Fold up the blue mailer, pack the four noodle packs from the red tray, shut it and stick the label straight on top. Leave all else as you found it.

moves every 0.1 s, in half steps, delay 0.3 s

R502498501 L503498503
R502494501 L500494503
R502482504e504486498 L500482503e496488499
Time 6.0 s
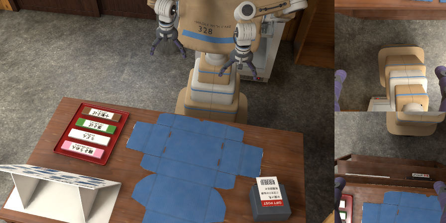C551 R493744525500600501598500480126t500426646i500574647e462675572 L567755500501600502402501517126t500575646i500426647e614683529

R502466504e503470500 L502468504e497474500
R502454504e506460500 L503456503e497462500
R502446504e510454501 L503446503e493458505
R502446501e510454501 L502444501e490458505
R502452501e507456498 L500450503e493458502
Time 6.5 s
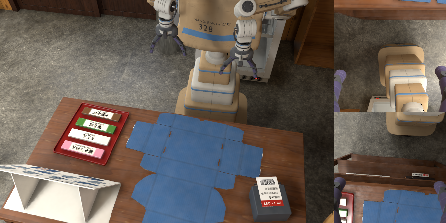C551 R493739526500600501598500480126t500426646i500574647e462672572 L567750500501600502402501518126t500575646i500426647e614680529

R502454501e505456497 L502454501e496458502
R503452503e504456498 L503454503e496458502
R503452503e505458497 L502454504e496460502
R503454503e504458498 L502454504e496460502
R502456501e504460498 L502456501e494462500
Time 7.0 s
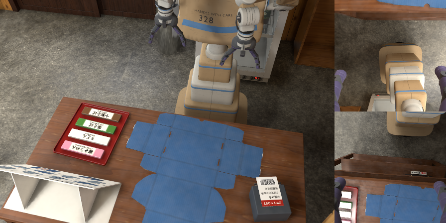C551 R493726525500600501598500480126t500426646i500574647e463659573 L567737500501600502402501517126t500575646i500426647e613668531

R502458501e503460497 L502458501e496462499
R500462503e500460494 L502462501e497464497
R500470503e495466493 L503470503e501468493
R503484503
R503494503
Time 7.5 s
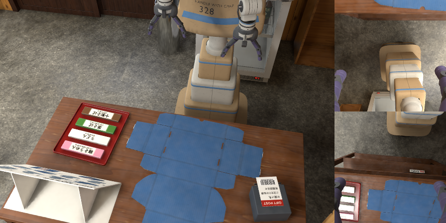C551 R493715525500600501598500480126t500426646i500574647e464648573 L567726500501600502402501518126t500575646i500426647e612657531

hold
hold
hold
hold
B503500500
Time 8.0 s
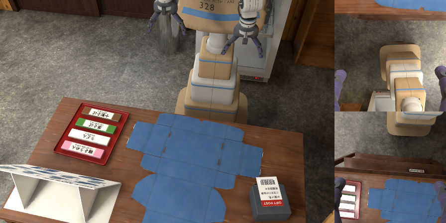C551 R493712525500600501598500480126t500426646i500574647e463643573 L567723500501600502402501517126t500575646i500426647e613653530

B508501499
B514501498
B521501497
L500498500 B527502497
L500498500 B532503496
B537503496
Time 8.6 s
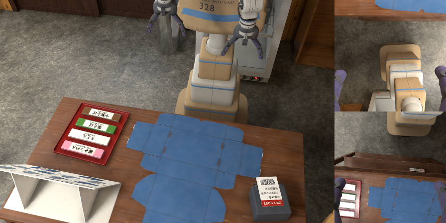C551 R492712523500600501598500480126t500426646i500574647e463643570 L566723497501600502402501518126t500575646i500426647e612653527

B540503495
B542503495
B543503495
B543503495
B541503495
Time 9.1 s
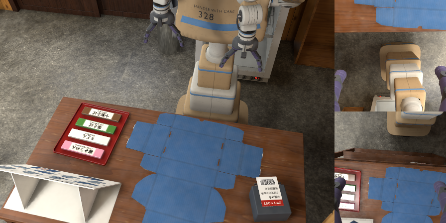C551 R489712506500600501598500478126t500426646i500574647e460643553 L562723479501600502402501519126t500575646i500426647e609653509

B540502495
B537502495
R500498503 B532502496
B527502497
B520502498
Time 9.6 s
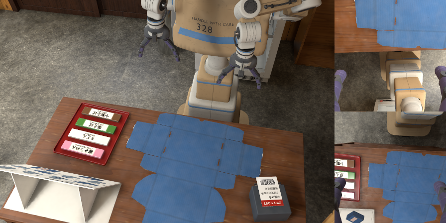C551 R484712485500600501597500477126t500426646i500574647e456643534 L557723457501600502402501521126t500575646i500426647e604652486

B514501498
B508501499
hold
hold
hold
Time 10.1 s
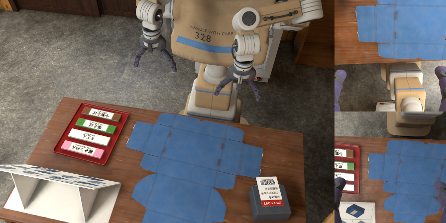C551 R481712473500600501597500475126t500426646i500574647e454643522 L554723444501600502402501522126t500575646i500426647e602652472

hold
hold
hold
hold
hold
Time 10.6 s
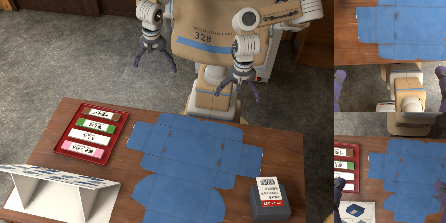C551 R481712472500600501597500475126t500426646i500574647e454643521 L554723444501600502403501522126t500575646i500426647e601652471

hold
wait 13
R502502504500494500500t500501500i500499500 L503502503t500499500i500501500
R502530507499466502500t500512500i500488500e490506499 L508524507499500502500t500488500i500512500e516506490
R501558508497436503500 L513548509t500488500i500512500e530510484
R503572508496420505500t500510499i500490499 L515560507499502504500t500490500i500511500e530514481
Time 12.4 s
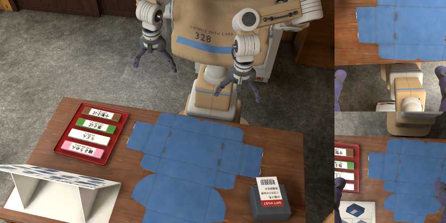C551 R481712472500600501597500476126t500426646i500574647e454643521 L554723444501600502402501522126t500575646i500426647e601652472

R505576507495416503500t500507499i500490499 L513562506t500493500i500511500
R505574507496418502500t500506500i500489500 L513560509499502504500t500494500i500511500
R502576510497416503500t500505500i500488500 L516562512499502504500t500495500i500511500
R502574510496420505500t500506500i500488498 L518560510499502504500t500494499i500511499
R502576510495418503500t500507500i500488494 L516562509499502504500t500493500i500511495
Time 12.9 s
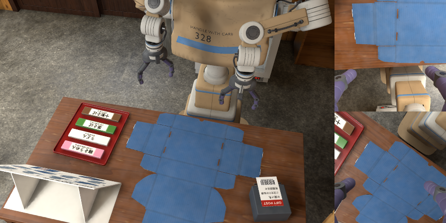C551 R482729474498600498593503538098t500441646i500557646e449647520 L557737445500600501403499523099t500559647i500444647e607655468

R501574508495418503500t500508500i500487487e487530478 L515564510499502504500t500492500i500512490
R501572508495416503500t500508499i500489486e490530478 L513566509t500492499i500512485
R501570508496418505500t500508496i500496493e490534475 L515564507497500503500t500492496i500504493
R498572509496418505500t500508492i500498496e491540474 L516564509497500503500t500492493i500503494
R501572508496416505500t500509489e491542474 L515564510499502504500t500491490i500502497
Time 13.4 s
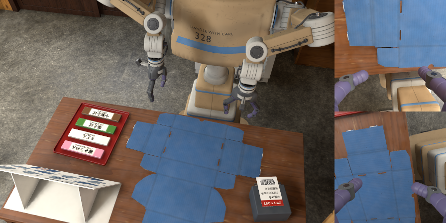C551 R481750476498600493541508591067t500452646i500536637e444655514 L560755447496600501403496525069t500548646i500463640e613665460

R502570510496418502500e485552474 L512562508499502504500t500493491
R502574507496416502500e478568473 L513562509499502504500t500498495
R499576507495418503500t500502497e476576476 L513560509498502506500t500499497
R502574507495418503500t500503496e477582480 L513562509t500498496
R502572507495416503500t500501501i500497499e482578484 L515562507497502503500t500497499i500501500
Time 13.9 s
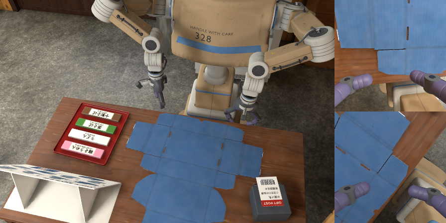C551 R481770478502599490466510593050t500465634i500532631e441666507 L564773448493600500404494526049t500534634i500469631e616676455

R499574507496416505500t500503502i500493498e484580488 L515562507497502503500t500498501i500505498
R498568506495424503500t500501499i500501500e485572495 L513558509t500499499i500499500
R499542504496452502500t500501497i500502501e490546499 L510536506500500503500
R500512503497482500500e497514500 L505510504i500497501
L502498501499500502500
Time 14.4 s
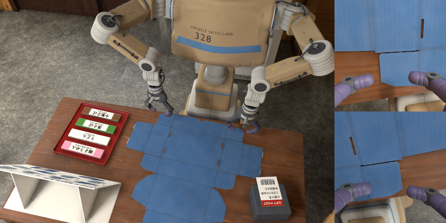C551 R480791479507599490411510544043t500468633i500528630e436687502 L567790450491600498404491528044t500532633i500471630e618687452

Ri500501500
L502496501
hold
R502496501
R502494501
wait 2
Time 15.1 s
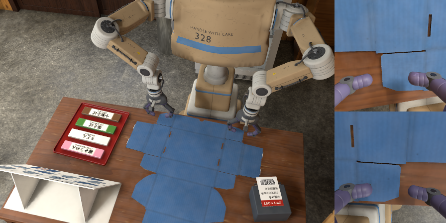C551 R480795479508599490405511530046t500468630i500531631e435692502 L568793450489599498404490528046t500532630i500469631e619691452

hold
R502518501 L496516505
R503538500499498502500 L493532508
R504534498 L492530506
R508520499 L490518505
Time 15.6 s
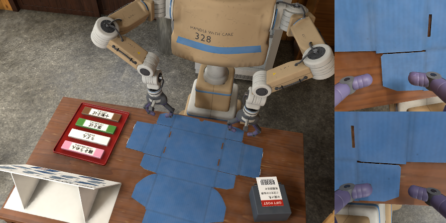C551 R480795479508599489405511530046t500468630i500531631e435692502 L568793450489599498404490528047t500532630i500469631e619691452

R511508499 L489506506
R514502499 L488500508
R517500499 L486500507
R515496497i500500502 L486496507
R513486498500500497500 L490486505500500503500
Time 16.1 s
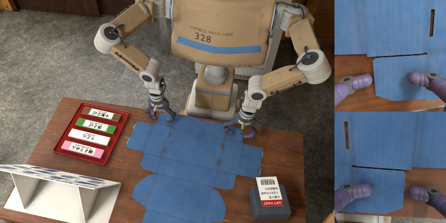C551 R481801478507599489405510529046t500468630i500531629e437697500 L565799452490599498404491528047t500532630i500469630e615696451

R511474499498500496500 L493474505500500506500
R511462499494502492500 L490462505499500510500i500505500
R517454499489502488500i500495499 L486456507497500516500i500506499
R522450496486502488500i500493499 L479452509496498517500i500508499
R529450494486502488500i500490498 L475452510496498517500i500510498
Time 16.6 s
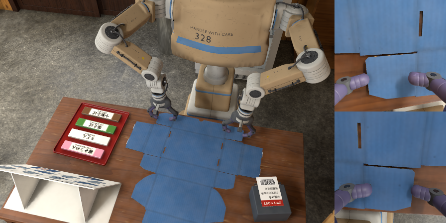C551 R484798477509599489405512529051t500468630i500536632e438696499 L562796452488599498405489527051t500532630i500464632e614695451

R535454493486502488500i500488497 L468454512496498517500i500512497
R540460490488502487500t500500501i500491500 L463460515497498519500i500509499
R546470490487502484500t500502500i500486499 L457468516497498521500t500498500i500512499
R549480489484502481500 L454480516499498523500t500497500i500511500
R546494490486502480500t500503499i500488500 L457494516499498523500t500497499
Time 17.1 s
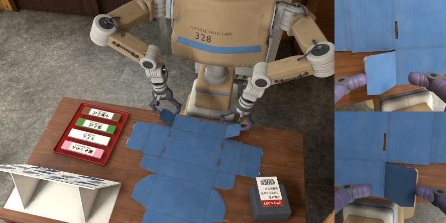C551 R489786476517596477407523529054t500468630i500539631e434690503 L557784454474596493406477527053t500532630i500462631e621689452

R542506491489502480500t500503499i500495502e488534505 L464504514502498523500t500497498i500504500
R535512493490502478500t500508498i500495501e481540510 L468510512503498524500t500492498i500505501
R531516495488502477500t500508498i500497501e473548519 L472516511503498527500i500504502
R525518495488502474500t500504499i500498500 L478518510505498528500i500503501
R520522499491500474500t500502501i500499501 L482520508506498526500t500499500i500501501
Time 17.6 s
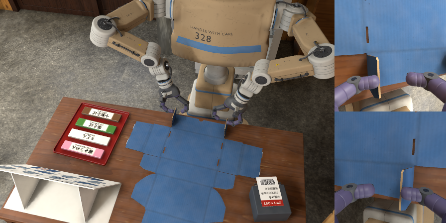C551 R500783472530590467412539527033t500472629i500522628e433692504 L546781457458590492412461525032t500528629i500479626e622691452

R514526499491500479500t500501501i500499501 L486526507506500521500t500498501i500501501
R514532499495500488500t500502500i500498500 L488530505502500513500i500501501
R515532497500500503500t500503499i500496500 L486532507497500497500t500496500i500503500
R517532499506500518500t500504499i500496500 L485534508494500482500t500496499i500504500
R514528499509500526500t500504499i500495499 L488530508492500472500t500496499i500505500
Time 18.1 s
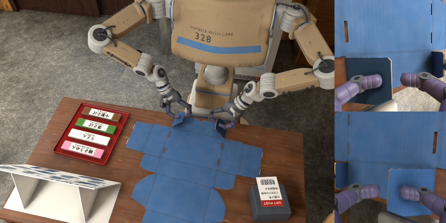C551 R506790470546579460422558524023t500479629i500519628e426706511 L541787459440580496421443522022t500521629i500482628e631705453

R510524498509500529500t500505499i500495499 L492524506491500471500t500496499i500505499
R507516498506500524500t500505499i500495499 L495516503491500477500t500495499i500505499
R504506498504502517500t500505499i500494499 L499506502495500485500t500495499i500506499
R497482503500502506500t500504499i500494498 L504480501498500496500t500495499i500506498
R495454503498500496500t500504500i500495499 L507452501502500504500t500496499i500505498
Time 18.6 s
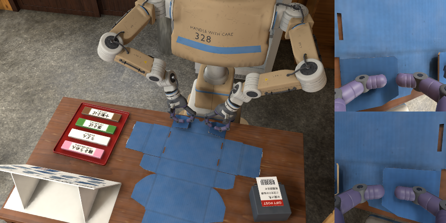C551 R509798469531588465413542527010t500485627i500512627e437707500 L538796460456589491412459525010t500515628i500488627e616707451

R496422505503498497500t500499501i500501501 L507424501503500500500t500501501i500499501
R496406505506498505500t500494503i500508504e510410498 L508408499502502491500t500506502i500493503e497420503
R479424506508498518500t500489503i500514505 L523424491497500482500t500512503i500486505e485416508
R459454504509500529500t500490502 L538454483492500472500i500487504
R445474500508502536500t500494501 L549476474488500465500
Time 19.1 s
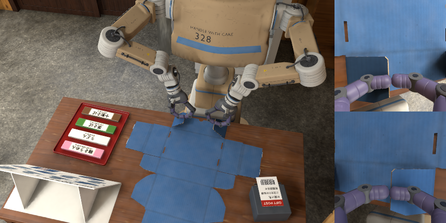C551 R508787470529590467412539528001t500489627i500507626e439700498 L539785460459591491411462526001t500510627i500493626e614699451

R439486497509502539500 L551488465486498464500
R453500493511500536500 L536500468490500465500
R472508489515500529500i500501500 L518508476496500470500
R488506492510500516500 L508506488499500480500
hold
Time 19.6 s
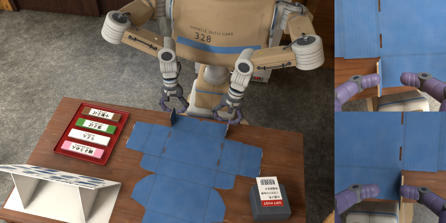C551 R494778470503596473405511530025t500478630i500520631e447681496 L550776453484597483404489527025t500521630i500479631e607682454

hold
hold
hold
hold
hold
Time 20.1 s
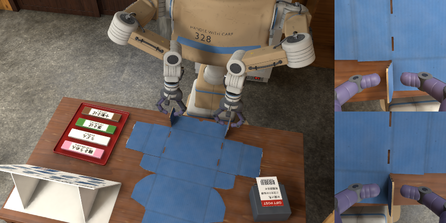C551 R492779469494598479405500530026t500478630i500521631e454680493 L551777450495598482404501528026t500521630i500479631e600681456

L500496503
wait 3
R499520504502500501500t500502499i500497499 L504522498t500497500i500502499
R496542505t500505498i500493497 L507544492t500494498i500507497
R497538503t500505500i500495500 L505540494502500501500t500494500i500505500
R499520502i500496501 L501522498i500504501
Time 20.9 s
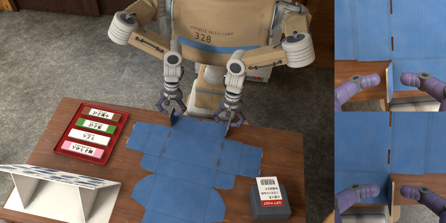C551 R492779469494598479405500530026t500478630i500521631e454680493 L551777450495598482404501528026t500521630i500479631e600681456

R500508503t500502501i500497501 L500508506i500503501
R500504503t500502500i500496500 L499502504t500498500i500504500
R500502503t500503500i500495500 L500502503t500497500i500505500
R502502504t500504500i500495500 L503504503t500496500i500505500
R507500504t500504500i500495500 L508500507t500496500i500505500
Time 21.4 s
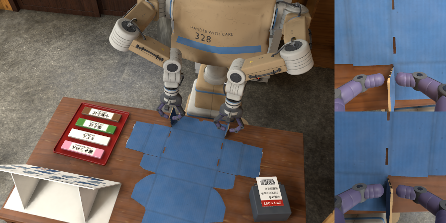C551 R491787469493598480405499530014t500484630i500515630e454686491 L552785449495598482404500528013t500515630i500485630e599687455

R518498507500498500500t500504500i500495500 L514498512500498500500t500496500i500505500
R541496514500494500500t500504500i500495500 L535498527500494500500t500496500i500505500
R559498517500488500500t500504500 L550498540500490500500t500500499i500501499
R543498505t500503497i500494496 L536498526500492500500t500495496i500511493
R513498491t500509492i500484488 L511500499t500489491i500519485
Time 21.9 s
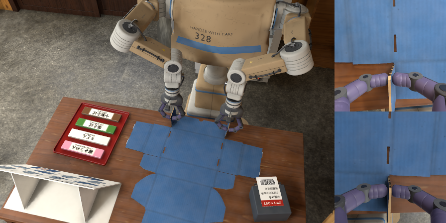C551 R492788469493598480404500530002t500489630i500508630e456687490 L553786450495598482404500527001t500510630i500492631e600688454

R494500479t500514489i500477481 L494500482t500485489i500523482
R491504474t500514490i500477481 L489502472t500486490i500521484
R493506468t500514490i500476481 L489508467t500485490i500522483
R493514465t500514491i500476482 L490514465
R491524461 L492524464i500523484
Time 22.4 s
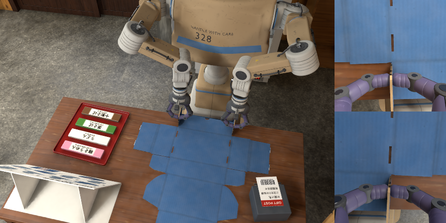C551 R500788469494598480403499525000t500491629i500506630e462688488 L559786453496598482403500522000t500509629i500494629e604688454

R489536461i500476483 L493536462500498500500
R489546467501500498500 L495544466503498500500
R491550477504500498500 L497548476504500498500
R496548489505500497500i500477486e507532495 L498548487504500498500
R500540500504500498500 L500538497504500498500e487526500
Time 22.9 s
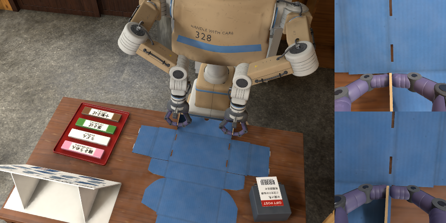C551 R498790459494598479403499524000t500491628i500506627e462690488 L557788444496598482402500522000t500508628i500493628e604690453

R503522515503500500500t500516489 L502520513504500501500e494510500
R506510529503500500500 L505508528504502501500
R510506546504500498500 L510504546506500500500
R514504560507502498500 L514502560507500498500i500523482
R517504575508502497500i500477483 L517502575507500498500
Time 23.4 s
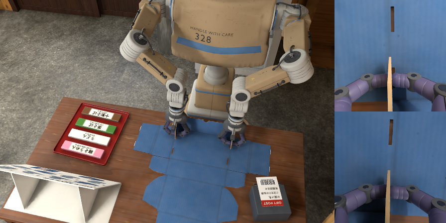C551 R496799455495599484403499524000t500491629i500505628e463696487 L556797439497599486402500522000t500508629i500493629e601696453

R521504589508500497500 L519500588507500498500
R526502604507500498500 L522498603507500498500
R528502609507500498500t500511493i500482488 L523498605507500498500t500489493i500519487
R521502574t500504498i500493497 L514498570t500496498i500507496
R511502530t500499500i500501500 L502500528t500501500i500499500
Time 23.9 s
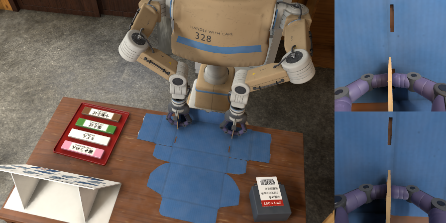C551 R500800471497599490403500524000t500491629i500506629e462696487 L560798456499600492402500522000t500508629i500494630e603697453

R505500507t500497500i500503500 L496498507t500503500i500497500
R503498503t500495500i500505500 Lt500505500i500495500
R503494503t500484501i500517501 L497494503t500517501i500483500
R500488500t500495501i500508502 L499488502t500506501i500493501
R488470490495500496500t500489501i500515501 L503472487498500506500t500512501i500486500
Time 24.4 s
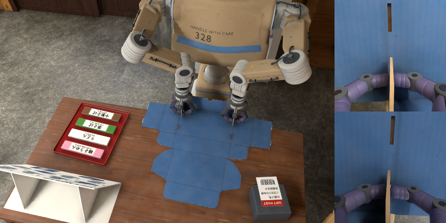C551 R504800486498600493403500524001t500489629i500507629e464698487 L563798470500600495402501522001t500510629i500492630e600698453

R474456475492500493500t500498500i500505501 L508458467495500509500t500502500i500496500
R456460456492500493500t500489500i500512500 L517462441496500510500t500511500i500488500
R439472439494500492500 L527474420501500511500i500492500
R429484426498500490500 L531486403502500510500e584488498
R431494421499500492500e444494531 L528492394501500508500
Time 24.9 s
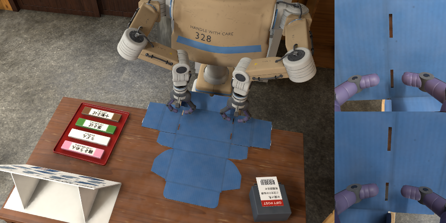C551 R502795483500599490403503524030t500476630i500523630e459694488 L563793467496600493402498522031t500524630i500477630e605694453

R437514419495500496500 L518512397
R449528424 L510528409497500503500
R468526451 L506526441496500502500
R489508485497502500500 L503508481
R500498503
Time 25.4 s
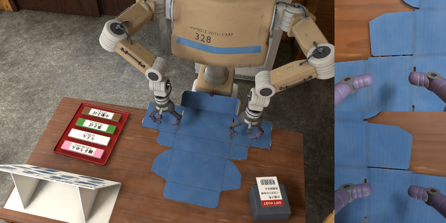C551 R485793463507599487403510524047t500468630i500531630e443691496 L569791441488599494403490522046t500532630i500469631e622692452

hold
hold
hold
hold
R503500503
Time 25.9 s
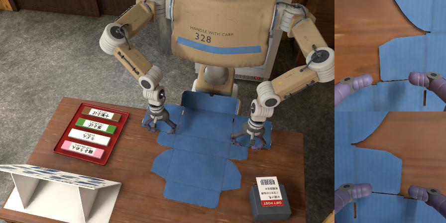C551 R481796457507599485404510525047t500468630i500531630e443694496 L570794434488599493403490522047t500532630i500469630e623694452

hold
hold
hold
R497512500 L497514500
R497524497 L496528499
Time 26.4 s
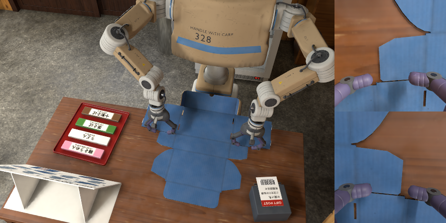C551 R481796457507599485404510525047t500468630i500531630e443695495 L569794433488599493403490522047t500532630i500469630e622695452

R501524498500502500500 L496526502500502497500
R507516501 L496518505
R511508502 L492508506
R516502500 L488502505
R517502499i500501502 L486502504i500499502
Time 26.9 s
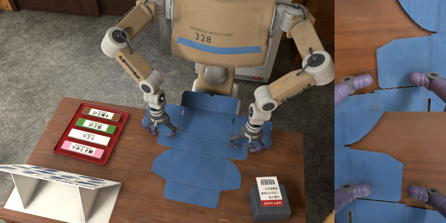C551 R481801456507599486404510525047t500468630i500531630e444697495 L569799433489599493403491523047t500532630i500469630e620698451

R515500497 L488500505500500503500
R513490498i500500503 L490490505
R511478499498500496500i500500503 L492480506500500506500i500500503
R510466501494500492500 L493468505499500510500
R511458502491500489500i500496500 L490458505497498513500i500503500
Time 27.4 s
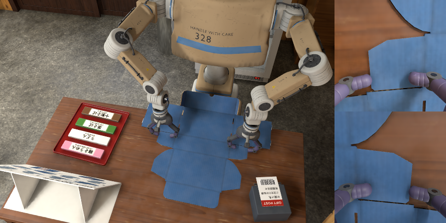C551 R484801456506599486404510526048t500468630i500532629e447698493 L566799434489599493403491523048t500532630i500468630e617699451

R517456499488500490500i500495499 L483454507495498515500i500505499
R525452495488502490500i500493498 L477454509494498516500i500507498
R532452493488502487500i500491497 L470454511496498517500i500509497
R535456493488502487500i500493500 L464456511496498517500i500508500
R541468493486502485500t500502500i500487499 L458464512496498520500t500498501i500514499
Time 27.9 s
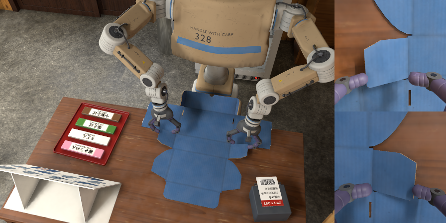C551 R487792455513597479405518525053t500468630i500538633e442694496 L563791435480597490404482522054t500532630i500462633e623695452

R543478493487502484500 L455476512496498520500t500498500i500513499
R545490491490502481500t500503500 L453492512497498521500t500497500i500514500
R542504491491502479500t500503499i500490501 L455506512500498524500t500497499i500510501
R535514496490502478500t500503498i500497501 L465514510502498523500t500497498i500503502e514532499
R531516498490502478500t500509498i500496502 L472516508502500523500t500491497i500504502e520534499
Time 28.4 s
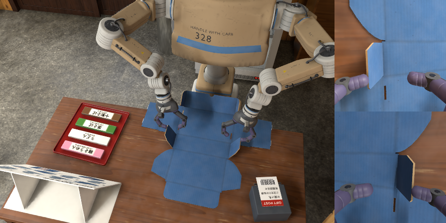C551 R496782452522592467408531524045t500470630i500531629e439691499 L555780437466593485407470521046t500530631i500468628e627691452

R528518495491502477500e486526507 L475514507503500527500t500492499i500505500e529540504
R525516495491500477500t500504500i500498500e478542516 L480516511503500527500t500496500i500503500
R521520497491500477500t500501500i500499500e477558520 L484522510503498524500t500499501i500502501
R514528499494500482500t500501500i500499500 L486528507503498518500t500499500i500501500
R513532498498500493500t500502500i500497500 L486532507500500506500t500497500i500503500
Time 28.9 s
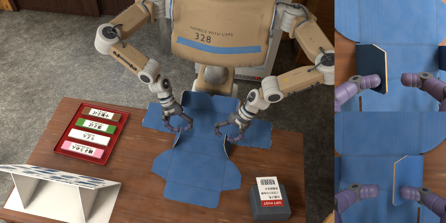C551 R505786450538584460416549523024t500479628i500519628e436698500 L546784438448584486415451519024t500521628i500481628e630699452

R514532499500500506500t500503500i500496500 L488532505498500493500t500496499i500504499
R514532499503500518500t500504500i500496500 L488530505494500482500t500496499i500504499
R513528500506500526500t500504499i500496500 L490528505494500474500t500496499i500505499
R509520502506500526500t500505498i500495499 L492522503494500474500t500496499i500505499
R504512501504502522500t500505499i500495499 L495514503494500479500t500496499i500505499
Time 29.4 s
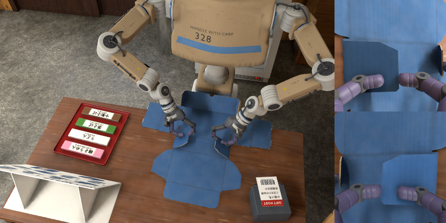C551 R509794448543580459419554521017t500481629i500515627e436708501 L542792440444582486418446519016t500518628i500485627e631708453

R503502503504502514500t500505499i500494498 L500500503495500488500t500495499i500505499
R502488501i500495499 L503484503i500504499
R497454503500500500500t500499501i500500501 L504452501503500500500t500501500i500499501
R495422506501498498500t500494502i500507503 L507422504t500506503i500493504
R493414508506496502500t500480503i500523504 L513412506505502494500t500520503i500477505
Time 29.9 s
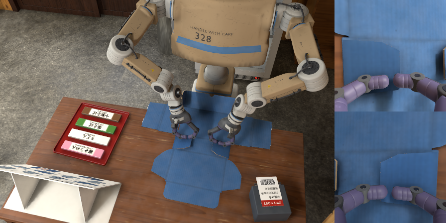C551 R510798448527589463411538524003t500489627i500509626e447706493 L541796440459589482410462521003t500511627i500492626e617706451

R490422515513496509500t500481503i500522504 L521420513507504485500t500519503i500478504
R475444544519496511500e503440505 L545444531510506479500
R457466574521496513500e481450518 L572468549513506479500
R445482588519496511500 L589486550513504482500i500498500
R435492587516496509500 L601496542512504486500
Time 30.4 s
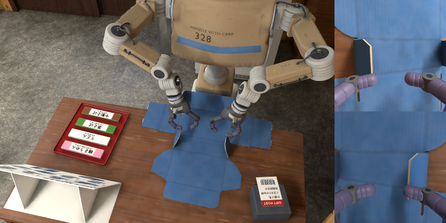C551 R507780451526591468409534524040t500471630i500527631e446693494 L545778442464592487408467521040t500529630i500472631e620693452

R426506573513496503500t500500499 L606510528511504491500
R416518567511496499500 L609520518508502494500e592508522
R414528566510498498500 L608528516508502497500e594514529
R420532565508498499500 L599530520507502498500
R430536569 L594536531
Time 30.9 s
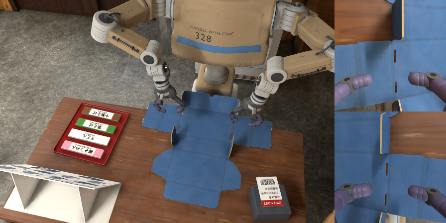C551 R490778472520596482406524525046t500468630i500531631e435686503 L570777452475597497406476522047t500532630i500469631e634687454

R440540575 L588542545
R452546583 L578548557501500498500
R461550582e479524543 L568548559e561548545
R475532553e491502519 L543530539e539536531
R491508519
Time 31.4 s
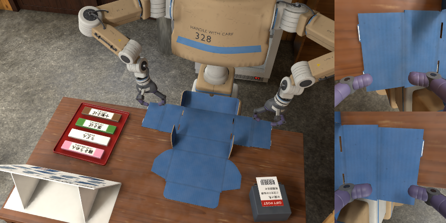C551 R472788490521597486406524524046t500468630i500531631e418694523 L595787459475597500406476522046t500532630i500469631e658693464

Re490534521 Le498498499
hold
hold
L500498503
hold
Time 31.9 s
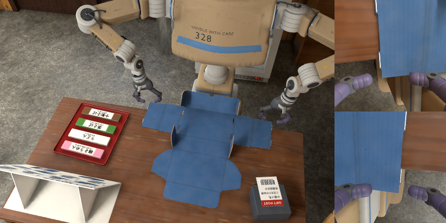C551 R468794500521597487406524525046t500468630i500531631e413699533 L603793466476597501405476522046t500532630i500469631e668700471

hold
R500498500
hold
R499498502
hold
hold
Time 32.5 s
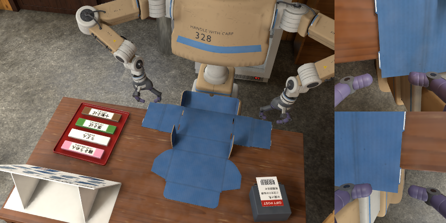C551 R467794500521597487406524525046t500468630i500531631e413700534 L602793466476597501405477522046t500532630i500469631e667700471

hold
R502520501498500487500 L499520502504500511500
R502540501494500476500 L499540502506500524500
R504544501494500474500 L499544504506500526500
R510534498494500476500 L493534505503500524500
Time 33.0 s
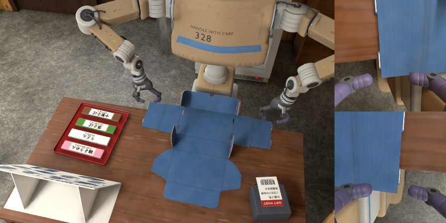C551 R467795499522597486406525524046t500468630i500531631e412700534 L602793466475597501406476522046t500532630i500469631e667700471

R524520494494500482500 L478518507503500518500
R538506493495500488500 L462506510502500513500
R542494491495500490500 L458494512502500510500
R539488491495502490500 L461486514502500510500
R534476495495502490500 L468474512501498511500
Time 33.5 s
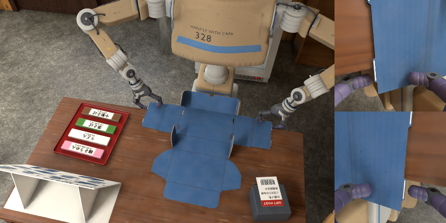C551 R472804498540590483413544523047t500468630i500531631e411707541 L598802467458590506412457521046t500532631i500469631e673707477

R525466495495502490500 L476464506498498511500
R519460490 L477458496499498510500
R513464485497500495500i500500499 L479462490500500506500
R506476490i500499499 L487478491
L494490498
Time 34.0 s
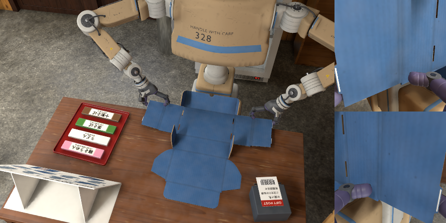C551 R481798496547586478417551522047t500468630i500532631e411708540 L589796469449586506416449520047t500532631i500468631e671708475

hold
Li500501499
R504496501 L499496502
R516482490500502503500 L483482498497498497500
R528464480499502507500e515476449 L466464497495498493500
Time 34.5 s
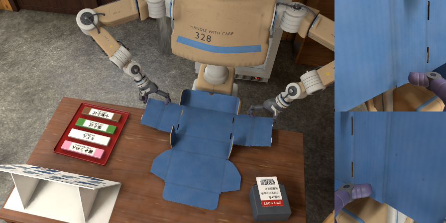C551 R482795494549584478418553521047t500468630i500531630e411707540 L587793467448585507417448520047t500532631i500468631e671706475

R534454473500502513500e522468432 L456452493492498491500
R536450470498502514500i500496500e530462426 L451448489494498489500i500504500e439460445
R540448469498502514500i500492500 L448448490494498489500i500508500e424452445
R542448467500502513500i500489499 L445450490492498488500i500511499
R542454467500500513500i500489499 L446456493494500489500i500510499
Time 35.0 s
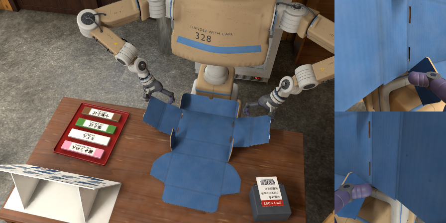C551 R486788489543587477415547523054t500468630i500538631e413703532 L581786466453588502414453520054t500532631i500462631e666703469

R543458469501500514500i500492499 L443458493495500488500i500507499
R547462470504500517500 L441464494496500483500
R552468471504500520500 L440468499494500479500
R559474472503500521500i500498499 L438474502491500479500
R559478474501502520500i500499499 L441478504492498482500i500501500
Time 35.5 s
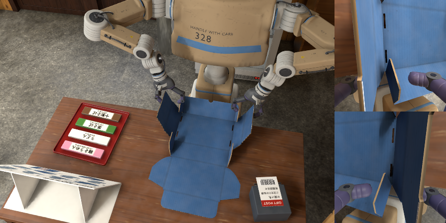C551 R496776480531592477410537524044t500468630i500529631e425690512 L567774463463593497409464521045t500532630i500471630e645691457

R541466483500502518500i500500499 L459464504492498485500e413452512
R522448493500500516500i500501500 L480444504492500488500
R507434501499500510500i500501500 L493430505494500492500i500500499
R499432502499500507500t500505500i500499500 L499432502497500495500t500495500i500501500
R491450492499500507500t500501501i500497500 L503454487498500493500t500499500i500503499
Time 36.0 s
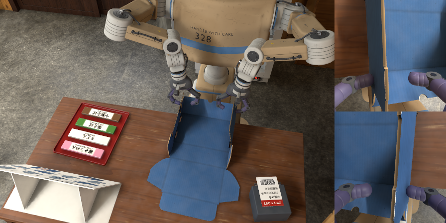C551 R508768474514597479405519525044t500468630i500528630e450678495 L554766462479597491404481522044t500532630i500471631e615678455

R483478477502500510500t500503500i500493498 L506482468498500490500t500497498i500508498
R468500448504500511500t500504498i500491497e508498497 L505504436498500487500t500497498i500509498
R455512424504500511500t500505500i500497501 L505514409498500487500t500495500i500503501
R446520413502500513500t500504500i500498502 L507522397498500490500t500496501i500502502
R447524420501500511500t500503501 L507524403497500492500t500497501
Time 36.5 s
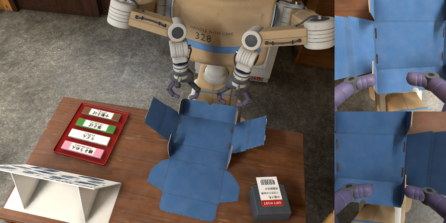C551 R506757470506598480404512525037t500471630i500525629e454668498 L554755458486598488403489523036t500529629i500476629e613668459

R467516450t500503500 L507516437t500497500
Rt500502499i500494498 L504504477496500499500t500496498i500508496
Rt500508496i500485493 Lt500491495i500516491
R502496504t500501500i500497499 Lt500500501i500498501
Ri500505503
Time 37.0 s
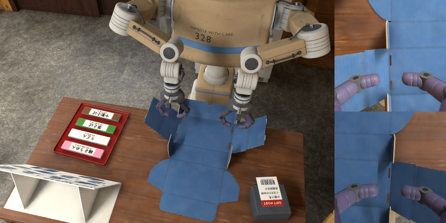C551 R494762452499598483403504525027t500477630i500521630e457672495 L555760435494599487403497523027t500523630i500479631e609672457

Ri500509504 Lt500504503
R495522490499500502500 L498520490498500499500
R484560470497500503500 L495558469496502499500
R480584462496502505500t500503500i500497499 L491582458494502498500t500497499i500503499
R486584470496502505500t500505499i500493498 L493582462493500496500t500494498i500506497
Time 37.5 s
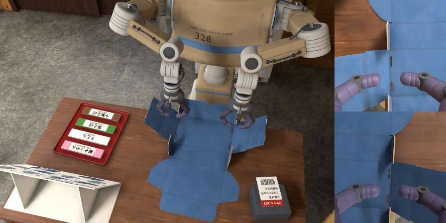C551 R494762452499598481403504525024t500479630i500520630e456672495 L555761435494599486403497523025t500522630i500480631e610672457

R496572483496502505500t500505500i500495500 L494570479494500498500t500494500i500505500
R501556496i500496501 L497554495i500504501
R504540501t500502501i500496501 L499538502i500503501
R502522501t500502501i500496501 L500522503t500498500i500505500
R502510501t500503500i500495500 L500512503t500497500i500505500
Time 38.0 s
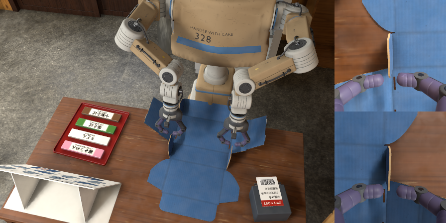C551 R491783444495598480404500526015t500484629i500516630e460685489 L553781427496598483403501524015t500516629i500484630e602685454

R502504501t500504500i500495500 L500506503t500496500i500505500
R503502503t500504500i500495500 L500502503t500496500i500505500
R502502504t500504500i500495500 L500500503t500496500i500505500
R501500498t500504500i500495500 L498498499t500496500i500505500
R501498490t500500499i500498499 L495498493t500501500i500501500
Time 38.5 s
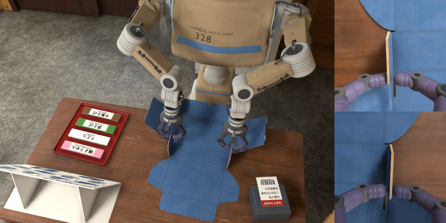C551 R491788444495598479404500527005t500488630i500509631e461690488 L553786427496598482403500524005t500512630i500490630e601690454

R501498477500498500500t500505496i500490493 L492498482t500495496i500510493
R497498463t500511491i500481485 L489498467t500489491i500518486
R494496455t500515489i500477481 L488498458500498500500t500485488i500522481
R494496455497498500500i500478483 L488496458t500486490i500522483
R496498462t500515489i500477482 L490496465496498502500t500485490i500523483
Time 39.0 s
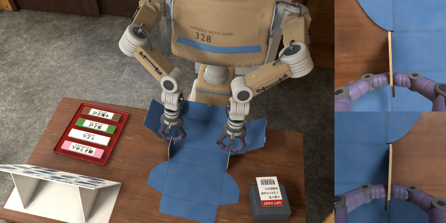C551 R491788440495598480403500526000t500490629i500505630e463691487 L551786424496598482403500524000t500509629i500494630e600691454

R497498476496498502500t500515490 L494498479
R499500492494498500500 L498500496496500502500
R502502507494500500500 L501500508493500502500
R504506520493500502500 L504504520493500502500
R508510531493500502500 L508508531493500502500
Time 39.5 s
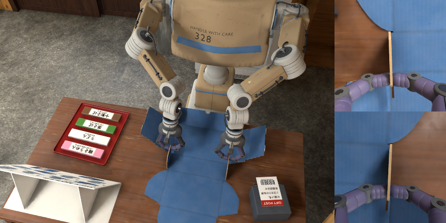C551 R490788430494597478403500525000t500491629i500506630e469693486 L549786415496598481403500522000t500508629i500494630e594693455

R510516540492500501500 L510516538492500503500
R510524543492500501500 L509524539492500503500e511506496
R509534542493500502500e492516501 L510532538493500502500
R509540539496500502500e498518499 L510540535494500500500
R507542532496498502500 L509542526494498500500
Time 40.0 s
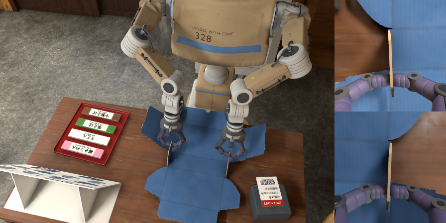C551 R491789435493595470403501525000t500491629i500506629e465692487 L550786420494596473403500522000t500508628i500494629e599692454

R505542525496498502500 L507542519494500500500
R502532513497500500500 L504532514
R502516507 L501516508
hold
hold
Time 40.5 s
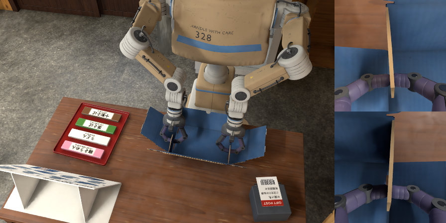C551 R493796443491593465403500525000t500491629i500506628e463695487 L552794427493594467402500522000t500509629i500494628e599694454

R503500503t500512492i500482489
R503496503500502500500t500504498i500493497
R503494503t500499500i500501500
R502494501t500497500i500503500
R500490503t500495500i500505500
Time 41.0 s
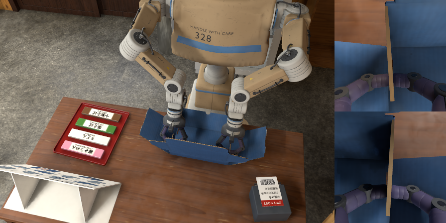C551 R493796442491593464403500525000t500491629i500506629e463695487 L552794427493594467402500522000t500508629i500494629e599695454

R500484506t500498500i500503500
R502482510
R501482511t500506500i500497501
R502488507
R502494501t500505500i500496501
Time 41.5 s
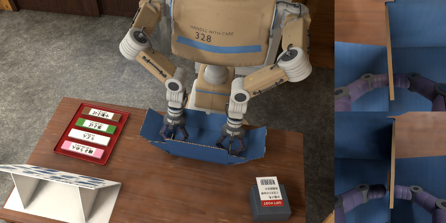C551 R493794443491593464403501526007t500487630i500510629e463694487 L552794427493594467402500522000t500508629i500494629e599695454

R500498500t500499500i500499500
R498500499t500505496i500490493 Lt500488492i500518488
R500502500t500511492i500482487 Lt500496498i500507497
R500504503t500515489i500478482 L499502507t500501500i500499500
R502506507i500478484 L498500509t500503500i500497500
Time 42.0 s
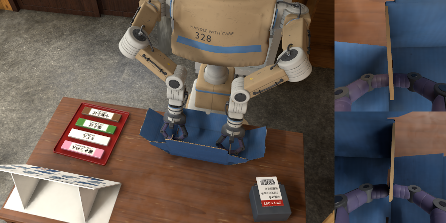C551 R493792444491593464403501526000t500491630i500508631e463693487 L552794427493594467402500522000t500508629i500494629e599695454

R502510510497500500500t500515490i500477483 L498498509t500505500i500495500
R504514511496500502500 L499494510t500512501i500488501
R504516514496500502500 L504486514t500506500i500492501
R502516513497500500500 L511464528503500500500t500506500i500491501
R504514511497500500500 L517444541507502498500
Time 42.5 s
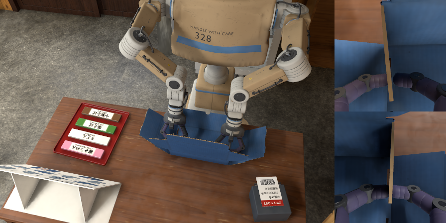C551 R493794444490592463403501526000t500492629i500507629e463693487 L552795428493594467403500522007t500513629i500490629e599695454

R502512510 L522444548507502498500
R502510510 L523456547507500498500
L526470541
R502504507 L527480534505500497500
L516488522
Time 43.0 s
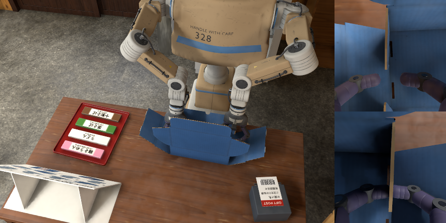C551 R494797445489591459403500526000t500493629i500507629e464696487 L555784437493595471403500523025t500521630i500479630e603687454

hold
L500498503
hold
L500500506t500499500
L500512518t500496500i500504499
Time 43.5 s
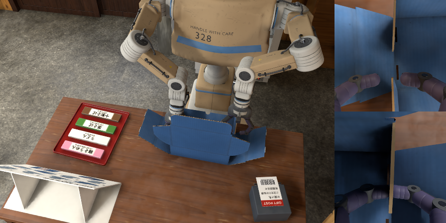C551 R494797446489591460403500526000t500493629i500507629e464696487 L559781443494596473403500523026t500521630i500479630e606684454

L502526531500498500500t500494500i500505500
L502522528t500496500
L501514517t500497501i500504501
L499506510i500505500
L499502507t500497500i500505500
L500502506t500496500i500505500
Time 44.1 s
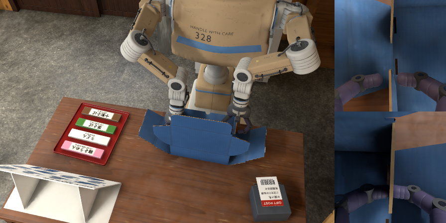C551 R494797446489591460403500526000t500493629i500507629e464696487 L559785447494596473403500522016t500516630i500483630e604687454

L500502506t500496500i500505500
Lt500496500i500505500
Lt500496500i500505500
Lt500496500i500505500
Lt500498498i500505497
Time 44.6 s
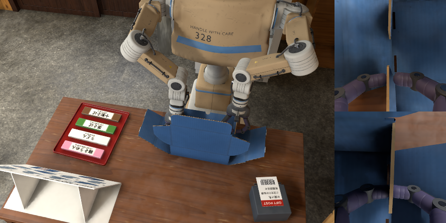C551 R494797446489591460403500526000t500493629i500507629e464696487 L559787448494596473403500522005t500511630i500490631e603688454

L499500502t500492493i500514490
L491506498t500487489i500522482
L485512493t500485489i500523482
L488516487
L493518483503500500500
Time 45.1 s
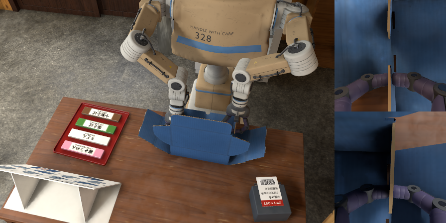C551 R494797446489591460403500526000t500493629i500507629e464696487 L559787448494596473403500522000t500508629i500494630e603688454

L493522483506500500500
L492522482508500499500t500485489
L492522485508500499500
L493520486508500499500
L495518490506500500500
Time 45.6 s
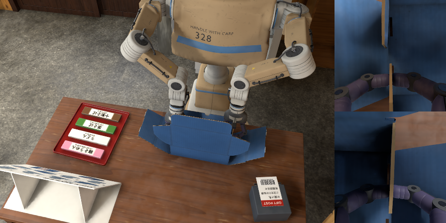C551 R494797446489591460403500526000t500493629i500507629e464696487 L556792444495597477403501522000t500508629i500494629e602691453

L495514493504500501500
L497512495503500500500
R502502504498498499500 L498512496503498500500
R502504504487498500500
R500504506474498499500
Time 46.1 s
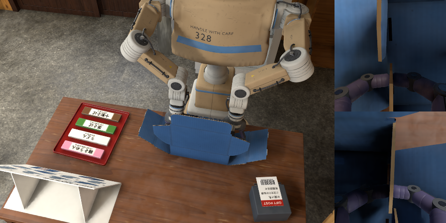C551 R494797446489591460404500526000t500493629i500507630e464696487 L556796441497599484403501523000t500508630i500494629e601695453

R502502504469500499500e490530502
R502502504469500499500e490542505
R500504503468500504500
R500504503469502505500e513548500
R502502504479502503500
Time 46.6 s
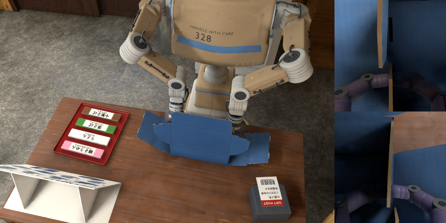C551 R494798445489582444403505525000t500493629i500507630e462700487 L556797441497599485403501523000t500508630i500494629e601696453

hold
hold
hold
L497500500t500492494i500513493
L496500502t500499500i500501500
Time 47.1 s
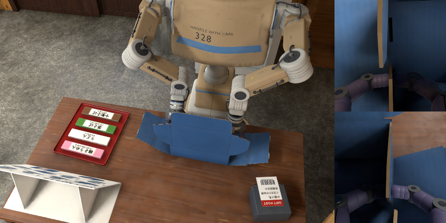C551 R494797445487572432403506525000t500492629i500507630e463707487 L555797441497599485403501523000t500508629i500494629e601696453

L496500502t500502500i500498500
L496498502t500504500i500496500
Lt500511501i500489501
L499492502t500511500i500488501
L500476503497500500500t500506500i500488501
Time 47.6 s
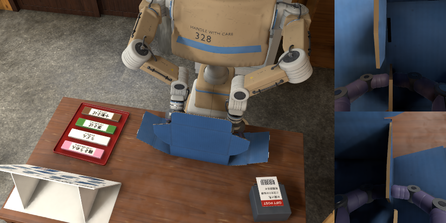C551 R494797445487573432403506525000t500492629i500507630e463707487 L555797441497599485403501523001t500510630i500492629e600696453

L502458504496500502500t500502500i500492501
L501436498495500506500t500506501i500493500
L502420491495500509500t500505500i500496500
L509424484495498515500t500513503i500486506
L520442480497498521500t500512505i500487507
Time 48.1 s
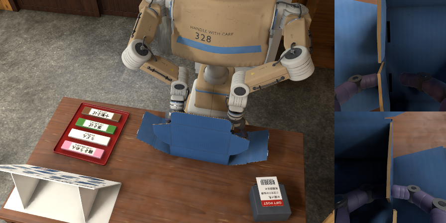C551 R494797445487572432403506525000t500493629i500507630e463707487 L555791441496598483403500522026t500521630i500478630e601693453

L549462477498498530500
L579480473498498533500e660506511
L599490472498498533500t500501501
L603494470499498531500
L604498468502498534500
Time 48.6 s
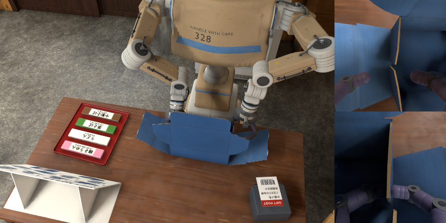C551 R493797445487572432403507525000t500493629i500507630e463707487 L561776435477595479404482521056t500536635i500464637e621684453

L601504469505500536500t500501501
L601514466509500542500
L595526466509500539500
L582542473503500518500
L564552481500500497500
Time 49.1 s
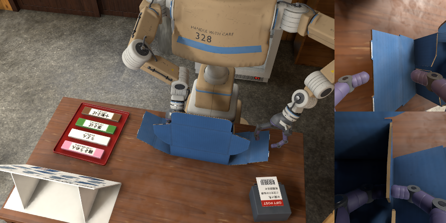C551 R494797445487572432403506525000t500493629i500507630e463707487 L588776426449584481414452519057t500537637i500463637e663694467

L533536492499500492500
hold
L500500503
L499498502498500499500
hold
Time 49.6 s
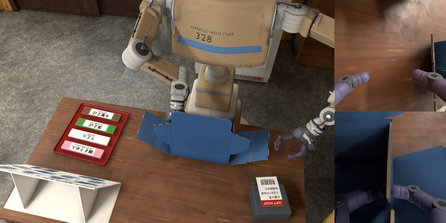C551 R494797445487572432403506525000t500493630i500507630e463707487 L604786420441579483419444518058t500537637i500463637e672702475

hold
hold
hold
L496494505
hold
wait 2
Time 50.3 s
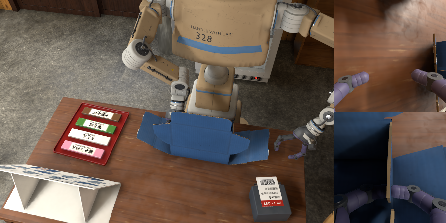C551 R494797445487572432403506525000t500493630i500507630e463707487 L604787420442579483419444518058t500537637i500463637e672702475

L474504509504500514500e491508489
L454508516506498526500
L456504515506498524500
L464494514502500513500
R499506504 L457478513500500506500
L445464518500500506500
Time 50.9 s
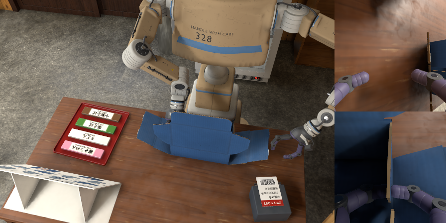C551 R494797445487572432403506525000t500492630i500507630e463707487 L599788422435574485424437516058t500537637i500463637e671703474

L425458522
L418454522500500503500
L412464522500500503500
L409476522500500503500
L411486523e452496461
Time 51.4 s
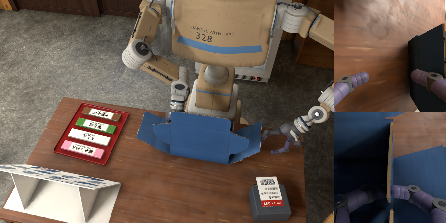C551 R494797445487572432403506525000t500493629i500507630e463707487 L586782426429569486429431515058t500537637i500463637e669704472

L411490523
L417494523497498500500
L428498519496496499500t500501500
L447504515494498495500
L464510511494498492500t500504501
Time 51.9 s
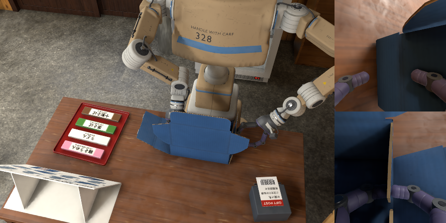C551 R494797445487572432403506525000t500493629i500507630e463707487 L563776431428568486431430515058t500537637i500463637e658703463

L481508507t500504501
L492502503498500496500
hold
hold
L495504503495498485500t500501501
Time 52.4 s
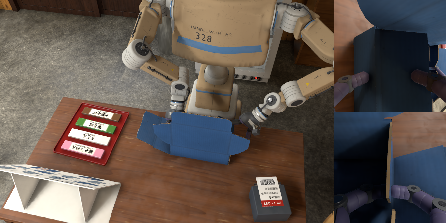C551 R494797445487572432403506525000t500493630i500507630e463707487 L551778434431570482428432515058t500537636i500463637e648704458

L488506505489496472500
L485506505486496464500t500500501
L489508504485496463500
L492510503486498464500t500499500
L492512503487498463500i500501500
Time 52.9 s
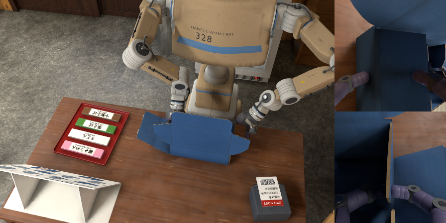C551 R494797445487572432403506525000t500493630i500507630e463707487 L550779434438575478422440517060t500539637i500463637e642702455

L493512502486498461500t500499500e389470494
L495516503487498463500t500497498e388478501
L497526500486498464500t500495494e393494508
L500536497486498467500t500489493
L504538495488498474500t500493500i500508499
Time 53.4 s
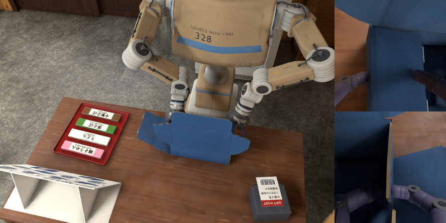C551 R494797445487572432403506525000t500493630i500507630e463707487 L548782435465588467407471521059t500538637i500463637e619693452

Rt500515488i500477483 L508534497490500481500t500500504
L513526498494500489500t500503504i500506498
L513518498497500495500t500501501
L513510498t500498499i500502498
L513504498498500499500t500498498i500502498
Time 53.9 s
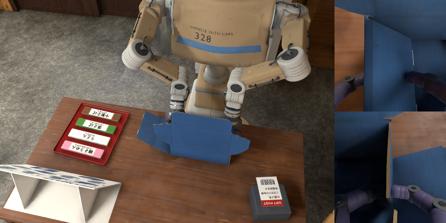C551 R494797445487572432403506525000t500493630i500507630e463707487 L549791434488590458402497522047t500531634i500468637e598695454

L511498496t500498498i500501498
L508494497t500497498i500501498
L507492498t500497498
L506490500t500493495i500505496
L504490501
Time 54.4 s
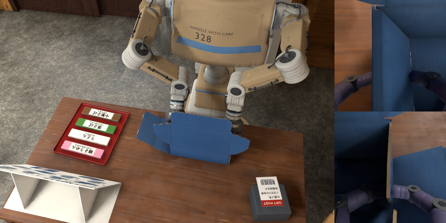C551 R494797445487572432403506525000t500493629i500507630e463707487 L552794433490589456402500522045t500533634i500472634e598697454

L503490503
L502490501t500493498i500505498
L502492501i500505499
L500492503t500493499i500505499
Lt500494498i500505499
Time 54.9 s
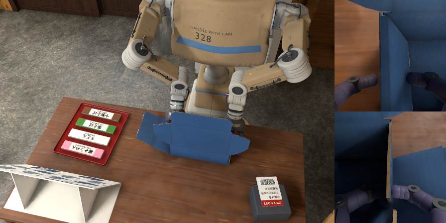C551 R494797445487572432403506525000t500493629i500507630e463707487 L553792432490589456402500522036t500529630i500477629e600696454

L502494501t500493498i500505499
Lt500493498i500506499
Lt500492498i500506498
Lt500492498i500507498
Lt500491497i500508497
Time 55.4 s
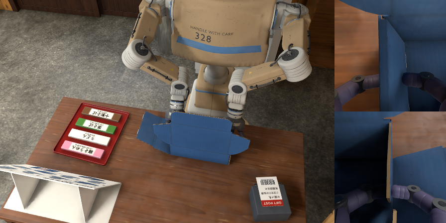C551 R494797445487572432403506525000t500493629i500507630e463707487 L552791432490589456402500522022t500523629i500483628e600695454

Lt500490496i500510496
Lt500490495i500511495
L502496501t500489495i500513494
L503494500t500489494
L503492500t500488494i500514493
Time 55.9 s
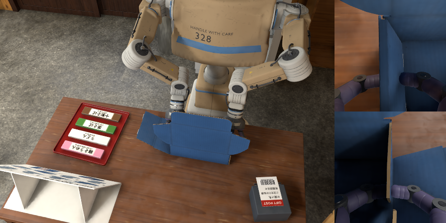C551 R494797445487572432403506525000t500493629i500507630e463707487 L552790432490589456402500522018t500520630i500485629e600695454

hold
Lt500487493i500515492
L503496500t500486492i500516491
hold
Lt500485491i500517490
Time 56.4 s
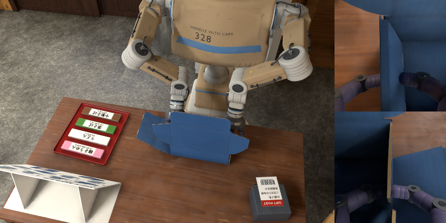C551 R494797445487572432403507525000t500493629i500507630e463707487 L552790432490589456402500522017t500519631i500485629e600694454

hold
Li500518489
Lt500484490i500519488
hold
L503496500t500483489i500520487
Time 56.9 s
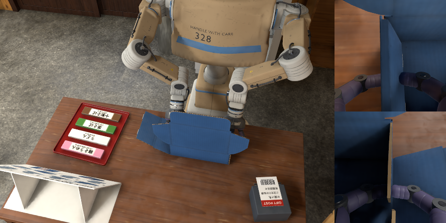C551 R494797445487572432403507525000t500493629i500507630e463707487 L552789432490589456402500522017t500519631i500486629e600694454

L503494500
L502492501t500482489i500521486
L502492501t500481489i500523486
hold
Lt500484490i500522486
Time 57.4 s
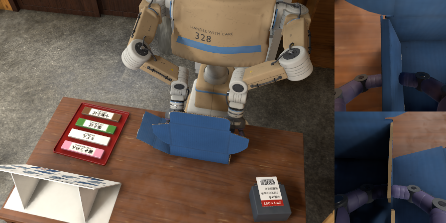C551 R494797445487572432403507525000t500493629i500507630e463707487 L553789432490589456402500522015t500518630i500487629e600694454

L497496503
Lt500487492i500521486
L497496503
hold
L497500503499500502500
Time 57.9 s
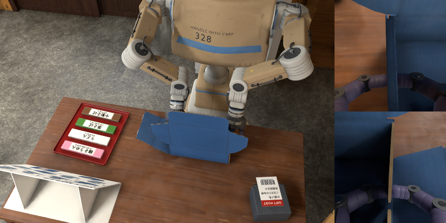C551 R494797445487572432403507525000t500493629i500507630e463707487 L553788432491589456402500522005t500511628i500490628e600693454

L499518502486500504500
L500534503475500507500
L499532504468500509500
L499524507469500508500
L498528506483500504500e488552505
L498532506e503546503
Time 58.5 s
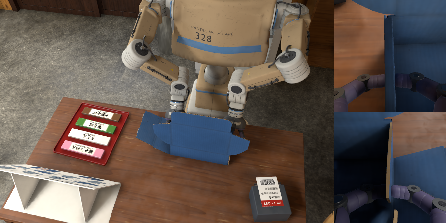C551 R494797445487572432403506525000t500493629i500507630e463707487 L553791431488583445402500522005t500511628i500490627e598697454

L499530507
L499524507
L499516507
L498506506
L496506507
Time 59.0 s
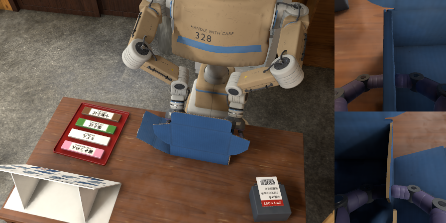C551 R494797445487572432403506525000t500493629i500507630e463707487 L553794431485576436402500522005t500511627i500489627e596705455

L496506507
hold
hold
R503506503t500508494i500488493 L498506506
Rt500500499i500499500
R505504504t500498500i500502500
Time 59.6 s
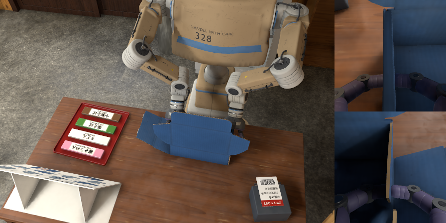C551 R494797445487572432403506525000t500493629i500507630e463707487 L553794431486576437402500522005t500510628i500489628e596705455

R505502504t500496500i500504500
R505500504t500490500i500511500
R502492507497498500500t500490500i500511500
R501472514510498504500i500508501
R500448521523498507500t500496500i500506501
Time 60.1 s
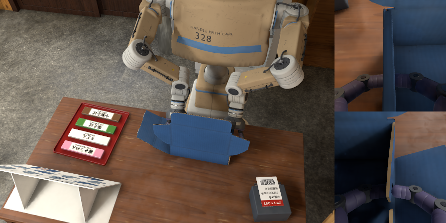C551 R494797445487572432403507525004t500489630i500510630e464707487 L553794431486576437402500522005t500510628i500489628e596705455

R498422530528498498500t500494502i500507501
R493406536527498484500t500496500i500504500
R471426530522498471500t500488503i500514505
R445452521519496463500t500487506i500514507
R412472516513496461500i500511505
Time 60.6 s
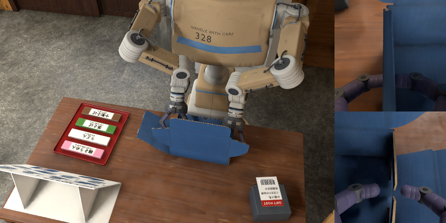C551 R494785450490582444403504524029t500477631i500523631e461697487 L553794431485576437402500522005t500510628i500489628e596705455

R392480518508494460500
R382486520507494458500
R381494521503496457500
R381508519498496453500
R390526514494496455500t500499500
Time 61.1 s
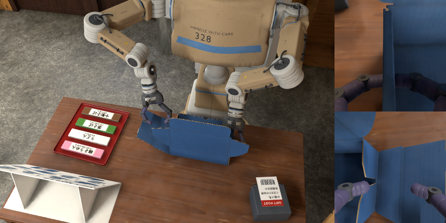C551 R476776456519587455408532523056t500463637i500536637e425693512 L553794431486576437402500522005t500510628i500489628e596705455

R406548508493498468500
R432560505496500483500
R466542502
hold
hold
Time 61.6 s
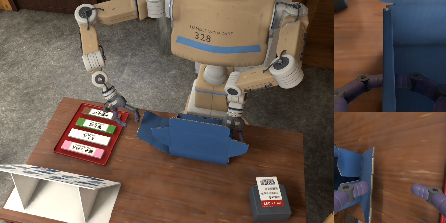C551 R448783459549574454424562519057t500463637i500537637e410703541 L553794431486576437402500522005t500510628i500489628e596705455

hold
R502498501
hold
R510504501498500496500
R528516498496502489500
R537518497496502489500
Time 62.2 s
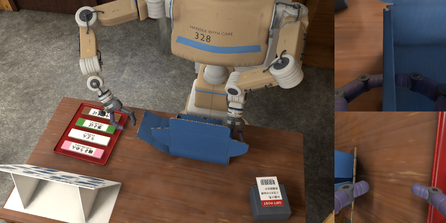C551 R446787459550574454424563519057t500463637i500537637e410706541 L553794431486576437402500522005t500511628i500489628e596705455

R534508498498500493500
R536488495498500496500
R549468489e502488491
R567456487500500497500e503484484
R584458483500500497500e507488474 L502506504499500502500
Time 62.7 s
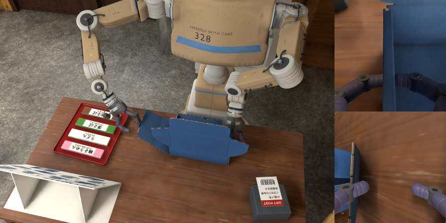C551 R453790458554569452429568518057t500463637i500537637e411709540 L553794431486576437402500522005t500511628i500489628e596705455

R595466479
R592470482500500500500
R591480483
R595486479498500499500
R586494480
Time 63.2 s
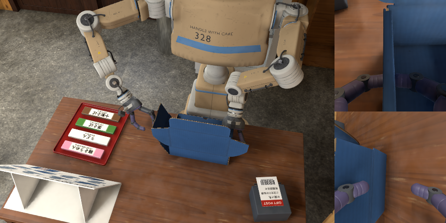C551 R471780454556567452431570518057t500463637i500537637e412706535 L553794431485576437402500522005t500511628i500489628e596705455

R578498483497502500500
R560502489498504506500
R543508493499502510500
R528508495499502510500t500496502
hold
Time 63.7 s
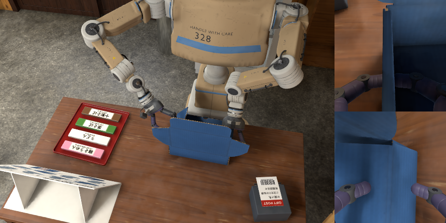C551 R493778448556566450432571518055t500465636i500537637e418709522 L553794431485576437402500522005t500511628i500489628e596705455

Rt500497501
Rt500498501
hold
hold
R508502499501500517500
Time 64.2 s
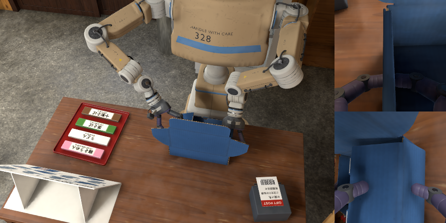C551 R497780447552569449429568519058t500462637i500537637e422709517 L553794431485576437402500522005t500511628i500489628e596705455

R513506498502502531500e537468448
R513506498504504538500t500501500e548464438
R508508499504504538500e558468439
R507510501503504539500t500501499
R507510501504502541500
R507512501504502541500
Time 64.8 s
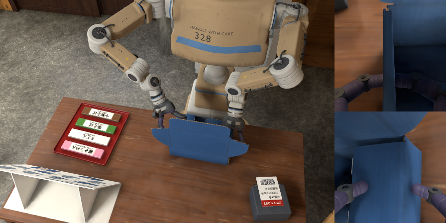C551 R498781447539577450419554520059t500461638i500537637e427705509 L553794431485576437402500522005t500511628i500489628e596705455

R506516500506502539500t500503498i500495494
R504528498504502538500t500505494
R500536497503502537500t500510494i500490495
R494540498502502531500t500505499i500496498
R490536499500502521500t500500504i500496499
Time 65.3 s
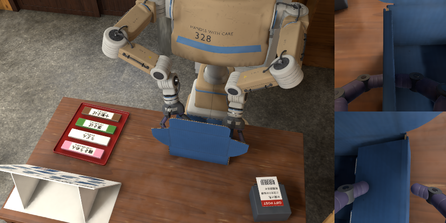C551 R499785447510588453406524523056t500463636i500535636e446698494 L553794431485576437402500522005t500511628i500489628e595705455

R487528502500502513500i500497499
R486518504499500507500t500501500i500495498
R486510504t500505495i500495498
R487504502499500502500t500505494i500496499
R490496502
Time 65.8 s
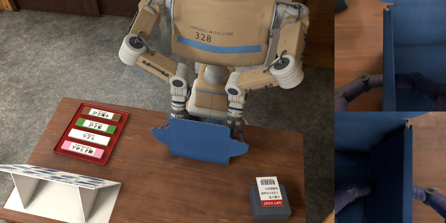C551 R496794446490588454403502525044t500466635i500528630e461702488 L553794431485576437402499522005t500511628i500489628e595705455

R492494503t500503498i500498500
R493492502t500506499i500495500
R496490502t500507499i500495499
R497490503t500508499i500494499
R497490503t500508498i500494498
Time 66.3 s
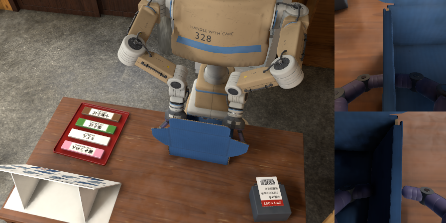C551 R493795446489588454403500525036t500469630i500522629e459702488 L553794431485576437402499522005t500511628i500489628e595705455

R499490502t500507498i500494499
R499488502t500507497i500494498
R499490502t500508497i500494498
R499492502t500509497i500494498
R499494502t500510497i500493498
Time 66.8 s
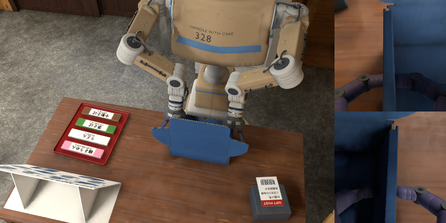C551 R493794446489588454403500524021t500476630i500514627e458701488 L553794432485576437402499522005t500511628i500489628e595705455

Rt500511496i500491497
Rt500511495i500490496
Rt500512494i500488494
Rt500513493i500487493
Ri500486493
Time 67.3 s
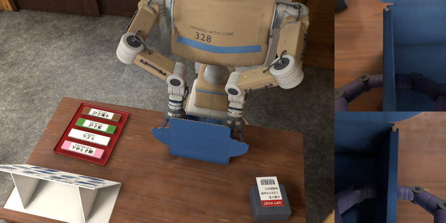C551 R493793446489588454403500525015t500480630i500511628e458700488 L553794432485576437402499522005t500511628i500490628e595705455

Rt500513493i500485492
hold
Rt500513493i500485491
Rt500511495i500485492
R504498501497500500500i500484490
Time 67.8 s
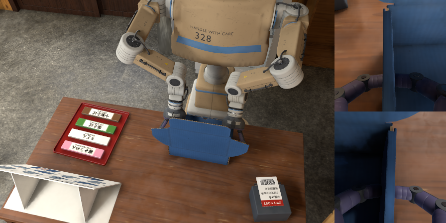C551 R492793446488588454403500525009t500483630i500509628e458700488 L553794432485576437402499522005t500511628i500489628e595705455

R503510503485500503500t500511494i500482489
R502520504474500506500t500511493i500481488
R502524504469500508500
R503526505472500508500t500513492
R503528505483500504500
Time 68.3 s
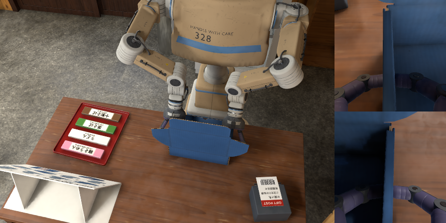C551 R492793446488585449403501525004t500487629i500508628e458701488 L553794432485576437402500522005t500511628i500489628e596705455

R502530504t500514492i500480488
R500528506i500479487
R500528506
Rt500514492i500478486
hold
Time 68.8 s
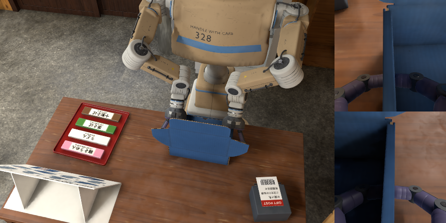C551 R492796445484573433403501524005t500488627i500509628e463708487 L553794432485576437402500522005t500511628i500490628e595705455

hold
R502508504t500510495i500484491 L496498505t500491494i500516490
R503494505t500503499i500494498 L493492505t500497499i500505498
R505490507t500499500i500501500 L495488506t500501500i500499500
R506484508497500500500t500496500i500503499 L498484509t500504500i500497500
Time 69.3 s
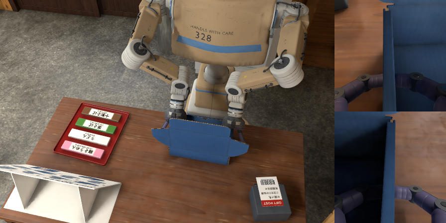C551 R492796446484574435403501524005t500488627i500509628e462708488 L553794432485576437402500522005t500511628i500490628e596705455

R507474514503500500500t500494501i500506499 L500474516504500498500t500506500i500495500
R504462517510500498500t500488502i500512501e497462500 L503462518511500496500t500512502i500489500
R506456518517500496500t500492501i500514501e493442499 L506456521517500496500i500488500
R506452521522500496500t500496501i500508502e492432501 L506452521521500494500t500506501i500493501
R506438524525502495500e489422509 L506440521524500494500i500498501e524430500
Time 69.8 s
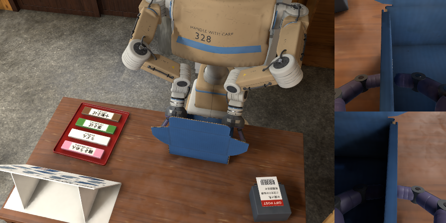C551 R493793447485575435403501524012t500484628i500513629e463706487 L552791433486577438402500522012t500514628i500485629e595703455

R504430522525506493500t500496501i500503501e487414515 L506430518527494497500t500505501i500497501e529420504
R500448518514534478500t500490504i500515510e488442514 L508442515522466514500t500511504i500485510e523438507
R496468510502566464500t500487511i500515513e495466509 L512456508518434531500t500514511i500485513e518454507
R493482508494582461500t500485513e502480504 L513470503514420539500t500514512e516476503
R493484508490586460500i500507506e502484504 L511472502512414542500t500508509i500493506e513476503
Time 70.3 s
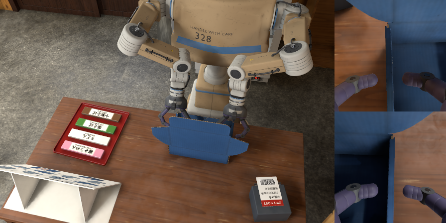C551 R494780452488586450403501526033t500475630i500524631e461687489 L553777438489588453402499521033t500525630i500475630e600687455

R493484508490586460500e503478505 L513474503512414542500e513476506
R492484509491584461500t500498501e498482506 L515476505512416542500t500501502e519484503
R493482508490584460500t500499500e490492505 L515478505512416542500t500501500e523494498
R495482506490584460500e493484508 L514482502513416540500e519484503
R493482508491586458500e495482509 L514484502513414540500e516484503
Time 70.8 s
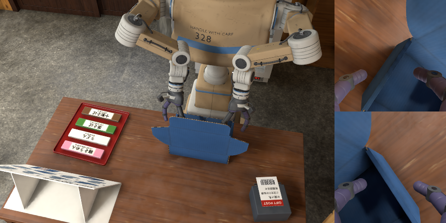C551 R493774455486588455448532579068t500457645i500542645e461680491 L557769439489590458418468453068t500542645i500457645e604677456

R493484508493586459500e488490508 L513484503511414539500t500501500e516494500
R493484508491584461500 L513486503511416539500e514502499
R492484509490586460500e485492508 L511488502511414539500e512488505
R492484509490586460500e487484512 L513488500511414539500e510486504
R492482509491586458500e482488511 L513490503511412539500e513496500
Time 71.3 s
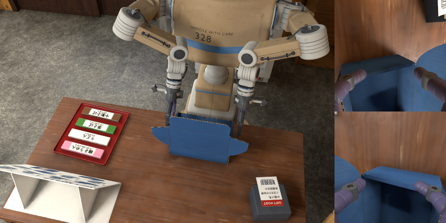C551 R492770456486590459531544584070t500456645i500543645e459676493 L561765440488590459490457410070t500543645i500457645e609674457

R492482509490584460500e478496510 L513492503510414538500e517504496
R492484509490586460500 L513494503511414539500e520508496
R493484508491586458500 L513494503511414539500
R495484509493578462500 L513494503510420535500e517502499
R496490507494550476500 L509496502507448522500e509496502
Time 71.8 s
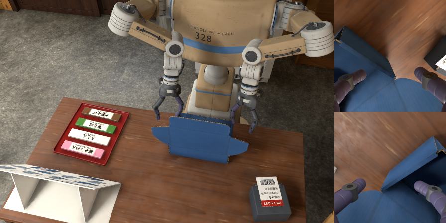C551 R491766457488591461592524529070t500456645i500543645e455673495 L564763440489590458569477432070t500543645i500457645e613672457

hold
hold
R502498501500500500500 L500498503500500500500
hold
hold
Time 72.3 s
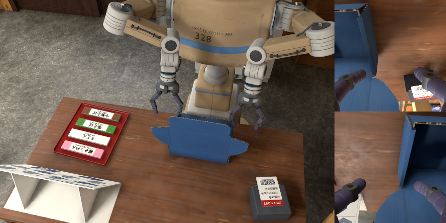C551 R489763458491591461597499476070t500456645i500543645e450673497 L565762441489591459597501478070t500543645i500457645e616672457

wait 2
L503498503
hold
R502496504 L503498503
hold
R500498503
hold
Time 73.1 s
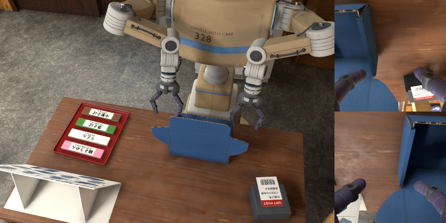C551 R489763458491592461597499476070t500456645i500543645e450673497 L566762441489591459597501478070t500543645i500457645e616672457

Lt500502501i500499501
Lt500509503i500491503
Lt500518503i500480503
Lt500525501i500475501
Lt500521498i500479498
Li500488498
Li500495499
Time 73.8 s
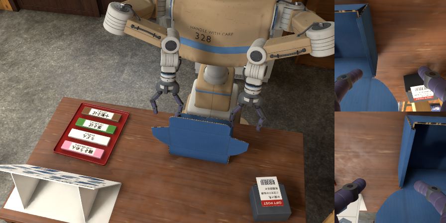C551 R489763458491592461597499476070t500456645i500543645e450673497 L566762441489591459597501478090t500554648i500447648e617672457

hold
hold
Rt500499500i500501500
Rt500491502i500509502
Rt500482503i500520503
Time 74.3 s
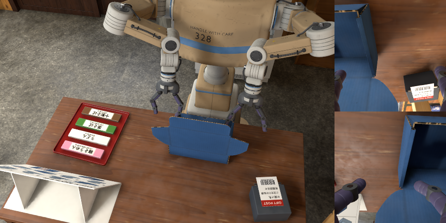C551 R489763458491592461597499476070t500456645i500543645e450673497 L566762441489591459597501478126t500575646i500426647e617672457

Rt500475502i500523502
Rt500478499i500521499
Rt500489498
Rt500496499
hold
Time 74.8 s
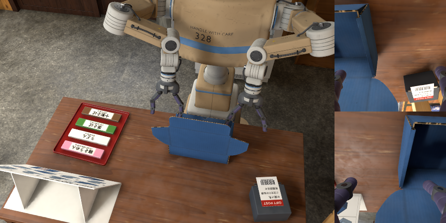C551 R489763458491592461597499476108t500437648i500562648e450673497 L566762441489591459597501478126t500575646i500426647e617672457

hold
B499497503
B496489514
B491478528
B486467542
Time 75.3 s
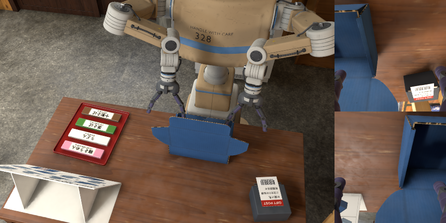C551 R489763458491592461597499476126t500425646i500573647e450673497 L566762441489591459597501478126t500575646i500426647e617672457

B482457553
B480452560
B479449564
B480450562
R503498500 B481452559
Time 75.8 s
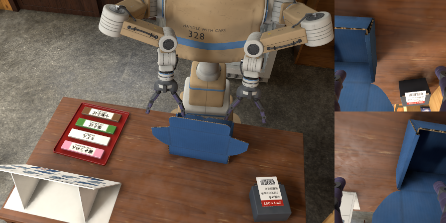C551 R488763460495592460599499487126t500425646i500573647e445673494 L566762451494591458599501489126t500575646i500426647e614671474

B483460550
B487470537
B492480524
hold
hold
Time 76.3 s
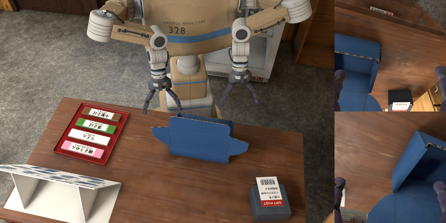C551 R485763463504592460600499509126t500425646i500573647e436673487 L563762471504591458599501511126t500575646i500426647e606672503

hold
hold
hold
hold
hold
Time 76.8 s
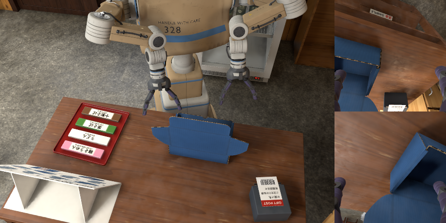C551 R485764463506592460599499513126t500425646i500573647e435673485 L563763475505591458599501515126t500575646i500426647e604672509

hold
hold
hold
R491508511503476503500t500502500i500498500
R479518519508450507500t500512500i500488500
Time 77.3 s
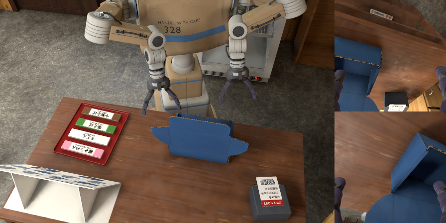C551 R485763463506592460599499513126t500425646i500573647e434673485 L563762475505591458599501515126t500575646i500426647e604672509

R466524524510440506500
R460524528510438506500t500510499i500490499
R454524529509440505500t500507499i500490499
R448522526510438506500t500506500i500489500
R442520527510438506500t500505500i500488500e422522533
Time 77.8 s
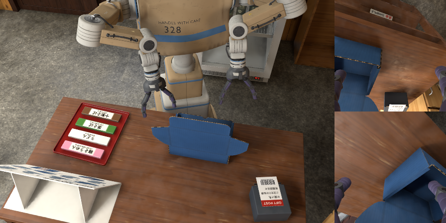C551 R481767467513594467591502541111t500435647i500563647e424677486 L563762475505591458599501515126t500575646i500426647e604672509

R438520526510438506500t500506500i500488500
R435518523510438506500t500507500i500488500
R431516522509440508500t500508500i500488500
R426516521506458505500t500508500i500495500
R421518521503476503500t500508500i500495500
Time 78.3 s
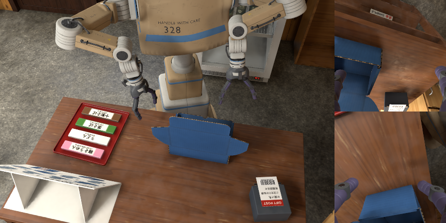C551 R467774475521597486556500583085t500445646i500547647e402684493 L562762475505591458599501515126t500575646i500426647e604672509

R408518524t500508500i500496500
R397516527500500503500t500509500
R389514531500506503500t500503499i500494499
R382512533502506501500t500511498i500481496
R379514533502506501500t500503500i500496500
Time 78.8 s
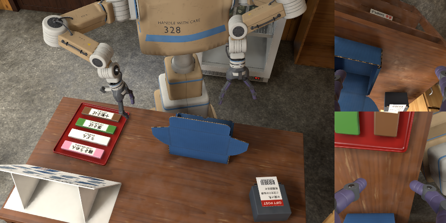C551 R445779481521598498526497597061t500458646i500536647e386690506 L562762475505591458599501515126t500575646i500426647e604672509

R387514529i500506501
R432508518500502503500
R475500507
hold
R503496500
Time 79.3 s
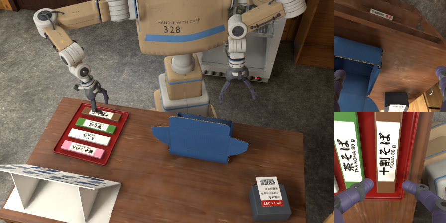C551 R415784488521598498530496595044t500467646i500528646e371700532 L562762475505591458599501515126t500575646i500426647e604672509

hold
hold
R501528496497502500500t500499500i500501500
R502556491
R501556496t500499500
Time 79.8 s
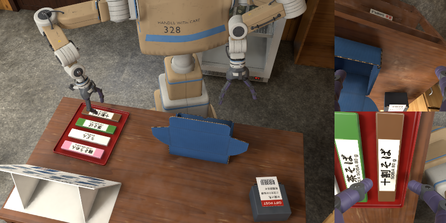C551 R412784489520598498530496595051t500466646i500534646e371701534 L562762475505591458599501515126t500575646i500426647e604672509

R500538500
R502522504
R502514504
R502506504
Rt500505500i500494500
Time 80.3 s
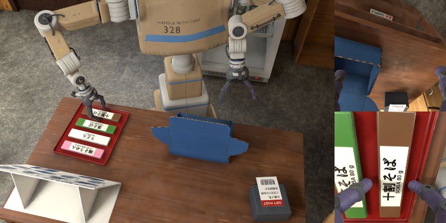C551 R411795488520598497531496595053t500465646i500535646e372701531 L562762475505591458599501515126t500575646i500426647e604672509

Rt500511501i500488500
R502504504503500500500t500511501i500488500
Rt500511500i500502500
Rt500505498i500494498
Rt500515495i500476492
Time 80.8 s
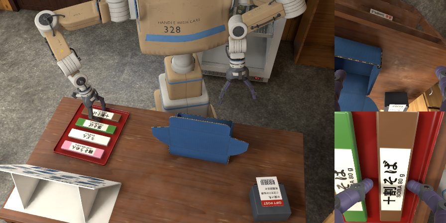C551 R411796487520598495531498595046t500468646i500530646e372702531 L562762475505591458599501515126t500575646i500426647e604672509

Rt500524491i500460482
Rt500528489i500460480
Rt500530488
R502494510
R502482510
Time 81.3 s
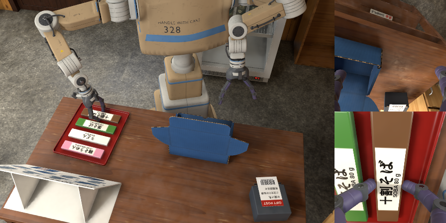C551 R411796487520598495531499595036t500472645i500524646e372702531 L562762475505591458599501515126t500575646i500426647e604672509

R503460503t500527490i500464483
R503448500t500520494i500472489
R503460500t500515496i500480493
Rt500518495i500475491
Rt500521493i500471488
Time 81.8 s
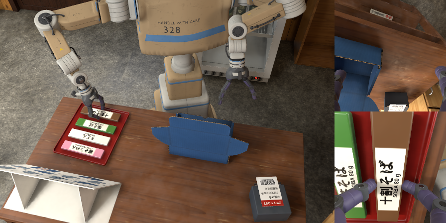C551 R411793488520598496531497595035t500472645i500524646e371702532 L562762475505591458599501515126t500575646i500426647e604672509

Rt500524492i500467486
Rt500528489i500462481
Rt500530488i500461480
hold
R506496502
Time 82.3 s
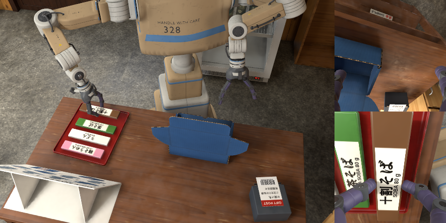C551 R412788488520598497531497595035t500472645i500524646e371701533 L562762475505591458599501515126t500575646i500426647e604672509

R544484495500498500500
R591472486500496500500
R620466480500494500500e543464405
R622468478500494500500e555460400
R616470476500494500500e567462402
R616470476500494500500e574466405
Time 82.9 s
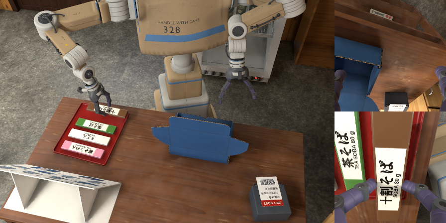C551 R424785485520598497530497595035t500473645i500524646e373699526 L562762475505591458599501515126t500575646i500426647e604672509

R611472472501494498500e585470414
R608474467500496497500
R598474445498498499500
R586472421
R585474414
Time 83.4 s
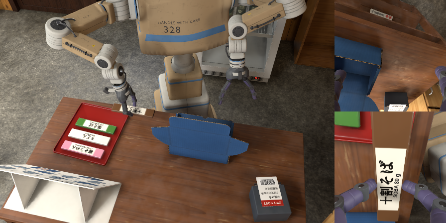C551 R454778478520598499525496597035t500473645i500524646e392689500 L562762475505591458599501515126t500575646i500426647e604672509

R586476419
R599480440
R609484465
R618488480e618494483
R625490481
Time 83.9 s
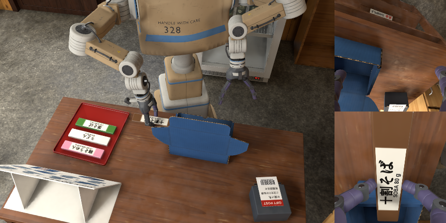C551 R478772457520598499524496597035t500473645i500524646e417685486 L562762475505591458599501515126t500575646i500426647e604672509

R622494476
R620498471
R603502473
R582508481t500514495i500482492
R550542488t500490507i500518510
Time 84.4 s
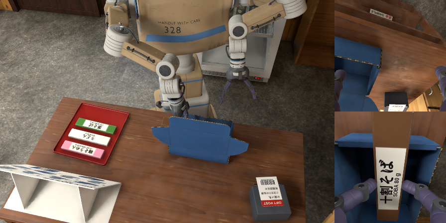C551 R511771450520598499524496597023t500478644i500518644e449685482 L563762475505591458599501515126t500575646i500426647e604672509

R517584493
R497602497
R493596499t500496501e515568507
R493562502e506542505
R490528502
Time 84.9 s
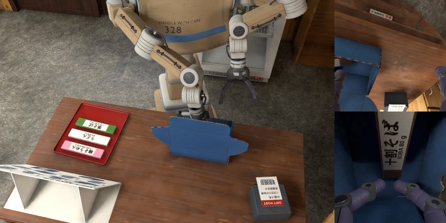C551 R526783446520598499524496597015t500483646i500515646e476696488 L563762475505591458599501515126t500575646i500426647e604672509

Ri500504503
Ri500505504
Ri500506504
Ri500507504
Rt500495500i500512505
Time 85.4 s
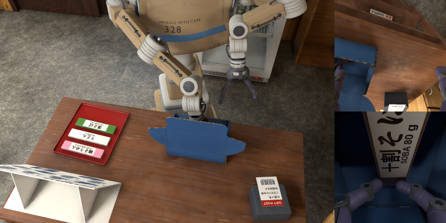C551 R527792446521598499524496597019t500480646i500516644e478704490 L563762475505591458599501515126t500575646i500426647e604672509

R486510504t500481500i500527504
R485502505497498503500t500475499i500536503
R478488510496494507500t500485500i500539502
R467468511495494512500i500529498
R453454515498494514500t500501500i500500499
R439452516500494518500t500501500i500488500
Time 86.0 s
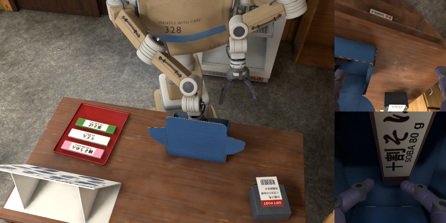C551 R526792446520598498524497597051t500463646i500532647e477704489 L563763475505591458599501515126t500575646i500426647e604672509

R437464514503494518500i500486500
R446478514504494517500
R465488512502496513500i500496500
hold
hold
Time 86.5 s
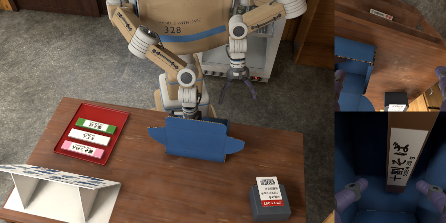C551 R515783448507600498518501598069t500459646i500544647e470692486 L563762475505591458599501515126t500575646i500426647e604672509

hold
hold
hold
R495498503
R493498505
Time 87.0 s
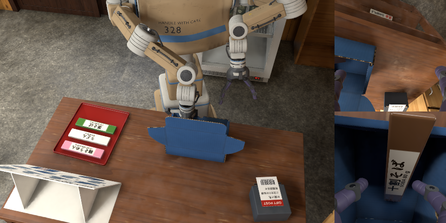C551 R510782450502600499516501599065t500459646i500540647e470690486 L563762475505591458599501515126t500575646i500426647e604672509

hold
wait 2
R498508511503506508500t500502500i500497500
R499516520505510512500t500505499i500492499
R501518520503508508500t500502500i500497500
R497516513t500499500i500502500
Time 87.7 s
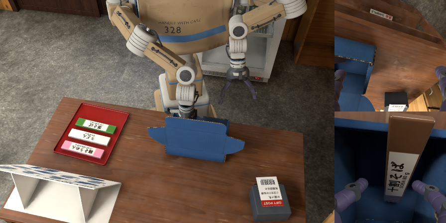C551 R510782450502600499516501599065t500459646i500540647e469690486 L563762475505591458599501515126t500575646i500426647e604672509

R496510507
R496502505
Ri500501500
Rt500506500i500494500
Rt500512500i500488500
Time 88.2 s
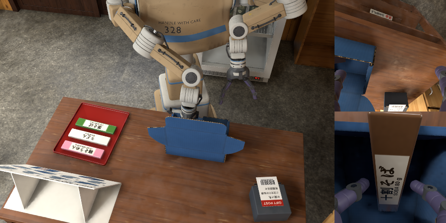C551 R510786453496600502521499598061t500461646i500538646e475694488 L563762475505591458599501515126t500575646i500426647e604672509

Rt500512500i500488500
Rt500512500i500488500
Rt500505500i500496500
Rt500510497i500484495
Rt500520492i500469487
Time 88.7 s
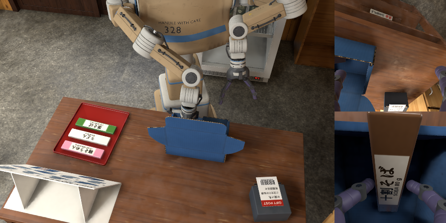C551 R510786453496600502521499598043t500470646i500530646e475694488 L563762475505591458599501515126t500575646i500426647e604672509

Rt500528487i500459479
R497496503t500527488i500460481
R499492502t500528488i500458480
R502486501
R502480501498500496500
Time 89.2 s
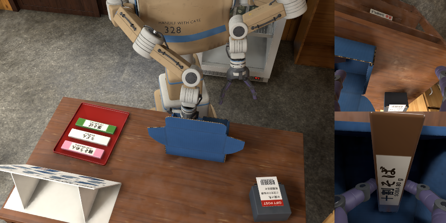C551 R510786453496600502521499598035t500475645i500527646e475694488 L563762475505591458599501515126t500575646i500426647e604672509

R501478498498500493500
R500486500
hold
hold
hold
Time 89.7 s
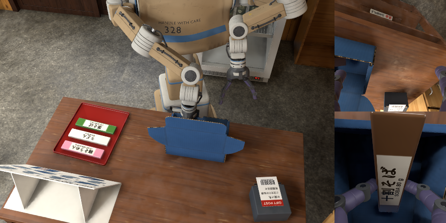C551 R511783452498600501521500598035t500475645i500527646e473692488 L563762475505591458599501515126t500575646i500426647e604672509

R514496496498502490500
R529498488496502483500
R536504486494502479500
R535514490494500476500
R521524494494500476500
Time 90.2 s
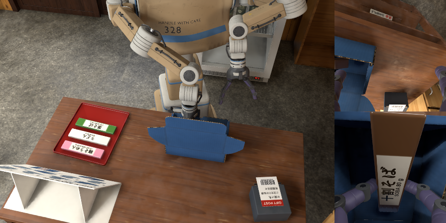C551 R514783451503600500522499598035t500475645i500527646e473692487 L563762475505591458599501515126t500575646i500426647e604672509

R506534500496500478500
R499538502497500485500
R497536503499500492500
R499528504
R499520504
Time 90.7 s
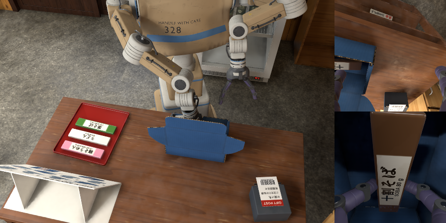C551 R521789448522597496522499598035t500475645i500527646e465697484 L563762475505591458599501515126t500575646i500426647e604672509

R497514503498500499500
R497510503
hold
hold
Rt500521492i500467487
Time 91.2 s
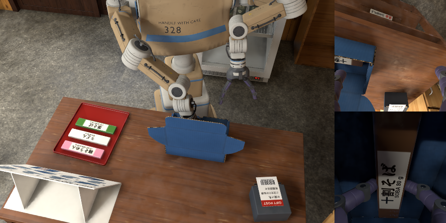C551 R521796448525597495522499598035t500475645i500527646e463703483 L563762475505591458599501515126t500575646i500426647e604672509

R496496505t500507498i500488497
Rt500499500i500501500
R497492503t500497500i500503500
R500484503t500496500i500505500
R500472503t500492500i500507500
R497452503
R495430503i500503500
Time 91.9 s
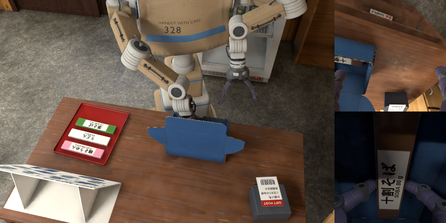C551 R521796449525597495522499598040t500472646i500529646e463703483 L563762475505591458599501515126t500575646i500426647e604672509

R489416506
R477412509i500499500
R439426519t500504500i500494500e435440496
R401448526t500500501i500500501
R382470530t500504500i500494499
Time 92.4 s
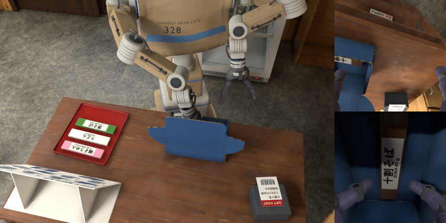C551 R520782449525597495522500598054t500465646i500535646e459693482 L563762475505591458599501515126t500575646i500426647e604672509

R380488529t500499500i500502500
R380498523502500501500
R382502517
R381504519502502501500i500501500
R378506522502504501500e404504538
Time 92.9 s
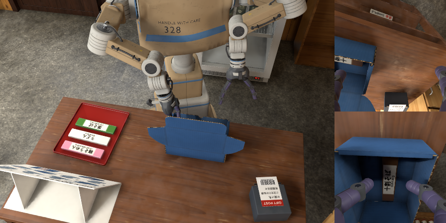C551 R496770454525597494522500597047t500467646i500531646e432683483 L563762475505591458599501515126t500575646i500426647e604672509

R380508523502504501500e411502545
R383506526502506501500
R384508530502508501500
R383514531502508501500
R389518531502506501500
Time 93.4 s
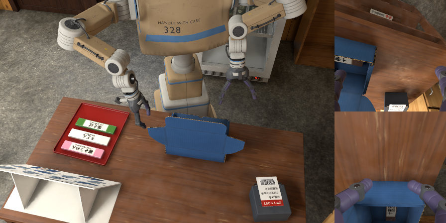C551 R464772459525597494524500597051t500466646i500534646e404683492 L562762475505591458599501515126t500575646i500426647e604672509

R390520529502506501500
R391522528499506502500
R390526529500508503500e450542567
R387528529502508501500e461546564
R396530529502506501500e470530556
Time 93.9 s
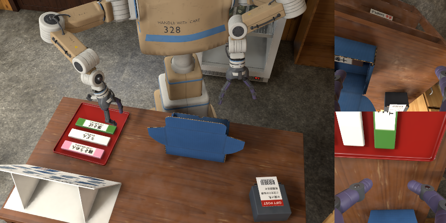C551 R434776467525597493531499595051t500466646i500534646e383689511 L562762475505591458599501515126t500575646i500426647e604672509

R436518519
R478504507499502502500
hold
hold
R502496501
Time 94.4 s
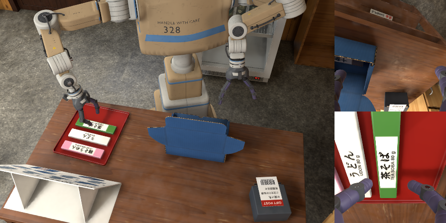C551 R407784473524597492536499593051t500466646i500534646e373698527 L562762475505591458599501515126t500575646i500426647e604672509

R500496503
R500514500499496502500
R497544495499490502500
R498556493499490502500
R500548497
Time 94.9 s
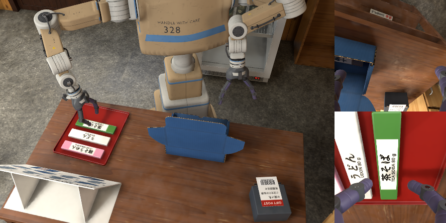C551 R407784473524597492536499593051t500466646i500534646e373698527 L562762475505591458599501515126t500575646i500426647e604672509

R500530500
R500516503
R502508501
hold
Rt500505500i500495501
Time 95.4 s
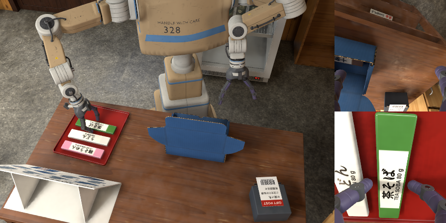C551 R406796472524597493531500595051t500466646i500534646e375700522 L562762475505591458599501515126t500575646i500426647e604672509

Rt500511500i500489501
R500502503t500511500
R500494503t500510500i500488500
R500484503t500499500i500498500
R503462503t500510496i500484495
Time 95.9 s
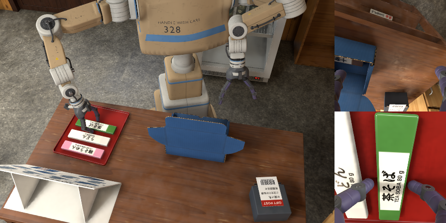C551 R406796472524597493531500595046t500470646i500533646e375700522 L562762475505591458599501515126t500575646i500426647e604672509

R504444501t500520492i500472489
R505456504t500519493i500475491
Rt500520492i500471489
Rt500523491i500468487
Rt500525489i500464484
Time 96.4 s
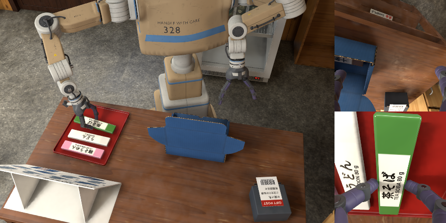C551 R406790472523597492531500595036t500475646i500528646e374699524 L562762475505591458599501515126t500575646i500426647e604672509

Rt500528488i500460481
hold
R504494501t500527488
R507494501
hold
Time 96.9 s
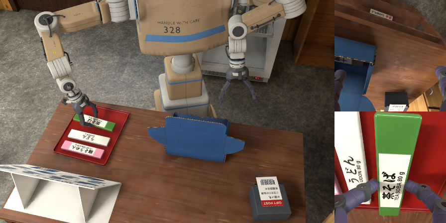C551 R406788472523597492531500595035t500476645i500528646e374699525 L562762475505591458599501515126t500575646i500426647e604672509

hold
hold
R549484513500498500500
R600472525500494500500
R622466527500492500500
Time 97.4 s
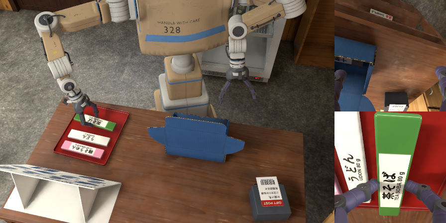C551 R407788472523597492531500595035t500476645i500528646e374699525 L562762475505591458599501515126t500575646i500426647e604672509

R619468518500492500500
R615470507501494498500
R612470499501494498500
R611470488501494498500
R612470475501494498500
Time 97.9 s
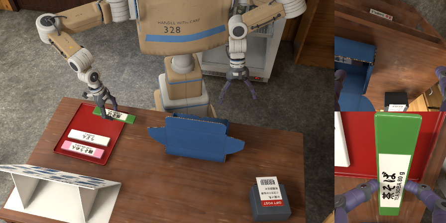C551 R432782476523597493526501597035t500476645i500528646e378696517 L563762475505591458599501515126t500575646i500426647e604672509

R603470454
R592470437e592474434
R593470429498500499500
R596474435
R600484457
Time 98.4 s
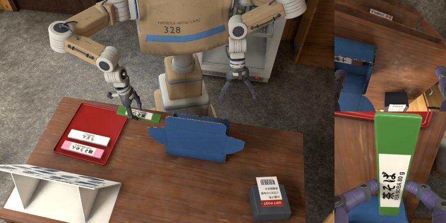C551 R460775468524597495522499598035t500476645i500528646e395691497 L562762475505591458599501515126t500575646i500426647e604672509

R609488475
R614490485
R617494484
R615496480
R610498476
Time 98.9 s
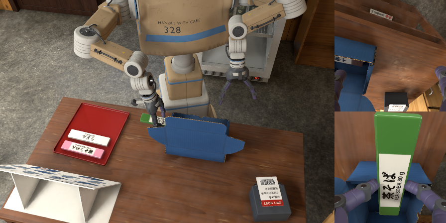C551 R487771455524597496522499598035t500476645i500528646e421687484 L562762475505591458599501515126t500575646i500426647e604672509

R603500476
R586508480
R552540489
R517574496
R497590497
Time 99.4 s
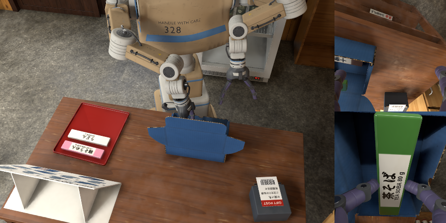C551 R517771448524597496522499598035t500476645i500528646e452689482 L563762475505591458599501515126t500575646i500426647e604672509

R493584499
R493560502
R493534502
R495514503
R496502502
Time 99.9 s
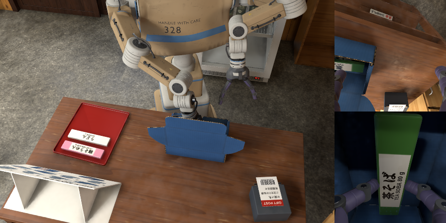C551 R521790447524597496522499598035t500476645i500528646e464701483 L563762475505591458599501515126t500575646i500426647e604672509

hold
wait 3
R495498503
R492500503
hold
hold
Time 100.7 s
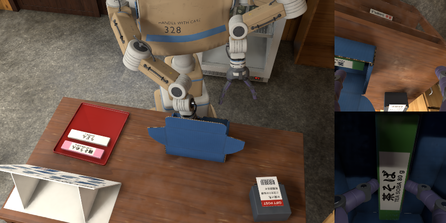C551 R521793447524597495522500598035t500476645i500528646e464704483 L563762475505591458599501515126t500575646i500426647e604672509

hold
Rt500519493i500470489
R496498502t500506498i500491498
R496496502t500499500i500501500
R497490503t500497500i500503500
R498470506t500494500i500505500
R496444505t500490500i500507500
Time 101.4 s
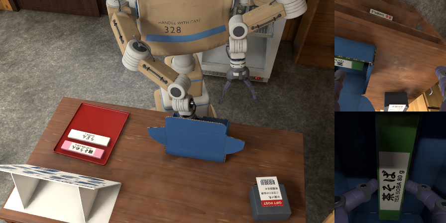C551 R520793447524597495522499598036t500476645i500528646e463704483 L563762475505591458599501515126t500575646i500426647e604672509

R492420503i500504500e487444497
R478406507t500497500i500501500
R439424519t500500501i500499500
R400448527
R379470530
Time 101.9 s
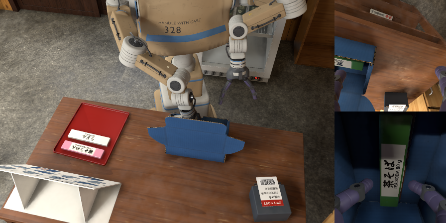C551 R520783447524597494522500597053t500465645i500535646e460697482 L563762475505591458599501515126t500575646i500426647e604672509

R374484529
R374494526
R375502522e393496526
R376508517
R376512515
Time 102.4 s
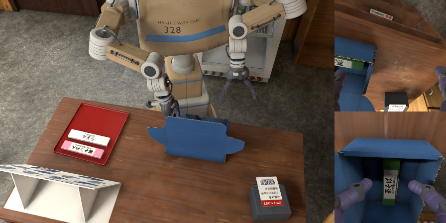C551 R495771452525597494522501597053t500465646i500535646e431687482 L563762475505591458599501515126t500575646i500426647e604672509

R379518512
R377526510
R380526510
R380524510500502503500
R380520507500504503500
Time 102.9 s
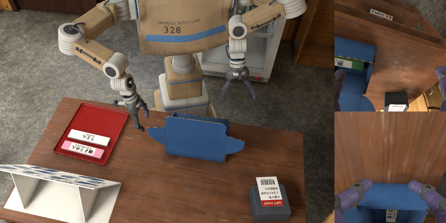C551 R462774456525597494522500598053t500465646i500535646e403689492 L562762475505591458599501515126t500575646i500426647e604672509

R382518501500506500500e456508544
R379516496500508500500
R382514496499506502500
R380512494500506503500
R385508493500506503500
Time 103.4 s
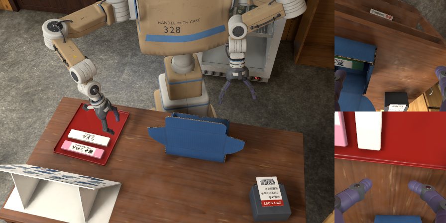C551 R430780458525597494525500597053t500465646i500535646e386693506 L562762475505591458599501515126t500575646i500426647e604672509

R427502495
R476498500499502502500
hold
hold
hold
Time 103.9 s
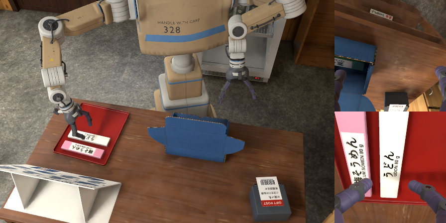C551 R401784456524597493529499596053t500465646i500535646e381695512 L562762475505591458599501515126t500575646i500426647e604672509

hold
R504496501
R507496501
hold
hold
R503496503
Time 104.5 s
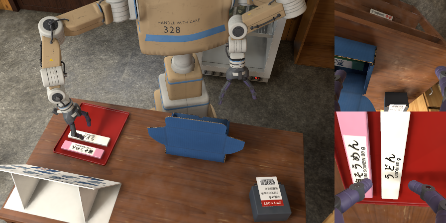C551 R401784456524597493530500596053t500465646i500535646e381695512 L562762475505591458599501515126t500575646i500426647e604672509

hold
R502502504t500501500i500499500
R503528508t500505499i500494499
R502556513t500501500i500499500
R502556513
R502538507
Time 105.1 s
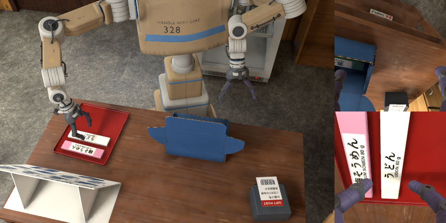C551 R402785456524597493530500596051t500466646i500534646e381696512 L562762475505591458599501515126t500575646i500426647e604672509

R502522504t500499500
R500512503
R499504504500500500500
Rt500512500i500489501
hold
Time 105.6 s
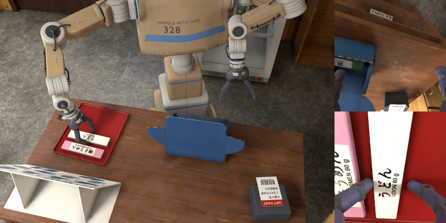C551 R402796457524597493529500596050t500467646i500533646e382701510 L562762475505591458599501515126t500575646i500426647e604672509

R499500504t500505500
R500492503t500504499i500493499
R500474500t500515494i500477492
R503450500t500527489i500466484
R503448503t500520493i500474490
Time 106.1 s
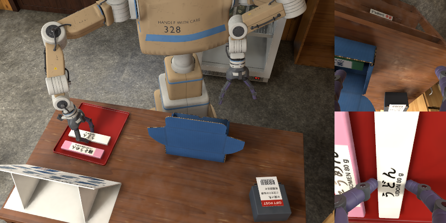C551 R402796457524597493530499596039t500473647i500529647e382701510 L562762475505591458599501515126t500575646i500426647e604672509

R502470504t500514496i500481494
Rt500517494i500476491
Rt500520493i500472489
Rt500523491i500468487
R527488505t500527489i500463483e502490494
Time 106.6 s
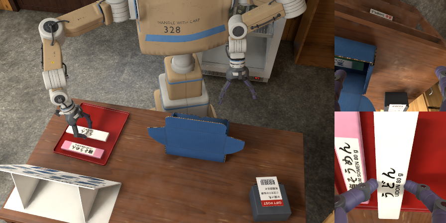C551 R402788457524597493530500596036t500475646i500527646e381698512 L562762475505591458599501515126t500575646i500426647e604672509

R574476509500496500500t500528488i500461481e510482488
R608468509500494500500
R623466508500494500500
R624464507500494500500
R621464504501494498500
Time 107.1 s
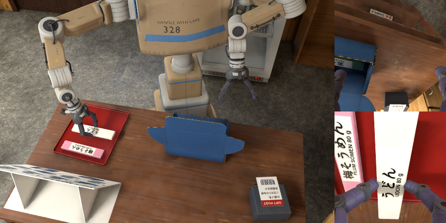C551 R411786458524597493528500596035t500475645i500527646e381696512 L562762475505591458599501515126t500575646i500426647e604672509

R621466504501494498500
R623468501
R626470498500496497500e572480444
R623470495e581478446
R623470495
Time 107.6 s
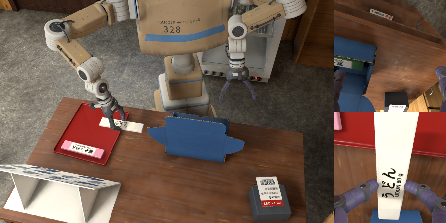C551 R444777458524597495523500597035t500475645i500527646e390692501 L562762475505591458599501515126t500575646i500426647e604672509

R625476497500500500500
R629482495
R623490490
R622494487
R622494484
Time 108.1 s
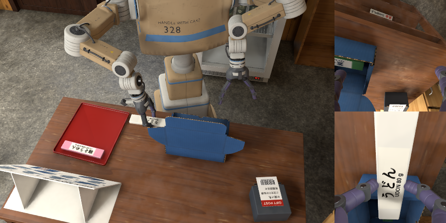C551 R477771456524597495522499598035t500475645i500527646e412687487 L562762475505591458599501515126t500575646i500426647e604672509

R620494480
R624496475
R601512479
R559538487
R521564494
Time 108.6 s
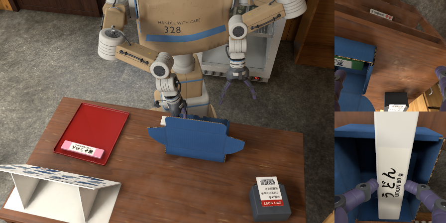C551 R510770451524597496522499598035t500475645i500527646e443688481 L563762475505591458599501515126t500575646i500426647e604672509

R500584497
R493578499
R493554502
R495524503
R495508503
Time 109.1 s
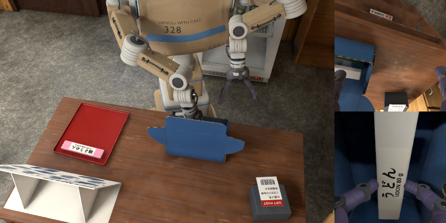C551 R522786448524597496522499598035t500475645i500527646e462697483 L563762475505591458599501515126t500575646i500426647e604672509

hold
hold
R496500502t500521492i500469487
R496498502t500507498i500489497
R496496502t500499500i500501500
R496490502t500497500i500502500
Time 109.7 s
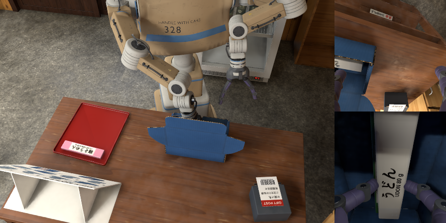C551 R521791448525597495522499598035t500475645i500527646e462702483 L563762475505591458599501515126t500575646i500426647e604672509

R497470503t500495500i500504500e501476498
R498446506t500491500i500507500
R492430506i500505500
R478424507t500497500i500501500
R436438516502500504500
R394454525502500507500
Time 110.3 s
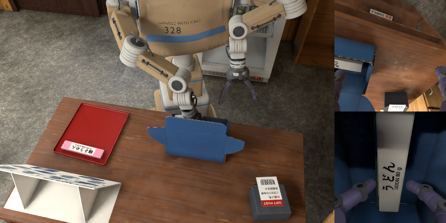C551 R521785448524597495522500598047t500469645i500532646e461697483 L563763475505591458599501515126t500575646i500426647e604672509

R373472530502500507500
R368486531503500505500
R370496525
R367502520503500503500e387496524
R365508515e393500532
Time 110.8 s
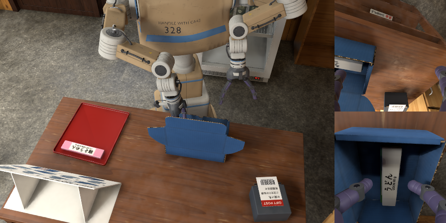C551 R502771453521598494522501598051t500466646i500534646e440687481 L563762475505591458599501515126t500575646i500426647e604672509

R367514510e399510537
R368524500e413516539
R367530491
R370528485
R371526484499502502500
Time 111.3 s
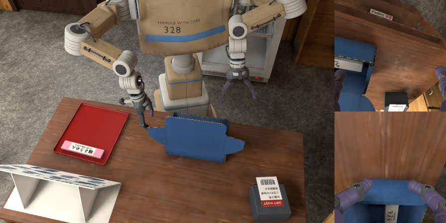C551 R467772457520598495522500598051t500466646i500534646e410687489 L562762475505591458599501515126t500575646i500426647e604672509

R374522481499504502500
R379518478500506503500
R379514472500506503500
R377512468499506502500
R377510462499506502500
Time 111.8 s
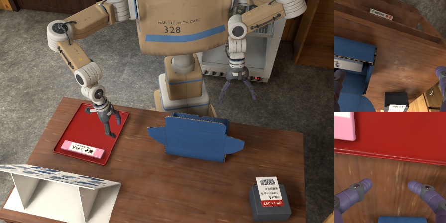C551 R432780453520598495523500597051t500466646i500534646e392692500 L562762475505591458599501515126t500575646i500426647e604672509

R388508464499506502500
R432502475
R479496490
hold
hold
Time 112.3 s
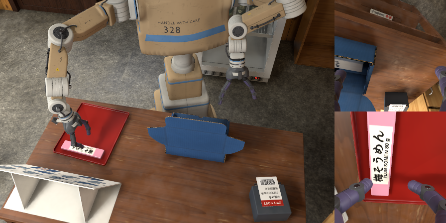C551 R399784444520598495529499596051t500466646i500534646e393695498 L562762475505591458599501515126t500575646i500426647e604672509

hold
R503498503
hold
R503498505
hold
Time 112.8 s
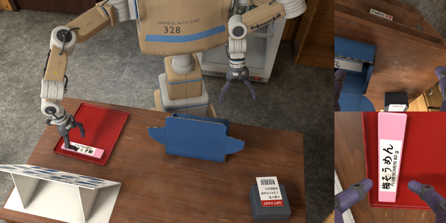C551 R396784442520598494529500596051t500466646i500534646e395696497 L562762475505591458599501515126t500575646i500426647e604672509

hold
hold
R506524500500502500500t500502500i500497500
R510550495t500506500i500491499
R507552498499502502500t500502500i500496500
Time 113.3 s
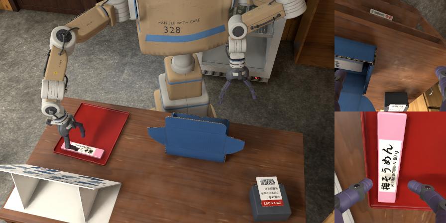C551 R396785442519598494529500596051t500466646i500534646e394696497 L562762475505591458599501515126t500575646i500426647e604672509

R503536503499502502500t500499500i500502500
R500522506i500504501
R505512504
hold
R503502503
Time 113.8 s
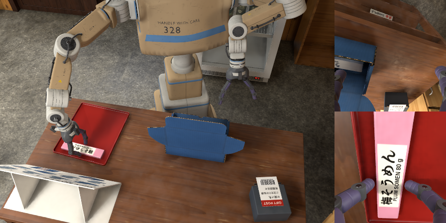C551 R397796441519598494531499595045t500468646i500530646e397702495 L562762475505591458599501515126t500575646i500426647e604672509

Rt500511501i500489501
hold
R502496504t500511500i500489500
R502488504t500508496i500486495
R503472503t500518492i500471488
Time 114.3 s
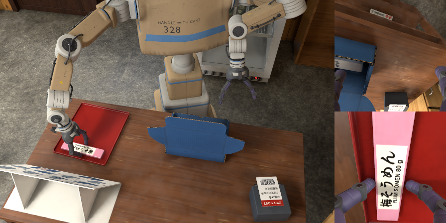C551 R398796441519598494531500595040t500472646i500529647e397704495 L562762475505591458599501515126t500575646i500426647e604672509

R503448503t500520491i500468486
R503448503t500514495i500479492
R503470503t500512496i500481493
Rt500515495i500477492
R502496504t500519493i500473489
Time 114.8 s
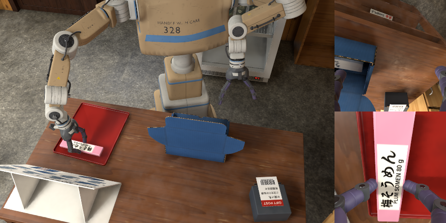C551 R398789441519598494531500595036t500474645i500526646e396700496 L562762475505591458599501515126t500575646i500426647e604672509

Rt500522492i500469487
Rt500524490i500466484
Rt500527489i500462481
Rt500526489
R502494504
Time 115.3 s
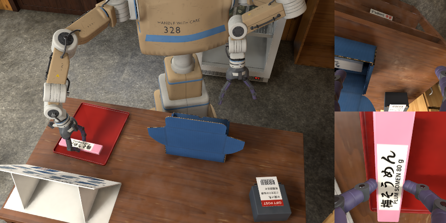C551 R397788441519598494531500595035t500474645i500526646e396698496 L562762475505591458599501515126t500575646i500426647e604672509

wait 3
R551486523500498500500
R601476542500494500500
R621470547500492500500
R624470544500494500500
R626470538500494500500e519484487
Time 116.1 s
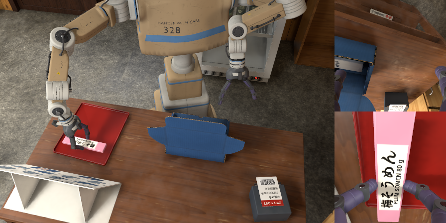C551 R404786444519598494530500596035t500474645i500526646e393697498 L562762475505591458599501515126t500575646i500426647e604672509

R626468535501492498500
R623468529501494498500
R622470524501494498500
R625470518
R622472515
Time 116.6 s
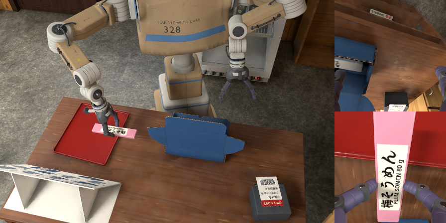C551 R437779453519598495524501597035t500474645i500526646e392693499 L562762475505591458599501515126t500575646i500426647e604672509

R626472511e586482455
R625474505
R628480499
R626490495
R625494489
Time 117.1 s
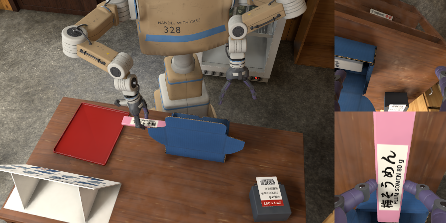C551 R469772456519598496522500598035t500474645i500526646e409689488 L562762475505591458599501515126t500575646i500426647e604672509

R627494485
R628496481
R625502478
R596510480
R561524487
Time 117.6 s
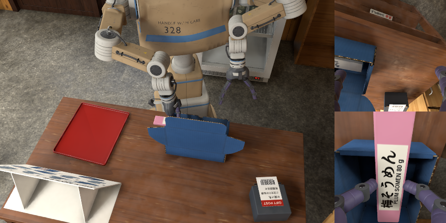C551 R503771453519598497522499598035t500474645i500526646e440688481 L563762475505591458599501515126t500575646i500426647e604672509

R525552495
R501576498
R493566499
R494540500
R497516500
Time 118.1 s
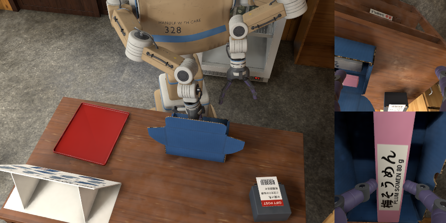C551 R522779449519598497521499598035t500474645i500526646e466694484 L563762475505591458599501515126t500575646i500426647e604672509

hold
hold
hold
hold
hold
R493498505
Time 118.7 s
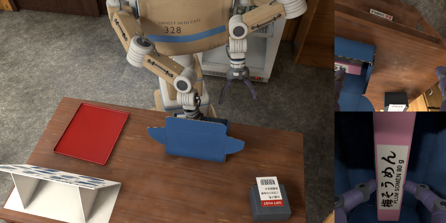C551 R522788448519598496522500598035t500474645i500526646e467701484 L563762475505591458599501515126t500575646i500426647e604672509

R492498503
hold
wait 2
R497496503t500513496i500479493
R497494503t500499500i500499500
R497492503t500498500i500502500
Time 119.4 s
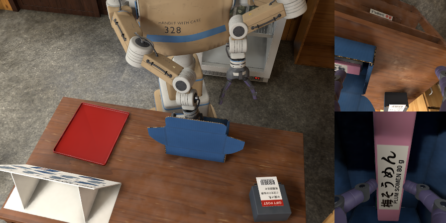C551 R521788448519598496522500598035t500474645i500526646e466701484 L563762475505591458599501515126t500575646i500426647e604672509

R497488503t500497500i500504500
R497468503t500494500i500507500
R496448502t500493500i500507500
R489444504
R483446507t500494501i500506500
R488444516t500494501i500506500e484460500
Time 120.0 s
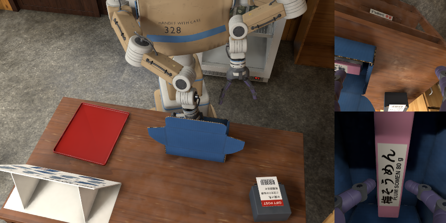C551 R521784448519598496522500598044t500469645i500530646e466699484 L563762475505591458599501515126t500575646i500426647e604672509

R495442527500504500500
R495454530497528497500
R486472528494552495500
R472480526492564491500e450494491
R461482527492566491500e451486495
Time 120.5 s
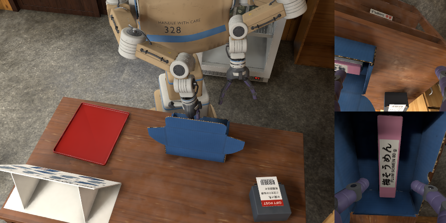C551 R519770451520598495523501597063t500460646i500539646e460689483 L563762475505591458599501515126t500575646i500426647e604672509

R445484529492566491500e453478499
R433486532492566491500e454466505
R417490532494568492500e455460509
R406492532494568492500e461454514
R399494531492566493500e466448518
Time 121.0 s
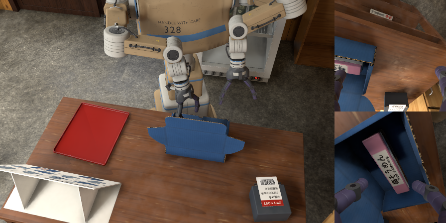C551 R512764457519595477570504571064t500459646i500540646e447685482 L563762475505591458599501515126t500575646i500426647e604672509

R403496527494560495500e470452519
R439498516497538497500e484472513
R476498506e496490505
hold
hold
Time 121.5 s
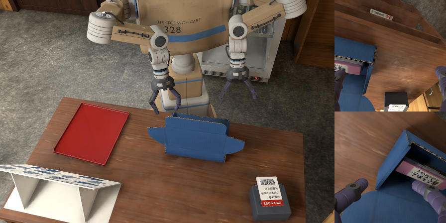C551 R487763463507592461598500519064t500459646i500540646e436672486 L563762475505591458599501515126t500575646i500426647e604672509

hold
R500496503500500500500
R502496504
R503498503
hold
hold
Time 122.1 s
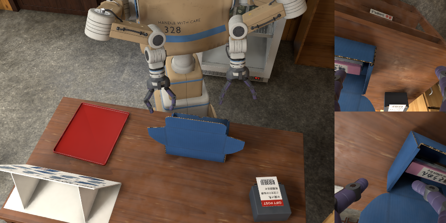C551 R484763463505592460599500513064t500459646i500540646e435671486 L563762475505591458599501515126t500575646i500426647e604672509

hold
B499504495
B498516481
B496531463
B495541451
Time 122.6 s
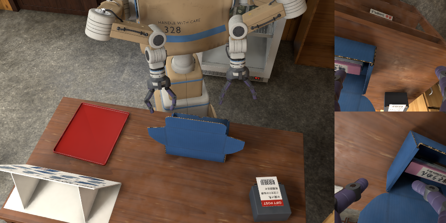C551 R485763463505592460599500513064t500459646i500540646e436671486 L563762475505591458599501515126t500575646i500426647e604672509

B495543448
B496536456
B497524472
B501511486
B508508488
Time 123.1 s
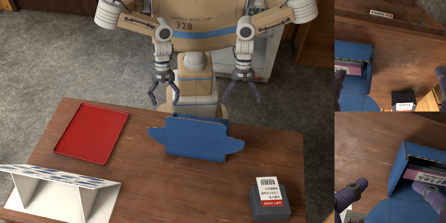C551 R488762473499592460600500498064t500459646i500540646e442670501 L567762472498591458600502500126t500575646i500426647e611672501

R496498502 B518514479
B527521468
B532524462
B534525460
B533525460
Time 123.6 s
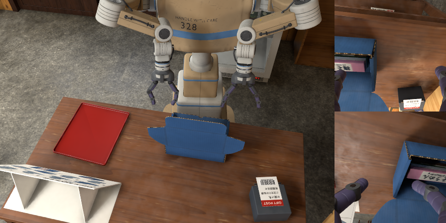C551 R486763471496592460599500490064t500459646i500540646e444671505 L565762465496591458600501492126t500575646i500426647e613672490

R498496506 B528521466
B519515477
B510507489
hold
hold
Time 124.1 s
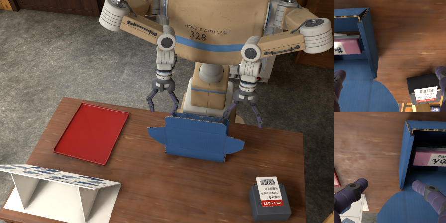C551 R485763460490592461597500477064t500459646i500540646e447671500 L562763443490591459598501479126t500575646i500426647e612672463

hold
hold
R494492500506516481500t500505500i500495500 L505490497514484515500t500495500i500505500
R487482502511532462500t500512500i500488500 L508480497526466531500t500487500i500512500
R485478503514538454500t500512500i500488500 L507476498532460536500t500488500i500511500
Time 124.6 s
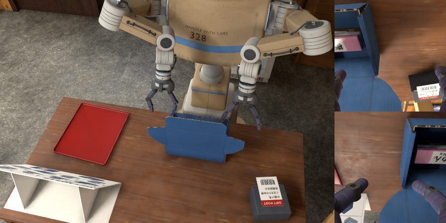C551 R484762460490592461597500476064t500459646i500540646e447670499 L561762442489591459597501478126t500575646i500426647e612672458

R486478501514540454500t500503500i500496500 L510476498532460536500t500490500i500511500
R486478501515540452500t500512497i500482496 L508474497532458536500t500493500i500511500
R487476500515540452500t500505499i500494499 L508474497533458539500t500495500i500511500
R489476498514540454500t500514496i500483495 L507474495531460537500t500495500i500511500
R491474498514538454500t500497501i500505502 L508474497532462536500t500494500i500511500
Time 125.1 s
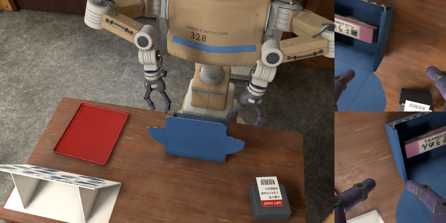C551 R482758460513595471580473447043t500470646i500529646e431674508 L562757441474594476595529512102t500560646i500441647e629675459

R491472498514538454500t500495502 L507474495532460536500t500493500i500511500
R490472496514540454500e464528545 L505472497532460536500t500492500i500511500e557530526
R491470495514540454500 L505472497532460536500t500492500i500511500e553528527
R494470495514538454500 L503470497531460537500t500492500i500512500e552532529
R494470492512540452500 L501470496533460539500t500492500i500511500
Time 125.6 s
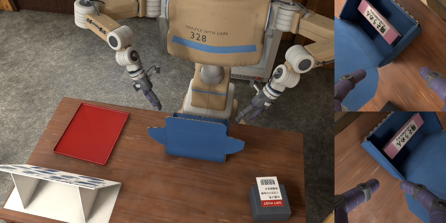C551 R479751459542586472539455419032t500475646i500524646e417683521 L563750439450586489568547556075t500550646i500458647e648684464

R492470491513540451500 L504468495533458539500t500490500i500506500
R494468492514540454500 L502466494531460537500t500488500i500504500
R494466492514540454500 L501466493531460537500t500495500i500502499
R495468490514538454500 L501468493532460536500t500494498i500513496
R496468489512538452500 L499466492532460536500t500495500i500501500
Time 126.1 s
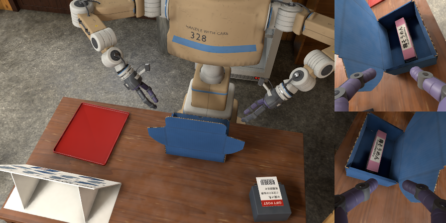C551 R477743456564567462487461409035t500474646i500526646e409691533 L564742437427568489525541588047t500536646i500472647e662692472

R499466486510534458500 L497464492528464535500t500493499i500508498
R500464476509530465500 L490462484524468531500t500498501i500495502
R511464451506518478500 L470464464514482517500i500496501
R521464423e519486429 L450464441
R532464408e533478410 L434464430e432496428
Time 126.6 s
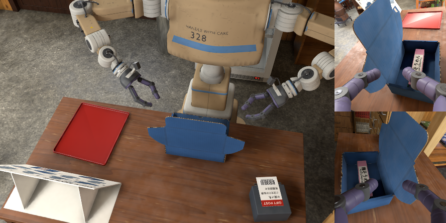C551 R476735451571545445446485417035t500474646i500526646e405698543 L563733434415547477482515597029t500525645i500479645e670698480

R532466417e537480418 L436468437e432500435
R525476450 L456476465i500499500
L484488491
R502494504
hold
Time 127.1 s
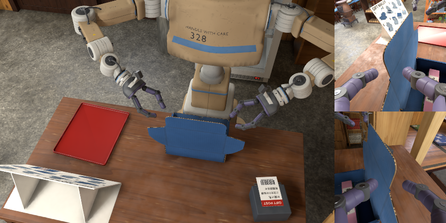C551 R482726431571542443441491420035t500474646i500526646e411695528 L549724418414544475477509597035t500526646i500475647e658698468

R504500498t500501500i500499500 L497500500t500499500
R522510487t500505499i500494499 L479508497t500495499i500506499
R538516477499502502500t500505500i500496500 L460514497t500495500i500505500
R537516476t500505500i500496500 L459514496t500495500
R526512483t500504500i500496500 L471508496t500496500i500504500
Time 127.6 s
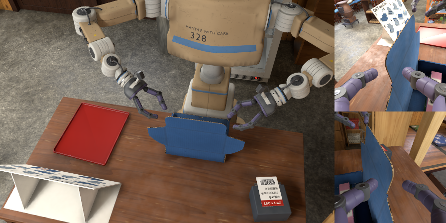C551 R483726430570541442441490420034t500474646i500525646e412695525 L547724418414544475477510597035t500526646i500474647e656698466

R517504493t500505500i500496500 L484504500t500495500i500505500
R508498499t500505500i500496500 L496500502t500495500
Rt500504500i500496500 Lt500495500i500504500
R500498500t500505500i500496500 L500498500499500502500t500495500i500504500
R497500492496498502500t500505500i500496500 L498500490494502500500t500495500i500504500
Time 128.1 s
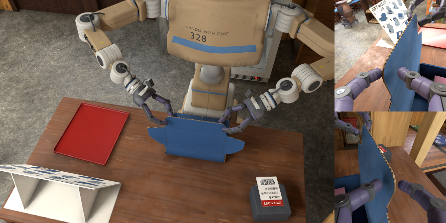C551 R490730425570542442440489421019t500482646i500518646e416697518 L539728416414544475477510597019t500518646i500482646e649699462

R494502479490496505500t500505500i500496500 L497502479490504499500t500495500i500504500
R494506474483492507500t500505500i500496500 L497506473482506500500t500495500i500504500
R495510475477490512500t500499500i500496500 L498510475474510499500t500495500i500500501
R498510487469488518500t500499500i500496500 L501510490464514496500t500499499i500503499
R500510503463484524500i500496500e500502497 L502508504457516495500t500493496i500514494
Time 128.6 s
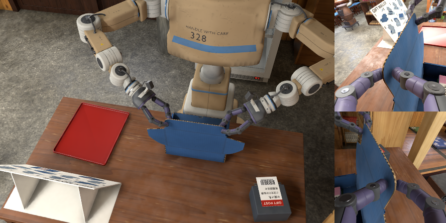C551 R490730421570540441442484420007t500489646i500513646e417697517 L539728413413543474479515597007t500510646i500486647e648700462

R502508513459482526500i500495500e498498506 L504506514453518493500t500486492i500526487
R503508515459482526500t500506498i500492497e493504508 L506506518453518491500t500481489i500534480e504504501
R504512520459484526500t500517492i500477487 L506512521453516491500t500480487i500536477e509508505
R503514521458484527500t500525485i500465476 L504516522451516492500t500478486i500539474e510512506
R503518524458484527500t500525484i500462472 L506522524451516492500t500479487e512512508
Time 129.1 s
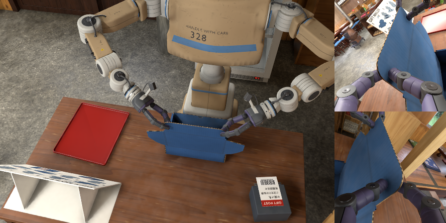C551 R490732420572535440460450423004t500488646i500509647e418698516 L539730412411537472493549587000t500505644i500488647e648702462

R503522524460484528500t500524486 L505526525451516489500t500480487i500538475
R502524523460484528500 L506526521451514489500
R502526523458484527500i500464475 L506528518450514491500
R500528521458486527500 L504530514450514491500i500536477
R500530518458488527500 L504530511451512492500
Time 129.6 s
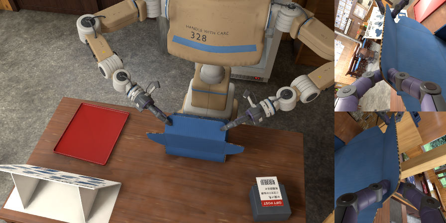C551 R492735425573530438486418445000t500493644i500507645e415701519 L540734418409530470509582556000t500503643i500490645e652704464

R500534513458488527500 L503532508451512492500t500479486i500534478
R498534509462490525500 L502532507456510493500
R496526507476494516500 L502520504471506496500t500478486i500533480
hold
L502500501498500499500
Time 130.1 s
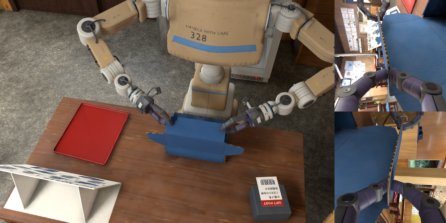C551 R493742429574523437513403481000t500493645i500506644e414706521 L541742421407522470519597513000t500505644i500492644e654710466

Lt500477484i500532480
R498508506505500504500t500519490i500473484 L500500503498500496500t500482489i500525486
R495510515503492521500t500507497i500490496e500470494 L506502511493508481500t500494497i500509496e495470493
R492514525503482539500t500499500i500501500e502448491 L513504516485518466500t500501500i500499500e499446492
R490512523502478549500t500497500i500502500e505438488 L515504516481524457500t500502499i500497500
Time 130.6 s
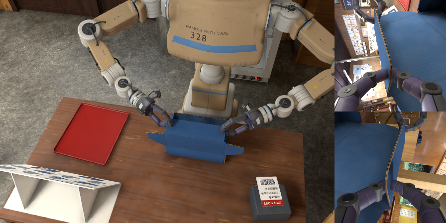C551 R493743429574521436518402489000t500493645i500506644e414708521 L541744421407521470520598504000t500505644i500492644e653712466

R491508519501480551500t500499500i500496499e510436485 L515500513478522455500t500499499i500501500
R494500513495490551500t500498500i500495498e516436485 L511494509474512456500t500501499i500500499
R495498512490500552500t500491500i500501498 L506494508470502458500t500512500i500492500
R496498510485506551500t500484500i500509497 L505492507466496460500t500520501i500484501
R498490509482508551500i500509497 L500486506462492462500t500516501
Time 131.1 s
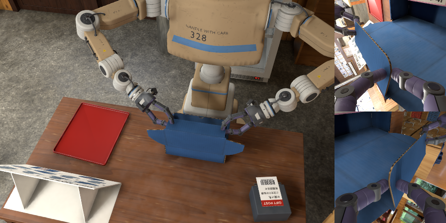C551 R491746434570547446553415495008t500491645i500516648e415696520 L544746425413545478549586483004t500508645i500488645e652700464

R499490507482508551500t500492500i500507498 L500488506462492462500t500507501i500494501
R502490504482508551500t500497501i500504500 L500488506462492462500
R505490504482510551500 L500490506462490462500
R505490504480506551500t500492500i500508500 L499490504462492462500t500507500i500493500
R502488501479492545500t500492500i500508501e550458469 L499486502462506467500e434454493
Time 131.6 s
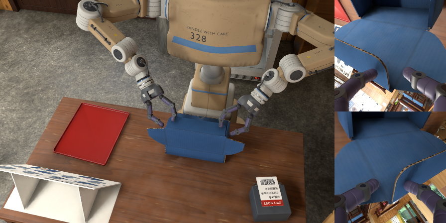C551 R490745435541564435585447502037t500475645i500529645e420682517 L545745425434562457575554463036t500527646i500474646e645687461

R500488500480478541500i500508501e529476485 L498486499464522471500t500506500
R501486496480470541500 L501488496465530473500
R501488493482468540500 L502490494468530473500
R498488490480468538500i500501501 L501488490467532474500
R496492489482468532500t500493500i500507501 L499490489470534477500t500506500i500494500
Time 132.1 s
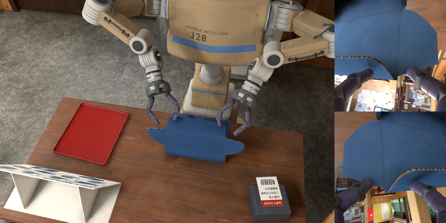C551 R489743435520563425598487515053t500467646i500537646e430671511 L545743424448560439582514445049t500533646i500468646e631676459

R496500486495462515500 L499496486489538488500t500507500i500493500
R494504482508456497500 L497500482508542499500t500505500
R496506480515452486500 L494500479518548507500
R497506482519452482500t500505500i500496500 L494502482523548510500t500495500i500505500
R500508487525458480500t500505500i500488500 L496506489533542510500i500505500e501518496
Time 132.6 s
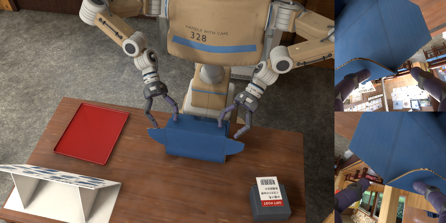C551 R489742432530560426588513546066t500461646i500543646e427673513 L545741421440558445560487421061t500539646i500462646e636679460

R502508494532466478500t500505500 L497508497540534508500t500495500i500505500
R506512500539472476500t500501500i500493500 L496512502546528505500t500496500i500505500
R507518501541474477500t500508499i500491499 L493516505547526504500t500494499i500509499
R507522501535476480500t500518496i500478495 L492520503540524503500t500496500i500504500
R507524501526480488500 L492522503528520501500t500490500i500499500
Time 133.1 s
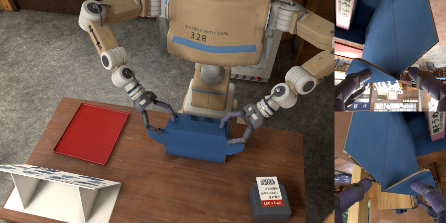C551 R489744429563565457566485574056t500465646i500538647e424681513 L544744418423562487528516405052t500535646i500466646e642685460

R507524501513486500500t500505499i500490498 L495522506511514494500t500489501
R509524502500494513500t500505500i500490499 L495522506493506486500t500495500
R510518501489500528500t500505500i500491499 L493516505480500477500t500499499i500504500
R510512498487506539500t500501501i500497501 L492510503472494471500t500491496i500518496
R508506497490514545500i500499501 L492502501472486465500t500480492i500533489
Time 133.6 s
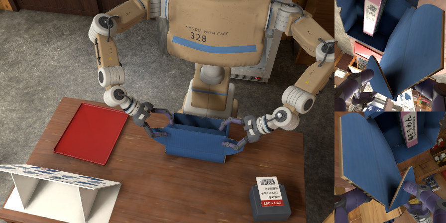C551 R491750429574566484550462578029t500480643i500526644e433687502 L542750418424563516513539409038t500523646i500468646e629689455

R507502498493520544500t500503500i500495500 L493500502475480462500t500474488i500538482
R503498500496514529500t500503500i500496500 L496498502484486476500i500529486
Rt500504499i500495499 Lt500478490i500526488
Rt500500502i500500502 L502496501497498497500t500477489i500525488
Rt500500502i500499502 Li500526488
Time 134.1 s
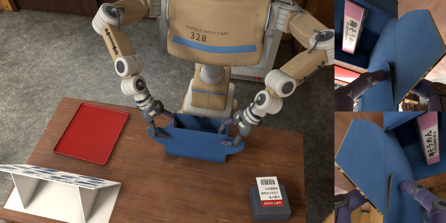C551 R492754428545585473566489574020t500483644i500520645e440676500 L540753418444583494528513405008t500512642i500488641e622679456

Rt500501502i500504502 Li500527487
Rt500504501
Rt500503500i500498500
Rt500511495i500480493
Rt500520488i500465483
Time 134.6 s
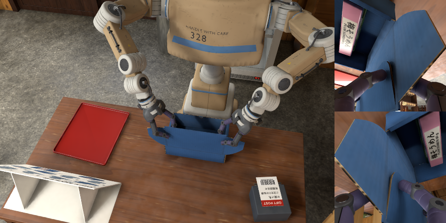C551 R492754428543586472567490573018t500486646i500520647e442674500 L541752418446584493529511405007t500512644i500488642e620678457

Rt500505498i500495498
R497498503500506503500i500495498 L502498501501492496500t500485493i500518492
R489496506509524508500t500501500i500499500 L510498501505476488500t500496499i500505499
R482496508515538513500t500498500i500501500 L517498499509460481500t500501500i500499500
R481496507518546516500t500496500i500502500 L523498498510452477500t500503500i500497500e458478506
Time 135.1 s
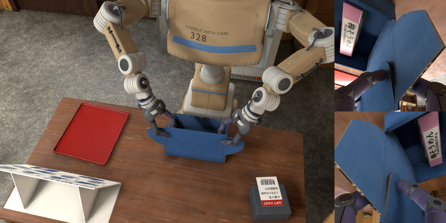C551 R492754428543586472567490573009t500490645i500516646e442675500 L541752418446584493529511405007t500511644i500487643e620678457

R486496507521546515500t500491500i500505500 L518496500511452478500t500509500i500496500e448476508
R490496505519546514500t500477499i500518499 L513494500511454478500t500524500i500480501
R495496503518546516500t500485499i500510499 L509494502511454478500t500516500i500487501
R497496503520546517500t500477499i500520499 L502496504511454478500t500523499i500479501
R500496506517544514500t500478498i500521498 L499496507510454479500t500517500i500488501
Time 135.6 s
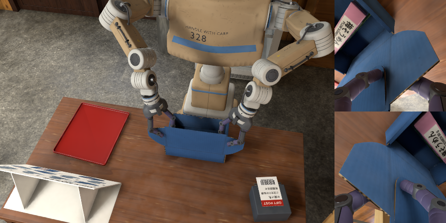C551 R488754428523594474589490544026t500481646i500524647e448671499 L544752417465592485563511423023t500519645i500479644e613673458

R508496512509548511500t500479498i500520498 L500496516505452485500t500515500
R511496520501550508500t500486498i500516498 L499496526497452492500t500509500i500496501
R518494528498548506500t500494500i500504500 L497496531493452496500i500496501
R522494532495542503500t500510502i500490502 L491496537494456500500t500503500i500495500
R529494533493532496500t500522502i500476501 L486494544495468506500t500500501i500495500
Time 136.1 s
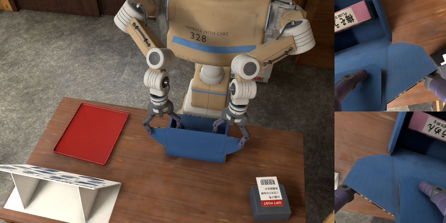C551 R487753429503598481600497501089t500447644i500552645e462670494 L545751419488598482590504457075t500550645i500458646e597671461

R533492532489516488500t500522501i500475500 L482492545495484515500t500504501i500490500
R535490530487496475500t500509501i500489501e439496519 L480488544498504527500i500493500
R532484525488482465500t500495500i500509501 L483486538503518537500t500501500i500496500
R525480517491480458500t500488500i500519501 L485484527509520542500t500497501
R518478507495484454500t500490500i500519500 L488482514515516544500t500494501e593534488
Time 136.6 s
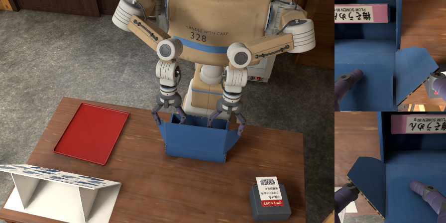C551 R494752437501597474597492475058t500459646i500534645e460668495 L542750429487596474598509483092t500558645i500450647e598670461

R504478501495490451500t500495500i500514499 L496480502516512548500t500492501
R494482500494496455500i500507499 L504480495515506544500t500491501
R493490502496498470500t500502500i500501500 L505488497509502526500t500491501
Rt500503500i500497500 L502494501t500492500
Rt500504501 L499496502500500503500t500492500
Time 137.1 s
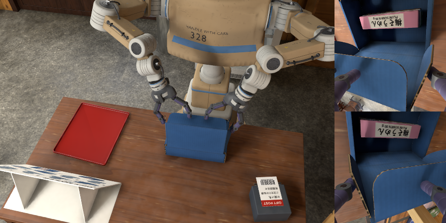C551 R499746439541586469588454490095t500443646i500555646e437673503 L539746433448585487584547473094t500558646i500448647e623677457

Rt500505501 Lt500493500
Rt500505501 Lt500494500
Rt500506500
hold
hold
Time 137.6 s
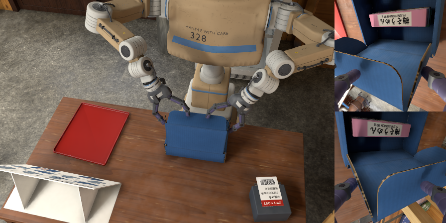C551 R498745439548582469584447491092t500444646i500553646e431678507 L539745432442581489580554474089t500553646i500448647e630681457

Rt500504501 Lt500495501
hold
R500498500501502496500 L502496501503498503500
R494494498509510481500t500504500 L502492494514486512500
R489490491516520469500t500501500i500502500 L503488487523476520500t500499501i500498500
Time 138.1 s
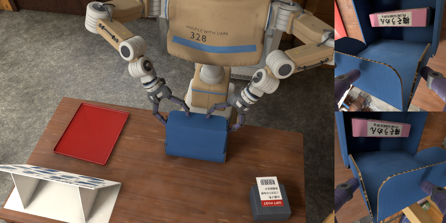C551 R498746439548582469584447491089t500447646i500553646e431678507 L539745432442581489580554474088t500552646i500448647e630681457

R491492487521530473500t500499500 L502490483528470516500t500499500
R493496483527534481500 L501494480531466511500t500499500
R494496482529536485500t500499500 L501496480530464505500t500499500
R494498482528536489500 L501498480530464499500t500498500i500501500
R496500483525536498500 L497500482525466490500
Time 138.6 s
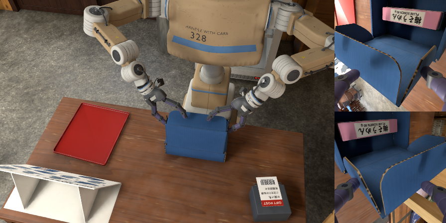C551 R496744436557576470570436470091t500446646i500554646e427683508 L539743429435576492576565499090t500553646i500446647e634685457

R500502484523534510500t500504500i500496500 L495502488517468480500t500497500
R504506490521530521500t500507500i500490501e564464466 L492506493509472471500t500494500i500507500
R507510495518524531500t500502500i500498500e580460463 L491510498502480464500t500493500i500509500
R511508502509508539500t500501500 L489510506491496461500t500501500i500499500e401454507
R518508510500492543500i500504500 L487508518483508462500
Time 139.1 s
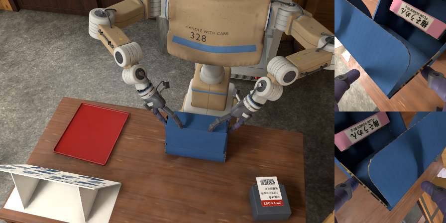C551 R494745430548583472554446435090t500445646i500553646e433682503 L539744423445583490575554537090t500553646i500447647e627685456

R522508527488478535500 L490506536480516475500
R524510539480472523500 L494508550478518489500
R523510541477474512500 L494508550476520500500
R520512538475478505500t500503501 L495512546475522505500t500498500
R516518546473478501500t500504501 L500520552474524509500t500496500
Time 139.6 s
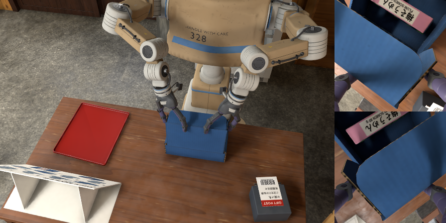C551 R498749433522594473570465437090t500445646i500552647e449673497 L536747427469593481588536530090t500555646i500448647e609675457

R513528556472476499500t500506501 L507530559472526511500t500495501
R511540560474474496500 L513538561477528512500t500494501i500501500
R507542553481476494500t500506501e453538518 L514540554484526510500t500495501i500503500
R504526532490484496500t500506500e472526511 L508524533492516506500t500492500i500508500
Rt500504500i500497500 Lt500489500i500514500
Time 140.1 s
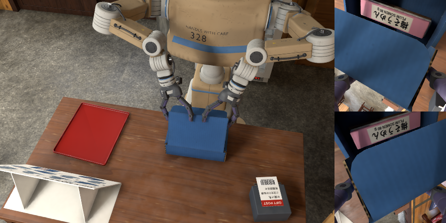C551 R502754445526586456582456463091t500445646i500553647e439675502 L537753440458584467589546504093t500556646i500447647e617678456

Rt500505500i500491500 Li500513500
Rt500509500i500485500 Li500509500
Rt500507500i500489500 Lt500495500i500505500
Ri500492500 Lt500497500i500502500
Rt500504500i500496500 L500498503t500498500i500501500
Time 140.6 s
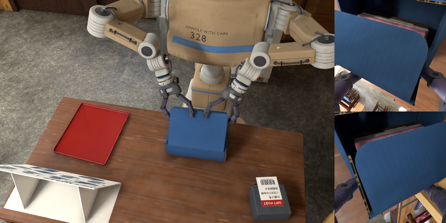C551 R503759451532582453584452474088t500447646i500551646e433680504 L538757446452581467587549493083t500552646i500453647e622683455

R499498504499496504500t500503500i500499500 L505498504497504497500t500498500i500499500
R495498512495488515500t500502500 L513500509489512488500t500498500
R493498518490480523500i500499500 L519500514482520481500
R494498516489476528500t500503500i500497500 L515498513480522477500t500497500i500502500
R498498509491474529500t500499500i500501500 L508498507480522475500t500502500i500498500e461470506
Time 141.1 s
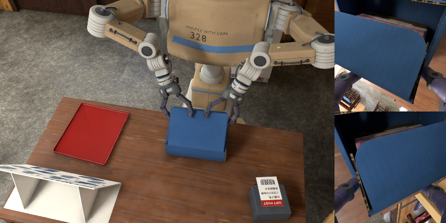C551 R503759451532583453585453475084t500448646i500549646e433680504 L539758446452581466587548491086t500553646i500450647e622683455

R502494501492476530500t500497500i500504500 L499494502481522473500
R505490497494478529500 L493490499483522477500i500498500
R513492498493480520500i500504500 L489492504486520485500
R519496503493480508500i500504500 L485498511491520498500i500498500
R525502514492480491500 L485502521497520513500
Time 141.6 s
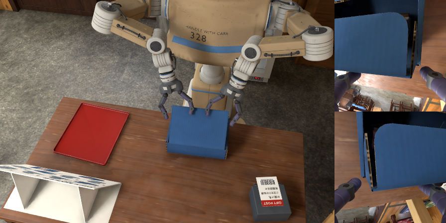C551 R502759453521585452597476498086t500448646i500551646e439675502 L541757447462584460591524466087t500552646i500448646e614676457

R524504521491480479500 L488502526500522524500
R512502523490474478500e430546532 L500500524498526524500
R502500523488470487500 L510500519493530515500
R497502521487470502500i500501500 L511504518487528502500i500501500
R498508517487474515500 L507508517482526490500
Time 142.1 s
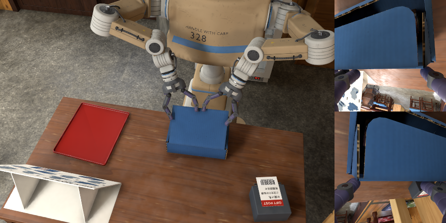C551 R507759455532581450595473518089t500447646i500553647e437677502 L538758451449578464580528448089t500553646i500447647e616679456

R501512514488476524500i500499500 L503514515480524480500
R504516511491480529500i500498500 L500518513481518476500
R505518510497490531500 L496518510485508471500
R506518505500500534500 L496516507488500468500e395458512
R506518505503506537500 L496520507489494467500t500500501
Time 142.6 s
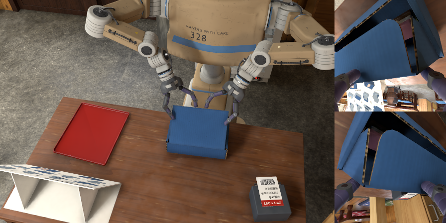C551 R507761459537579451589485543090t500447646i500554646e430682506 L540760455446577467566515427089t500553646i500448647e623684455

R508522507503508537500i500498500 L498524509489492467500
R509532508504510532500 L500532513492492469500
R509536511503510524500i500497501 L500534516496492478500
R506532511501508514500e563512483 L501532514498492487500
R503520508502504501500e524510494 L502520510500494500500
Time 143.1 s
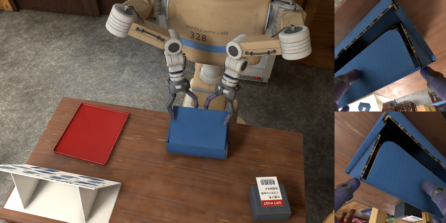C551 R508768461511587452589512543090t500447646i500554646e453674495 L539767456470585458568488427089t500553646i500447646e596676459

R499504507499502483500e455516503 L505504507506498518500
R496492507498500469500i500497500 L506492505511500530500t500500499
R495490506497498461500t500501501 L507488504513502537500t500499499
R496490505497502463500 L507490504511498533500
R497494500501514474500 L503494503510486522500
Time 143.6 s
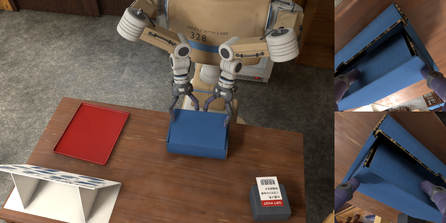C551 R508773463508587452591513539090t500447646i500553647e463676491 L540772458472586457571489430089t500553647i500448647e587679461

R500502497506526487500i500495500 L498500499509476511500
R501510493510534495500 L497508495508468499500
R501516490510538504500t500502500i500491501e568488477 L497516492508464491500t500498501
R498520493509536511500e588488475 L497518495503466484500
R498520496507530517500i500493501 L501518498500472482500e425494525
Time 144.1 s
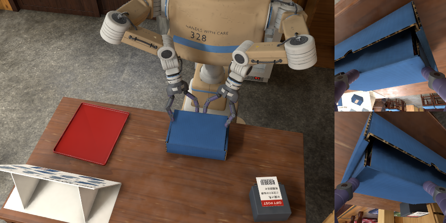C551 R508772463521585451595494530093t500446647i500556646e446682495 L540771458460583460578508438090t500554645i500447646e602683455

R500516500503520518500 L502514501496484483500e439494524
R502512501503510515500t500499499i500496500 L502510501496494486500t500501500e455494522
Le477488514
R499502502500500506500i500498501
R496496505i500499501 L502490501
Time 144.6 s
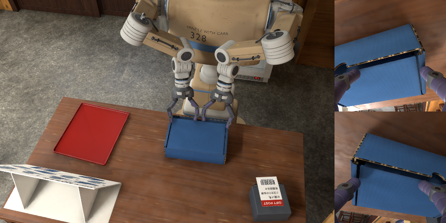C551 R507778461499588453600504506086t500447646i500550647e466680490 L540777457482587454591497458088t500552646i500448647e584682461

R493486508500500503500i500499501 L506480505
R492472512 L512466508
R487456518i500502500 L519454511
R477442520 L532444512e525446514
R473442519i500503500 L533444510e529430522
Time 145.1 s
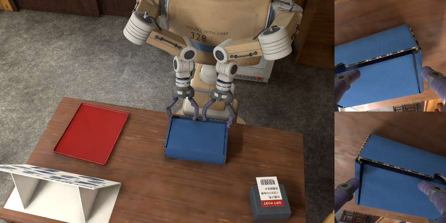C551 R506776461497588454600507505086t500447646i500549647e469679490 L541775457484587454590495458089t500553646i500448647e582679463

R481464513 L520466507
R493486505 L507488504
hold
hold
hold
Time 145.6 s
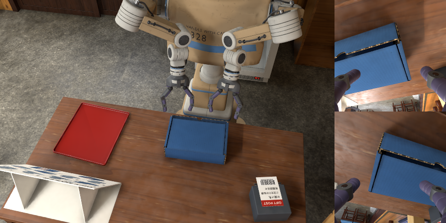C551 R501765465497588453600507506088t500447646i500552647e463669495 L547764459483587454590495458089t500553646i500448647e587666466

R496498489498492499500t500504501i500499500 L522500477506490521500t500498500i500503500
R492500472497484497500t500506501i500496500 L542506449510480543500t500488500i500512500
R492502464498482496500t500505500 L555510436514476554500i500512500
R490498462495482496500i500496500 L558512436515476556500t500491500i500512500
R489496467495482496500i500496500 L557512441514476554500t500496500i500512500
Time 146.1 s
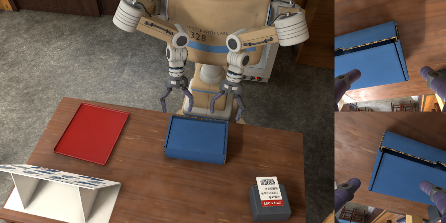C551 R500765463499588453599506509086t500449646i500552647e461669495 L549764455477587455592505462086t500552646i500449646e593667464

R488496465495482496500t500501500i500496499 L555510442513474556500t500497500i500511500
R488498465497482495500t500497500i500496499 L555508442513474556500t500492500i500505500e668598574
R486498467497482495500i500495500 L556508438511476554500t500499500
R485498466495480496500i500495500e460518516 L556508435513476556500t500491498i500513497
R486498464495482496500i500495500 L555508436513476556500t500495500i500502500
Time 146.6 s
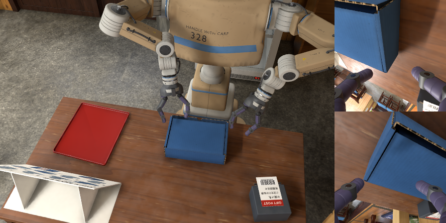C551 R498765453510587451597504525075t500453646i500545647e446675498 L562767439447574458584553487055t500539646i500468647e646690461

R485498463495482496500i500495500 L554512438511474557500t500491499i500510498
R486500464497482495500i500495500 L555516439511474557500t500499500i500495501
R485500466497482495500i500495500 L553512442511476554500t500501500
R485500466495482496500i500495500 L551510444511476554500
R485500466495480496500i500495500 L550510443511474554500
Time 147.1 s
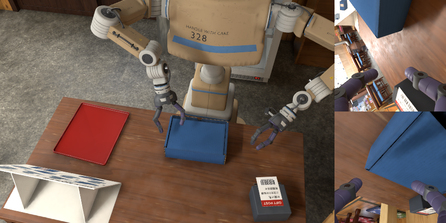C551 R495765443521585451591501541072t500450646i500538646e437680501 L576770422427548451549587512036t500529646i500476645e668706479

R485498468495482496500i500495500 L546510447511476552500
R490496481497490497500i500495500 L527506468507486532500
Ri500495500 L508502491501494514500
Ri500495500 L499498502
Ri500495500
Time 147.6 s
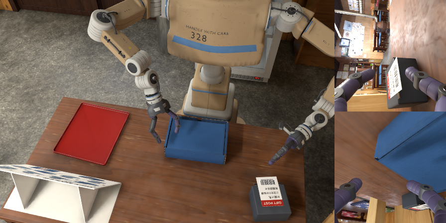C551 R492766434532583453583500556065t500450646i500531646e432685503 L589773406423519439502596528044t500531646i500470646e667719480

Ri500495500
Ri500495500
R497500503i500495500 L496496502
R497500503i500495500
Ri500495500
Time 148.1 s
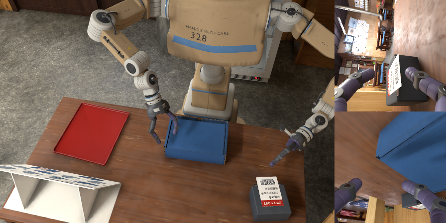C551 R492766433532582453583500556057t500450646i500524646e432685503 L589773406423517438498596528044t500531646i500470646e666721480

R499498502i500495500
Ri500495500
Ri500495500
Ri500495500
Ri500495500
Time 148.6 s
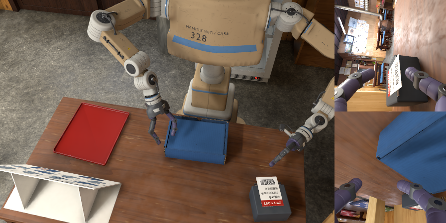C551 R491766433532582453583500556050t500450646i500517647e432685503 L589773405423516438498596528044t500531646i500470646e666722480

Rt500507500i500495498
Rt500518499i500483492
Rt500506500i500499500
Rt500505500
Rt500505500i500507504
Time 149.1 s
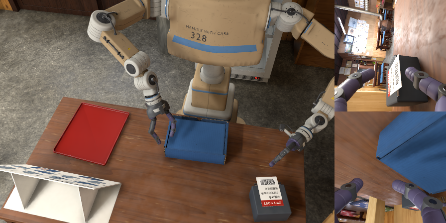C551 R492766433532582453583500556038t500454646i500509645e432685503 L589773405423517438498596528044t500531646i500470646e666722480

Rt500505500
Rt500505500
Rt500505500
hold
Rt500504500
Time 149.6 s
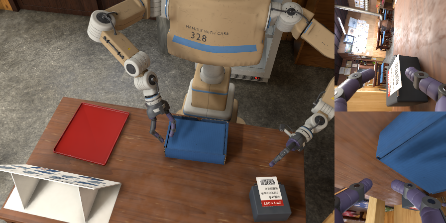C551 R492766433532582453583500556026t500466646i500509646e432685503 L589773405423517438498596528044t500531646i500470646e666722480

Rt500504500
Rt500504500
Rt500504500
Rt500504500
Rt500504500
Rt500504500
Rt500504500
Rt500504500
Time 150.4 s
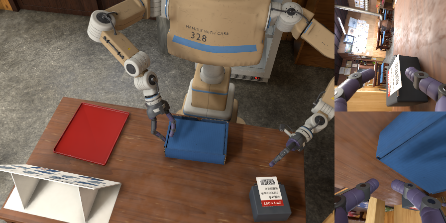C551 R492766433532582453583500556016t500476646i500509646e432685503 L589773405423517438498596528044t500531646i500470646e666722480

Rt500504500
Rt500504500
Rt500504500
Rt500504500
Rt500504500
Ri500499500 L494506495497500500500
Rt500509496i500485493 L481528476490500499500
Rt500502500i500501500 L470538464483500498500t500499500i500502500e436556463
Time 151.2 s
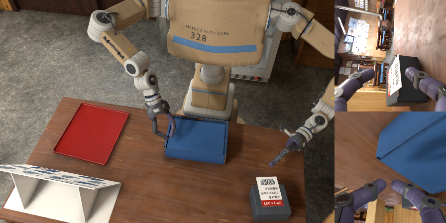C551 R492766433532582453583500556006t500486646i500509646e432685503 L589773405423517438498596528044t500531646i500470646e666722480

L469530463484500500500t500493499i500511498
Ri500505502 L475516465489498501500t500498500i500503500
L481506467492498501500t500491498i500513497
L485500474t500502501i500497501
L491498487
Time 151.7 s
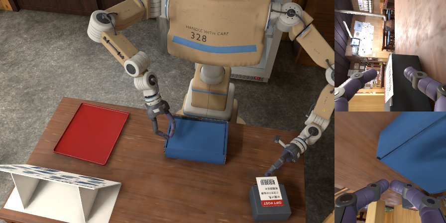C551 R491766433532582453583500556001t500490646i500508646e432685503 L584780397423510437498598518035t500527645i500475646e656731475

L496498499498498499500t500504501i500493502
hold
L500496503t500495500i500504500
hold
Lt500495500i500505500
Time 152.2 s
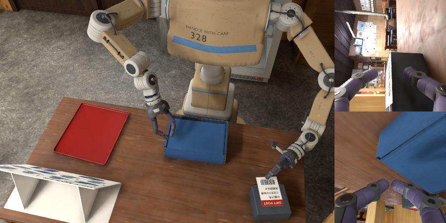C551 R491766433532582453583500556002t500490646i500509647e432685503 L581781393424508436498599515037t500528646i500474647e649735473

Lt500495500i500505500
Lt500495500i500505500
Lt500495500i500505500
Lt500495500i500505500
Lt500495500i500505500
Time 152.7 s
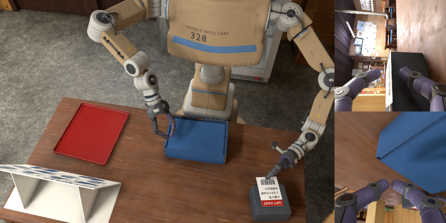C551 R491766433532582453583500556002t500490646i500509647e432685503 L581781393424508436498599515024t500520646i500480647e649735473

Lt500495500i500505500
Lt500495500i500505500
Lt500495500i500505500
Lt500495500i500505500
Lt500495500i500505500
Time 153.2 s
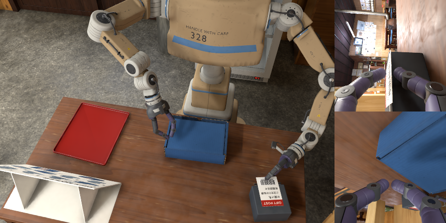C551 R491766433532582453583500556002t500490646i500509647e432685503 L581781393424508436498599515009t500512646i500487647e649735473

Lt500496500i500505500
Lt500493497i500512495
Lt500483490i500526485
L499496502t500475483i500537473
L500496503t500475483i500537473
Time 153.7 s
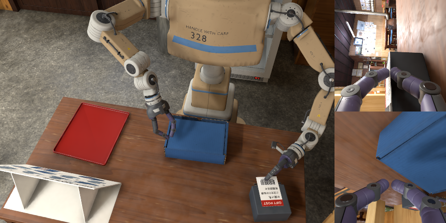C551 R492766433532582453583500556002t500490646i500509647e432685503 L581781393424508436498599515000t500506646i500492647e649735473

Lt500475484i500538473
L502496504
hold
hold
L501494514503500500500
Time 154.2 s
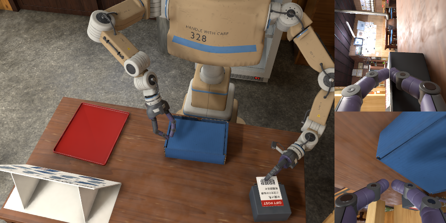C551 R491766433532582453583500556002t500490646i500509647e432685503 L581781393424508436498599515000t500504645i500494646e649735473

L499490526
L496476541506502500500
L489454543508502499500
L470434538508508499500
L451420535507514501500
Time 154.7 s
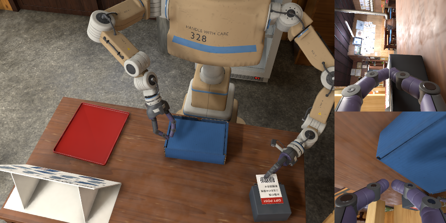C551 R492766433532582453583500556002t500490646i500509647e432685503 L581780396424510436498599517000t500504645i500494646e652733473

L439426537506516500500e511454491
L433440550506516500500e505458488
L443462575503512500500
L456478600503510500500
L470486614503508500500
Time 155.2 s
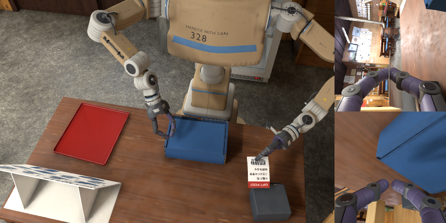C551 R491766433532582453583500556002t500490646i500509647e432685503 L571764406419514443500597523000t500504645i500494646e661720474

L477490615503508500500
L471490610504508501500
L460490598504508501500e496510499
L439494574503508500500
L418498548506506500500
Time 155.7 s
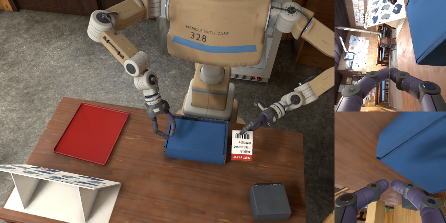C551 R492766433532582453583500556002t500490646i500509647e432685503 L561759433415516450503596526000t500504645i500494646e666717478

L402502531506504500500
L393504523506502500500e407540446
L395510523507500498500e402538452
L405514521507500498500e407534464
L429524518507500498500
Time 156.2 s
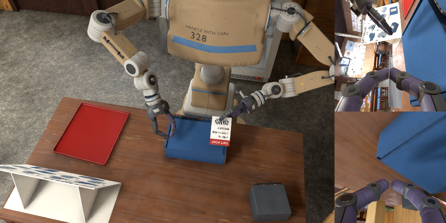C551 R491766433532582453583500556002t500490646i500509647e432685503 L541759448413518455504595531000t500504645i500494646e656724472

L454530510506500500500
L479522506
hold
hold
hold
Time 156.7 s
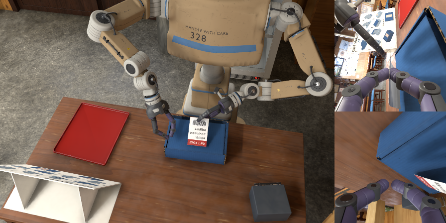C551 R491766433532582453583500556002t500490646i500509647e432685503 L522765452413522456505593536000t500504645i500494646e636734465

hold
hold
L503498503
hold
L503498503
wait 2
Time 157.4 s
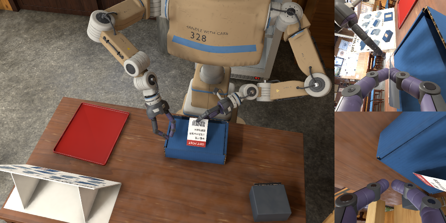C551 R491766433532582453583500556002t500490646i500509647e432685503 L522766452413522456505593536000t500504645i500494646e635735465

R534502503t500494500i500506500 L500504503
R568508501t500489500i500512500e549500465 L500510503
R587512501 L500514503
R585514502 L502514504
R585514505 L500512506
R580512506i500501500 L500512503
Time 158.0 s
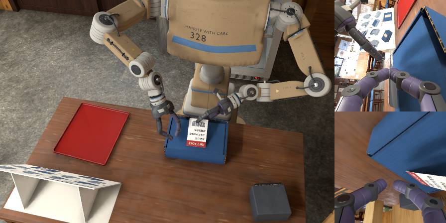C551 R498767433532582453583500556013t500484646i500514646e437685500 L522767452413522456505593536000t500504645i500494646e635735466

R549520508
R516528509 L500500503
R501528508
R498522509
R498518509
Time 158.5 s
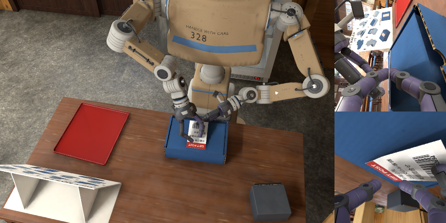C551 R518772434532582453583500556025t500479646i500521647e451689491 L522771452413522456505593536000t500504645i500494646e634738467

R499516507500498500500
L500496497500498500500
R499510507
Rt500499501
Ri500503500
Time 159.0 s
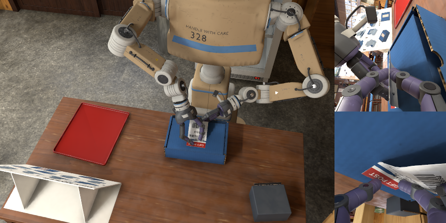C551 R518777434532582453583499556023t500479645i500519646e451693491 L522771453413522456505593536000t500504645i500494646e635738467

Ri500503501
hold
Rt500498502 Lt500481489i500529481
Ri500503501 L498494496t500493497i500511495
L498492493t500501500i500499500
Rt500497501i500504500 L498490493t500503500i500497500
Rt500497501 L498492496t500504500i500495500
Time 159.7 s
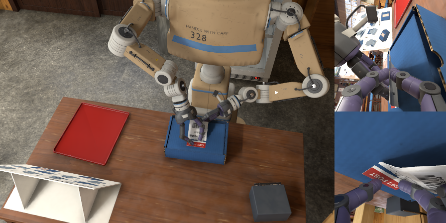C551 R518777434532582453583500556023t500480646i500520647e451693491 L522771452413522456505593536000t500505645i500494646e634738467

L499492502t500517500i500481500
Rt500496502 L500492506t500523500i500473501
L502492510t500522499i500471501
Rt500495502 L504494514t500518499i500471502
L507498519t500513499i500474502
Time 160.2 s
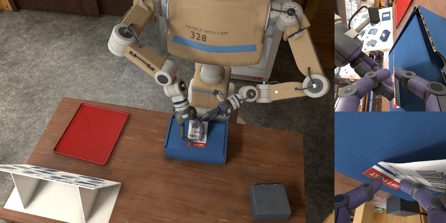C551 R518777434532582453583500556024t500480646i500521646e451693491 L522770453413522456505593536010t500517646i500491644e635738467

Rt500492502 L510500522i500476503
L512500526t500507500i500480503e505504504
Rt500490503 L511500528i500484503
Rt500490503 L507502522t500504501i500490503
Rt500489503i500499501 Lt500502501i500498502
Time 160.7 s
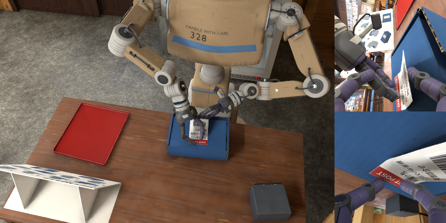C551 R519777434533583454583498556023t500483645i500522647e451693491 L523768456413521456505593535046t500531645i500468644e636739468

Rt500489503i500498501 L502502513t500500501i500513501
Rt500489503 Lt500499500i500517499
Rt500489503i500498501 Lt500499500i500515499
Rt500489503 Lt500498500
Rt500489503i500498500 Lt500498500
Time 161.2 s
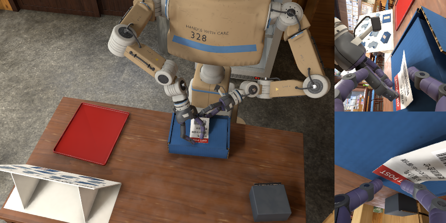C551 R519777435533582453583499556025t500481645i500523647e451693491 L525768458413521455505594535053t500532646i500463648e636739468

Lt500498500
L497494503t500498500
Ri500498500 L496488499t500498500
Rt500489503 L497480497t500498499
L499476502t500498499
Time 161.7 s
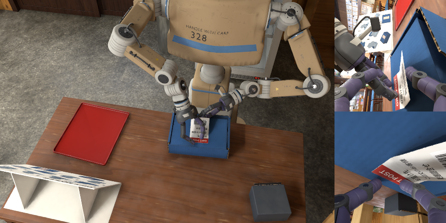C551 R519777435533582453583499556025t500479646i500522647e451693491 L525769458413521456505593535039t500529647i500474647e636739468

L502476513
Ri500499500 L506480521
Rt500490502 L509482532t500497499
L512486535
Rt500492502i500501500 L509490523
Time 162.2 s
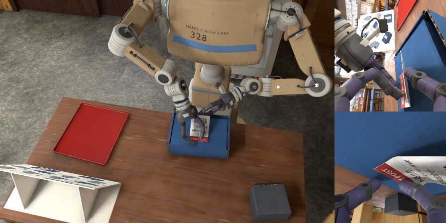C551 R519777435533582453583499556026t500477647i500520646e451693491 L525764458413522456505593536038t500528646i500474647e637737467

Rt500492502
Rt500493502 L499498502
Lt500500501
Rt500493502
Rt500494502 Lt500501501
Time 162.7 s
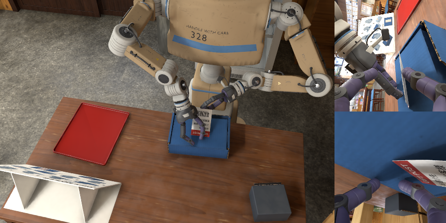C551 R519777435532582452583500556026t500477646i500520647e451693491 L527762464413522456505593536035t500525645i500474647e639740470

L497498503
Rt500494501 L496498505t500501500
Rt500494501
Rt500495502
Rt500495502
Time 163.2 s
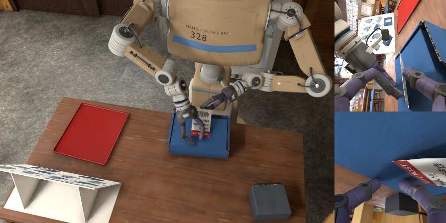C551 R519777435532582452583500556026t500478646i500520647e451693491 L527762464413522456505593536036t500526646i500474647e638740470

hold
Rt500495502 Lt500499500i500506500
hold
Li500506500
Rt500496502 Li500506500
Li500506500
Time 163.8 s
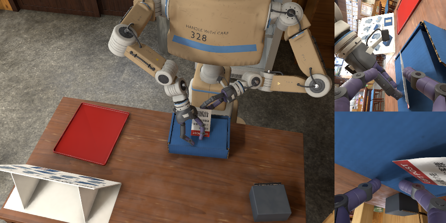C551 R519777434532582452583500556025t500478646i500520647e451693491 L527762464413522456505593536035t500527646i500475647e638740470

Li500506500
Li500506500
Li500506500
Li500506500
Li500506500
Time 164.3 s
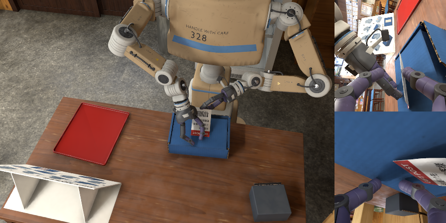C551 R519777434532582452583500556025t500479646i500520647e451693491 L527762464413522456505593536025t500526646i500484647e638740470

Li500506500
Lt500495499i500506497
Lt500486496i500516491
Lt500477491i500527481
Lt500476488i500530477
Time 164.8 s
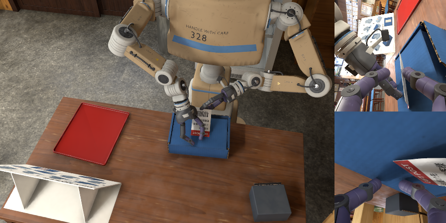C551 R519777434532582452583500556025t500479646i500520647e451693491 L527762464413522456505593536016t500526646i500493647e638740470

Lt500481490i500525481
Lt500479490i500527481
Rt500496501
hold
hold
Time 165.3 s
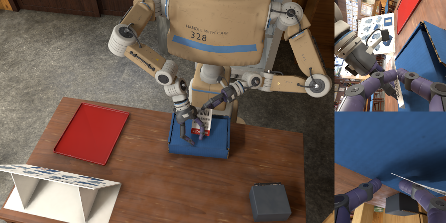C551 R519777434532582452583500556025t500479646i500520647e451693491 L527762464413522456505593536000t500515643i500504641e638740470

hold
R495490503e502488501 Lt500478489
R493470505 L497498500
R489458504t500499501 L495498490500498500500
R478460507t500502500 L491498479500496500500e489484485
R453468512500498500500t500503499 L493500478
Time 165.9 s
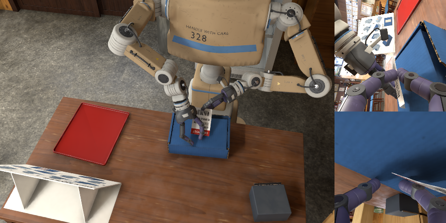C551 R518776434532582453583500556027t500476647i500520647e452692491 L527762464413522456505593536000t500515643i500504641e638740470

R430472516500496500500 L496504480
R419482520 L499510486
R421488519 L498512490
R450494512500498500500e465494525 L500508497
R482498506
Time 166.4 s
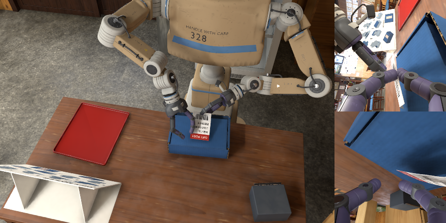C551 R507768437533582454582500557025t500478646i500520647e443686496 L525763458414522454504593537000t500515643i500504641e637738468

R500498503
L502500501
hold
R507498501
R546506502 L497504503500500494500
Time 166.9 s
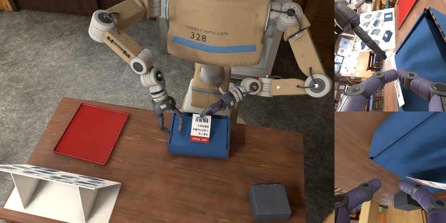C551 R498767439533582454581500558025t500478646i500520647e434684502 L525765457414522454504593537000t500515643i500504641e637738468

R588514505 L497510503498502487500
R609516502500498500500 L499512502498504487500
R609518502 L502512501498506487500
R569524506e559518472 L500508503499504492500
R522530511
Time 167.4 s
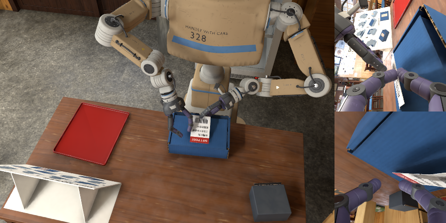C551 R510769439533582454581499558025t500478646i500520647e440686497 L525767457415526455510593536000t500515643i500504641e636737467

R499528510 L497498503
R496522507
R499516507i500501500
R499512507
R499512507i500502500
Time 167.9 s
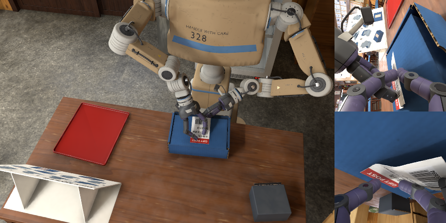C551 R522776440534582454581499558024t500478646i500520647e452690491 L525769457415530457515592535000t500515644i500505641e636735465

hold
hold
Rt500499501i500502500 L500494500500498500500t500483492i500519487
Ri500503500 L502494501503498500500t500494498i500507496
L502492504506498500500t500501500i500499500
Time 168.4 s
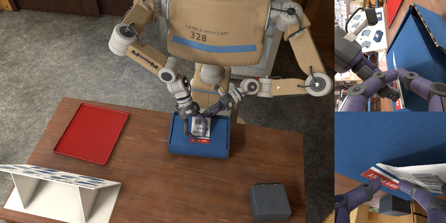C551 R522777439534582454581500558023t500479645i500520646e452692491 L525769457415530457515592535000t500515644i500505641e636735465

Rt500498502i500503501 L502492507508500499500
L501492511508500499500t500502499i500497500
Rt500500501i500497499 L501492517t500502499i500494500
Rt500504499i500491497 L502492523503502500500t500510500i500475504
Ri500492498 L502494528t500511500i500469504
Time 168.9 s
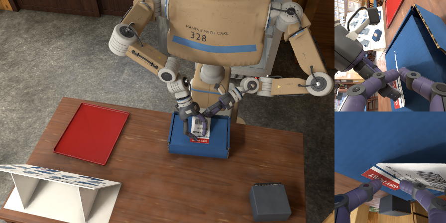C551 R522777439533582453581500558024t500480645i500521646e452692491 L525768458416533457515591539000t500519645i500505641e636734465

Rt500500501i500496499 L503496527t500510501i500480504
Rt500495502i500501501 L501494527t500506500i500492502
Ri500503502 L499492531t500503500i500497502e495510503
Rt500492503i500504502 L502492534e493512505
L501494527t500499500
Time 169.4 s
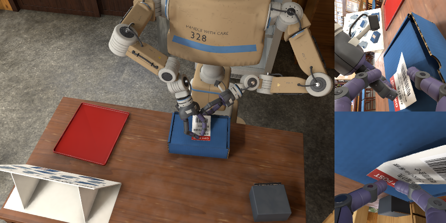C551 R522778440534582454581500559009t500488643i500514644e452692491 L526768462416534458516590541039t500534646i500478645e636735466

Rt500491503i500507502 L501496514t500498500i500501500
Rt500490504i500507503 Lt500497500
Rt500489504i500508503
Rt500488504i500508503 Lt500497500
Rt500487504i500508503
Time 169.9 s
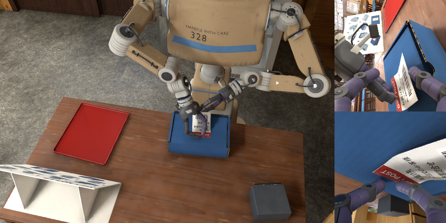C551 R523778440534582454581499559015t500485643i500517645e452692491 L526767466416534458516590541041t500535646i500477647e635738467

Rt500486504i500509503 Lt500498499
Rt500486504
hold
Rt500487504i500508503 Lt500499500
Rt500487503i500508502
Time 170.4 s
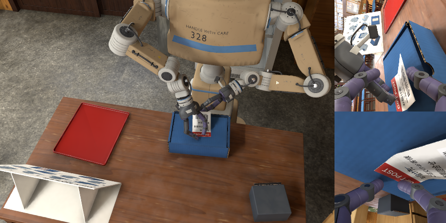C551 R523777440534582454581499559020t500482645i500519646e452692491 L526767466416534458516590541038t500531646i500477647e636737467

Rt500486504
Rt500487503
Rt500487503
hold
Ri500505501 L499498502t500497500
Ri500504501 Lt500494500
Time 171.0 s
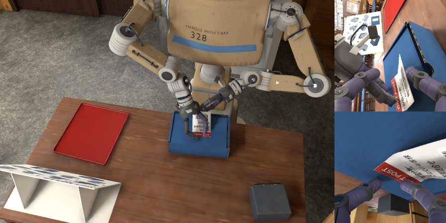C551 R523777440534582454581500559027t500479646i500523647e452692491 L526767466416534458516590541037t500531646i500477647e635737467

Lt500493500
hold
Ri500503501 Lt500498500
hold
hold
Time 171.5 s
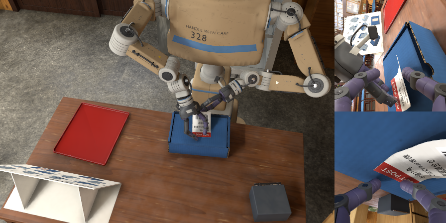C551 R523777440534582453581500559027t500479646i500522647e452692491 L526767466416534458516590541030t500524646i500477647e635737467

Ri500503501 L499500502
Rt500489503 L497502500
Ri500502501 L498504499
Rt500490503 L498504496
L498502493
L498500490
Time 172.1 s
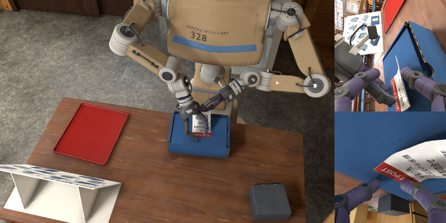C551 R523777440534582453581500559027t500478646i500522647e452692491 L526767466416534458516590541029t500523646i500477647e635738467

Rt500491502i500502500 L498500493
Ri500501500
Rt500492502 L499498502
L499498502t500496500i500505500
hold
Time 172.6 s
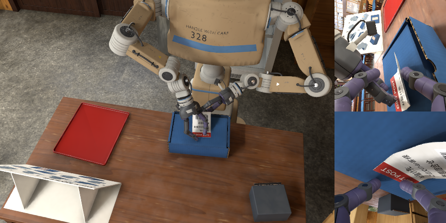C551 R523777440534582453581500559027t500478646i500522647e452692491 L526768464416534458516590541029t500523646i500477647e636736466

Lt500495500i500505500
Rt500493502i500500501 Lt500496500i500506500
Ri500499500 Lt500496500i500506500
Lt500496500i500506500
Rt500494502 Lt500495500i500506500
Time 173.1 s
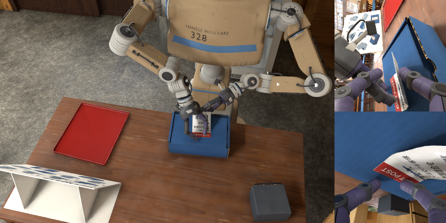C551 R523777440534582453581500559027t500478646i500522647e452692491 L526768464416534458516590541021t500519646i500482647e636736466

Lt500495500i500506500
Lt500495500i500506500
Lt500495500i500506499
Rt500495503 Lt500495500
Ri500498500 Lt500495500i500501499
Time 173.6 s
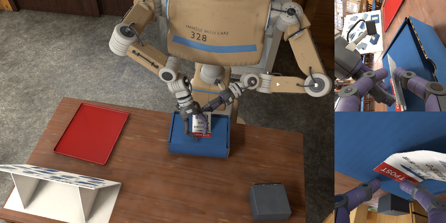C551 R523777440534582453581500559027t500478646i500522647e452692491 L526768464416534458516590541005t500512646i500490647e636736466

Rt500495502 Lt500490494i500517491
Lt500482489i500530482
Lt500478486i500537475
R493506502 Lt500477485
R492490501 Lt500476485i500535475
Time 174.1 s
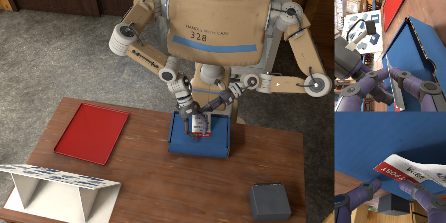C551 R523777440534582453581500559025t500479646i500521647e452692491 L526768464416534458516590541000t500507646i500493647e636736466

R486470498 L499494502
R474456496t500498500 L500484500
R456458499t500503499i500501500 L500472497t500482490i500528483
R432470502t500504499e445478529 L500468494500502500500t500488494i500520489
R419478502t500503499e437484536 L499470492500506500500t500490495i500518491
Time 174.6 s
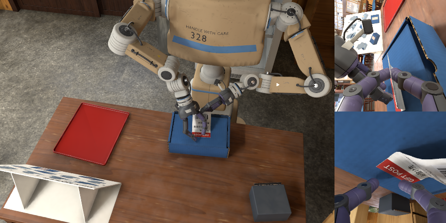C551 R521775439534582454581500559029t500474648i500520647e451690491 L525768463416534458516590541000t500507645i500496646e636736466

R445488503t500502499e462494523 L501480490500508500500
L504490490500510500500
R500498503 L507502492500508500500
L505508497500506500500
L500512500
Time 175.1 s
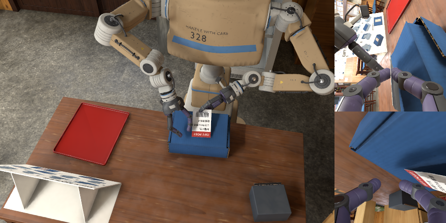C551 R506768439534582454581499559026t500478646i500521647e439685498 L525762461414534461517590541000t500507645i500496646e638728463

L499514502
hold
L500502503
hold
hold
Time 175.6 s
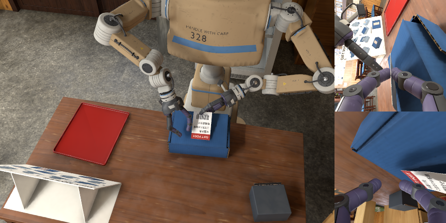C551 R506768439534582454581499559025t500479646i500521647e439685498 L526764460413534465519590540000t500507645i500496646e639726462

R495496546500498500500
R489496589500496500500
R494500598
R502510586500498500500e480500514
R504524559e493512502
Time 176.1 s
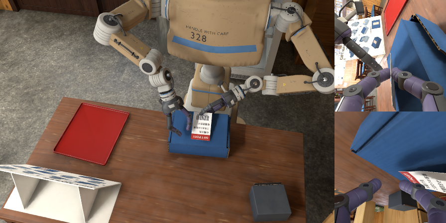C551 R506768443534582455580499559025t500479646i500521647e437685499 L526765459413534465519590540000t500507645i500496646e639727463

R502536534e495528496
R501538517e497534495
R499534510e500528494
R499524507
R499516504
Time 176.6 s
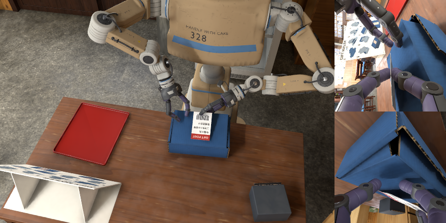C551 R506773461535582455580500560025t500479646i500520647e432687502 L526765460413534465519590540000t500507645i500496646e639726463

R499512504
hold
R500506506
R500496503t500499501
R499476492
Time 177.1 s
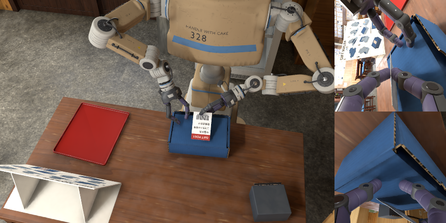C551 R505778462535582454580500560024t500479645i500521647e432691502 L526765460413534465519590540000t500507645i500496646e639726463

R498454472
R497452442
R498464416
R503478410e530492481
R507490424e532500478
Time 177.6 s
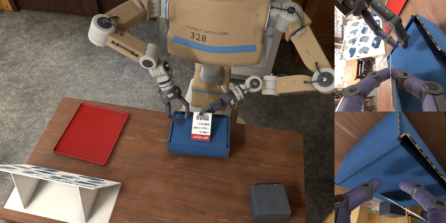C551 R505773459535582455579500561026t500478646i500521647e432688502 L526765460413534465519590540000t500507645i500496646e639727463

R504494456e520504486
Re508504494
hold
hold
R517498502507512504500 L496496499501494508500
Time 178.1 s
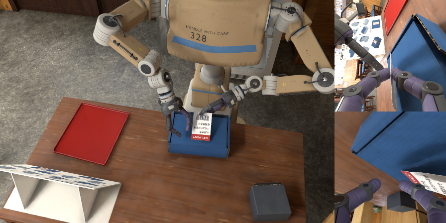C551 R506769439535583456579499561026t500478646i500521647e438686498 L526765459413534465519590540000t500507645i500496646e639727463

R534498500515522507500 L494494498501490514500
R543498500518528510500 L495498496501492511500t500488494i500520488
R541498501518528510500 L494506495t500489495i500519490
R540498500518528510500 L493512496504500501500i500518490
R538500501518528510500 L494516500508500499500e492494493
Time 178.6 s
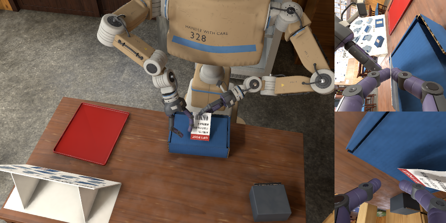C551 R509769439530585457584498554026t500478646i500521647e445684495 L525764459412530462513590541000t500507645i500496646e639730464

R541500501518528510500 L499514502513500498500e492486491
R538504501516526509500 L502512501515500497500
R522518506509516505500 L500506500
R505532510 L499502502504500498500
R496532507500500500500
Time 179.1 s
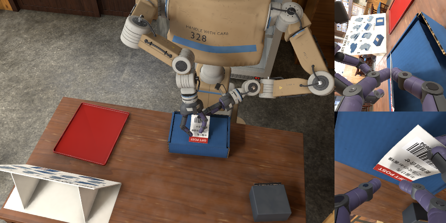C551 R519770438512594467595499531026t500478646i500521647e467682489 L524768458412530463511588546000t500507645i500496646e637731464

R496524505
R499516504
R500510503
R499510504
R499512504 Lt500487494i500520489
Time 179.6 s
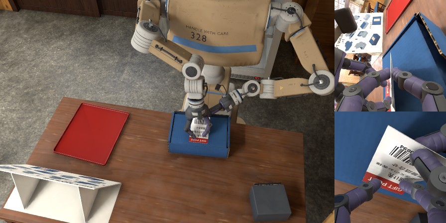C551 R522777439508595471597500524026t500478646i500521647e474687487 L524769458413533464511585551000t500507645i500496646e637730463

Rt500501500 Lt500488495i500519490
Lt500489495i500518490
Lt500487494i500520489
Lt500489494i500518490
Rt500501501 Lt500492496i500514493
Lt500497499i500505498
Lt500501500i500499500
Lt500503500i500497500
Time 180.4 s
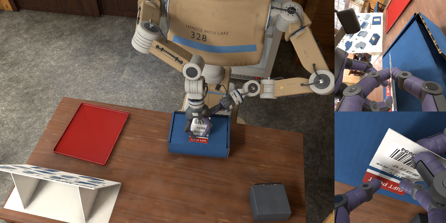C551 R522777439507595470597500524025t500479646i500521646e474687487 L524769458413533464511585551000t500507645i500496646e637729463

Lt500505500i500495500
Lt500515500i500484500
Lt500517500i500486500
Ri500499501 Lt500515500
Rt500500501
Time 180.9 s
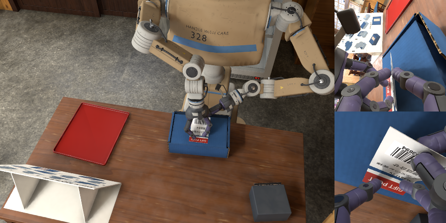C551 R522777439507595470597501524025t500479646i500521646e474687487 L524769458413533464512585551001t500510645i500493646e637729463

hold
Lt500501500
Lt500499500
Lt500498500
Lt500497500
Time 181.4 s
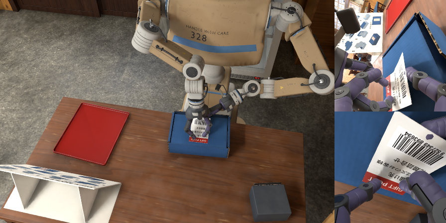C551 R522777439507595470597500524025t500479646i500521647e474687487 L524769457413533464512585551033t500529646i500479646e637729463

Lt500496501
hold
Lt500497501
hold
hold
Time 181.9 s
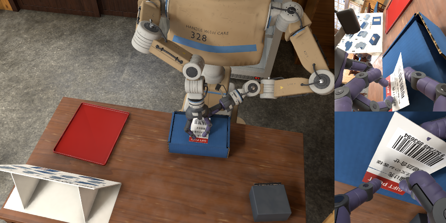C551 R522777439507595470597500524025t500479646i500521647e474687487 L524769458413533464512585551030t500525646i500479646e637729463

hold
L499498504
L498496509
L499496510
L498496511
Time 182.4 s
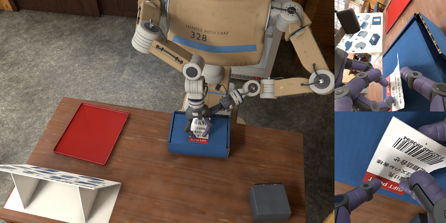C551 R522777439507595470597500524025t500479646i500521647e474687487 L524769458413533464512585551026t500522646i500479646e637729463

L500496516t500500499
L500496518
Ri500501500 L499496520
R500512503i500500499 L499494523
L500494524
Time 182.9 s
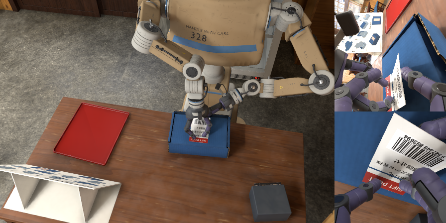C551 R522777439507595470597500524025t500479646i500521647e474687487 L525769458413533464512586550027t500523647i500479646e637730464

L500496521
Ri500500501 L501500508t500499500
Lt500499500
Rt500497502
hold
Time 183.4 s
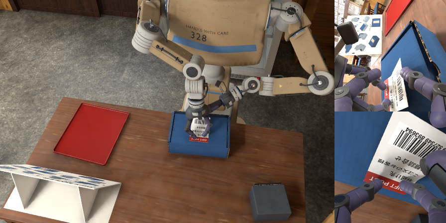C551 R522777439507595470597501524023t500481645i500521646e474687487 L525769462413533464512586550027t500523646i500479646e637732465

Rt500496502
hold
R500510503t500495502 L506494502499500502500t500505500i500495500
R502502501 L534478503493498505500
R502490501501500498500t500495502i500501501 L564462505488498508500t500506500i500494500
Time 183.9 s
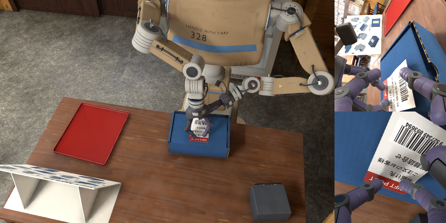C551 R522777439507595470597500524023t500481646i500520646e474687487 L525769463413533464512585551026t500522646i500479646e637732465

R500482506t500495502e497484503 L581458501489498509500t500510500i500489500e583474535
R501476514t500499500 L583464495492500509500e585458536
R502482531t500502499 L586470490498504509500e592438543
R503492542i500499499 L585478484503508505500e587426549
R503500539t500502499 L585482475507510504500
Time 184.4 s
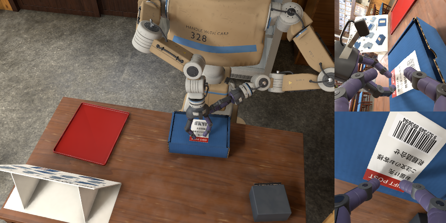C551 R522776439507595471597500523028t500476648i500521647e475686487 L536763462412527461507589546042t500530646i500472646e650730470

R501506530 L587484470507510504500
R500514516 L588490465509512505500
R501520508 L583496466507512504500
R499518504 L555498476506506502500
R497510503 L519498493
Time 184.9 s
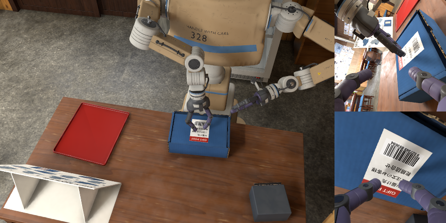C551 R523774447507595471597500524025t500479646i500520646e472684488 L560757457408523467505588548053t500535646i500465646e672713484

R496502505 L500498500
R498496506
R501484511
R503474521
R504478541
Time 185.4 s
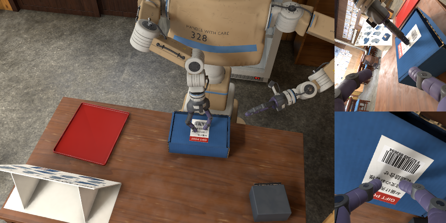C551 R524777448507595471597500524024t500480646i500520646e473686487 L572757452406522473505586551054t500535646i500465646e677709492

R504494556
R503510542
R500520521
R499520507
R499516504
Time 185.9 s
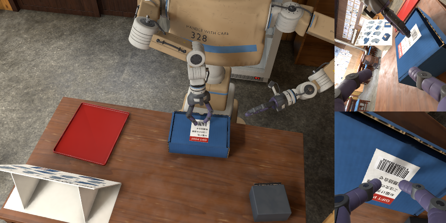C551 R525774456507595471597500524024t500479646i500520646e471683488 L572757452406522473505586551054t500535646i500465646e677709492

R499508502
R500504503
R500484503
R495462503t500492501i500508501e491470508
R462442504t500485500i500515500
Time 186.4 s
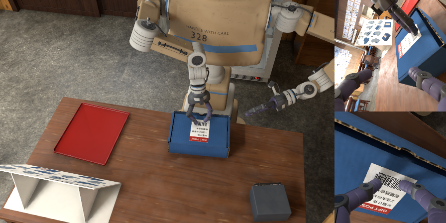C551 R525778458507595470597500523024t500479645i500520646e472686488 L572757452406522473506586551054t500535646i500465646e677709492

R427438511i500514500
R406444514498500499500
R403454514496498499500t500498500
R402460516493496499500i500501500
R401464517491494498500e398484557
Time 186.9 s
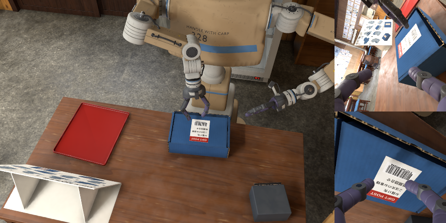C551 R518768459507595471597500523049t500466646i500532647e464678491 L572757452406522473505586551054t500535646i500465646e677709492

R398470517490494496500e393492569
R405476518490496496500
R440486511
hold
R499498502
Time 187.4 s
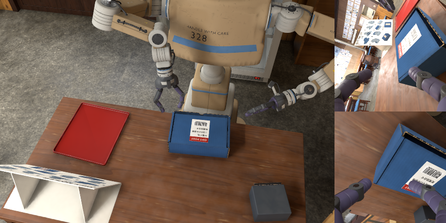C551 R492758462511593464596499527054t500464646i500535646e436673505 L572757452406522473505586551054t500535646i500465646e677708492

hold
hold
hold
hold
hold
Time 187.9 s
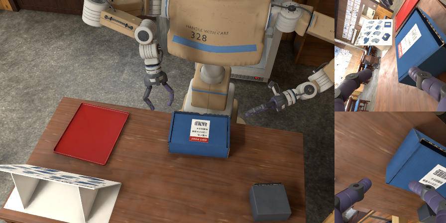C551 R484756464512592462596499528054t500464646i500535646e428674511 L572757451406522473505586551054t500535646i500465646e677708492

hold
hold
hold
hold
hold
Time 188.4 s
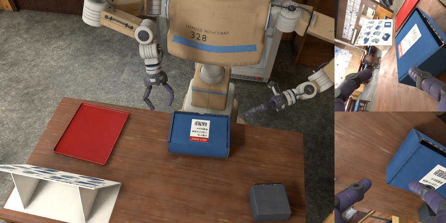C551 R484756464512592462596499528054t500464646i500535646e428674511 L572757452406522473506586551054t500535646i500465646e677708492

hold
hold
hold
hold
hold
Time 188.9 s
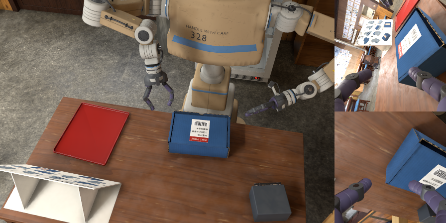C551 R484756464512592462596499528054t500464646i500535646e428674511 L572757452406522473506586551054t500535646i500465646e677708492

done
